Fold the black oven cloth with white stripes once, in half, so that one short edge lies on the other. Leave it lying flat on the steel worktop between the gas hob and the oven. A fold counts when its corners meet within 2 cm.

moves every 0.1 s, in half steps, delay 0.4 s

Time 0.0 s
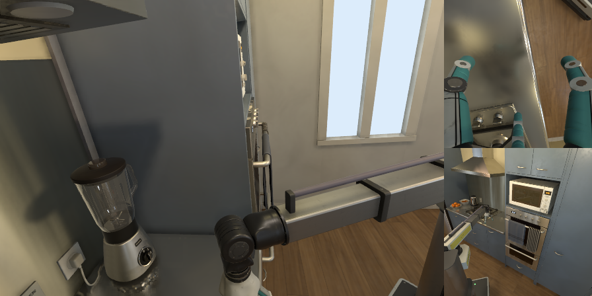C523 R495652339499600500561500421142t500418647i571541647m429541647e520590346

hold
R509500511496502500500t500504500i497498500m503498500
R522500530490506499500t500507500i494497500m506497500
R540498557482514499500t500510500i492495500m508495500
R556496581476520500500t500510500i491495500m509495500
R565492593472522500500t500509500i491495500m509495500
R567488595470524500500t500507500i491495500m509495500
R563486595470524502500t500505500i491495500m509495500
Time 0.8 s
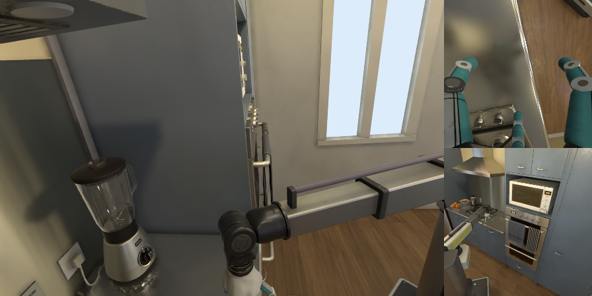C523 R498652342500600495558496419137t500424647i566538647m434538647e522590350

R561484593470526504500t500505500i491495500m509495500
R559480593472526504500t500506500i491495500m509495500
R555478590472526504500t500507500i491494500m509494500
R553476588474528504500t500508500i490494500m510494500
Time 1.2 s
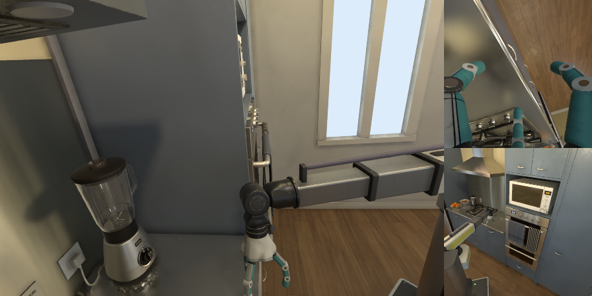C523 R509650358498598478546482413115t500434647i557533647m443533647e535590375

R553474588473528506500t500508500i490494500m510494500
R552472586473528508500t500508500i490494500m510494500
R550470586475528508500t500508500i490494500m510494500
R548470586475528508500t500508500i490494500m510494500
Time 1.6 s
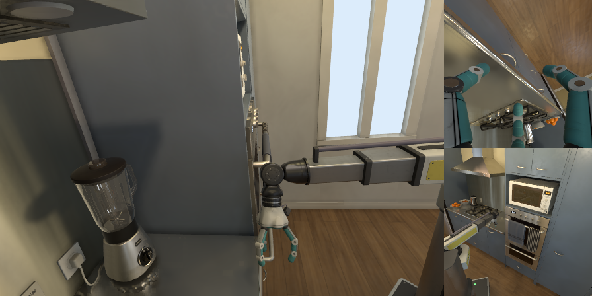C523 R522645379489590457529462412091t500442647i545526647m455526647e552590401

R548466584475528510500t500509500i495497500m505497500
R546464584475528510500t500510500i495497500m505497500
R544464584477528510500t500511500
R542462583477528512500t500502499i498499499m502499499
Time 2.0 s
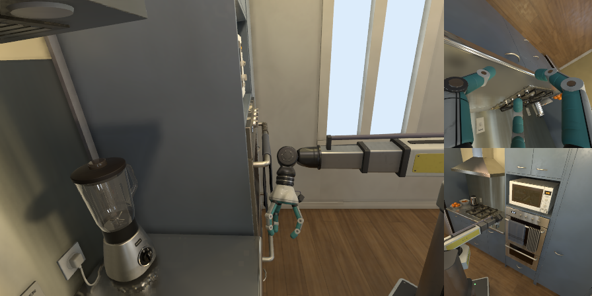C523 R532639397475580445514447416066t500452647i533519647m467519647e569590423

R542460583477530514500t500510497i487493495m513493495
R540458583477530514500t500503500i499500500m501500500
R538458583479528514500t500504501
R538456585479528516500t500502500i499500500m501500500
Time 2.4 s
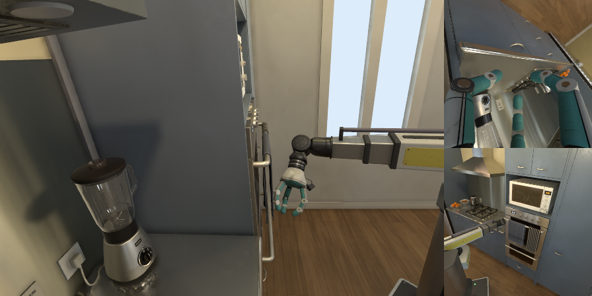C523 R540631414458567439502434425049t500464647i527515647m473515647e587590440

R538452585479528516500t500501500i503502500m497502500
R537450587479528518500i502501500m498501500
R535450587479528518500
R533448589481528519500
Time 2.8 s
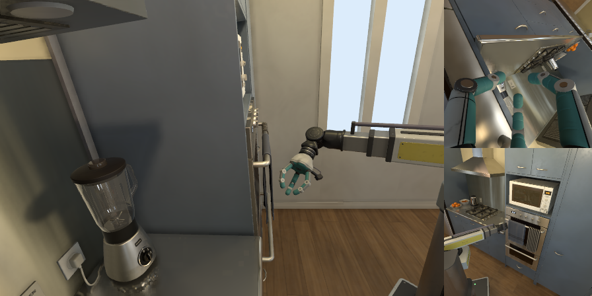C523 R548622432439553440495423437042t500469647i524514646m476514646e604590453

R533446589480526521500
R531444591480526523500
R531444593480524523500
R529442592480522523500
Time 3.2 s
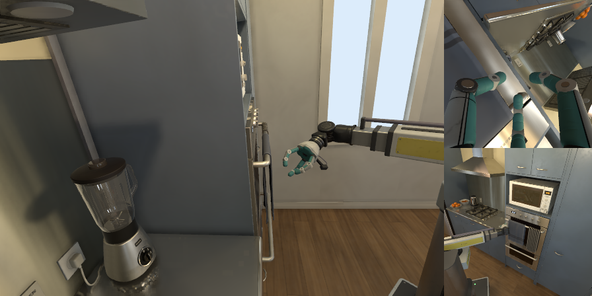C523 R555612450423535447494413451044t500469646i525515646m474515646e619590464

R527442592480522523500
R525442592482522523500
R523442592482520525500
R521442594482518525500
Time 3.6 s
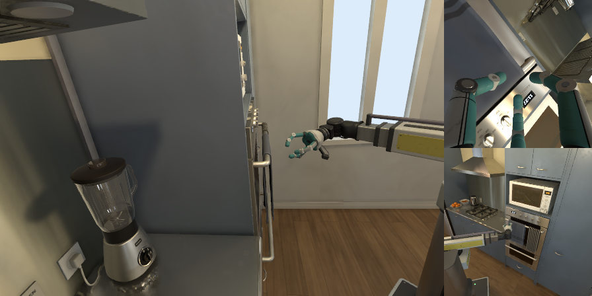C523 R561600469411516458500407464044t500469646i526515646m474515646e630590474

R519442594482516525500
R519444596484516525500
R517444596484514525500
R517444596484512527500
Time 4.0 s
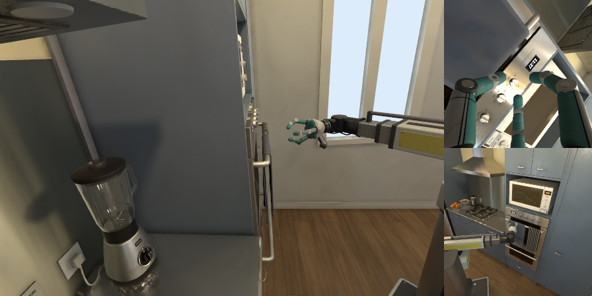C523 R565588489404496471511403476044t500469646i526515646m474515646e637590485

R515444597482512527500
R513446597482512527500
R511446597482510527500
R509452591484508525500
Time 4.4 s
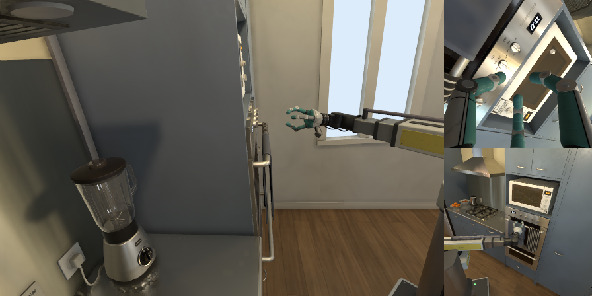C523 R569576509404477482525404486044t500469646i526515646m474515646e640590496

R508460581486506521500
R505468561491504517500
R503476544493504514500
R502486526495502508500
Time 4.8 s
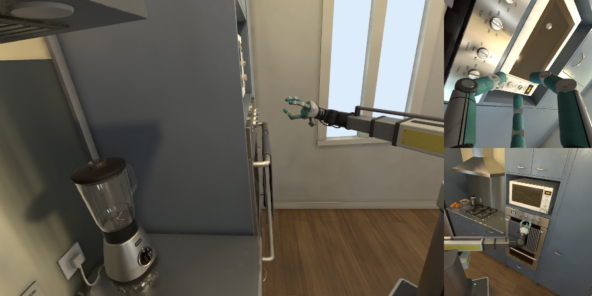C523 R571565529409459493541409495044t500469646i526515646m474515646e639590510

R501494512
R500498502
hold
hold
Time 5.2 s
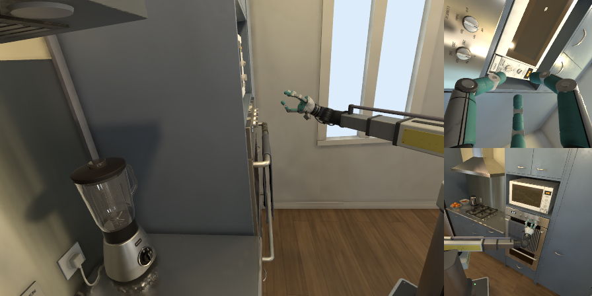C523 R572559541414449499551414500044t500469646i526515646m474515646e636590519

hold
hold
R500504500
R500514500e500514500
R500524500e500526500
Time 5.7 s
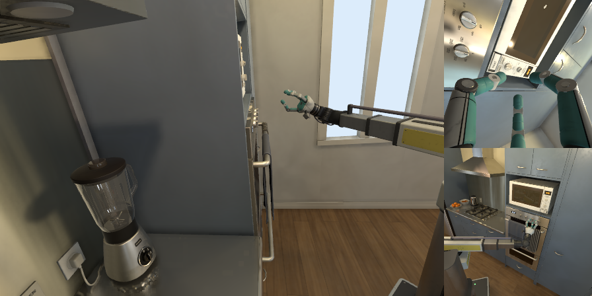C523 R572558542414449499551414500044t500469646i526515646m474515646e636590520

R500534500e500534498
R500542500e500540498
R500550500e502546498
R500558500e504548498
R500558500e504548498
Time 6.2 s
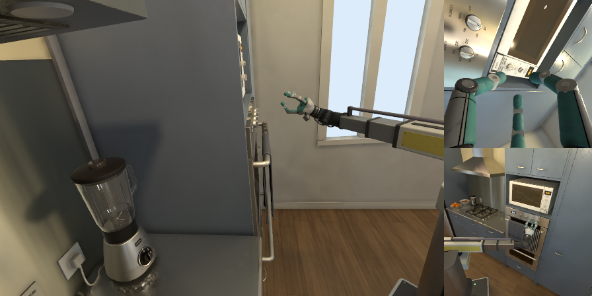C523 R572562542414449499551414500044t500469646i526515646m474515646e636592520

R500556500e502546498
R500552500e500546498
R500552500e500546498
R500552500e500546498
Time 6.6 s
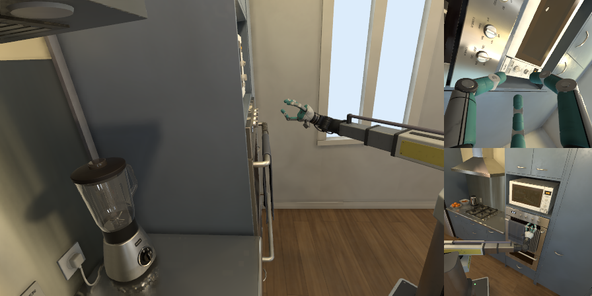C523 R572572542413450499550413500044t500469646i526515646m474515646e636602520

R500552500e500546498
R500552500e500546498
R500552500e500546498
R500552500e500546498
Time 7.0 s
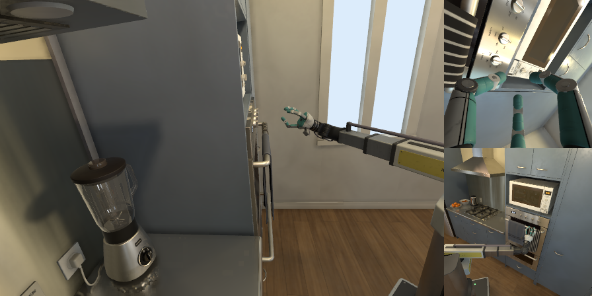C523 R572581542413450499550413500044t500469646i526515646m474515646e636612520

R500552500e500546498
R500552500e500546498
R500554500e502546498
R500552500e502546498
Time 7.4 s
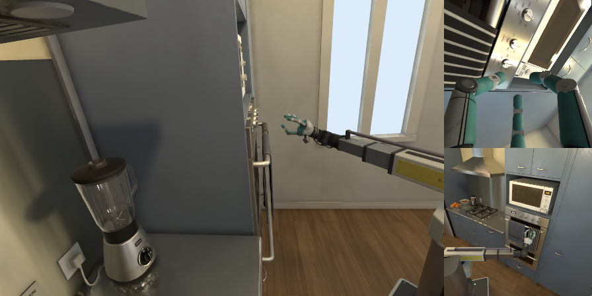C523 R572592542413450499550413500044t500469646i526515646m474515646e636622520

R500552500e502546498
R500552498e500546498
R500552498e500546498
R500552500e500546498
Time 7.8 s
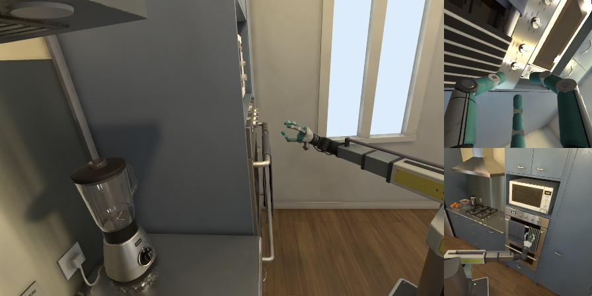C523 R572601542413450499550413500044t500469646i526515646m474515646e636632520

R500552500e500546500
R500552500e500546500
R500548500e500546500
R500542500e498546500
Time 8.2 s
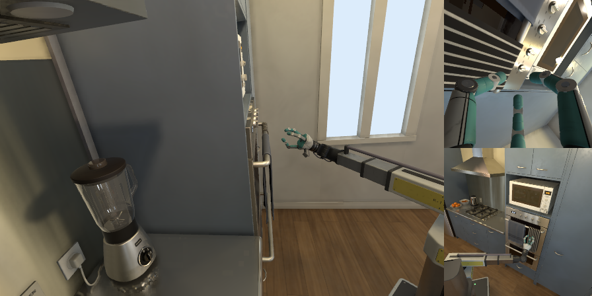C523 R572611542413450499550413500044t500469646i526515646m474515646e636642520

R500532500e498538500
R500520500e498524500
R500508500e500510500
Re500504498
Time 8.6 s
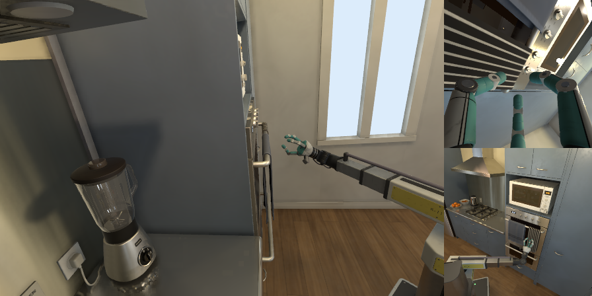C523 R572622542414449499551414500044t500469646i526515646m474515646e636652520

hold
R500500500
hold
hold
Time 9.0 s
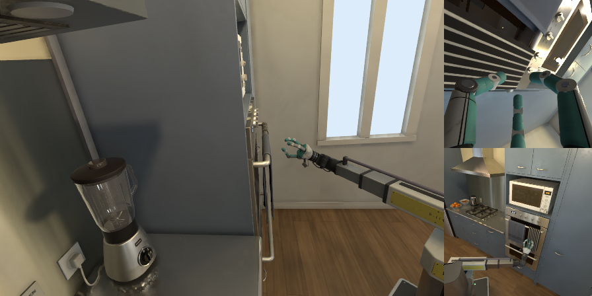C523 R572625542414449499551414500044t500469646i526515646m474515646e636657520

R500504500
R500510500e500512498
R500520500e500520498
R500528500e500530498
R500538500e500538498
R500546500e502544498
R500556500e502548498
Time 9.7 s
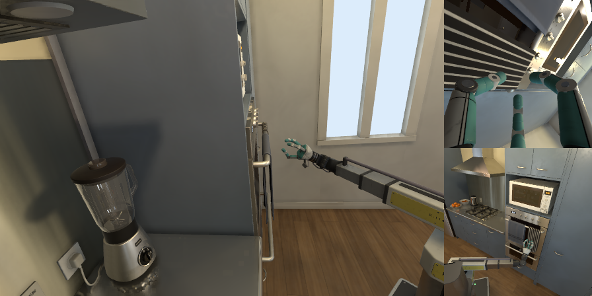C523 R572627542414449499551414500044t500469646i526515646m474515646e636658520

R500560500e504548498
R500556500e502546498
R500554500e502546498
R500552500e500546498
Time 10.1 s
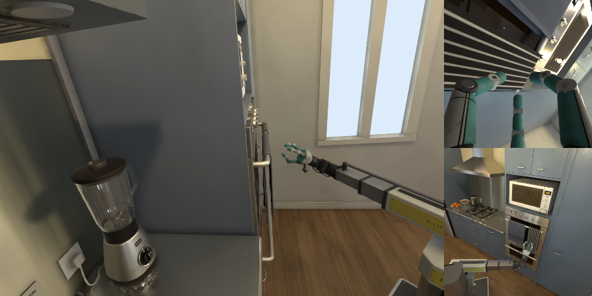C523 R572635542414449499551414500044t500469646i526515646m474515646e636665520

R500552500e500546498
R500550500e500546498
R500554500e502546498
R500554500e502546498
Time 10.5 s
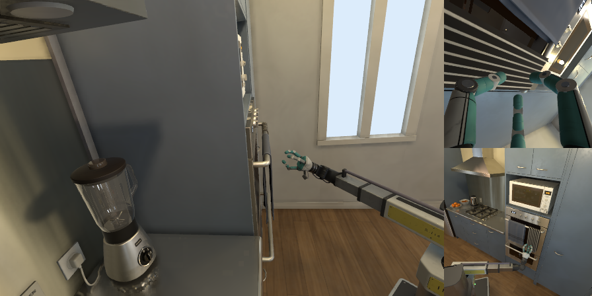C523 R572644542413450499550413500044t500469646i526515646m474515646e636675520

R500554500e502546498
R500552500e500546498
R500552500e500546498
R500552498e500546498
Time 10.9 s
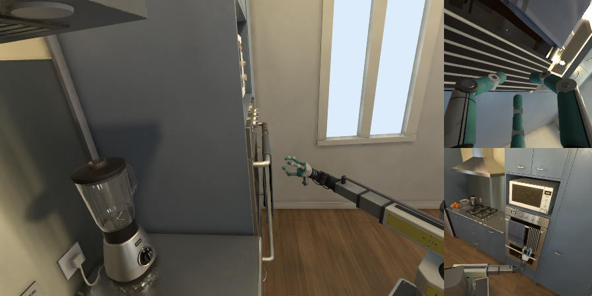C523 R572656542413450499550413500044t500469646i526515646m474515646e636685520

R500552498e500546498
R500552500e500546498
R500554500e502546500
R500552500e502546500
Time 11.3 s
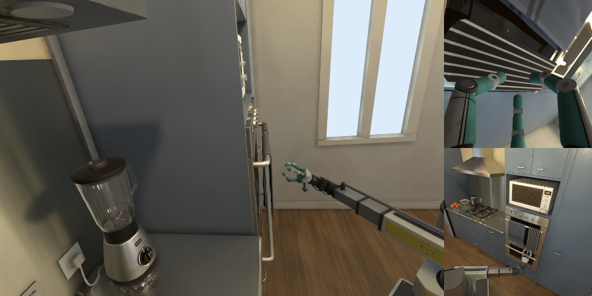C523 R572666542413450499550413500044t500469646i526515646m474515646e637695521

R500550500e500546500
R500552500e500546500
R500552500e502546498
R500550500e500546500
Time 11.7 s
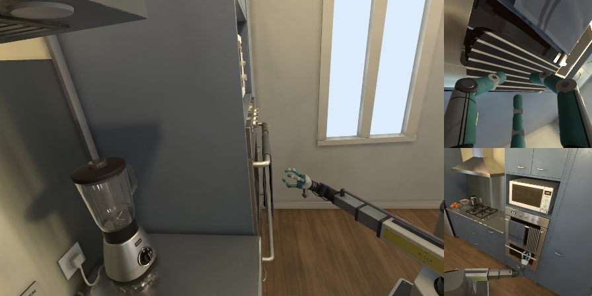C523 R572676542413450499550413500044t500469646i526515646m474515646e637705520

R500546500e498546500
R500538500e496544500
R500526500e498530500
R500514500e498516500
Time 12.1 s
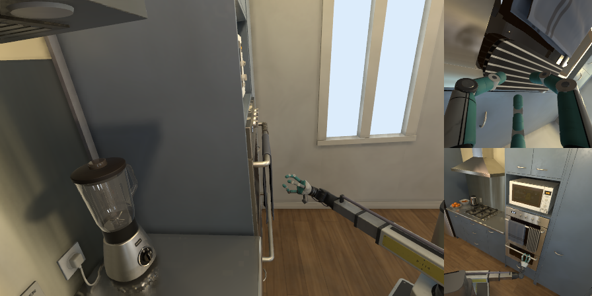C523 R572684542413450499550413500044t500469646i526515646m474515646e636715520

hold
hold
hold
R490500493
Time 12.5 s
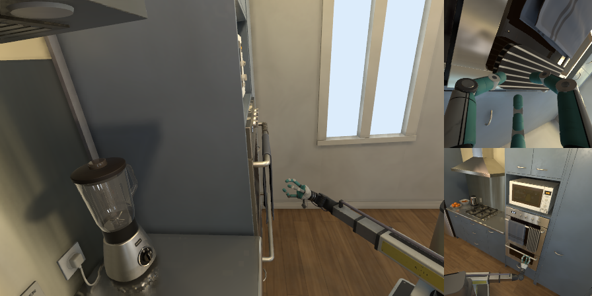C523 R572692542414449499551414501044t500469646i526515646m474515646e636724520

R481500487500502500500
R465500479
R458500477500502500500
R452500478500502500500
R449500480500504500500
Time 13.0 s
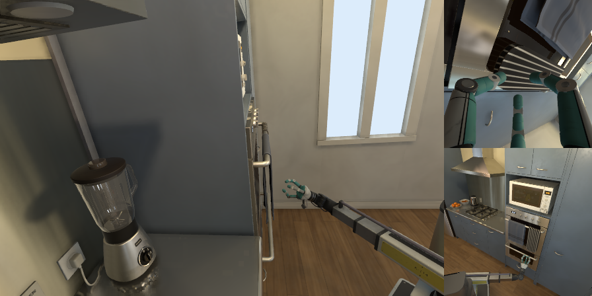C523 R571693541414449499551414500044t500469646i526515646m474515646e636724520

R447500486
R447498490500504502500
R450490500500504506500
R454482502499504510500
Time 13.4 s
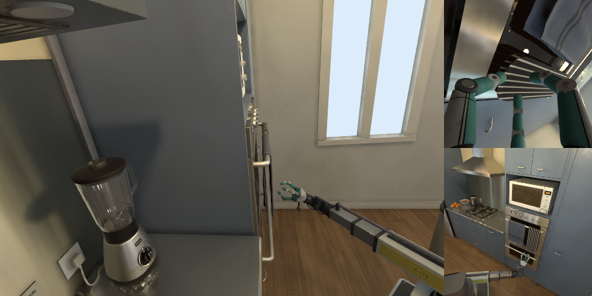C523 R562693537414449500551414499044t500469646i526515646m474515646e629724516

R469476506501502514500
R486472501501502516500
R498470500501502518500
R500470498501500518500
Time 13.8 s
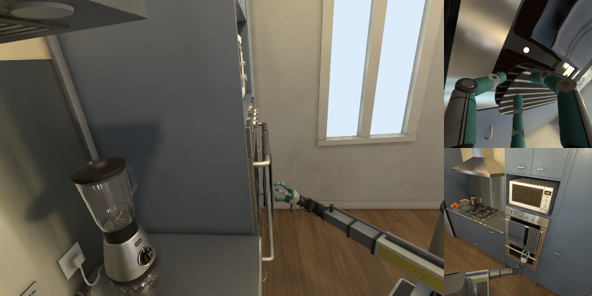C523 R552691536416446503554416498044t500469646i526515646m474515646e619724513

R502474500501500516500
R502478500501500514500
R502484500501500512500
R502488500501500508500
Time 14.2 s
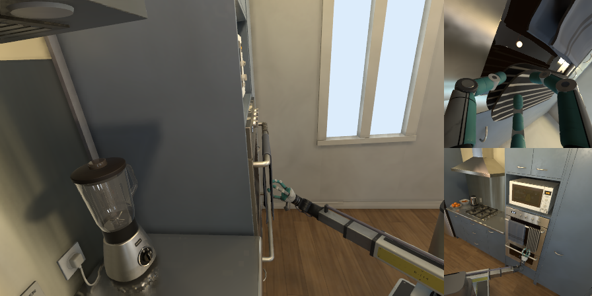C523 R549686536422437504563422497044t500469646i526515646m474515646e612724513

hold
hold
hold
Rt500501500i499499500m501499500
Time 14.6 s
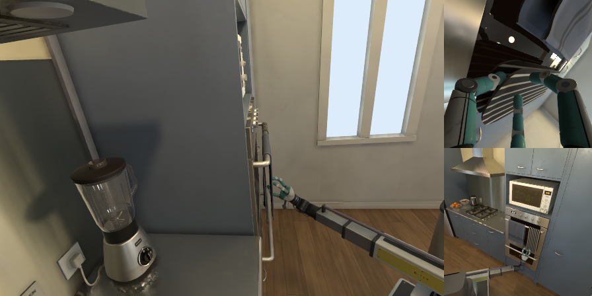C523 R549682536428431504569428497044t500469646i526515646m474515646e609724514

Rt500504500i497498500m503498500
Rt500504500
Rt500504500i496498500m503498500
Rt500504500i496498500m504498500
Rt500504500
Rt500504500i496498500m504498500
Rt500504500i497498500m504498500
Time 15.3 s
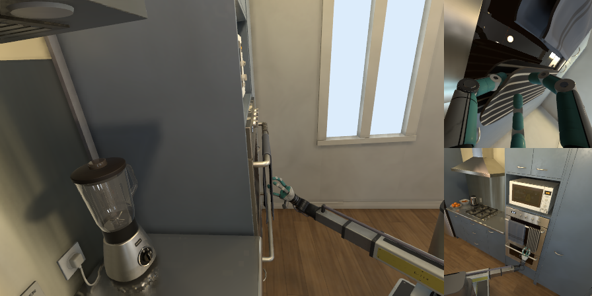C523 R550681536429429503570429497039t500472646i524514646m476514646e608724514

Rt500504500i497498500
Rt500504500i496498500m504498500
Rt500504500i496498500m504498500
Rt500504500i496498500m504498500
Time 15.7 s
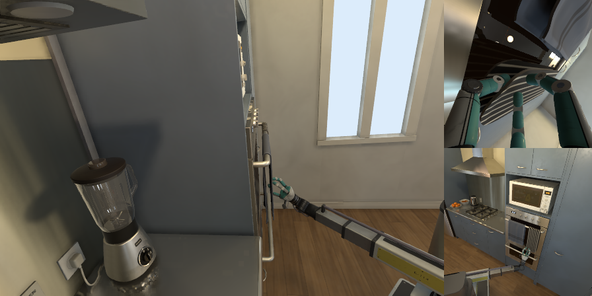C523 R550681536429429503570429497030t500477646i520512646m480512646e608724514

Rt500504500i496498500m504498500
Rt500504500i496498500m504498500
Rt500504500i496498500m504497500
Rt500504500i496497500m504497500
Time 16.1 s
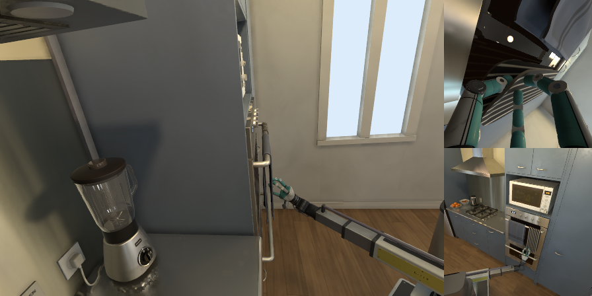C523 R550681536429429503570429497020t500482646i516509646m484509646e608724514

Rt500504500i496497500m504497500
Rt500504500i496497500m504497500
Rt500505500i495497500m505497500
Rt500506499i495496499m505497499
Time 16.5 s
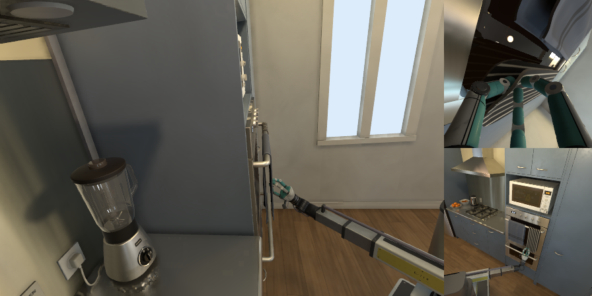C523 R550681536429429503570429497011t500487646i511507646m489507646e608724514

Rt500502499i493496499m507496499
Rt500504498i496497498m504497498
Rt500508496i492495495m508495495
Rt500512494i488492492m511493492
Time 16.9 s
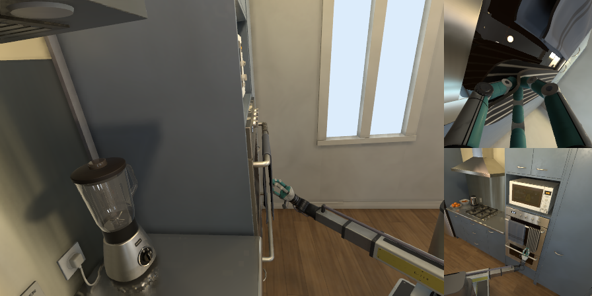C523 R550681536429429503570429497005t500489647i509506648m491505648e608724514

Rt500514494i485491491m514491491
hold
hold
Ri486490491
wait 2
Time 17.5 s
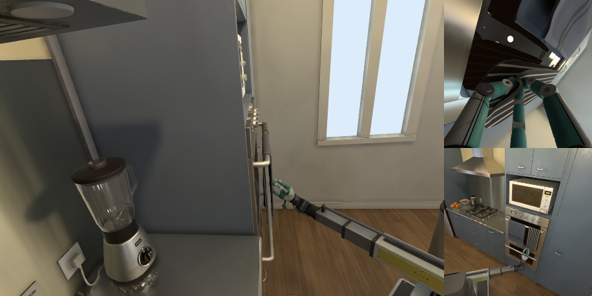C523 R550681536429429503570429497002t500491648i507506648m494506648e608724514

hold
R512500503
R526500506500498500500
R541502509500496500500
R553502512500496498500
R569502513500496498500
R581502514500496498500
R587504511500494498500
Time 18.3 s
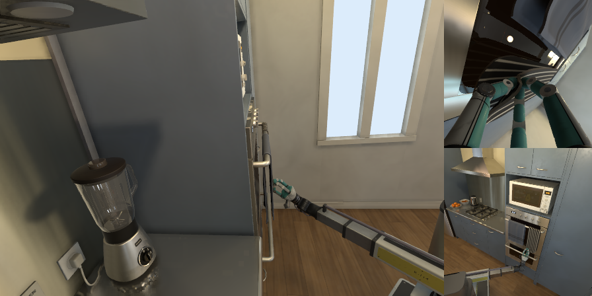C523 R553681537429429503570429497002t500491648i507506648m494506648e610724514

R588504507500494498500
R588502503
R588502499500498500500
R589502493500498500500
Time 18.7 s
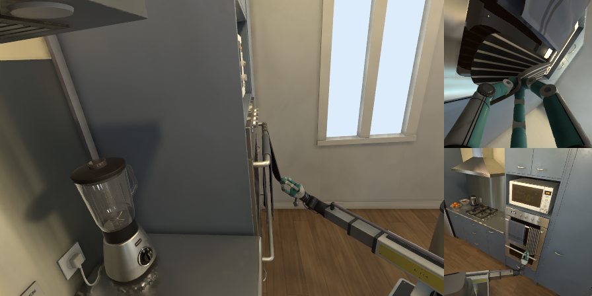C523 R567682540428431501569428499002t500491648i507506648m495506648e623724517

R587502489500498498500
R587502485500498498500
R588502481
R586502479500498500500
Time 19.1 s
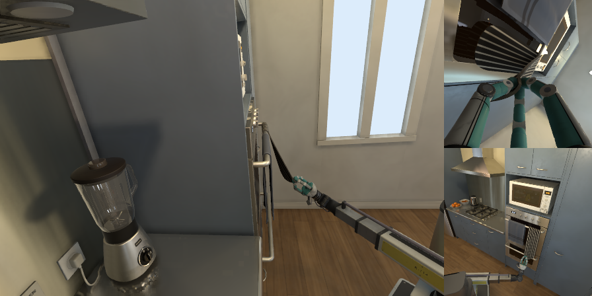C523 R583682540427431499569427501002t500491648i507506648m495506648e639724518

R584500476500498500500
R576500478500498500500
R566500477
R554500478
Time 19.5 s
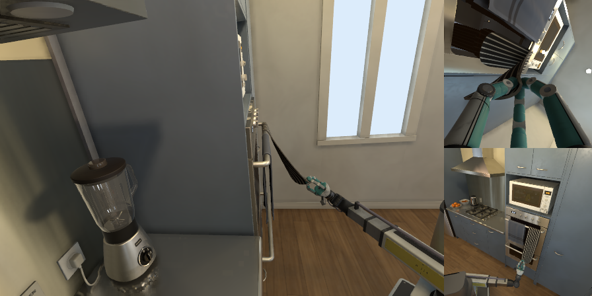C523 R601683538426432498567426502002t500491648i507506648m495506648e655724515

R544500481
R533500486
R523500490
hold
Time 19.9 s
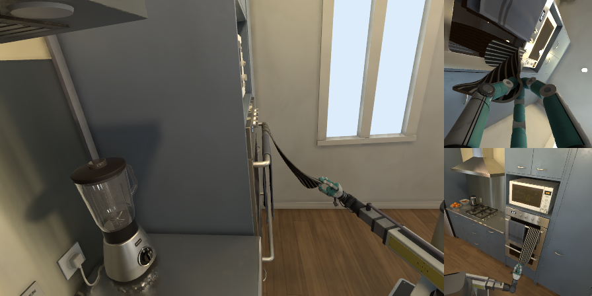C523 R617683533426433497567426503002t500491648i507506648m495506648e669724510

R504500498
hold
hold
hold
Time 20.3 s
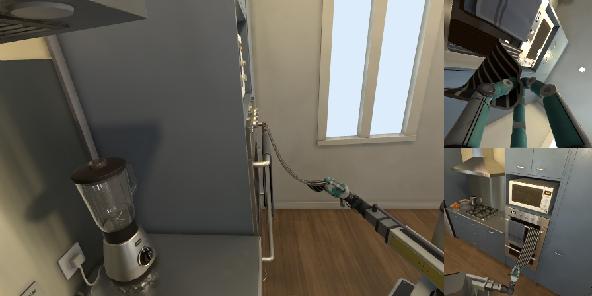C523 R625683530426433497567426503002t500491648i507506648m495506648e675724507

hold
hold
hold
hold
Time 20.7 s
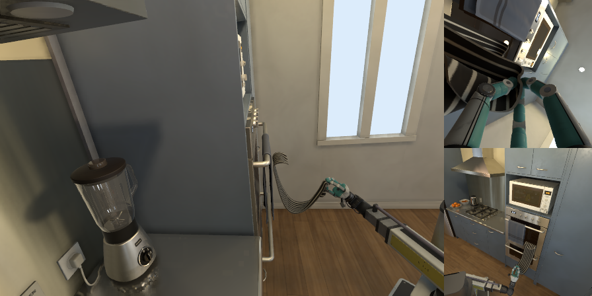C523 R625683530426433497567426503002t500491648i507506648m495506648e676724507

hold
hold
R498494500
R498486500e500486500
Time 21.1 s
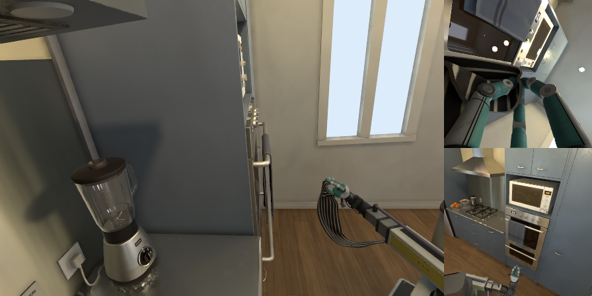C523 R625683530426433497567426503002t500491648i508506648m495506647e676724507

R500476500e500476500
R500470500e502468500
R500462500e500462500
R500454500e498458500
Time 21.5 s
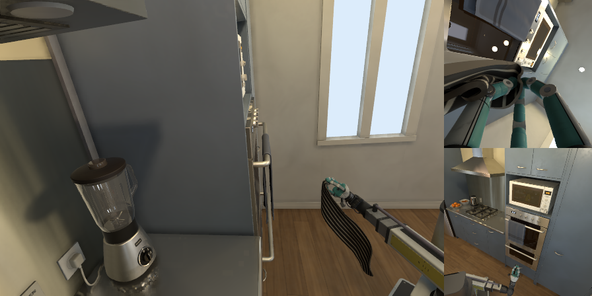C523 R625682530426433497567426503002t500491648i508506648m495506647e676724507

R500448498e498454500
R500442498e496452500
R500440500e496454502
R500442500e496454502
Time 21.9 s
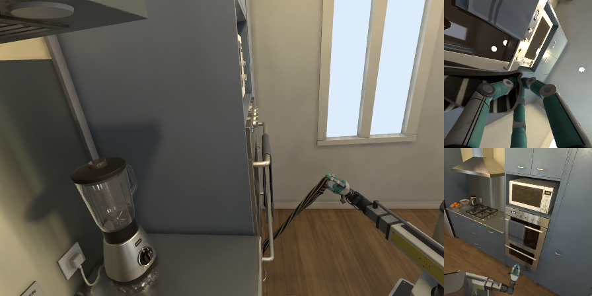C523 R625676530426433497567426503002t500491648i508506648m495506647e676718507

R500444500e498454502
R500446500e500454500
R500448500e500454502
R500444500e500454502
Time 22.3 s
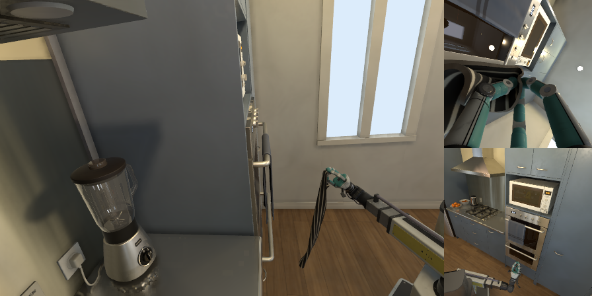C523 R625665530427431497568427503002t500491648i508506648m495506647e675708507

R500444500e498454502
R500444500e498454502
R500446500e500454500
R500446500e500454500
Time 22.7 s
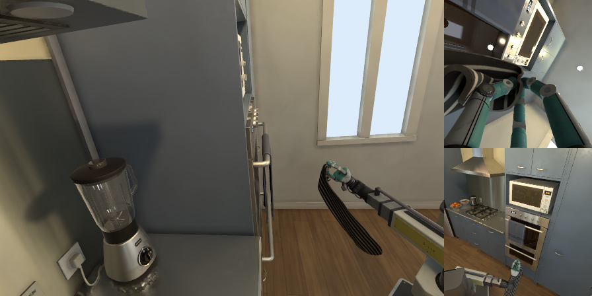C523 R625656530427432497568427503002t500491648i508506648m495506647e675698507

R500448500e500454500
R500446500e500454500
R500446500e500454500
R500446500e498454500
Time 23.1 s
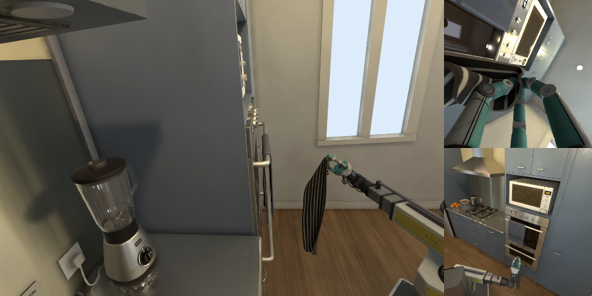C523 R625645530427431497569427503002t500491648i508506648m495506647e675688507

R500446500e500454500
R500446500e500454500
R500446498e500454500
R500446498e500454500
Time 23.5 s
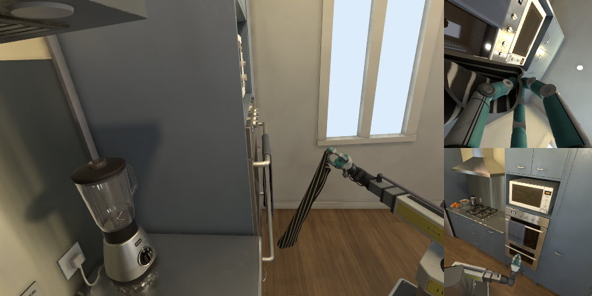C523 R625635530427432497568427503002t500491648i508506648m495506647e675678507

R500444500e498454500
R500446500e500454502
R500446500e500454502
R500446500e500454500
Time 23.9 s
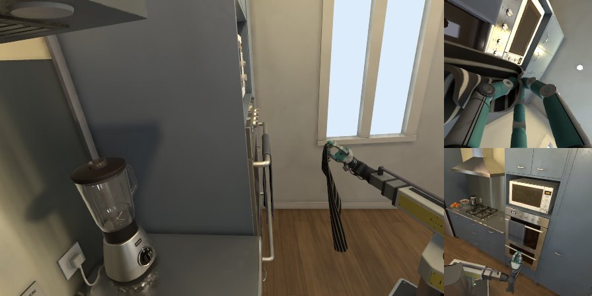C523 R625625530427432497568427503002t500491648i508506648m495506647e675668507

R500446500e500454502
R500446500e500454502
R500446500e498454500
R500446500e500454502
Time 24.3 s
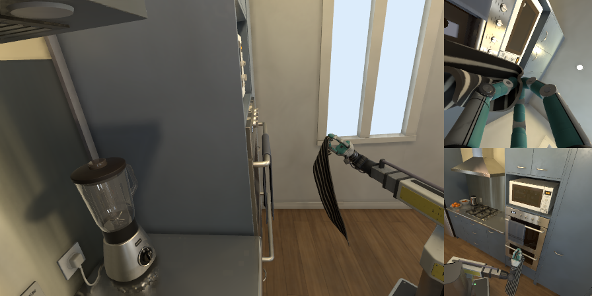C523 R625615530427432497568427503002t500491648i508506648m495506647e675658507

R500448500e500454500
R500452500e502454500
R500458500e504454500
R500468498e504464500
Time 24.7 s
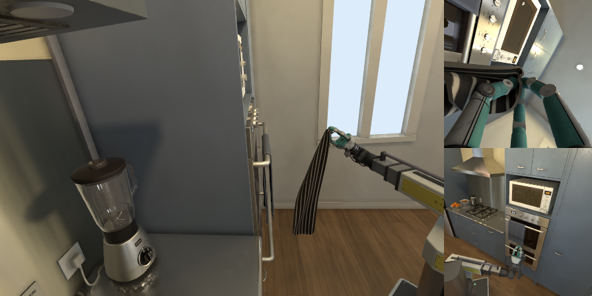C523 R625605530427432497568427503002t500491648i508506648m495506647e675648507

R500478498e502476500
R500488500e500488502
Re500494502
R500498500
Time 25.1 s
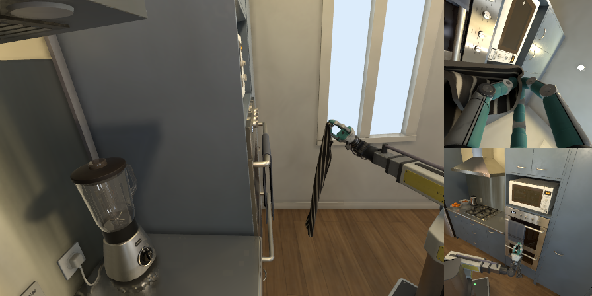C523 R625596530426433497567426503002t500491648i508506648m495506647e675638507

hold
hold
hold
R500498500
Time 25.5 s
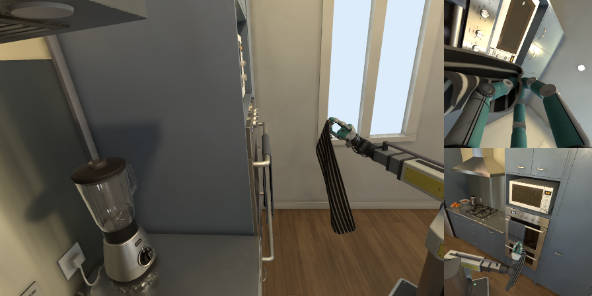C523 R625594530426433497567426503002t500491648i508506648m495506647e676635507

R500492500e500492502
R500484500e500484502
R500476500e500476502
R500470500e500470502
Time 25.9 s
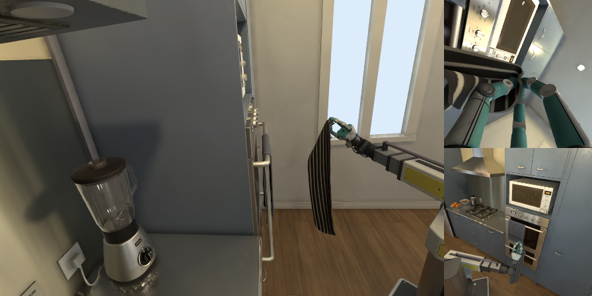C523 R625594530426433497567426503002t500491648i508506648m495506647e676635507

R500462500e500462500
R500456500e500458500
R500448500e498456500
R500442500e496454500
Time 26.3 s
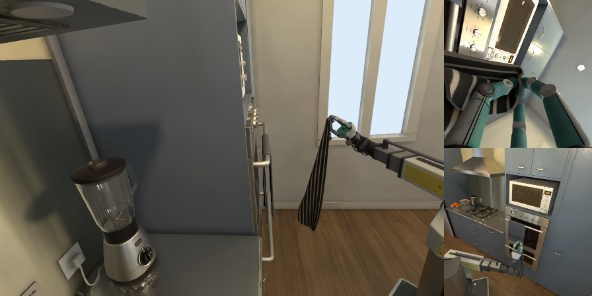C523 R625591530426433497567426503002t500491648i508506648m495506647e676633507

R500442500e496452500
R500444500e498454500
R500446500e498454500
R500444498e498454500
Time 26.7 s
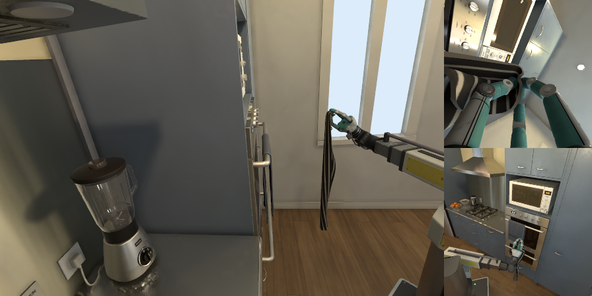C523 R625581530427432497568426503002t500491648i508506648m495506647e676624507

R500446498e498454500
R500446500e498454500
R500448500e500454502
R500446500e500454502
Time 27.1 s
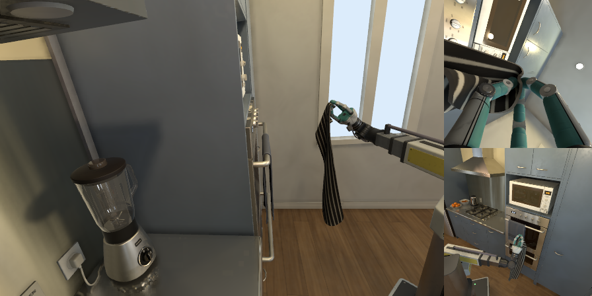C523 R625572530427432497568427503002t500491648i508506648m495506647e675614507

R500446500e498454500
R500446500e498454502
R500446500e498454500
R500444500e498454500
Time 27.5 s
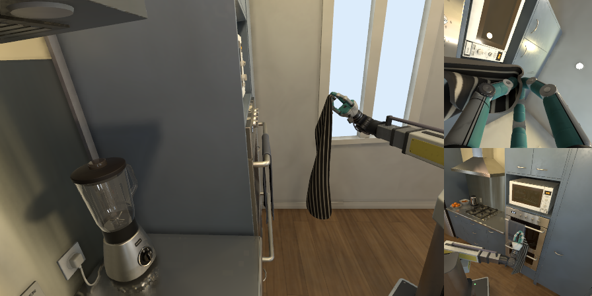C523 R625561530427432497568427503002t500491648i508506648m495506647e675604507

R500444500e498454502
R500444500e498454500
R500444498e498454500
R500446498e498454500
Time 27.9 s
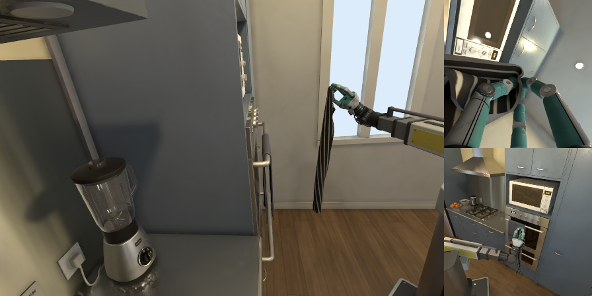C523 R625551530427431497568427503002t500491648i508506648m495506647e675594507

R500446500e500454500
R500446500e500454502
R500446500e500454502
R500446500e498454502
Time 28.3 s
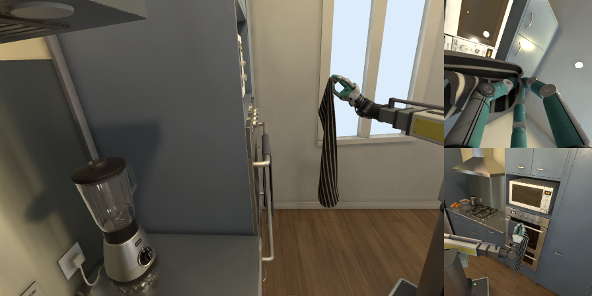C523 R625541530428431497569427503002t500491648i508506648m495506647e675584507

R500448500e500454502
R500444500e498454502
R500446500e498454500
R500446500e498454502
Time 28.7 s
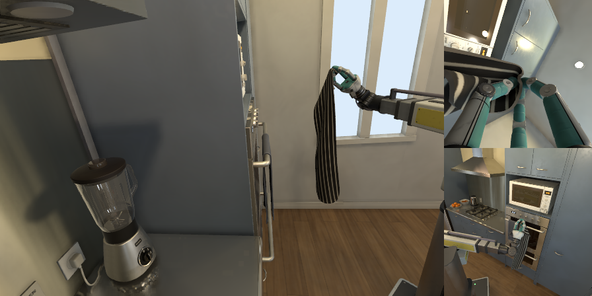C523 R625532530427431497569427503002t500491648i508506648m495506647e675574507

R500448500e500454500
R500446500e498454500
R500446498e498454500
R500450500e500454500
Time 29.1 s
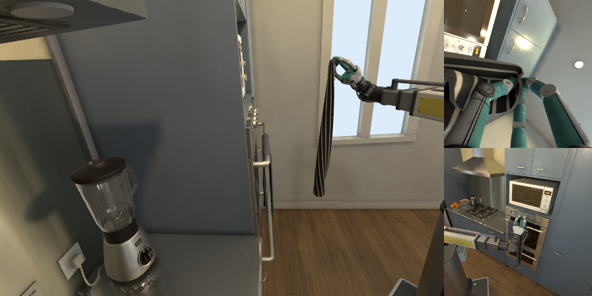C523 R625521530427431497568427503002t500491648i508506648m495506647e675564507

R500458500e504454500
R500468500e504462502
R500478498e502476500
R500486498e500486500
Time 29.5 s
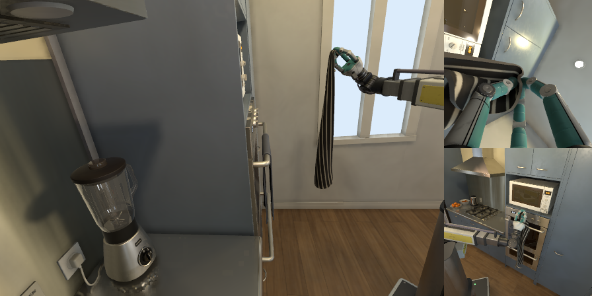C523 R625512530427432497568427503002t500491648i508506648m495506647e675554507

hold
hold
hold
hold
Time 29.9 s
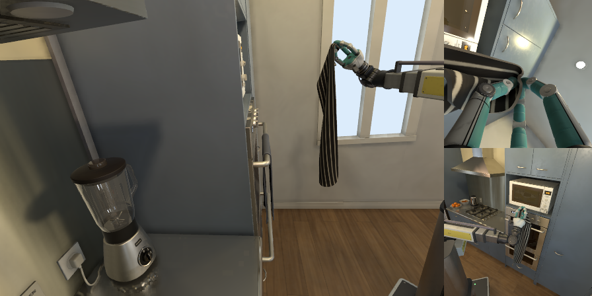C523 R625505530426433497567426503002t500491648i508506648m495506647e676547507

hold
hold
hold
hold
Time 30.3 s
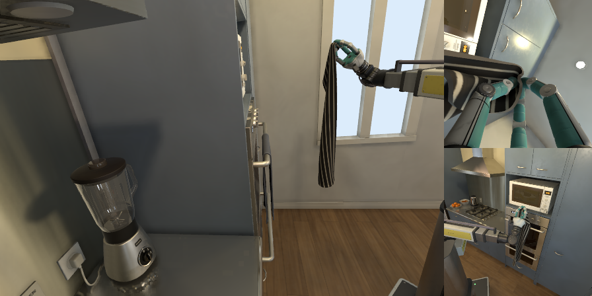C523 R625505530426433497567426503002t500491648i508506648m495506647e676546507

hold
hold
hold
hold
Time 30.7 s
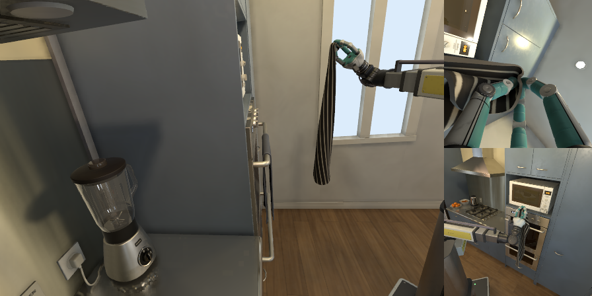C523 R625505530426433497567426503002t500491648i508506648m495506647e676546507

hold
hold
hold
hold
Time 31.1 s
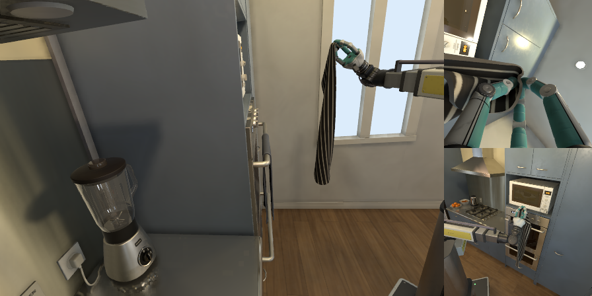C523 R625505530426433497567426503002t500491648i508506648m495506647e676546507

hold
hold
hold
hold
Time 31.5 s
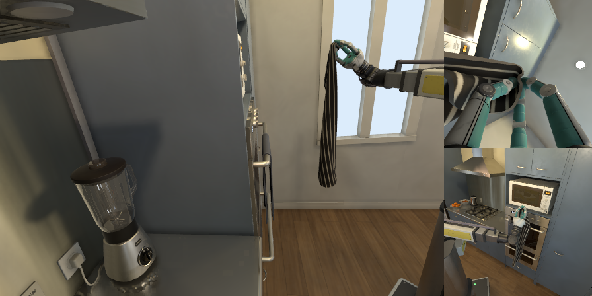C523 R625505530426433497567426503002t500491648i508506648m495506647e676546507

hold
hold
hold
hold
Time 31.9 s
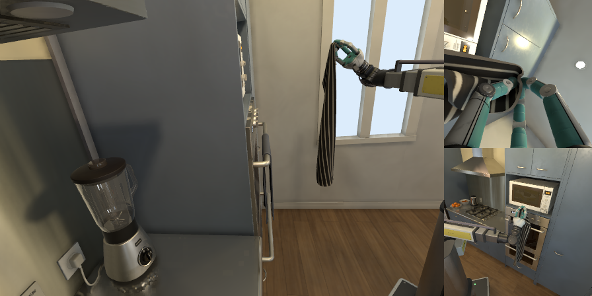C523 R625505530426433497567426503002t500491648i508506648m495506647e676546507

hold
hold
hold
hold
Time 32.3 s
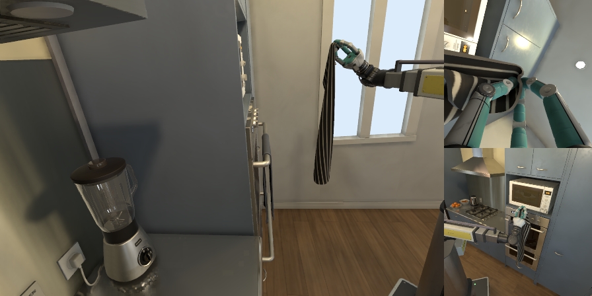C523 R625505530426433497567426503002t500491648i508506648m495506647e676546507

hold
hold
hold
hold
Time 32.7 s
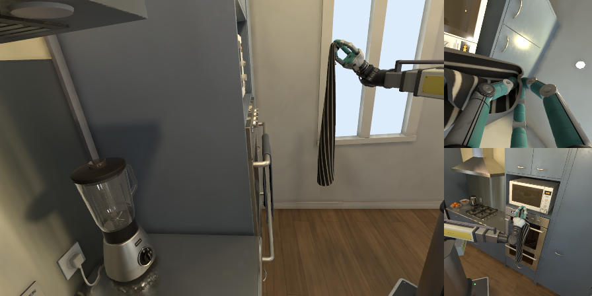C523 R625505530426433497567426503002t500491648i508506648m495506647e676546507

hold
hold
hold
hold
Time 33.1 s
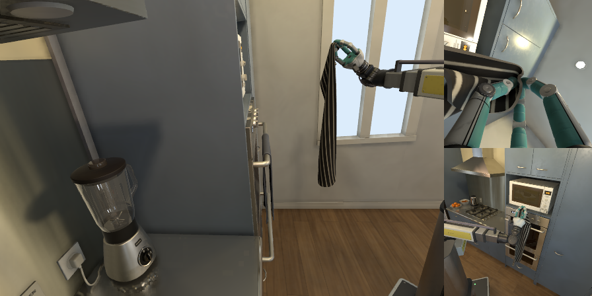C523 R625505530426433497567426503002t500491648i508506648m495506647e676546507

hold
hold
hold
hold
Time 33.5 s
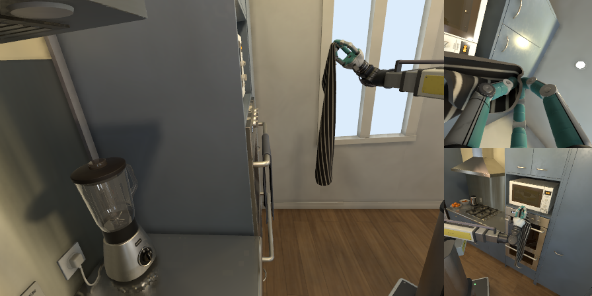C523 R625505530426433497567426503002t500491648i508506648m495506647e676546507

hold
hold
hold
hold
hold
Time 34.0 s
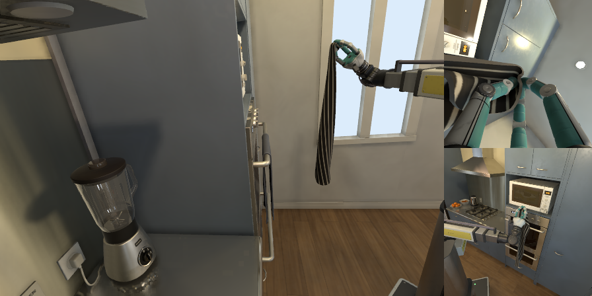C523 R625505530426433497567426503002t500491648i508506648m495506647e676546507

hold
hold
hold
hold
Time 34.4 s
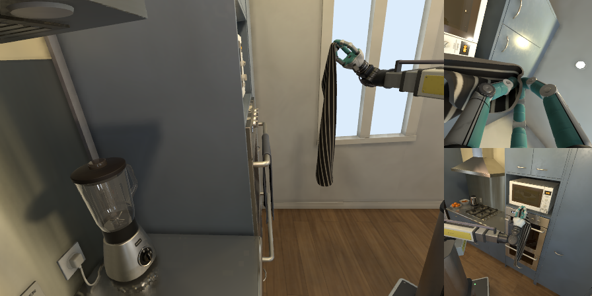C523 R625505530426433497567426503002t500491648i508506648m495506647e676546507

hold
hold
hold
hold
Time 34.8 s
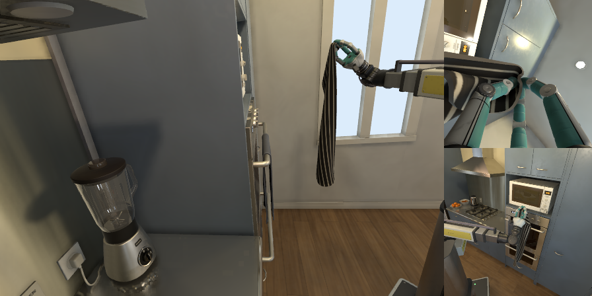C523 R625505530426433497567426503002t500491648i508506648m495506647e676546507

hold
hold
hold
hold
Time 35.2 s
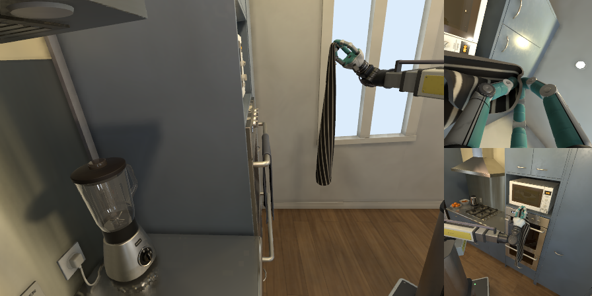C523 R625505530426433497567426503002t500491648i508506648m495506647e676546507

R488506493500496496500
R475512486501492492500
R460520475501488486500
R450528468501484482500
R437540457504480476500
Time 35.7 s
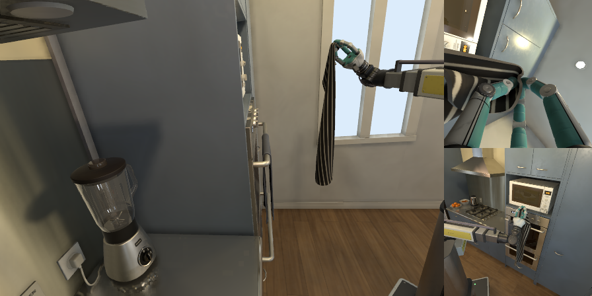C523 R625505530426433497567426503002t500491648i508506648m495506647e676546507

R430550450506478470500
R426558446507480466500
R430562444507482466500
R434564443509486467500
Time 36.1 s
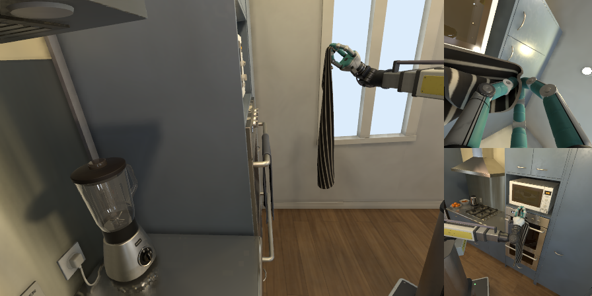C523 R618509525421439491560420507002t500491648i508506648m495506647e672546506

R438568443509490465500
R440572441511494465500
R446574442511498463500
R448578442511500463500
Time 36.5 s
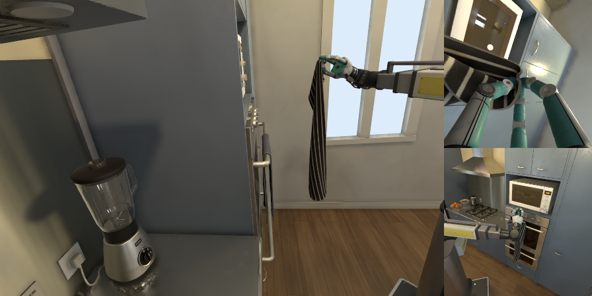C523 R603520514412458477541409511002t500490648i508506648m495506647e665546504

R452580444511500461500
R454582444511500461500t500513493
R456584444513502461500
R456584442513502461500
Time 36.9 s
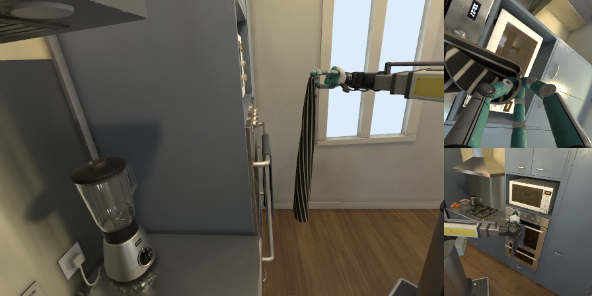C523 R591535501406482470517402505002t500490648i508506648m496506647e658546497

R458582441511502461500
R461582439511502459500
R463580437511502459500
R463578435513502461500
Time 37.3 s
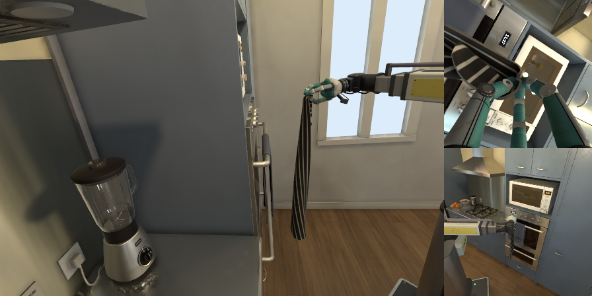C523 R581552490405510470490400497002t500490648i508505648m496506647e651546486

R465574435513502461500
R467570433513504461500
R471568434515506461500
R471564434517506461500
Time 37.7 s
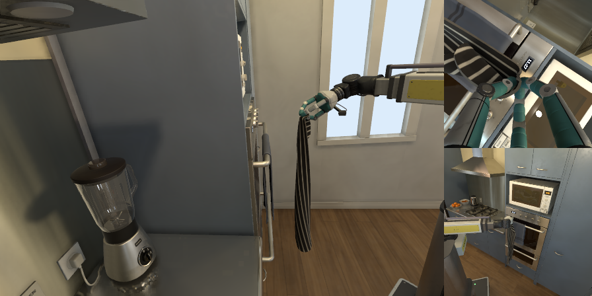C523 R573569477411538473464408489001t500490648i508505648m496505647e642546473

R471558434517506461500
R469554427517504463500
R470548419519502465500
R469536411522496472500
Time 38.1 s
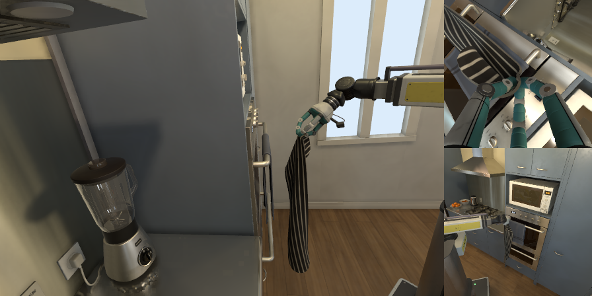C523 R567584464425563481440422482001t500489649i508505648m496505647e631546458

R469524407524486478500
R476514418523478486500
R483510433523472490500
R488506447523468494500
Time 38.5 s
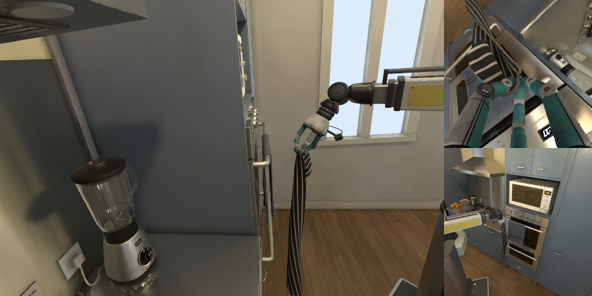C523 R562595451440580491424440476001t500489649i508504648m496505647e618546441

R488504453523466494500
R489504459520464496500
R491504461520464496500
R493502463520464496500
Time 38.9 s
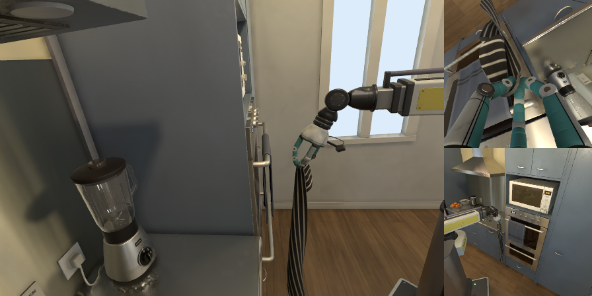C523 R557600434452588500420456459001t500489649i507504648m496505647e610546424

R493502465520466496500
R492502467518464495500
R490502467518464495500
R490502467518464495500
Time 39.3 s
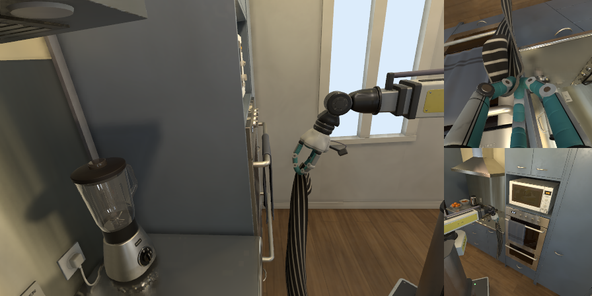C523 R555601423456590503433469432001t500489649i507505648m496505647e606546416

R490500467518464497500
R492500469518464497500
R490500467516464497500
R490502467516464495500
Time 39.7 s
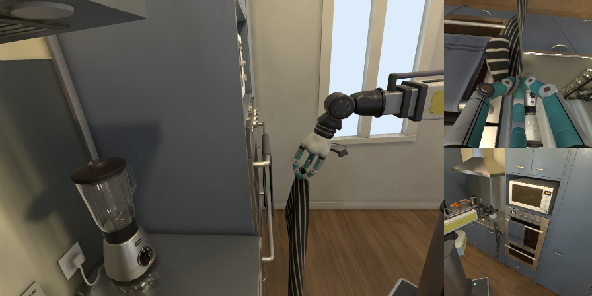C523 R553601416458590505452482414001t500489649i507505648m496504647e604546410

R488502467516464495500
R488500469518464497500
R488500467516462497500
R490500469516462497500
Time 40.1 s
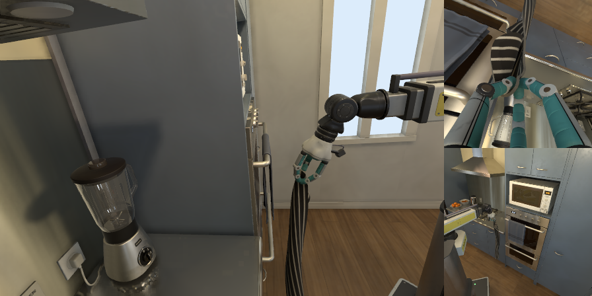C523 R551601410458591506475495403001t500489649i506505648m495504647e602546404

R490500471516464495500
R488500471516464497500
R488500471516464497500
R488500473516462497500
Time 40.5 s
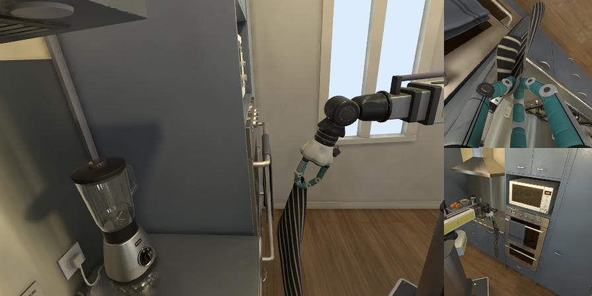C523 R549602403459591506501507400001t500489649i506505647m495504647e599546398

R490500473516462495500
R488500473516462497500
R488500475516464497500
R490500475516464497500
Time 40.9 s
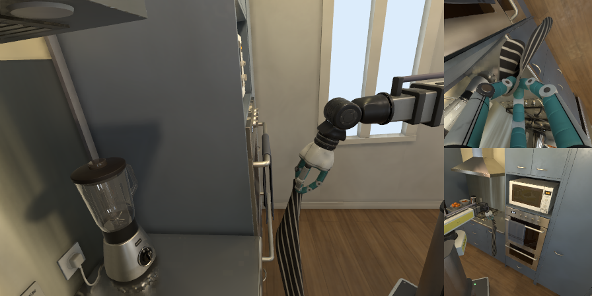C523 R547602397459591506527519406001t500489649i506505647m495504647e597546394

R490500475516464497500
R490500477516462497500
R490500477516462497500
R490500479516462497500
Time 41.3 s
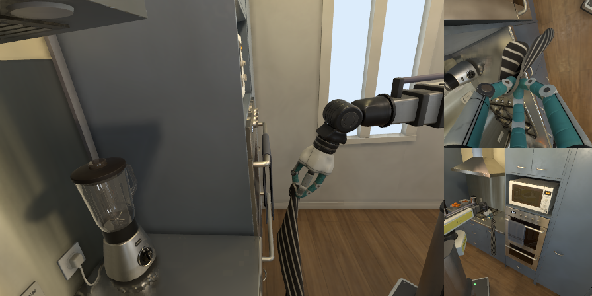C523 R545602391460591507551528419001t500489649i506506647m495504647e594546389

R490500479516464497500
R492500479516464497500
R492500479514464497500
R491500483512468497500
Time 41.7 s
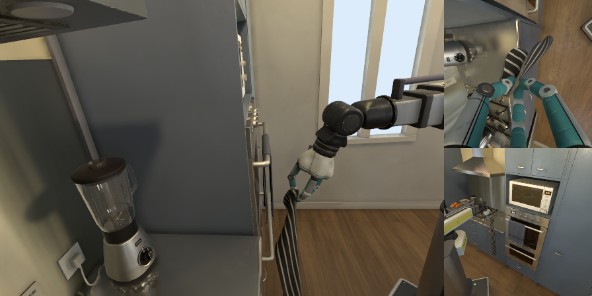C523 R543602387460591507569535436001t500489649i505506647m495504647e592546385

R493500487512472499500
R495500492510480499500
R496500494506486500500
R498500496502492500500
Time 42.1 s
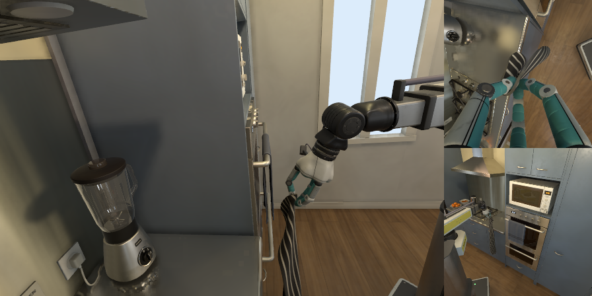C523 R541602383460591507583539461001t500489649i505506647m494504647e590546381

hold
hold
hold
hold
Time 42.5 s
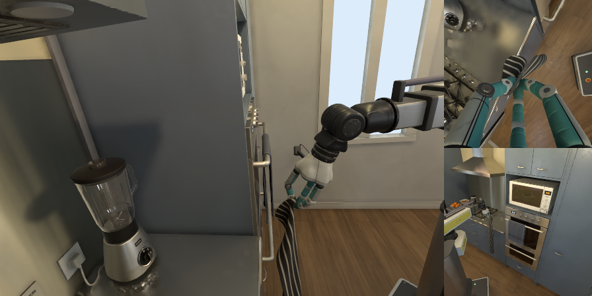C523 R539602380460591507589541480001t500489649i505506647m494504647e589546380

hold
hold
hold
hold
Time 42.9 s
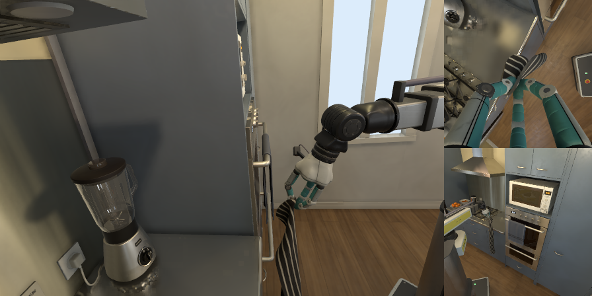C523 R539602380460591507589541482001t500489649i505506647m494504647e589546380

hold
hold
hold
hold
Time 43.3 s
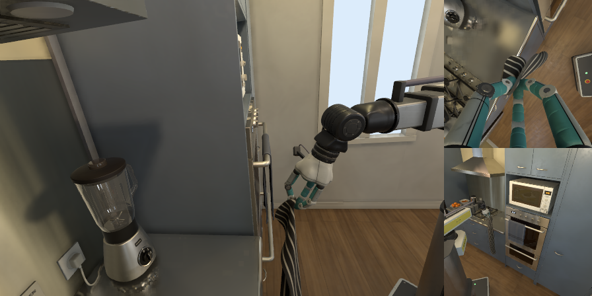C523 R539602380460591507589541481001t500489649i505506647m494504647e589546380

hold
hold
hold
hold
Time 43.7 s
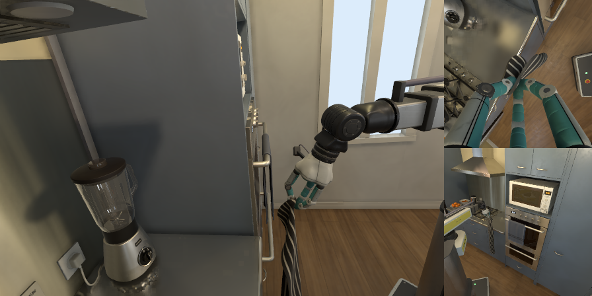C523 R539602380460591507589541481001t500489649i505506647m494504647e589546380

hold
hold
hold
hold
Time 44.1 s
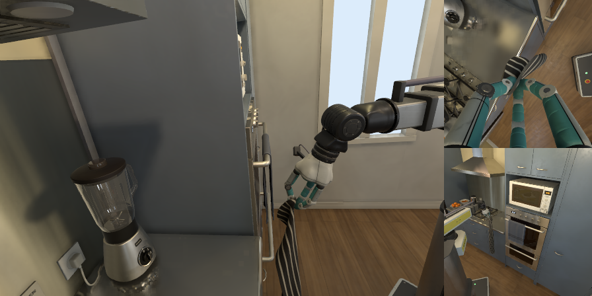C523 R539602380460591507589541481001t500489649i505506647m494504647e589546380

hold
hold
hold
hold
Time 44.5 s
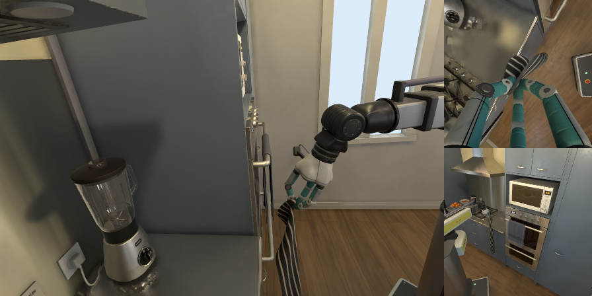C523 R539602380460591507589541481001t500489649i505506647m494504647e589546380

hold
hold
hold
hold
hold
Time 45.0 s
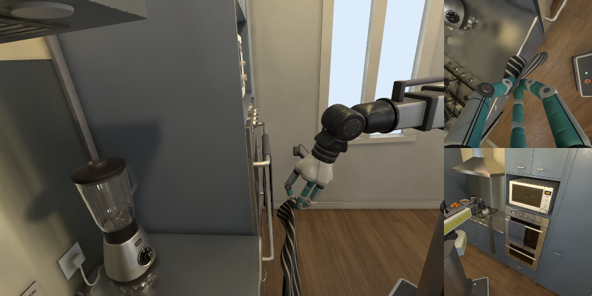C523 R539602380460591507589541481001t500489649i505506647m494504647e589546380

hold
hold
hold
hold
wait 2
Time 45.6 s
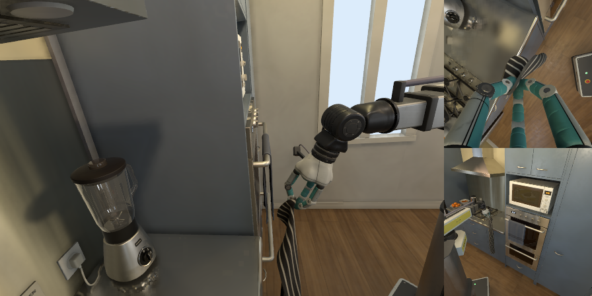C523 R539602380460591507589541481001t500489649i505506647m494504647e589546380

hold
hold
hold
hold
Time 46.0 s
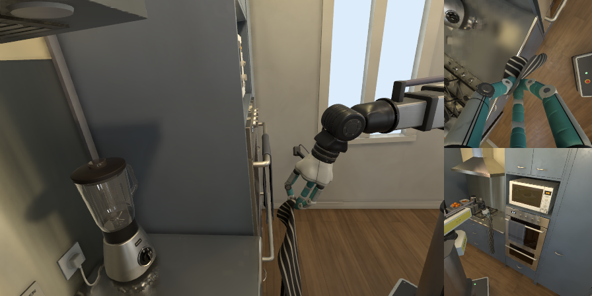C523 R539602380460591507589541481001t500489649i505506647m494504647e589546380

hold
hold
hold
hold
hold
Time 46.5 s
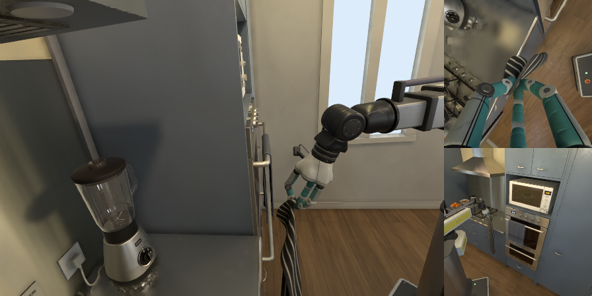C523 R539602380460591507589541481001t500489649i505506647m494504647e589546380

hold
hold
hold
hold
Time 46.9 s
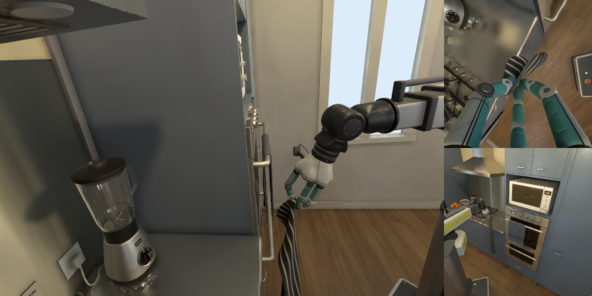C523 R539602380460591507589541481001t500489649i505506647m494504647e589546380

hold
hold
hold
hold
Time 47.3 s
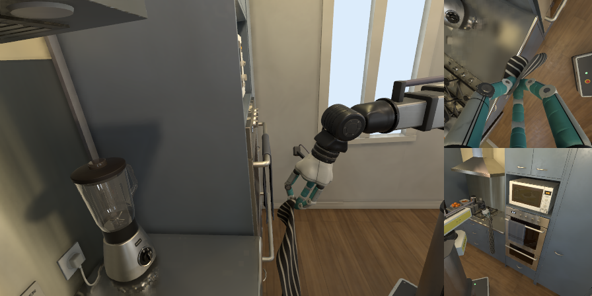C523 R539602380460591507589541481001t500489649i505506647m494504647e589546380

hold
hold
hold
hold
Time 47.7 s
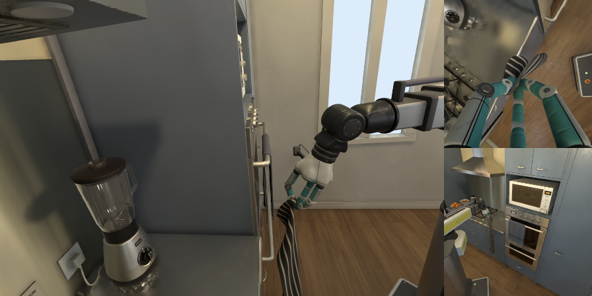C523 R539602380460591507589541481001t500489649i505506647m494504647e589546380

hold
hold
hold
hold
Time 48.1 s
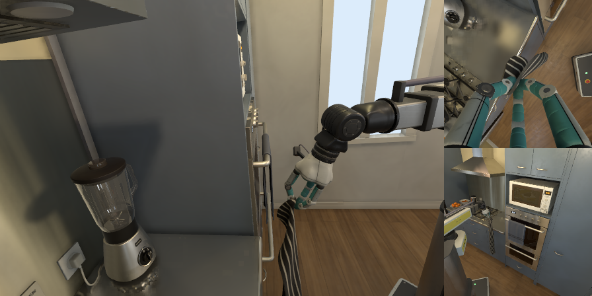C523 R539602380460591507589541481001t500489649i505506647m494504647e589546380

hold
hold
hold
hold
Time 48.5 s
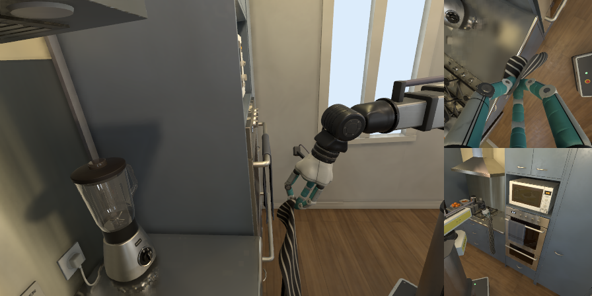C523 R539602380460591507589541481001t500489649i505506647m494504647e589546380

hold
hold
hold
hold
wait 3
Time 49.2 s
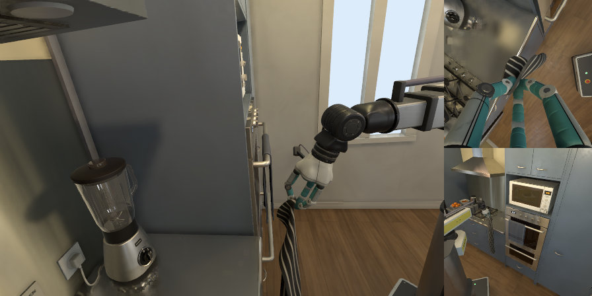C523 R539602380460591507589541481001t500489649i505506647m494504647e589546380

hold
hold
hold
hold
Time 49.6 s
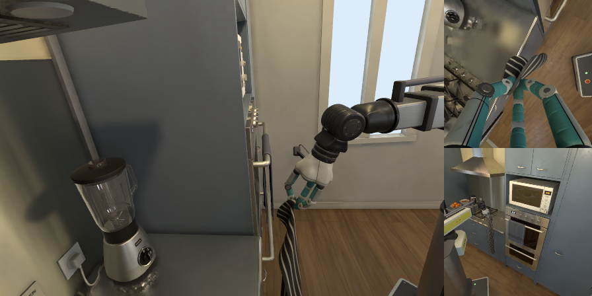C523 R539602380460591507589541481001t500489649i505506647m494504647e589546380

hold
hold
hold
hold
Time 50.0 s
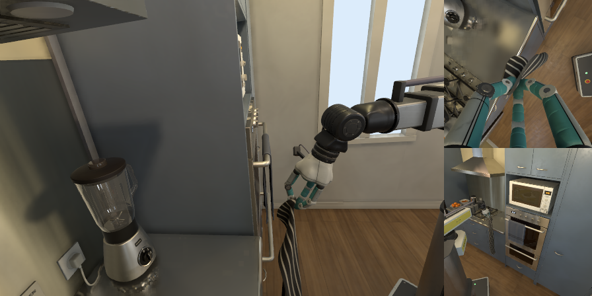C523 R539602380460591507589541481001t500489649i505506647m494504647e589546380

hold
hold
hold
hold
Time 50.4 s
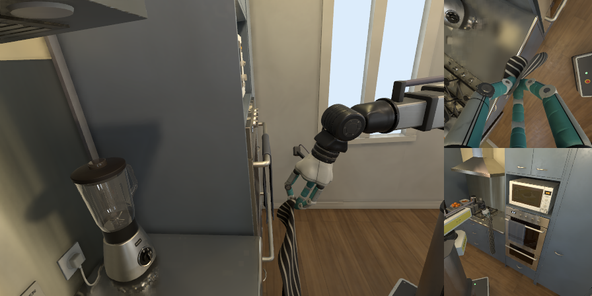C523 R539602380460591507589541481001t500489649i505506647m494504647e589546380

hold
hold
hold
hold
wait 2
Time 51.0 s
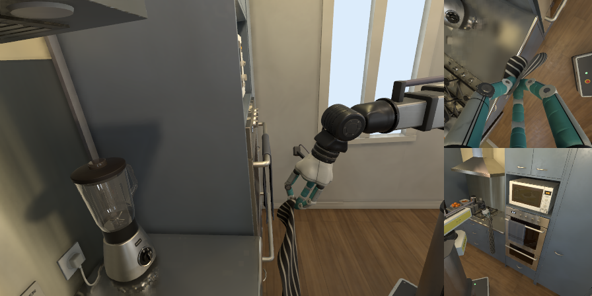C523 R539602380460591507589541481001t500489649i505506647m494504647e589546380

hold
hold
hold
hold
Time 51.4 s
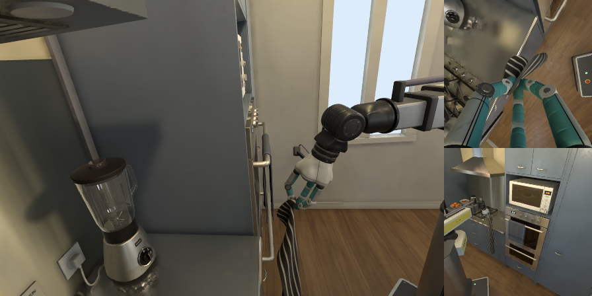C523 R539602380460591507589541481001t500489649i505506647m494504647e589546380

hold
hold
hold
hold
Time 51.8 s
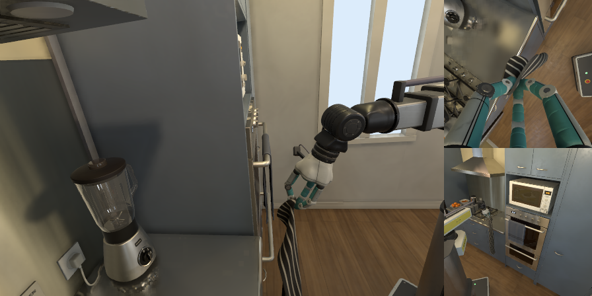C523 R539602380460591507589541481001t500489649i505506647m494504647e589546380

hold
hold
hold
hold
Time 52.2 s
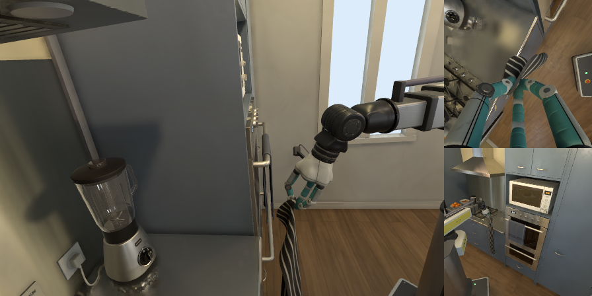C523 R539602380460591507589541481001t500489649i505506647m494504647e589546380

hold
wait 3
R490494501502500504500
R478490504503500508500
R461484505503500516500
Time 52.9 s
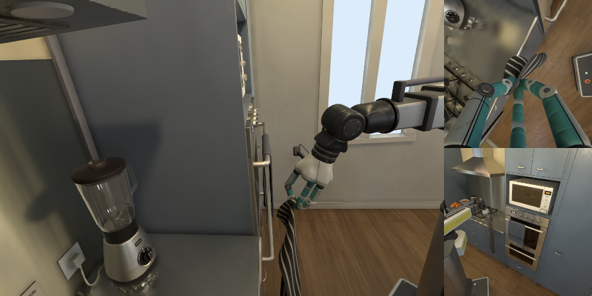C523 R539602380460591507589541481001t500489649i505506647m494504647e589546380

R451480506504502520500
R437472509504502526500
R427466510506502531500
R423460510506502533500
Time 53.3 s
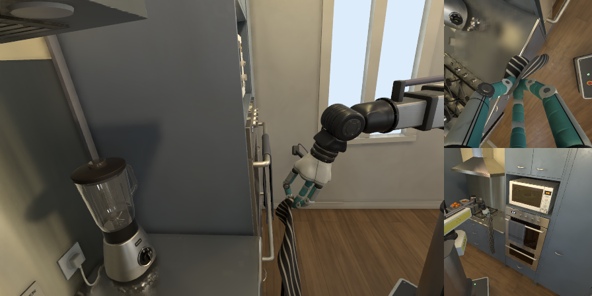C523 R537601380457590508588544482001t500489649i505506647m494504647e588546379

R425458510508502533500
R427454510508502533500
R427454510508500531500
R427452510506500531500
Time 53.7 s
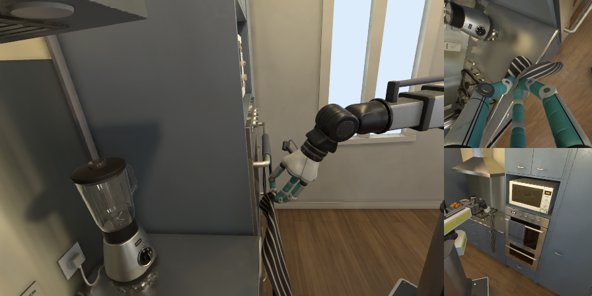C523 R525596382443581510579558482001t500489649i505506647m494504647e585546379

R427450510506502531500
R429448511506502531500
R429446511506502531500
R431444511508502531500
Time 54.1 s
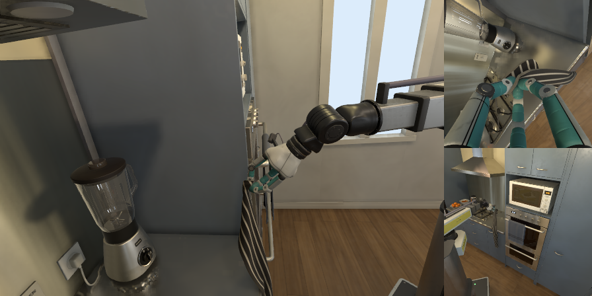C523 R509586384427566514564575485001t500489649i505506647m494504647e579546379

R435440511508504533500
R437436509508506533500
R439434507508510533500
R441432508510512533500
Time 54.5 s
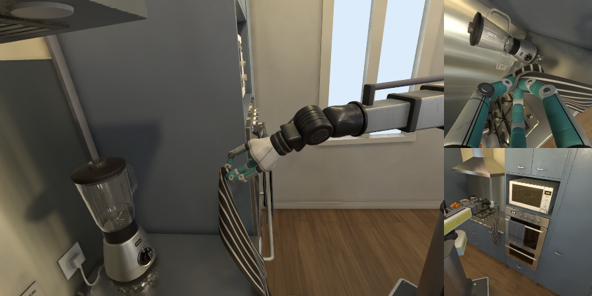C523 R493576386415549517547587487001t500489649i505505647m494504647e571546379

R441432506510514533500
R439432507510512533500
R435434507510510531500
R433438509510506529500
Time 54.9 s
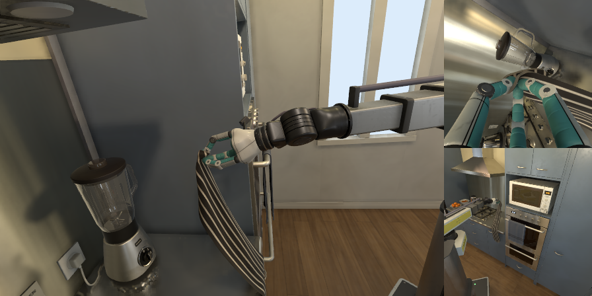C523 R480563388407529523527596490001t500489649i505505647m494504647e562546377

R429444511510504527500
R423454512508502521500
R421468512505500514500
R427502510500496500500
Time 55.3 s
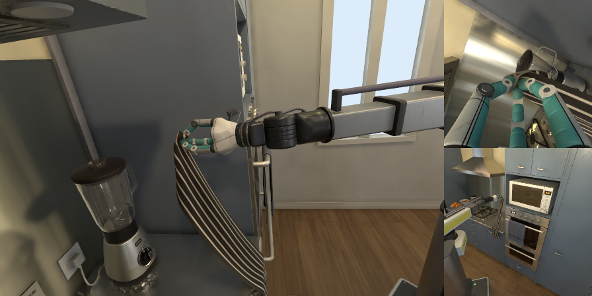C523 R467550389405507532505600494001t500489649i505505647m494504647e550546374

R439536511495494484500
R453562510490492471500
R465572507488492467500
R478574504489490465500
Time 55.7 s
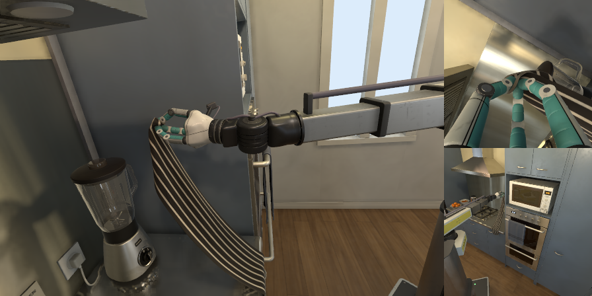C523 R452541391406492533491600499001t500489649i505505647m494504647e535546374

R486574503491490465500
R490574503491488465500
R492572501491488465500
R494564500492488467500
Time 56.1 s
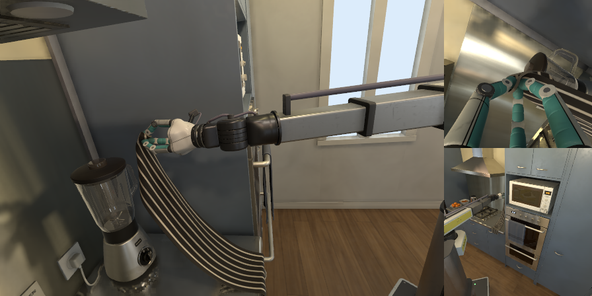C523 R441551393405509529507600494001t500489649i505505647m494504647e525546378

R496556500494488471500
R498546500496490476500
R500536500498492480500
R500526500497494486500
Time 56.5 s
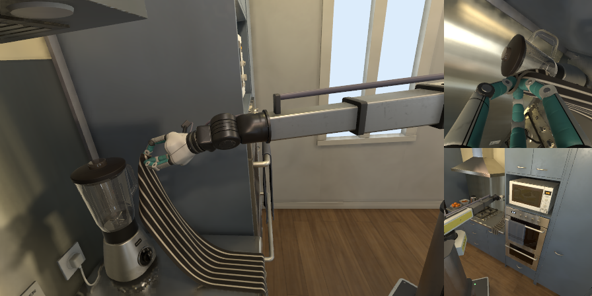C523 R439566393408533520531594489001t500489649i505506647m494504647e520546383

R500518500497496490500
R500510500
hold
hold
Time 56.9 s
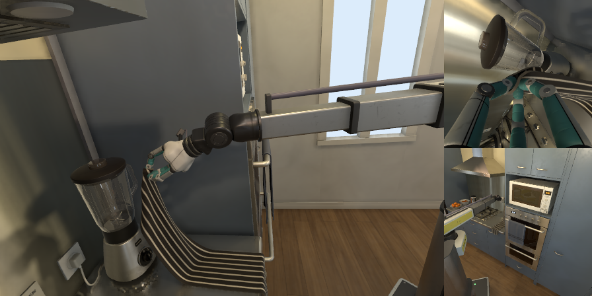C523 R438576393414549513548587490001t500489649i505506647m494504647e516546387

hold
hold
hold
hold
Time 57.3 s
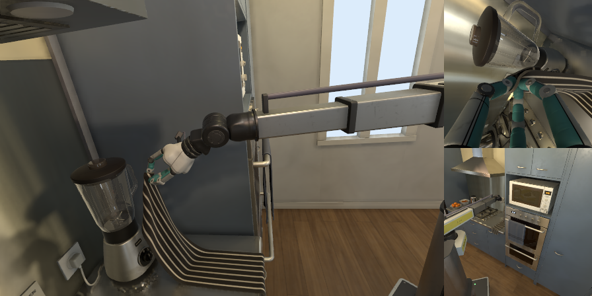C523 R438578393416553511552585489001t500489649i505506647m494504647e515546388

hold
hold
hold
hold
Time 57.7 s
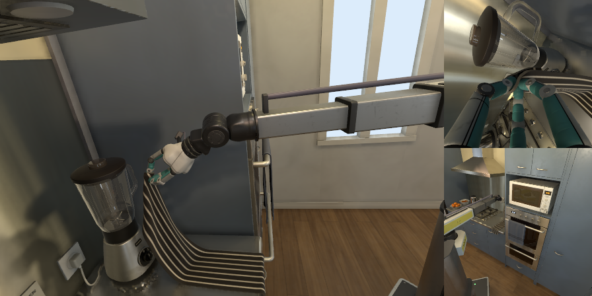C523 R438578393416553511552585489001t500489649i505506647m494504647e515546388

hold
hold
hold
hold
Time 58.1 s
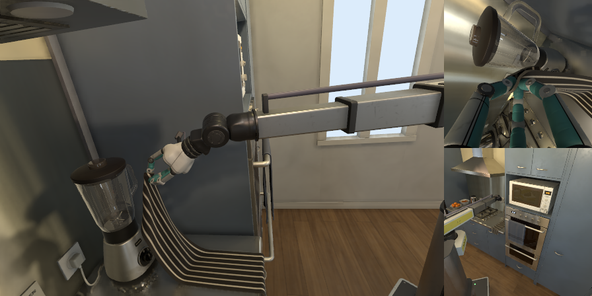C523 R438578393416553511552585489001t500489649i505506647m494504647e515546388

hold
hold
hold
hold
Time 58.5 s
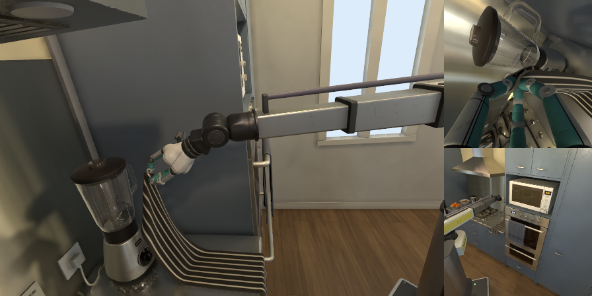C523 R438578393416553511552585489001t500489649i505506647m494504647e515546388

hold
hold
hold
R502502500
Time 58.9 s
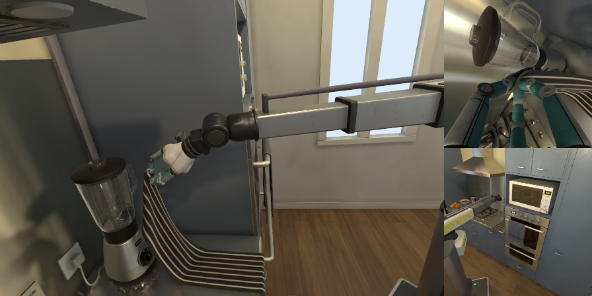C523 R438578393416553511552585489001t500489649i505506647m494504647e515546388

R508506499500500496500
R516510497500500494500
R525516494499500490500
R533524492497500486500
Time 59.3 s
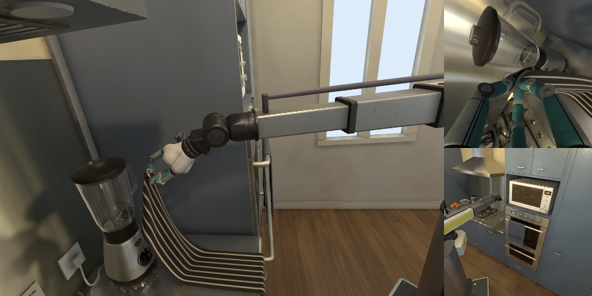C523 R438578393416553511552585489001t500489649i505506647m494504647e515546388

R543532489497500482500
R551538490498500478500
R555540488496500474500
R553542490496500472500
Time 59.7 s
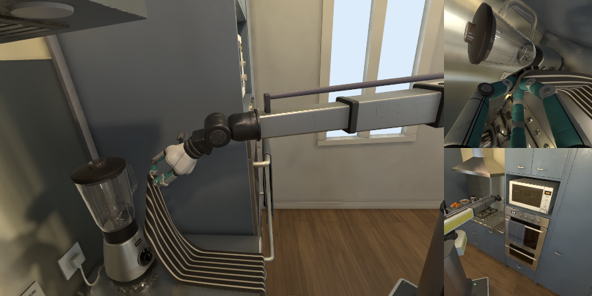C523 R441581393418557511556582489001t500489649i505506647m494504647e516546387

R553540490496500470500
R553542490494500469500
R553540492494500467500
R553538494495500465500
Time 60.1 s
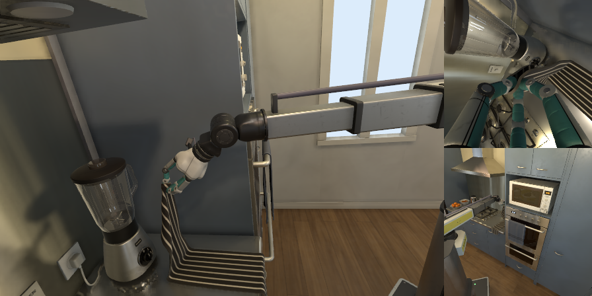C523 R451588391428568510567573488001t500489648i505506647m494504647e521546386

R555536492495500465500
R557532490494500467500
R561526491494500467500
R561522491496500468500
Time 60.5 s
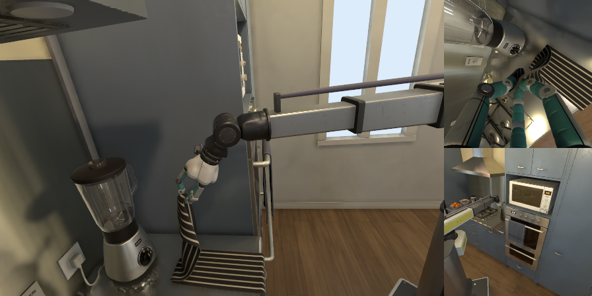C523 R461595389442581508580559486001t500489648i505506647m494504647e522546386

R557516492496500470500
R551514492496500474500
R543510493498500478500
R535506495497500482500
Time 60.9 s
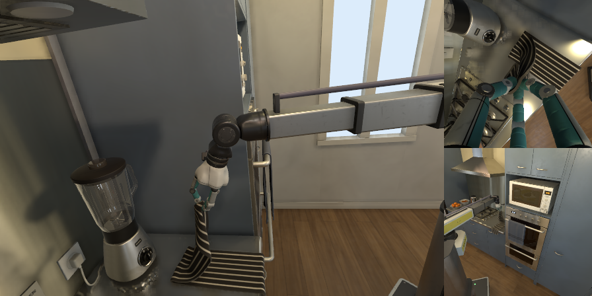C523 R475603387465594505592535484001t500489648i505506647m494504647e521546386

R526502496497500488500
R518502497499500492500
R510500499
R504500498500500498500
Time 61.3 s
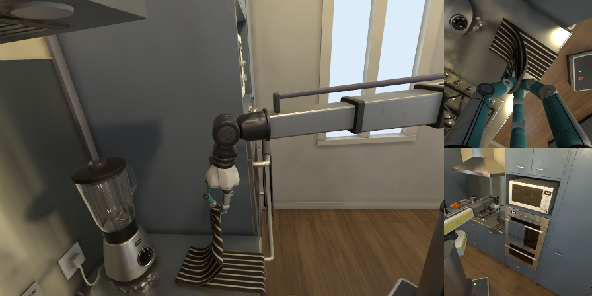C523 R486606386483598503597517484001t500490648i505506647m494504647e521546386

R500500500
hold
hold
hold
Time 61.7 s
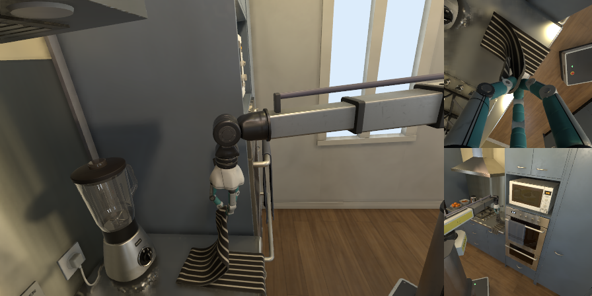C523 R490607385489599502598511484001t500490648i505506647m494504647e522546386

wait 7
R500506500e500506500
R500520500e500520500
R500536500e500536500
R500550500e498544502
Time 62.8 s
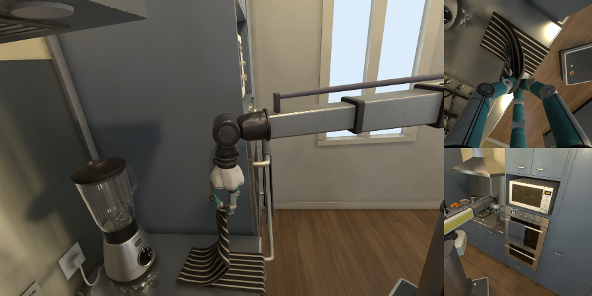C523 R490607385490599502598510484001t500490648i505506647m494504647e522546386

R500560500e498548502
R500560500e498548502
R500558500e498546500
R500560500e500546500
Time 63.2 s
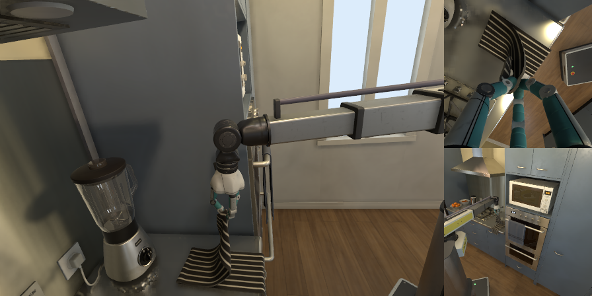C523 R490612385490599502598511484001t500490648i505506647m494504647e522549386

R500558500e500546500
R500558500e500546500
R500552500e502546500
R500538500e502540500
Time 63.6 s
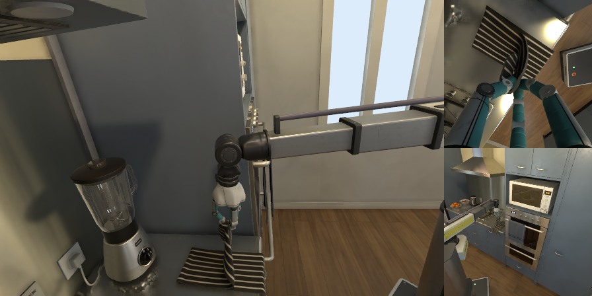C523 R490622385490599502598510484001t500490648i505506647m494504647e521559386

R502520500e502520500
hold
hold
hold
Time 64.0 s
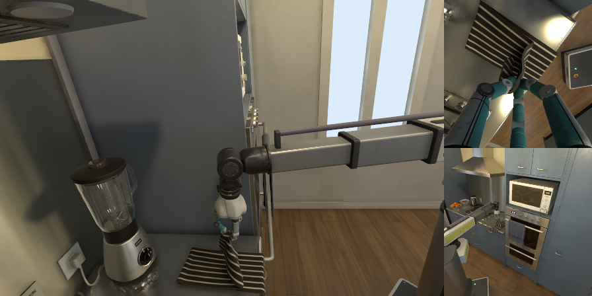C523 R490632385490599502598510484001t500490648i505506647m494504647e521569386

hold
hold
hold
R508500501
R516500503
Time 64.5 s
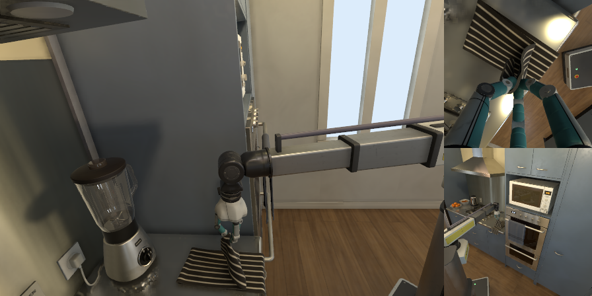C523 R491633385490599502598511484001t500490648i505506647m494504647e522572386

R528500506
R538500507498500498500
R549500510
R555500510
R553500510
R547500510500500498500
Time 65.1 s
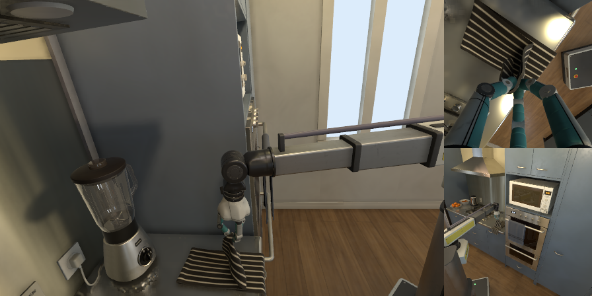C523 R493633386490599502598511484001t500490648i505506647m494504647e525572386

R539500509
R534500507
R526500504
R518500503
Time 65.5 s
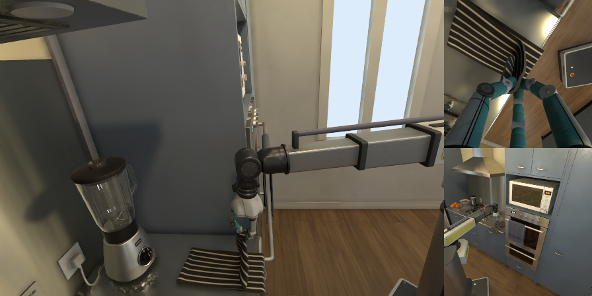C523 R504633388490600501598510484001t500490648i505506647m494504647e535572389

R508500503
hold
hold
hold
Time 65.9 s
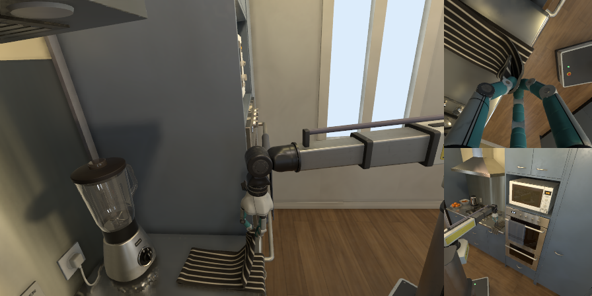C523 R511633389491600501598509484001t500490648i505506647m494504647e541572390

hold
R500510500e500510500
R500524500e500524500
R500542500e498538500
R500554500e498546500
R500562500e498548500
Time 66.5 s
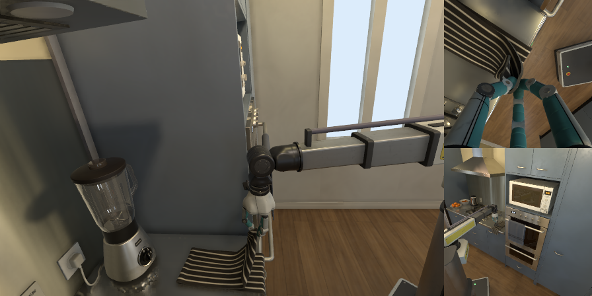C523 R512633390491600501598509484001t500490648i505506647m494504647e542572390

R500560500e498548500
R500560500e498546500
R500560500e500546500
R500560500e500546500
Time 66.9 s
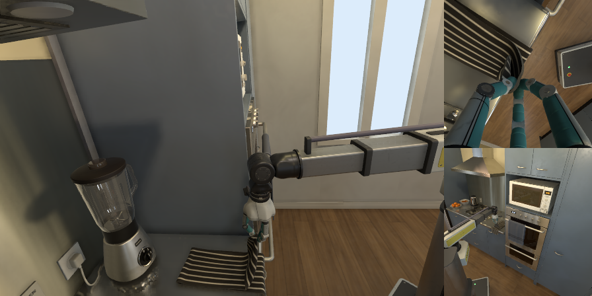C523 R512640390492600501598509484001t500490648i505506647m494504647e542579390

R500556500e500546500
R500544500e502544500
R500526500e502526500
hold
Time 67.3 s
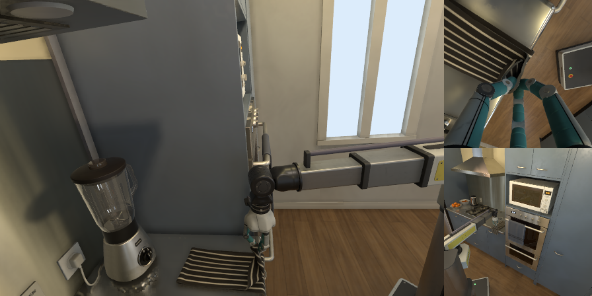C523 R512650390492600501598508484001t500490648i505506647m494504647e542589390

hold
hold
hold
R508500501
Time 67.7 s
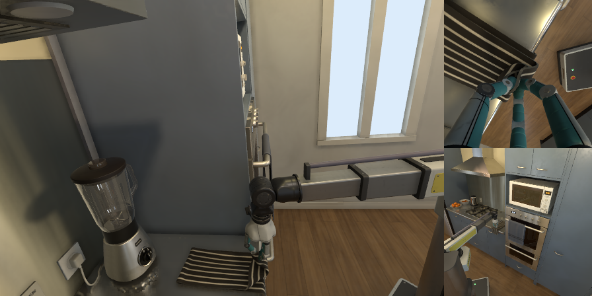C523 R512659390491600501598509484001t500490648i505506647m494504647e542597390

R518500503
R528500506
R533500509
R539500509
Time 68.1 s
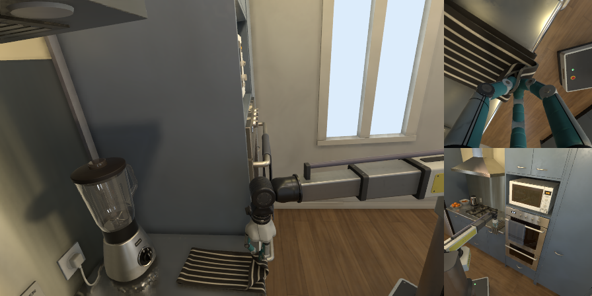C523 R512659390491600501598509484001t500490648i505506647m494504647e542597390

R541500509
R537500509
R529500508
R522500506
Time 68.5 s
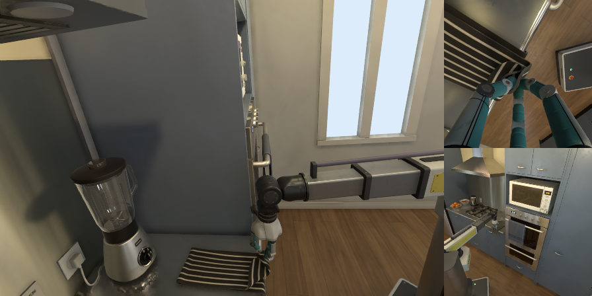C523 R518659391491600501598509484001t500490648i505506647m494504647e547597391

R516500503
R510500503
hold
R500500500
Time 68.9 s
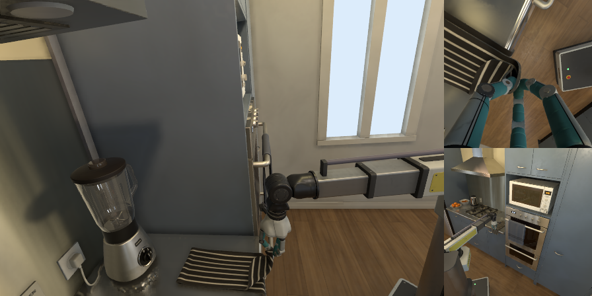C523 R525659393491600501598509484001t500490648i505506647m494504647e555597393

hold
hold
R500500500502500504500
R498498500503500510500
R496494498503500518500
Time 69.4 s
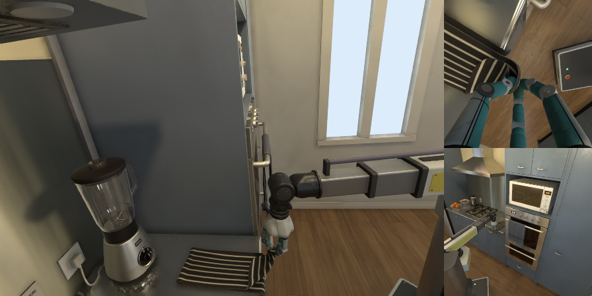C523 R527659393491600501598509484001t500490648i505506647m494504647e557597393

R494490498502500522500
R490486497504502530500
R486480497505502535500
R484474497507502539500
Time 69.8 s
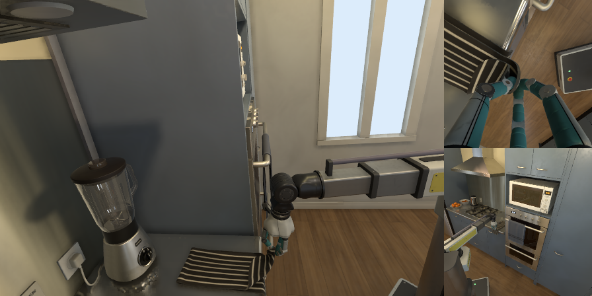C523 R526658393487599502598513484001t500490648i505506647m494504647e558597393

R480470498507504539500
R476464498507504539500
R472460498507504539500
R470456498507504539500
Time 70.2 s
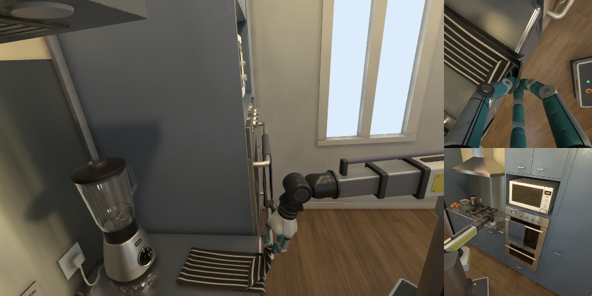C523 R523655393466594505592534484001t500489648i505506647m494504647e568597391

R466450497507504539500
R464446499507506539500
R460444499509506539500
R456440499509506537500
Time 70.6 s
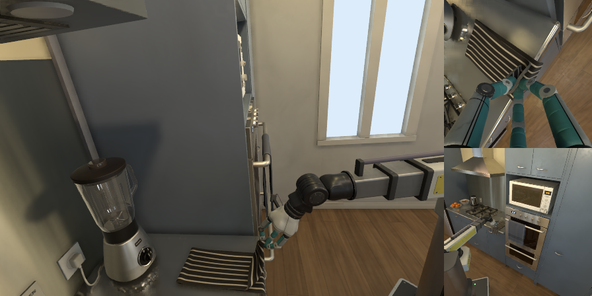C523 R517647393442581510579559483001t500489648i505506647m494504647e577597388

R450438496509508537500
R444438498509508535500
R440440497510508533500
R438442499508508531500
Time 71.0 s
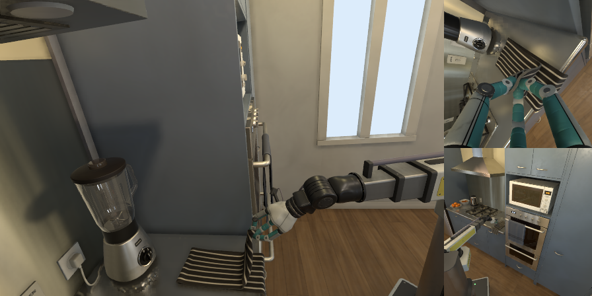C523 R510637392426565516563576484001t500489648i505506647m494504647e581597385

R438442499508508531500
R438442501510508529500
R438442501510508529500
R438442503510506529500
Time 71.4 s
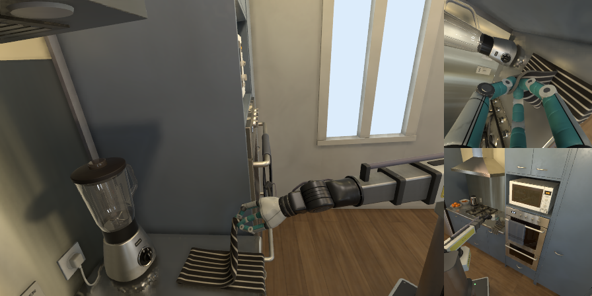C523 R499625392414545523542589486001t500489648i505506647m494504647e577597381

R440442503510506529500
R439442505510506527500
R438442503510506527500
R435442505510504527500
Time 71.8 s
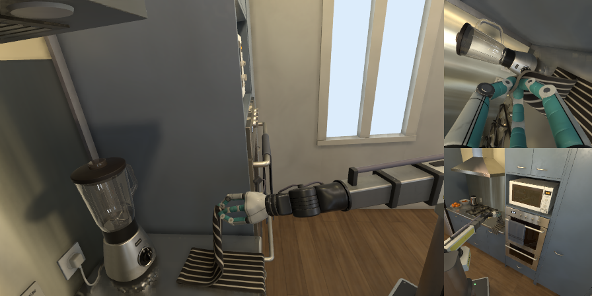C523 R484611392408523531521597490001t500489648i505506647m494504647e567597377

R433446507510504525500
R429452509508502523500
R425460510509502519500
R421468512507502515500
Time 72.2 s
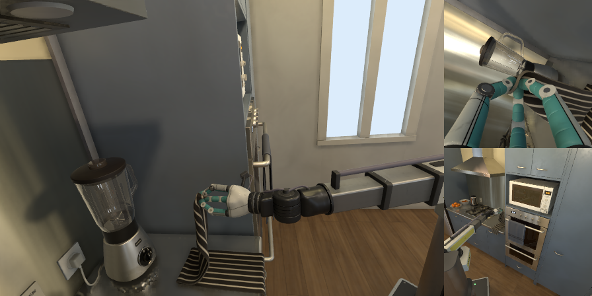C523 R472599392407504535502600496001t500489648i505506647m494504647e555597375

R421476512505500512500
R429492511502500504500
R445512508498500494500
R486528501493500485500
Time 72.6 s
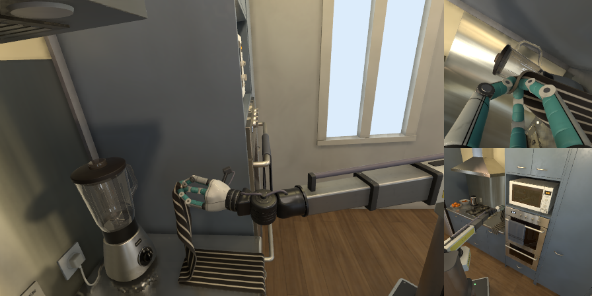C523 R457590394408489537489599501001t500489648i505506647m494504647e540597375

R528536496491500483500
R565532491493500485500
R579526488497500488500
R581528488497498488500
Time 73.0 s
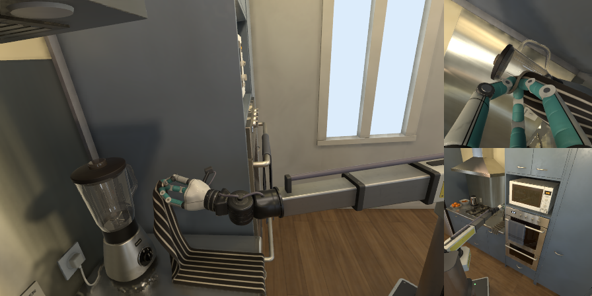C523 R443590396408488537488599502001t500489648i505506647m494504647e526598376

R579530490495498488500
R579534492493498485500
R577534492493498485500
R571530493495496488500
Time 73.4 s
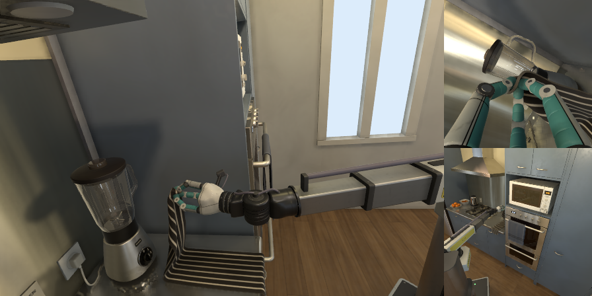C523 R456597394407499537498600498001t500489648i505506647m494504647e536597375

R563526495497498490500
R552520496497498492500
R542516495497498492500
R530512496
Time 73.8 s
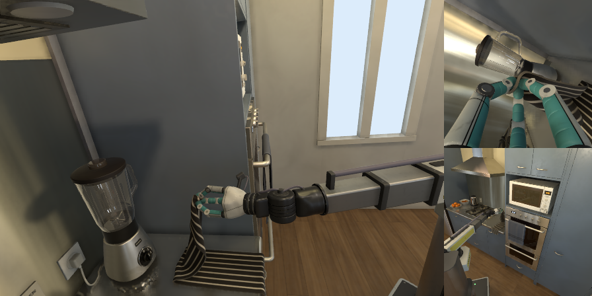C523 R472603393407510535508599493001t500489648i505506647m494504647e552597375

R522508498498500496500
R512506499
hold
R500500500500500498500
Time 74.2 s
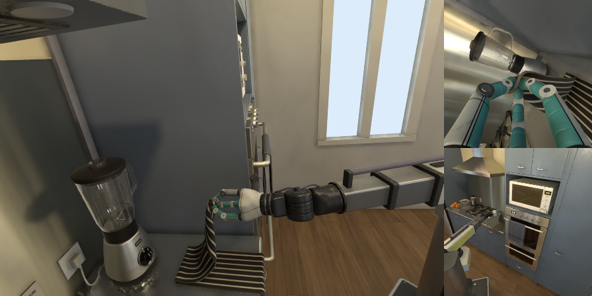C523 R482607392407516533514599492001t500489648i505506647m494504647e563597375

hold
hold
hold
hold
hold
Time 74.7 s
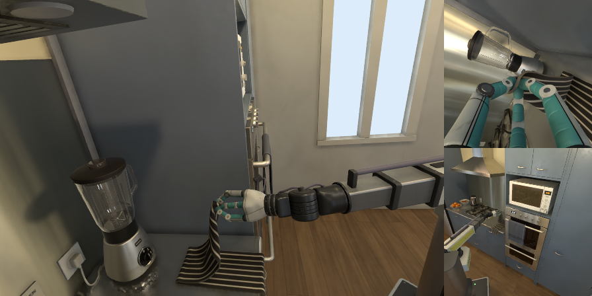C523 R485608392407517533515598492001t500489648i505506647m494504647e566598375

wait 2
R508504501498500496500
R514512499494498494500
R524522498495496490500
R530532496495496486500
R540542495494496479500
R545550493492494477500
R548552496490490475500
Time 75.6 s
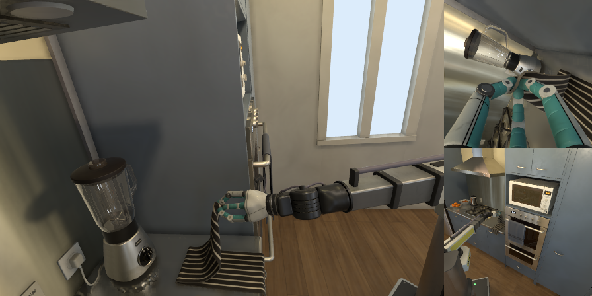C523 R486610391408521532518598489001t500489648i505506647m494504647e567597376

R548554498490490473500
R550552502492490471500
R548554504492490469500
R544554505492490467500
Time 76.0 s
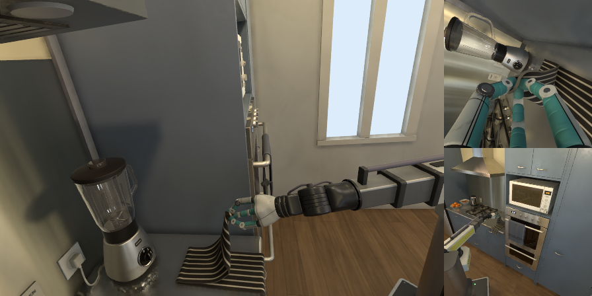C523 R495619390410535527532594486001t500489648i505506647m495504647e574597377

R540554505492490467500
R536554505492492467500
R534554507492492467500
R528552506493494465500
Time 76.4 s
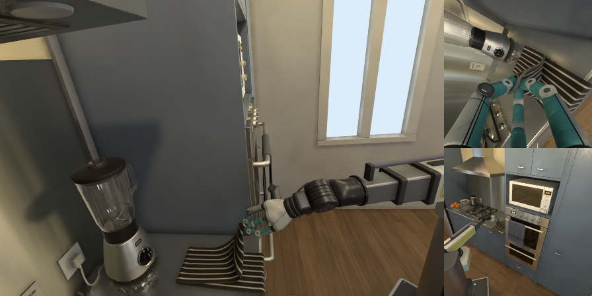C523 R505630391417553519551585484001t500490648i505506647m495504647e580597382

R525546508495496465500
R521544508495496465500
R518540505495496465500
R514536505495498465500
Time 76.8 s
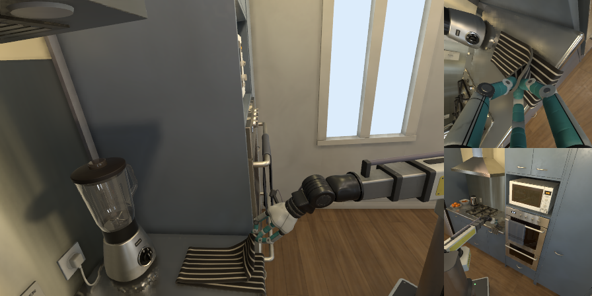C523 R512641392431571511570570484001t500490648i505506647m495504647e580597386

R514532505495500465500
R514528507495500465500
R510524507495498465500
R508520505494498467500
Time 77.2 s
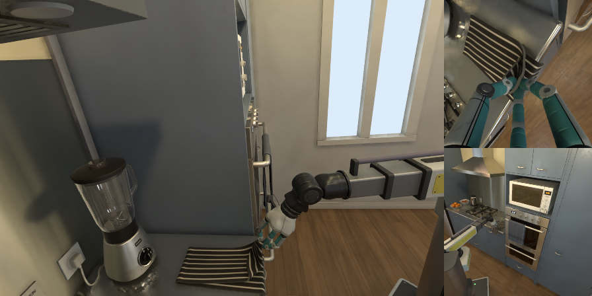C523 R517649393447585507583553484001t500490648i505506647m495504647e574597390

R506514502496500472500
R504510502498500476500
R502506502498500480500
R500504502497500486500
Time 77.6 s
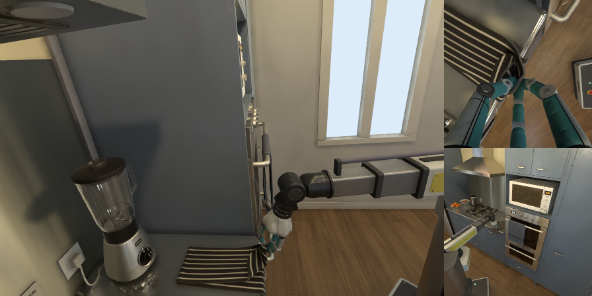C523 R520656394469595504593532484001t500490648i505506648m495504647e564597392

R500502502499500490500
hold
hold
hold
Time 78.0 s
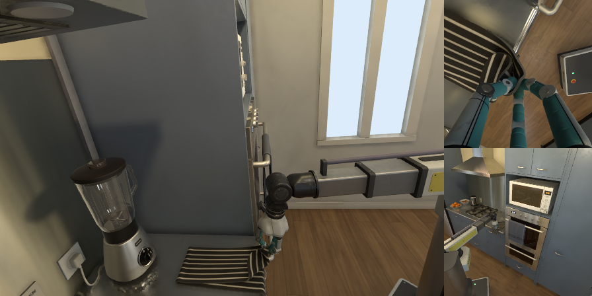C523 R521658395486599502598514484001t500490648i505506648m495504647e555597394

R498498500499500508500
R496496498501500516500
R494490498502502524500
R490486495506502531500
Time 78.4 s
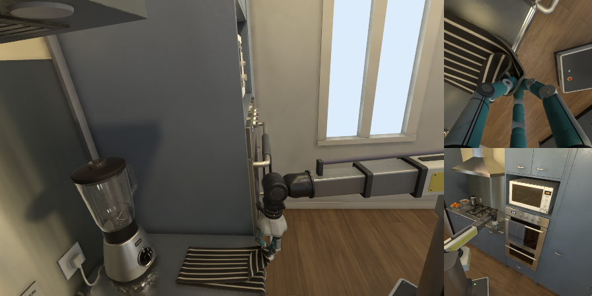C523 R521659395490600502598510483001t500490648i505506648m495504647e552597394

R486480495505502537500
R482476495505502537500
R480472494507502537500
R479468492507504537500
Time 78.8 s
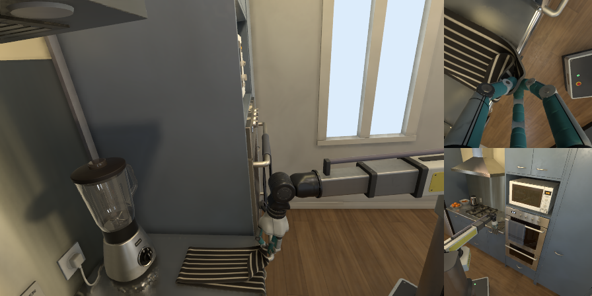C523 R520657395478598503596522483001t500490648i505506648m495504647e557597394

R477462490507504537500
R475458492505504537500
R473454490507504537500
R471450490507504535500
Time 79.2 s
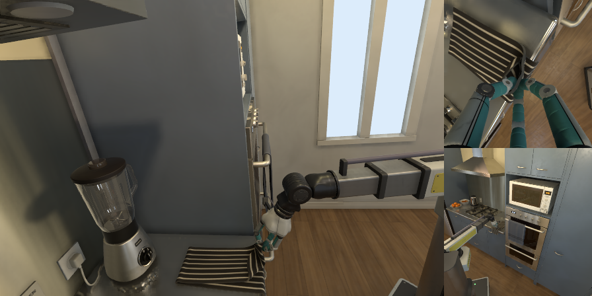C523 R516652394454589507587546483001t500490648i505506647m495504647e567597391

R469446488507504535500
R465444489507504537500
R461444487507506535500
R457444487508506533500
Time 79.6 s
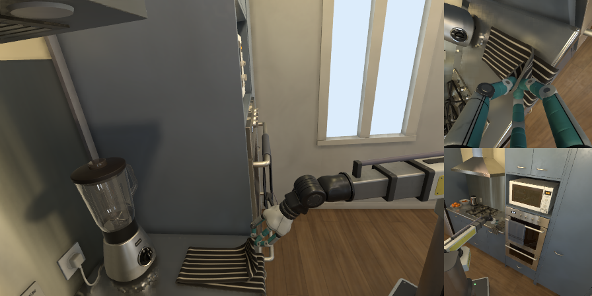C523 R511644392436576511574565483001t500490648i505506647m495504647e575597387

R453444484508506533500
R453442484510506533500
R457440485510506533500
R463438485510506531500
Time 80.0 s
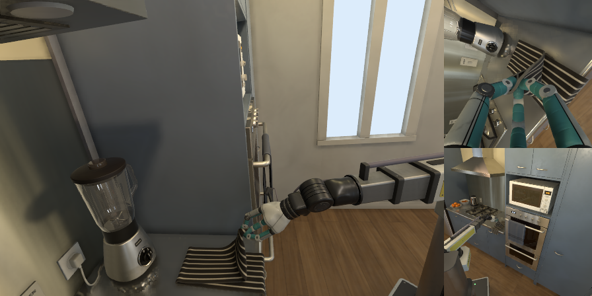C523 R502631389419555518553583484001t500490648i505506647m495504647e577597382

R473440486508506529500
R481448489506506525500
R488458493505506518500
R492468495505504512500
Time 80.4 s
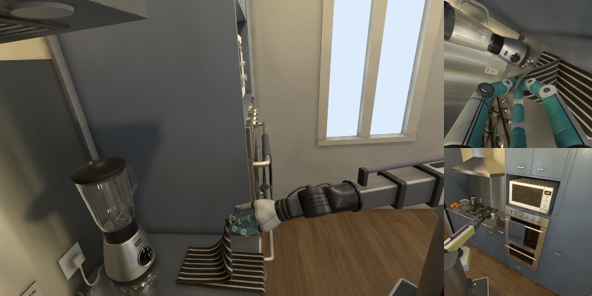C523 R493619386409535524533594488001t500490648i505506647m495504647e573598376

R496482498503502508500
hold
hold
hold
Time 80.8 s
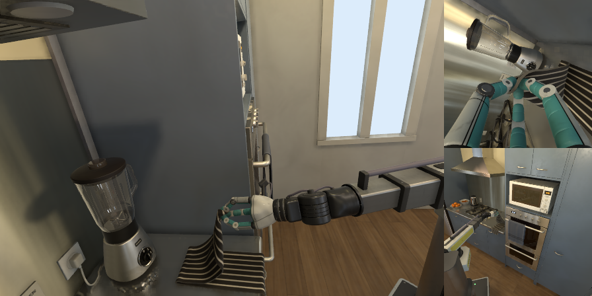C523 R489609384406520529518598490001t500490648i505506647m495504647e571597372

hold
hold
hold
hold
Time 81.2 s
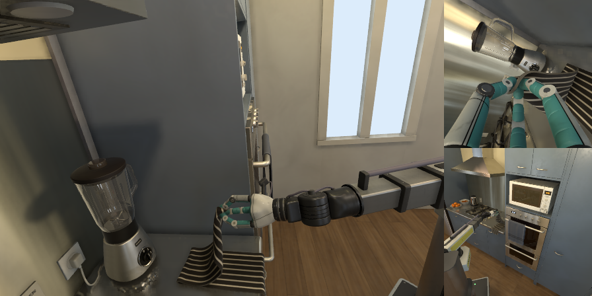C523 R488608384406518529516598491001t500490648i505506647m495504647e571597371

hold
hold
hold
hold
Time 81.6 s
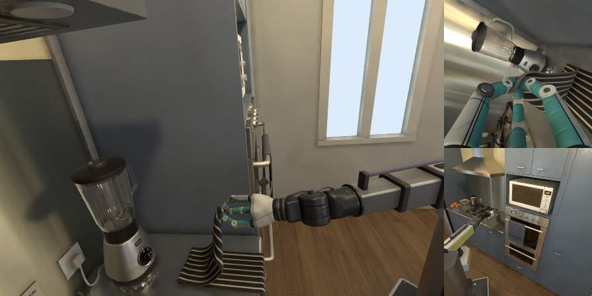C523 R488608384406518529516598491001t500490648i505506647m495504647e571597371

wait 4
R502502500
R508506503500500498500
R514514503498498494500
R524522504497498488500
R532530504495496484500
R540538507494496479500
R545546509492494477500
R547552510492494475500
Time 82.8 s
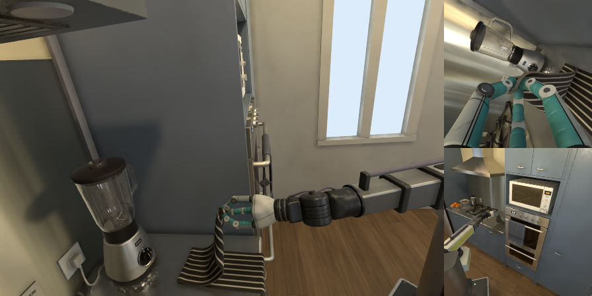C523 R489609384406518529516598492001t500490648i505506647m495504647e572598371

R547554510492492473500
R547554512492492471500
R547554512494492471500
R545554511494492469500
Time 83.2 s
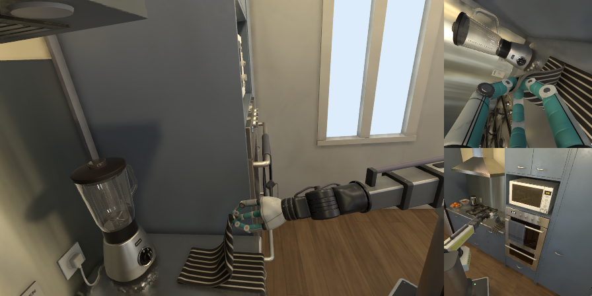C523 R497617385409532525530595488001t500490648i505506647m495504647e578597375

R541556513492494467500
R535556513492494467500
R531554510493494465500
R527550510495496465500
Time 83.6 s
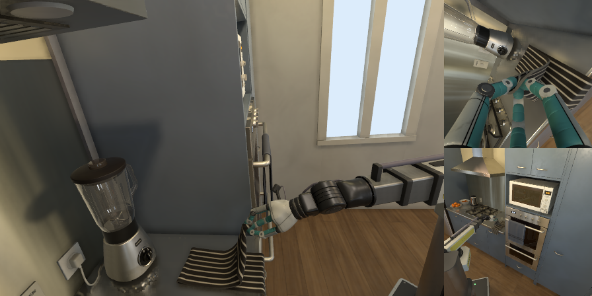C523 R507628388415550518548586486001t500490648i505506647m495504647e584597380

R525548510495498465500
R523544508495498465500
R519542508493498465500
R517538507495498465500
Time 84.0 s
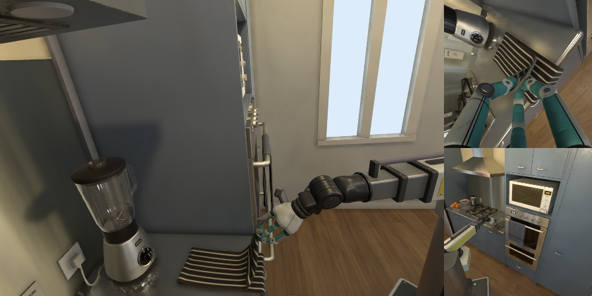C523 R514638390426567513565575485001t500490648i505506647m495504647e584597385

R515534507495498465500
R514530507494498467500
R512526505494498467500
R510520505496498470500
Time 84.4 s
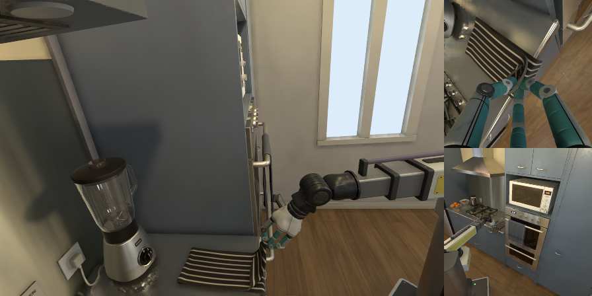C523 R521649392447584508583554484001t500490648i505506648m495504647e578597389

R508514503496500472500
R506508502496500476500
R504506502497500482500
R502504502499500486500
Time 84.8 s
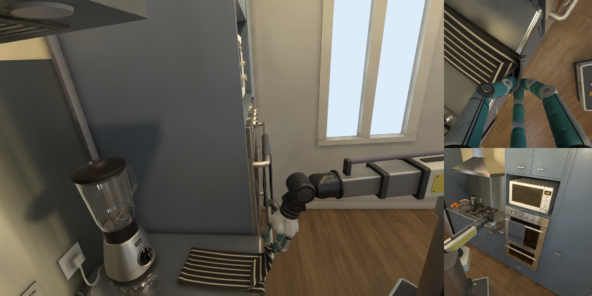C523 R524656393468595504593533484001t500490648i505506648m495504647e569597391

R502504500499500490500
R500500500498500494500
hold
hold
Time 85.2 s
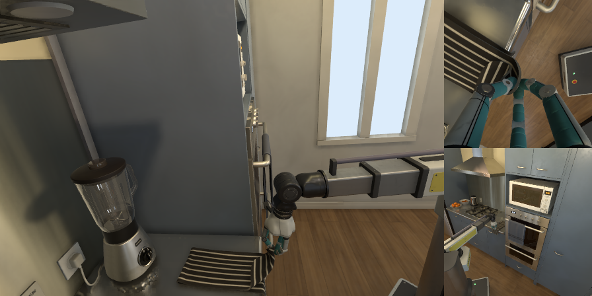C523 R526658394484599502597516484001t500490648i505506648m495504647e561597393

hold
Rt500513494
Rt500506496i495494495m505496495
Rt500492498i509502498m491504499
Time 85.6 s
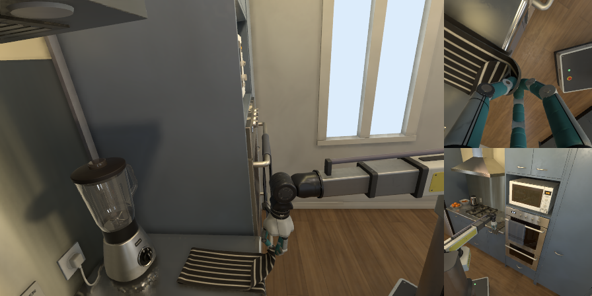C523 R526658394489599501598511484001t500490648i505506648m495504647e558597393

Rt500483499i518507499m482509500
Rt500482499i519509500m481510501
Rt500488500i513507501
Rt500496500m494503500
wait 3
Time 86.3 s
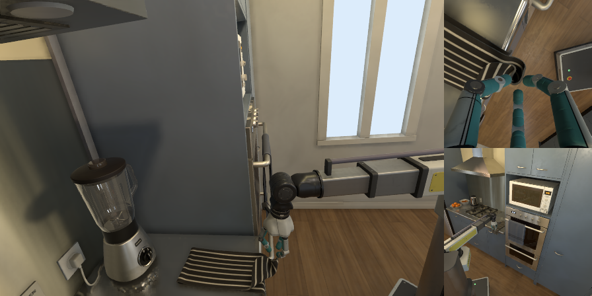C523 R526658394489599501598511484029t500476647i519511646m482511646e558597393

hold
hold
hold
hold
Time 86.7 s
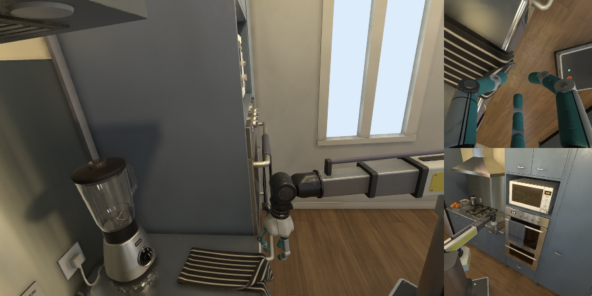C523 R526658394489599501598511484040t500472647i524514647m476514647e558597393

hold
hold
R508500499502500504500
R514498497501500510500
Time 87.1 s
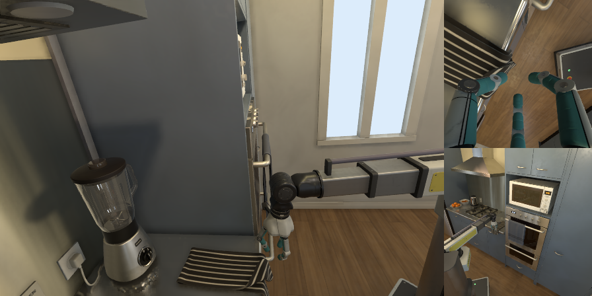C523 R526658394489599501598511484040t500472647i524514647m476514647e558597393

R522494496503500518500
R526490496502500522500
R526486496504500528500
R522480498506500533500
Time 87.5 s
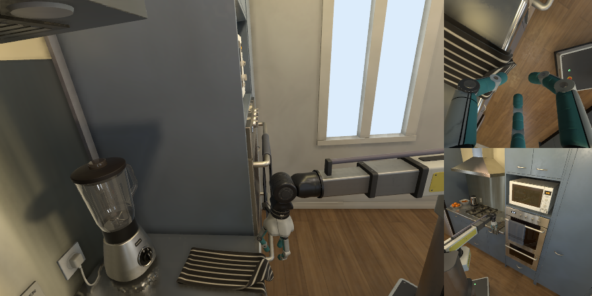C523 R526658394488599502598512484040t500472647i524514647m476514647e559597393

R514474497505500537500
R504470498505500537500
R488466497505500537500
R470462496505500535500
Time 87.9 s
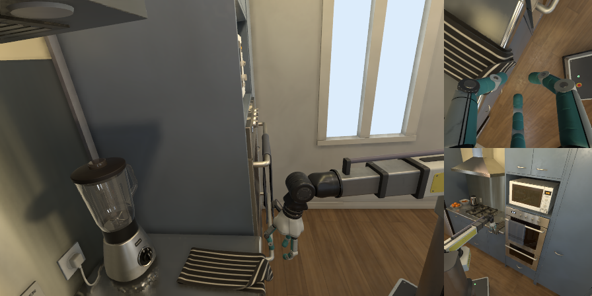C523 R531657393473596503595527484040t500472647i524514647m476514647e572597392

R448462494506500533500
R432464495504500528500
R418476494503500518500
R414488495501500508500
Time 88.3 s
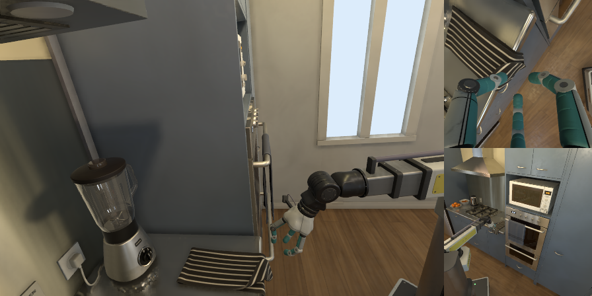C523 R531650393450586507585550485040t500472647i524514647m476514647e587597390

R410496497
R412498497
R412498497
R412500499
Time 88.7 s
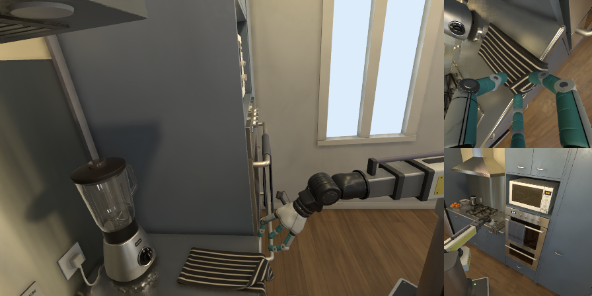C523 R518643391434575509574566487040t500472647i524514647m476514647e584597388

R412500499
R414498499
R422498500
R430498501
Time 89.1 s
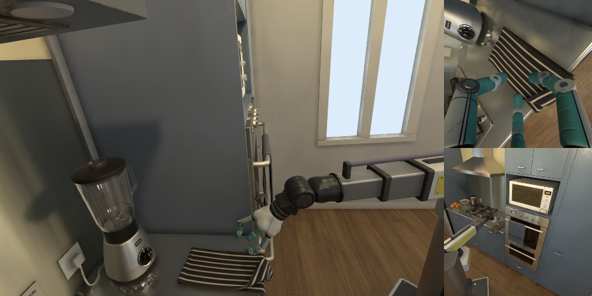C523 R500643390434574509573567487040t500472647i524514647m476514647e566597387

R442498500
R452498500
R466498501
R476498500
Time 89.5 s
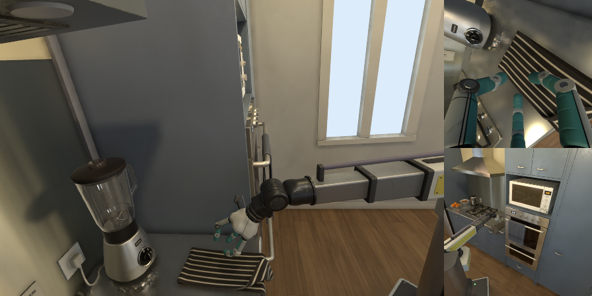C523 R484643390434574509573567487040t500472647i524514647m476514647e548597386

R488500499
hold
R500498500
R500498500
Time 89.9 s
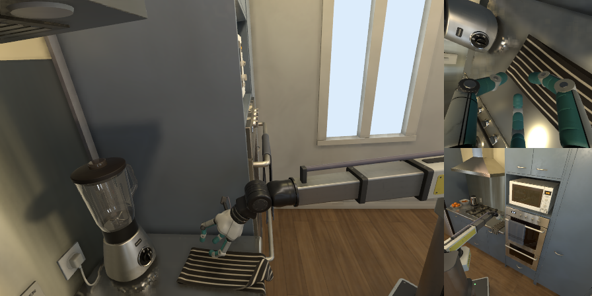C523 R472643390434574509573567487040t500472647i524514647m476514647e538597386

R500500500
R500508500e500508500
R500522500e500524500
R500540500e498538502
R500554500e496546502
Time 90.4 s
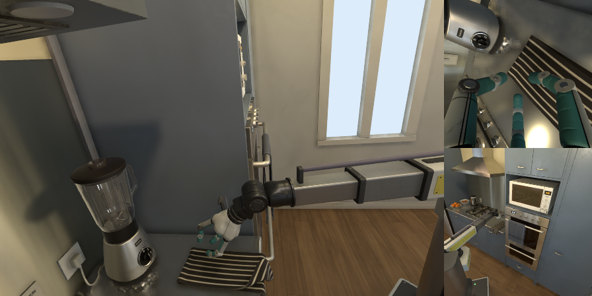C523 R470643390434574509573567487040t500472647i524514647m476514647e536597386

R500560500e494548502
R500558500500500502500e496548502
R500554500e498546502
R500554500e498546500
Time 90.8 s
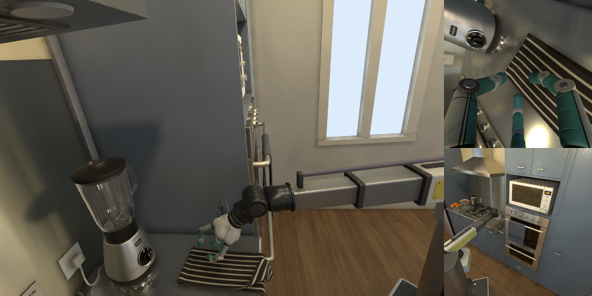C523 R471648390434575509573567487040t500472647i524514647m476514647e536601386

R500552500e498546500
R500544500e504546498
R500528500e506534498
hold
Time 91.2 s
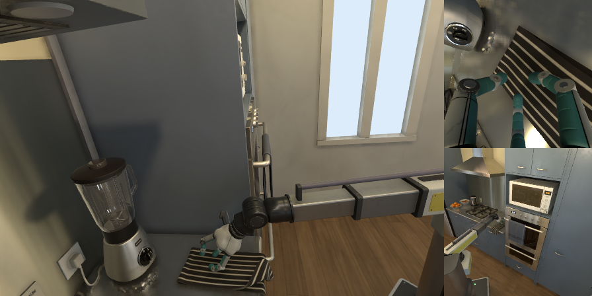C523 R471659390435575509574566487040t500472647i524514647m476514647e536611386

hold
hold
Ri500503501m500502501
Ri500504501m500503501
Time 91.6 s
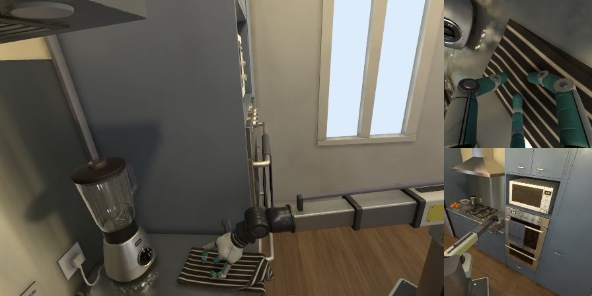C523 R471666390433574509573567487039t500472647i524512646m476512646e536621386

hold
R498504500
R498506500i500504501m500503501
R498506500i500505501
Rm500505501
Ri501506501
Ri501507502
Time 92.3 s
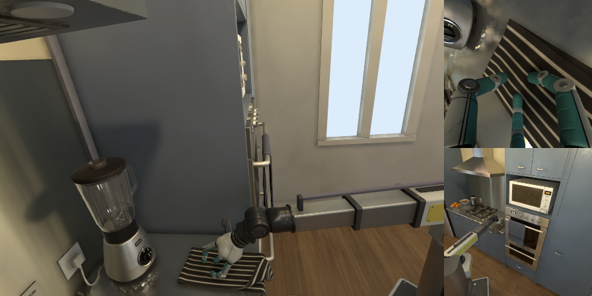C523 R471666390433574509573567487039t500472647i524512646m476513646e536621386

Ri501508502m500507501
Ri501509502
Rm500508501
R500504498i501510502
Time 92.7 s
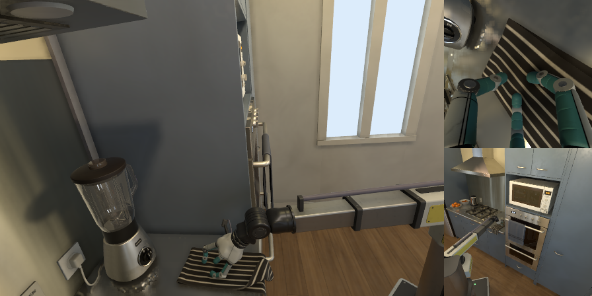C523 R471667390433574509573567487038t500472647i524511646m476511646e536621386

R508504499m499509501
R518504497i502511502
R531502494i502512502m499510502
R537502493i503513502m498511502
R539504495i503513502
R539504495i504513502
R539504495i505514502m497511502
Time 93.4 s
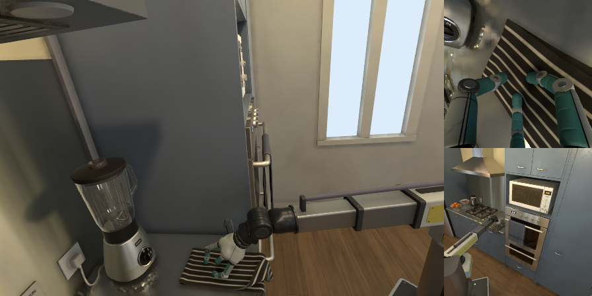C523 R473667390433574509573567487037t500472647i523511646m477512646e538621386

R535504495
R526504496
R518504499i505514503m496511503
Ri505515503m496512503
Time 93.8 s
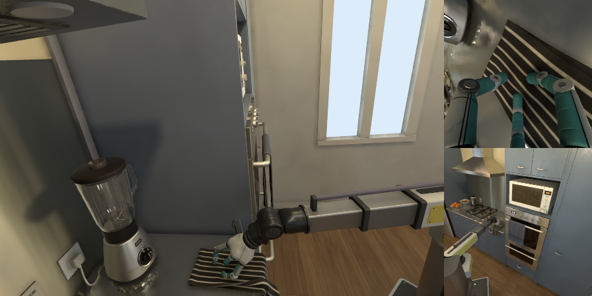C523 R480667389433574509573567487037t500472647i522512646m477512646e546621385

R502504500m496512503
Rm496512502
Ri506515502m495512502
Ri506516502m495513502
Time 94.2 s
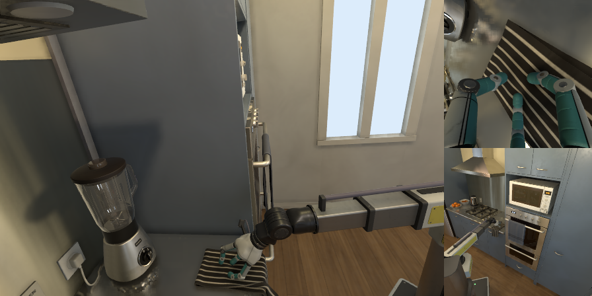C523 R486667388433574509573568487038t500472647i523512646m477513646e551621385

hold
hold
Ri506516503
Ri506517503m494513503
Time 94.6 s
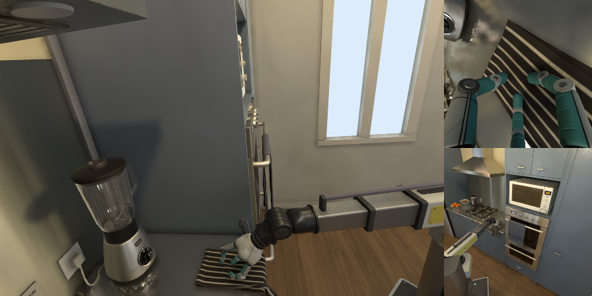C523 R486666388433574509573568487038t500472647i523513646m477513646e552621384

Rm494514503
hold
Ri507517503
Rm493514502
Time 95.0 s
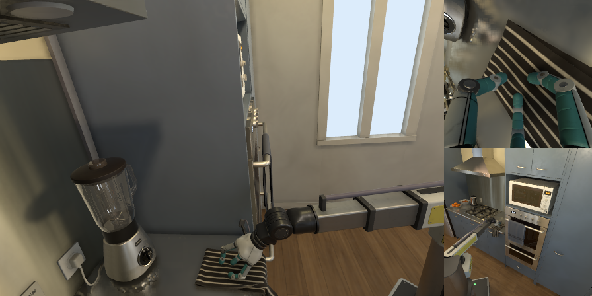C523 R486666388433574509573568487038t500472647i523513646m477513646e552621385

Ri507518503
Rm493515502
hold
hold
hold
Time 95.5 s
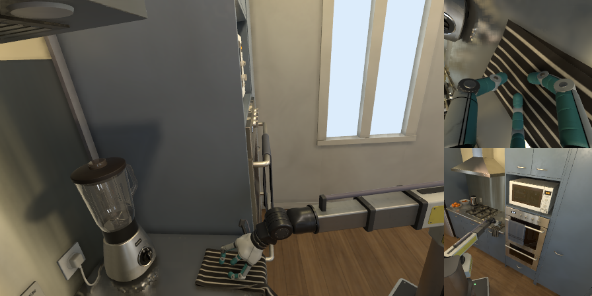C523 R486666388433574509573568487039t500472647i524513646m477513646e552621384

Ri508519503
Rm493515503
hold
hold
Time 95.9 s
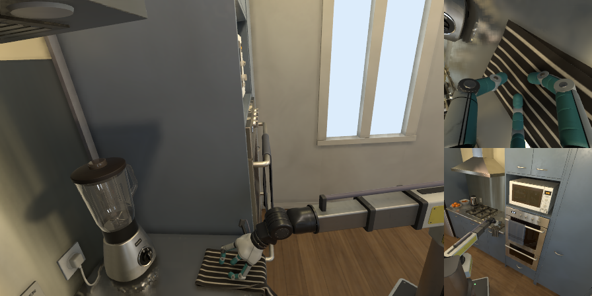C523 R486666388433574509573568487039t500472647i524513646m476514646e552621384

hold
hold
R506506500i508520503
R512506499
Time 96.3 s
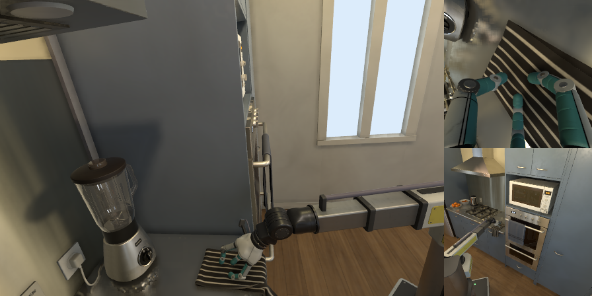C523 R486666388433574509573568487039t500472647i524513646m476514646e552621384

R520506498
R526506496i508520503
R531506494m494516503
R533506494
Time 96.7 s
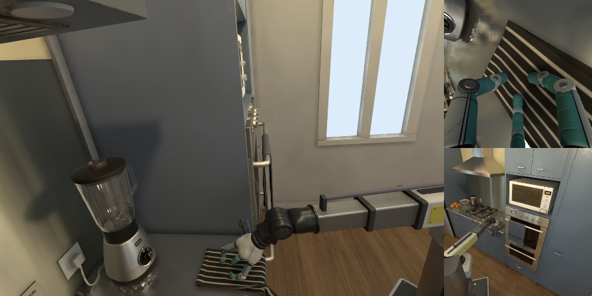C523 R487666388433574509573568487040t500472647i524513646m475513646e552621385

R532506496
R530506496i508521502
R524506496m495516502
R518506495
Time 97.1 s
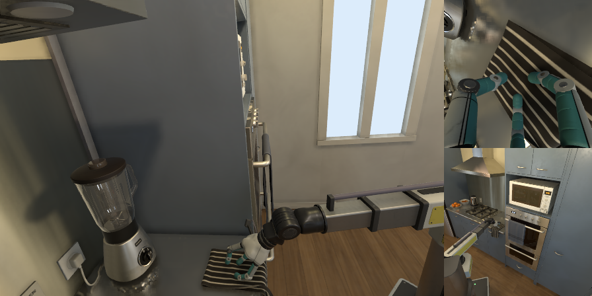C523 R492666387433573509572568487040t500472647i524513647m475514647e557621384

hold
hold
R500506500m495516502
hold
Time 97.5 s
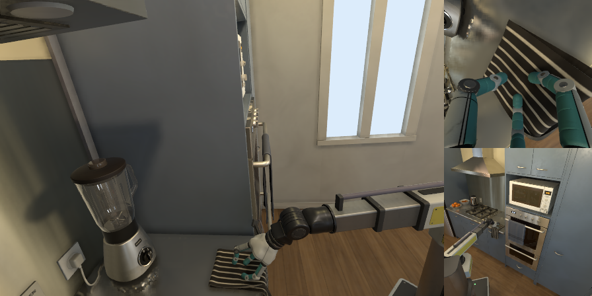C523 R497666386433573509572568487040t500472647i524514647m475514647e563621383

hold
Rm496516502
hold
Ri507521502
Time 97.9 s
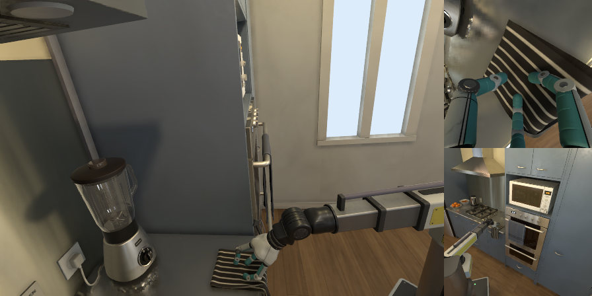C523 R498666386433573509572568487040t500472647i525513647m475514647e564621383

hold
Ri507522502
Rm496517501
hold
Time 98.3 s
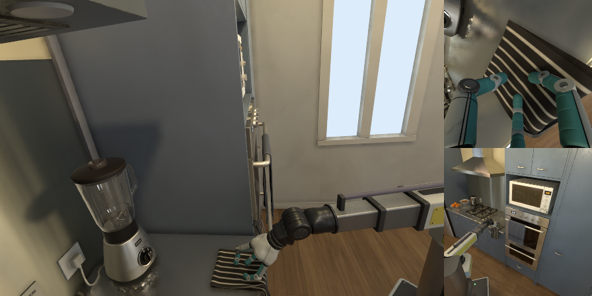C523 R498666386433573509572568487040t500472647i525513647m475514647e564621383

hold
hold
Rm497516502
hold
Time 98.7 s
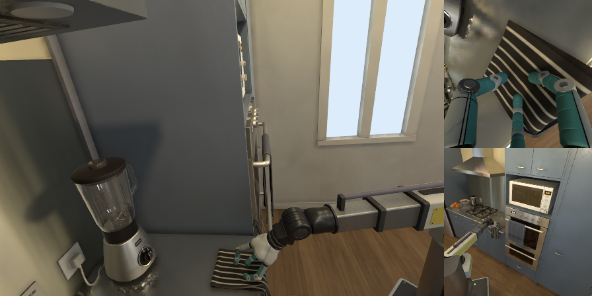C523 R498666386433573509572568487040t500472647i524514647m475514647e564621383

R496506502
R488506503
R474506504i507522502
R457508507
R443508508
R437508509m496513503
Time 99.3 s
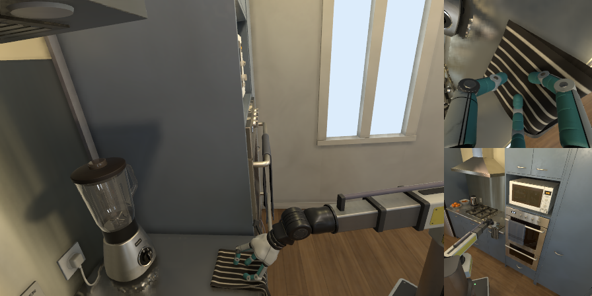C523 R498666386433574509572568487041t500472647i524514647m475514646e564621383

R437506509m495513504
R437506509i509520504m494513504
R437506509i510520504m492513505
R437506509
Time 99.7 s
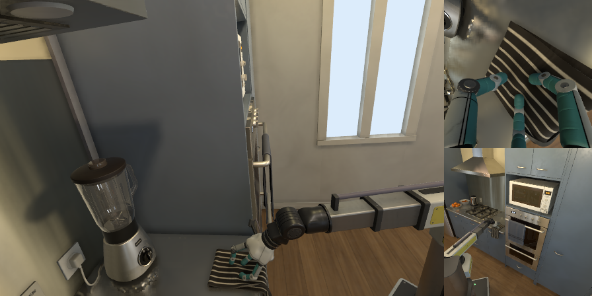C523 R493666387434574509573567487040t500472647i523515646m477516645e558621384

R437506509i511520505m491514505
R506506498500500500500i512520505m490514504
Rm489515504
Rm489517504
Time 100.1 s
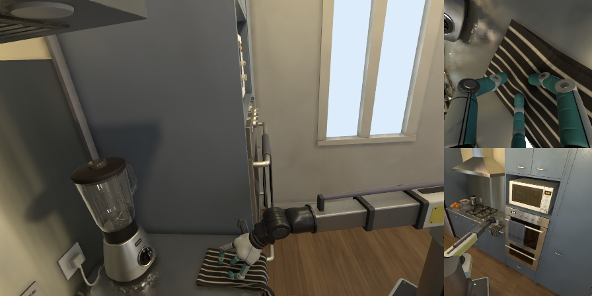C523 R484666388434574509573567487038t500472647i522515645m479515645e548621385

Ri511524503m490519503
hold
Ri511524503
Ri511524502m491519502
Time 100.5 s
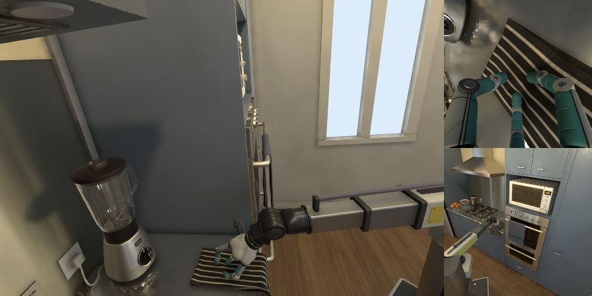C523 R483667388434574509573567488038t500472647i524511647m476511647e548621385

hold
Ri511524502m491519502
hold
Rm491519502
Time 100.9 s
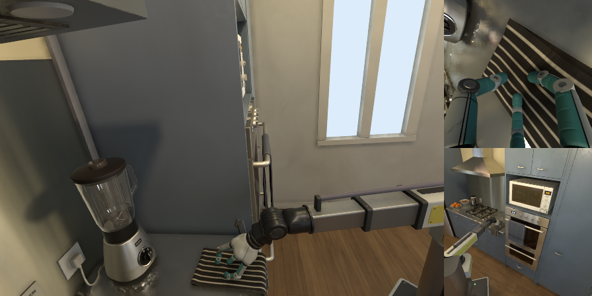C523 R483666388433574509573567488039t500472647i524513647m476512647e548621385

Ri510524502
hold
Ri510525502m491519502
hold
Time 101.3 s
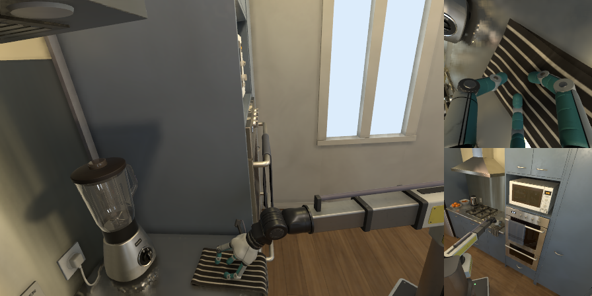C523 R482666388433574509573568488040t500472647i525513647m476513647e548621385

Ri510525501
hold
R498506500
R500502500
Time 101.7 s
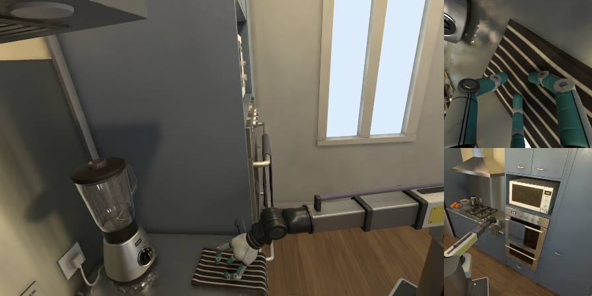C523 R482666388433574509573568488040t500472647i525513647m475514646e548621385

hold
hold
Rm492517503
Ri510521502m492516503
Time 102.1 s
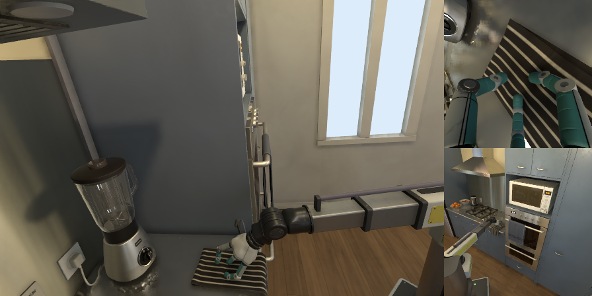C523 R482666388433574509573568488041t500472647i525514646m475514646e548621385

hold
Rm492515503
Ri509520503
R494506502
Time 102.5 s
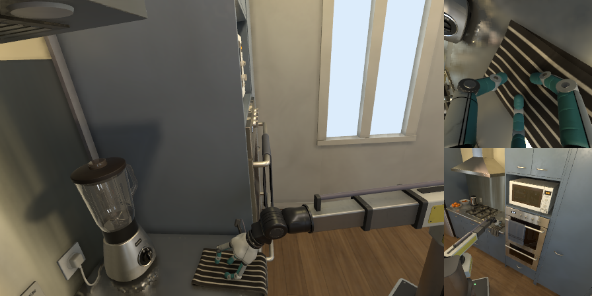C523 R482666388433574509573567488043t500472647i525516646m475516646e548621385

R486506503i509519503m492514503
R472506504
R459506507i509518503m493513503
R449506508i509517503
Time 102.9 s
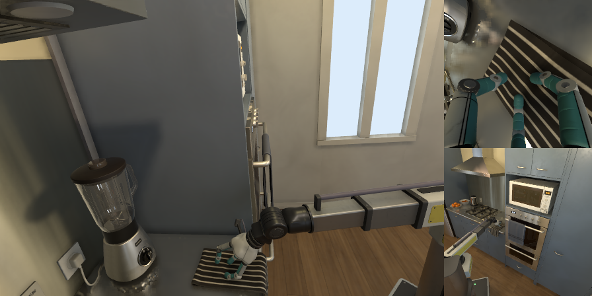C523 R482666388433574509573567488043t500472647i525516646m475516647e548621385

R447506508i509516503m493512503
R447506508
R447506508i509515503m493511503
R445506508
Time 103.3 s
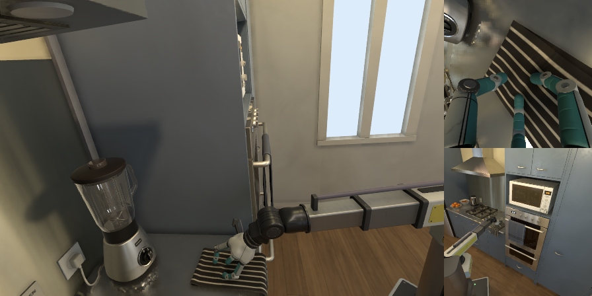C523 R480666388434574509573567488043t500472647i525517647m475517647e545621385

R445506508
R447504508i508515504m493511503
R447504508
R447504508i508514504
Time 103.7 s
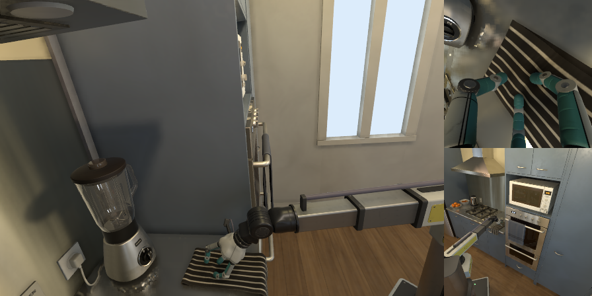C523 R472666390434574509573567487042t500472647i525516647m475516647e537621386

R447504508i509514503m493510502
R449504508
R449504508
R449504508i509514503
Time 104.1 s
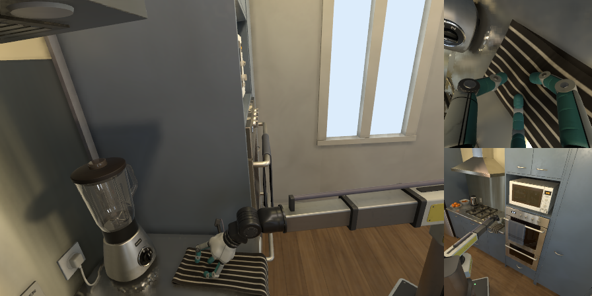C523 R464666391434574509573567488042t500472647i525516647m475515647e529621387

R449504508
R455504507m494509503
R463504505i509513503
R474504504i509513502
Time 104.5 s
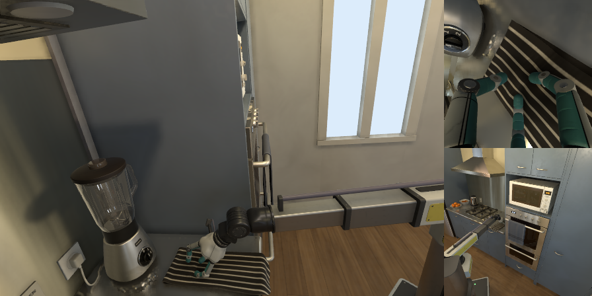C523 R456666392434574509573567488042t500472647i525515647m475515647e521621388

Rm494508502
R488504503
Ri508512502
hold
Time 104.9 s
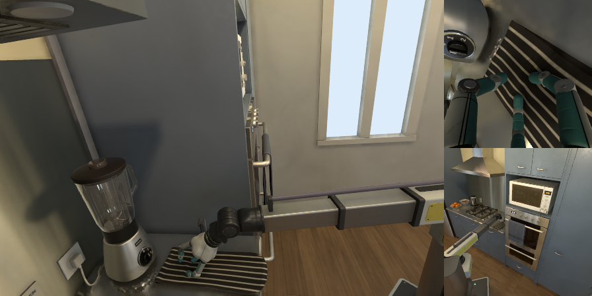C523 R449666393434574509573567488042t500472647i525515647m475515647e514621388

R486504503
R482504505
R473504506i508511503m495508503
R469504506
R469504506i507511503m495507502
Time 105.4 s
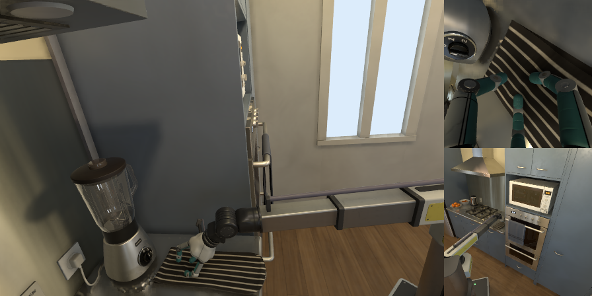C523 R448666393434574509573567487042t500472647i525515646m475515647e513621388

R474504504
R480504504i507510503
hold
hold
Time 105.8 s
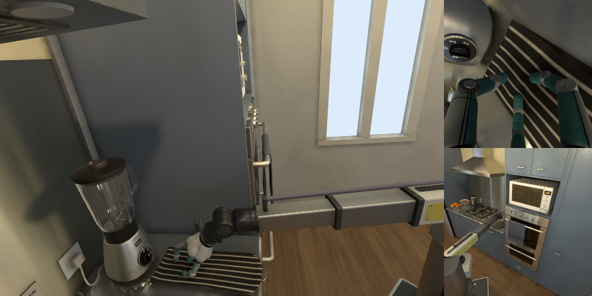C523 R445666393434574509573567487042t500472647i525515646m475515647e510621389

hold
Ri506510504
R492496501e494490502
R492484501e494480502
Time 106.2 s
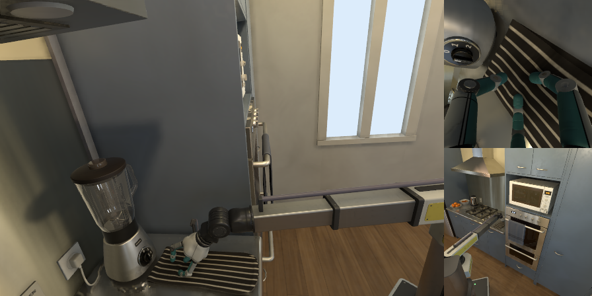C523 R442666393434574509573567487042t500472647i525515646m475515647e507621389

R492470501i506509503e494466502
R496458502m496503502e498458502
R498446502i503501500m500498500e502454502
R500440502i497493498m504494499e506452500
R500440500i495491497m504494498e506452500
R500442500i495493497m503496498e504452500
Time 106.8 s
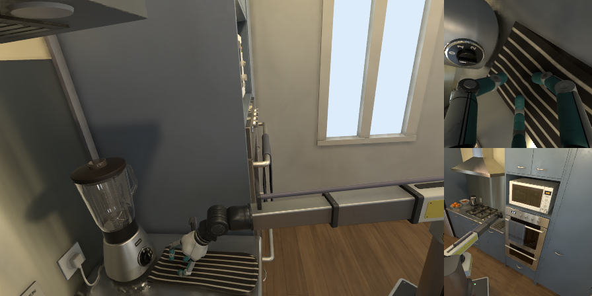C523 R441663393434575509574567487049t500472647i527522650m472520648e507617389

R500446500i497496498m502498499e500454500
R500448500e500454500
R500446500e500454500
R500446500e500454500
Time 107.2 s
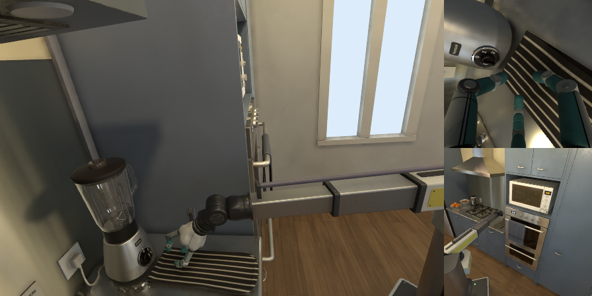C523 R441653394433573509572568487046t500472647i528518649m474516648e508608389

R500444500e502454500
R500446500e500454500
R500448500e500454500
R500446500e500454500
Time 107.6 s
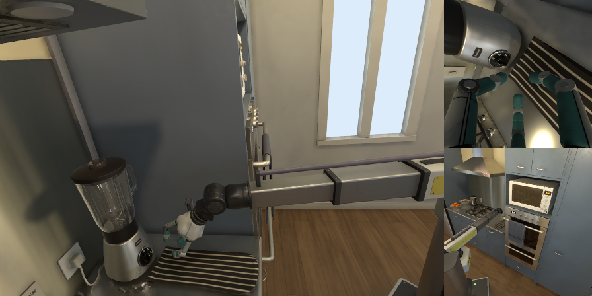C523 R441643394433573509572568487041t500472647i525514647m475515647e508598389

R500446500e502454500
R500446500e502454500
R500450500e498454500
R500458500e494454502
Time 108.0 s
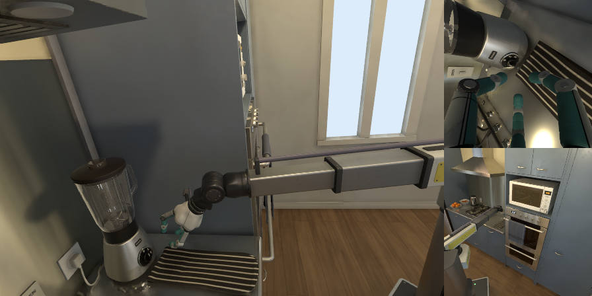C523 R441633394433573509572568487041t500472647i525514647m475515647e508588389

R500472500e494466502
R500486500e498484500
hold
hold
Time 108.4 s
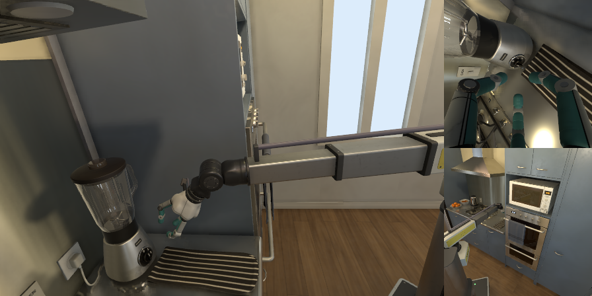C523 R441623394433574509572568487041t500472647i525514647m475515647e507578389

R512504497500500498500
R527508494498500494500
R543510491499500492500
R555514490499502490500
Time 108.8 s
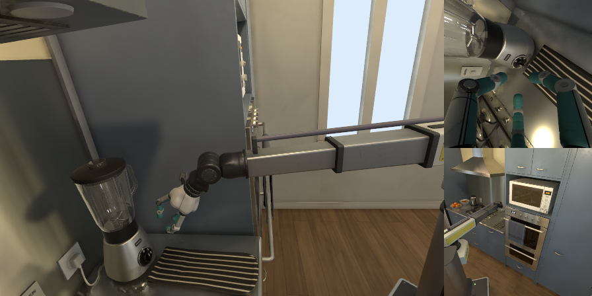C523 R441619394434575509573567487041t500472647i525514647m475515647e507573389

R569518487497502486500
R581520484497502484500
R590520483497502482500
R592520481497502482500
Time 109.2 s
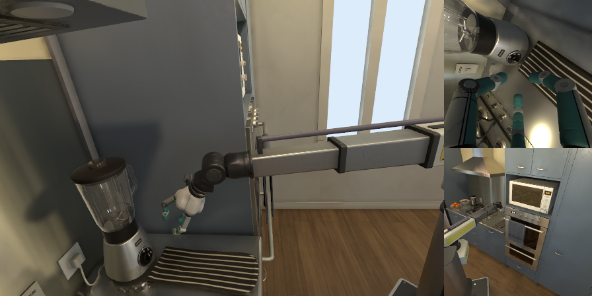C523 R447621393437577509576564487041t500472647i525514647m475515647e510573389

R590520481497502482500
R590520481496502480500
R590518481496502480500
R590516483495502482500
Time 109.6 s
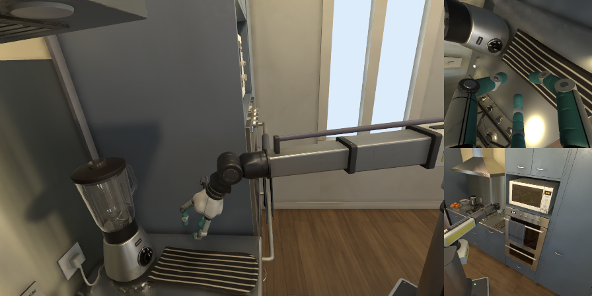C523 R462624390445583508582556485041t500472647i525514647m475515647e521573387

R590514483497502482500
R588514483497502482500
R581512484497502482500
R571510485497502484500
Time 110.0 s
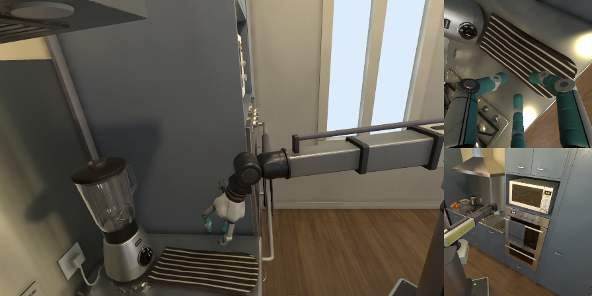C523 R483629386458590507589543482041t500472647i525514647m475515647e533573384

R559508486497502488500
R549506490497500490500
R537504493499500492500
R526502496498500494500
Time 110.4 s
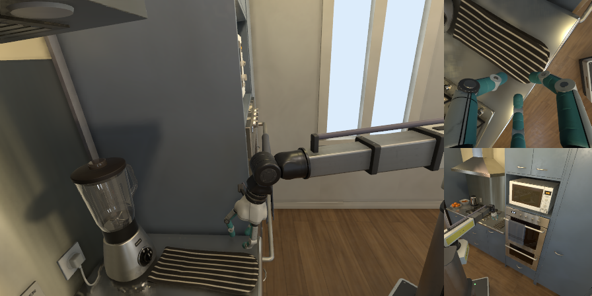C523 R501632383469595506593531480041t500472647i525514647m475515647e544573382

hold
R504500500
hold
hold
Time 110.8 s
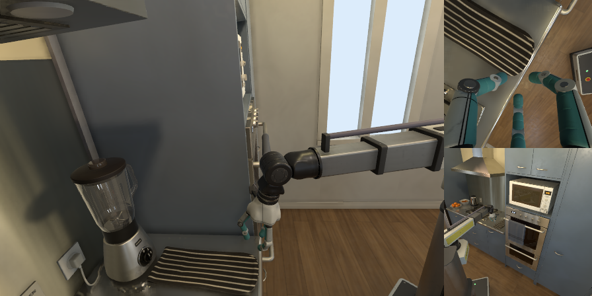C523 R511633381475597505595525479041t500472647i525514647m475515647e550573381

R512500497t500497500i502502500m497501500
R524498496t500493500i505503500m494503500
R539498491502500502500t500490500i508505500m491505500
R551498488502500504500t500489500i510506500m490506500
R565498485502502504500t500489500i510506500m490506500
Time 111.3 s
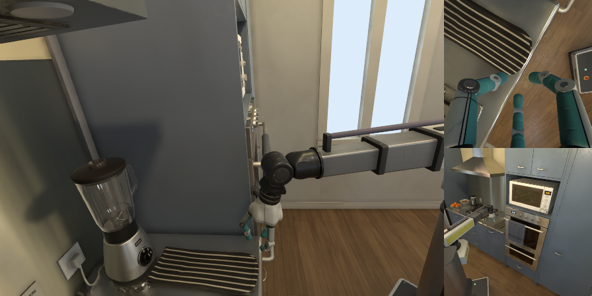C523 R512633381476597504595524479041t500472647i525514647m475515647e551573381

R575496484502502506500t500490500i509505500m491505500
R574496482
R565498485500500504500i504502500
R553498488
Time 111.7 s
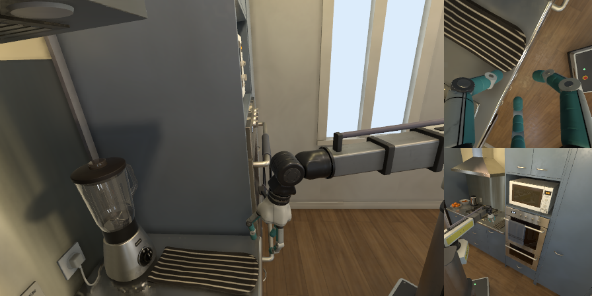C523 R519633379475597505594525479059t500462647i532519647m468519647e559573380

R545498489500500502500
R533498490502500502500
R523500494
R512500499
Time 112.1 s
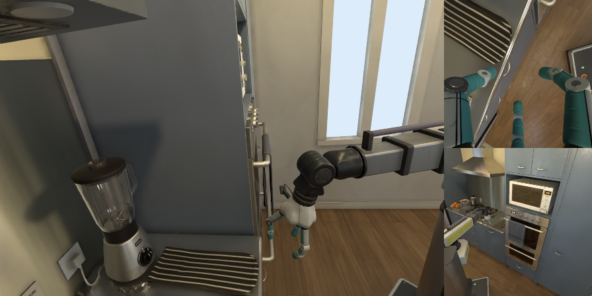C523 R533632376472596506593529479078t500452647i540523647m459524647e575573377

hold
R500500500
hold
hold
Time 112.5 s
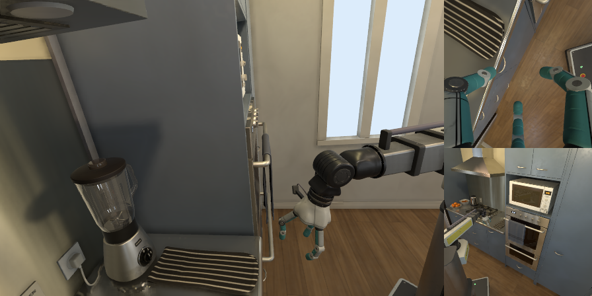C523 R540632375470595506593530479079t500452647i541524647m459524647e583573375

hold
hold
hold
hold
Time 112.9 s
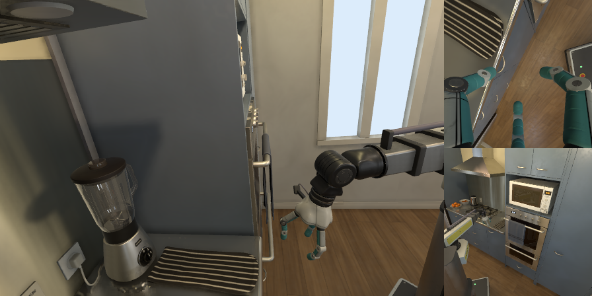C523 R541632375470595506593530479079t500452647i541524647m459524647e584573375

hold
hold
hold
hold
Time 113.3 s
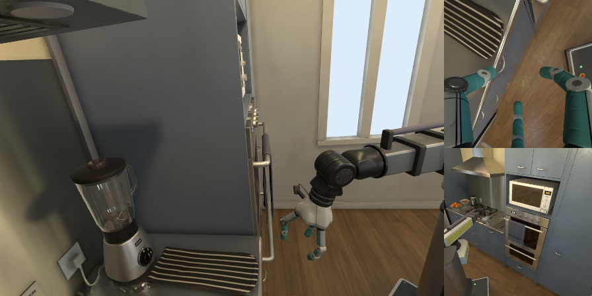C523 R541632375470595506593530479079t500452647i541524647m459524647e584573375

done
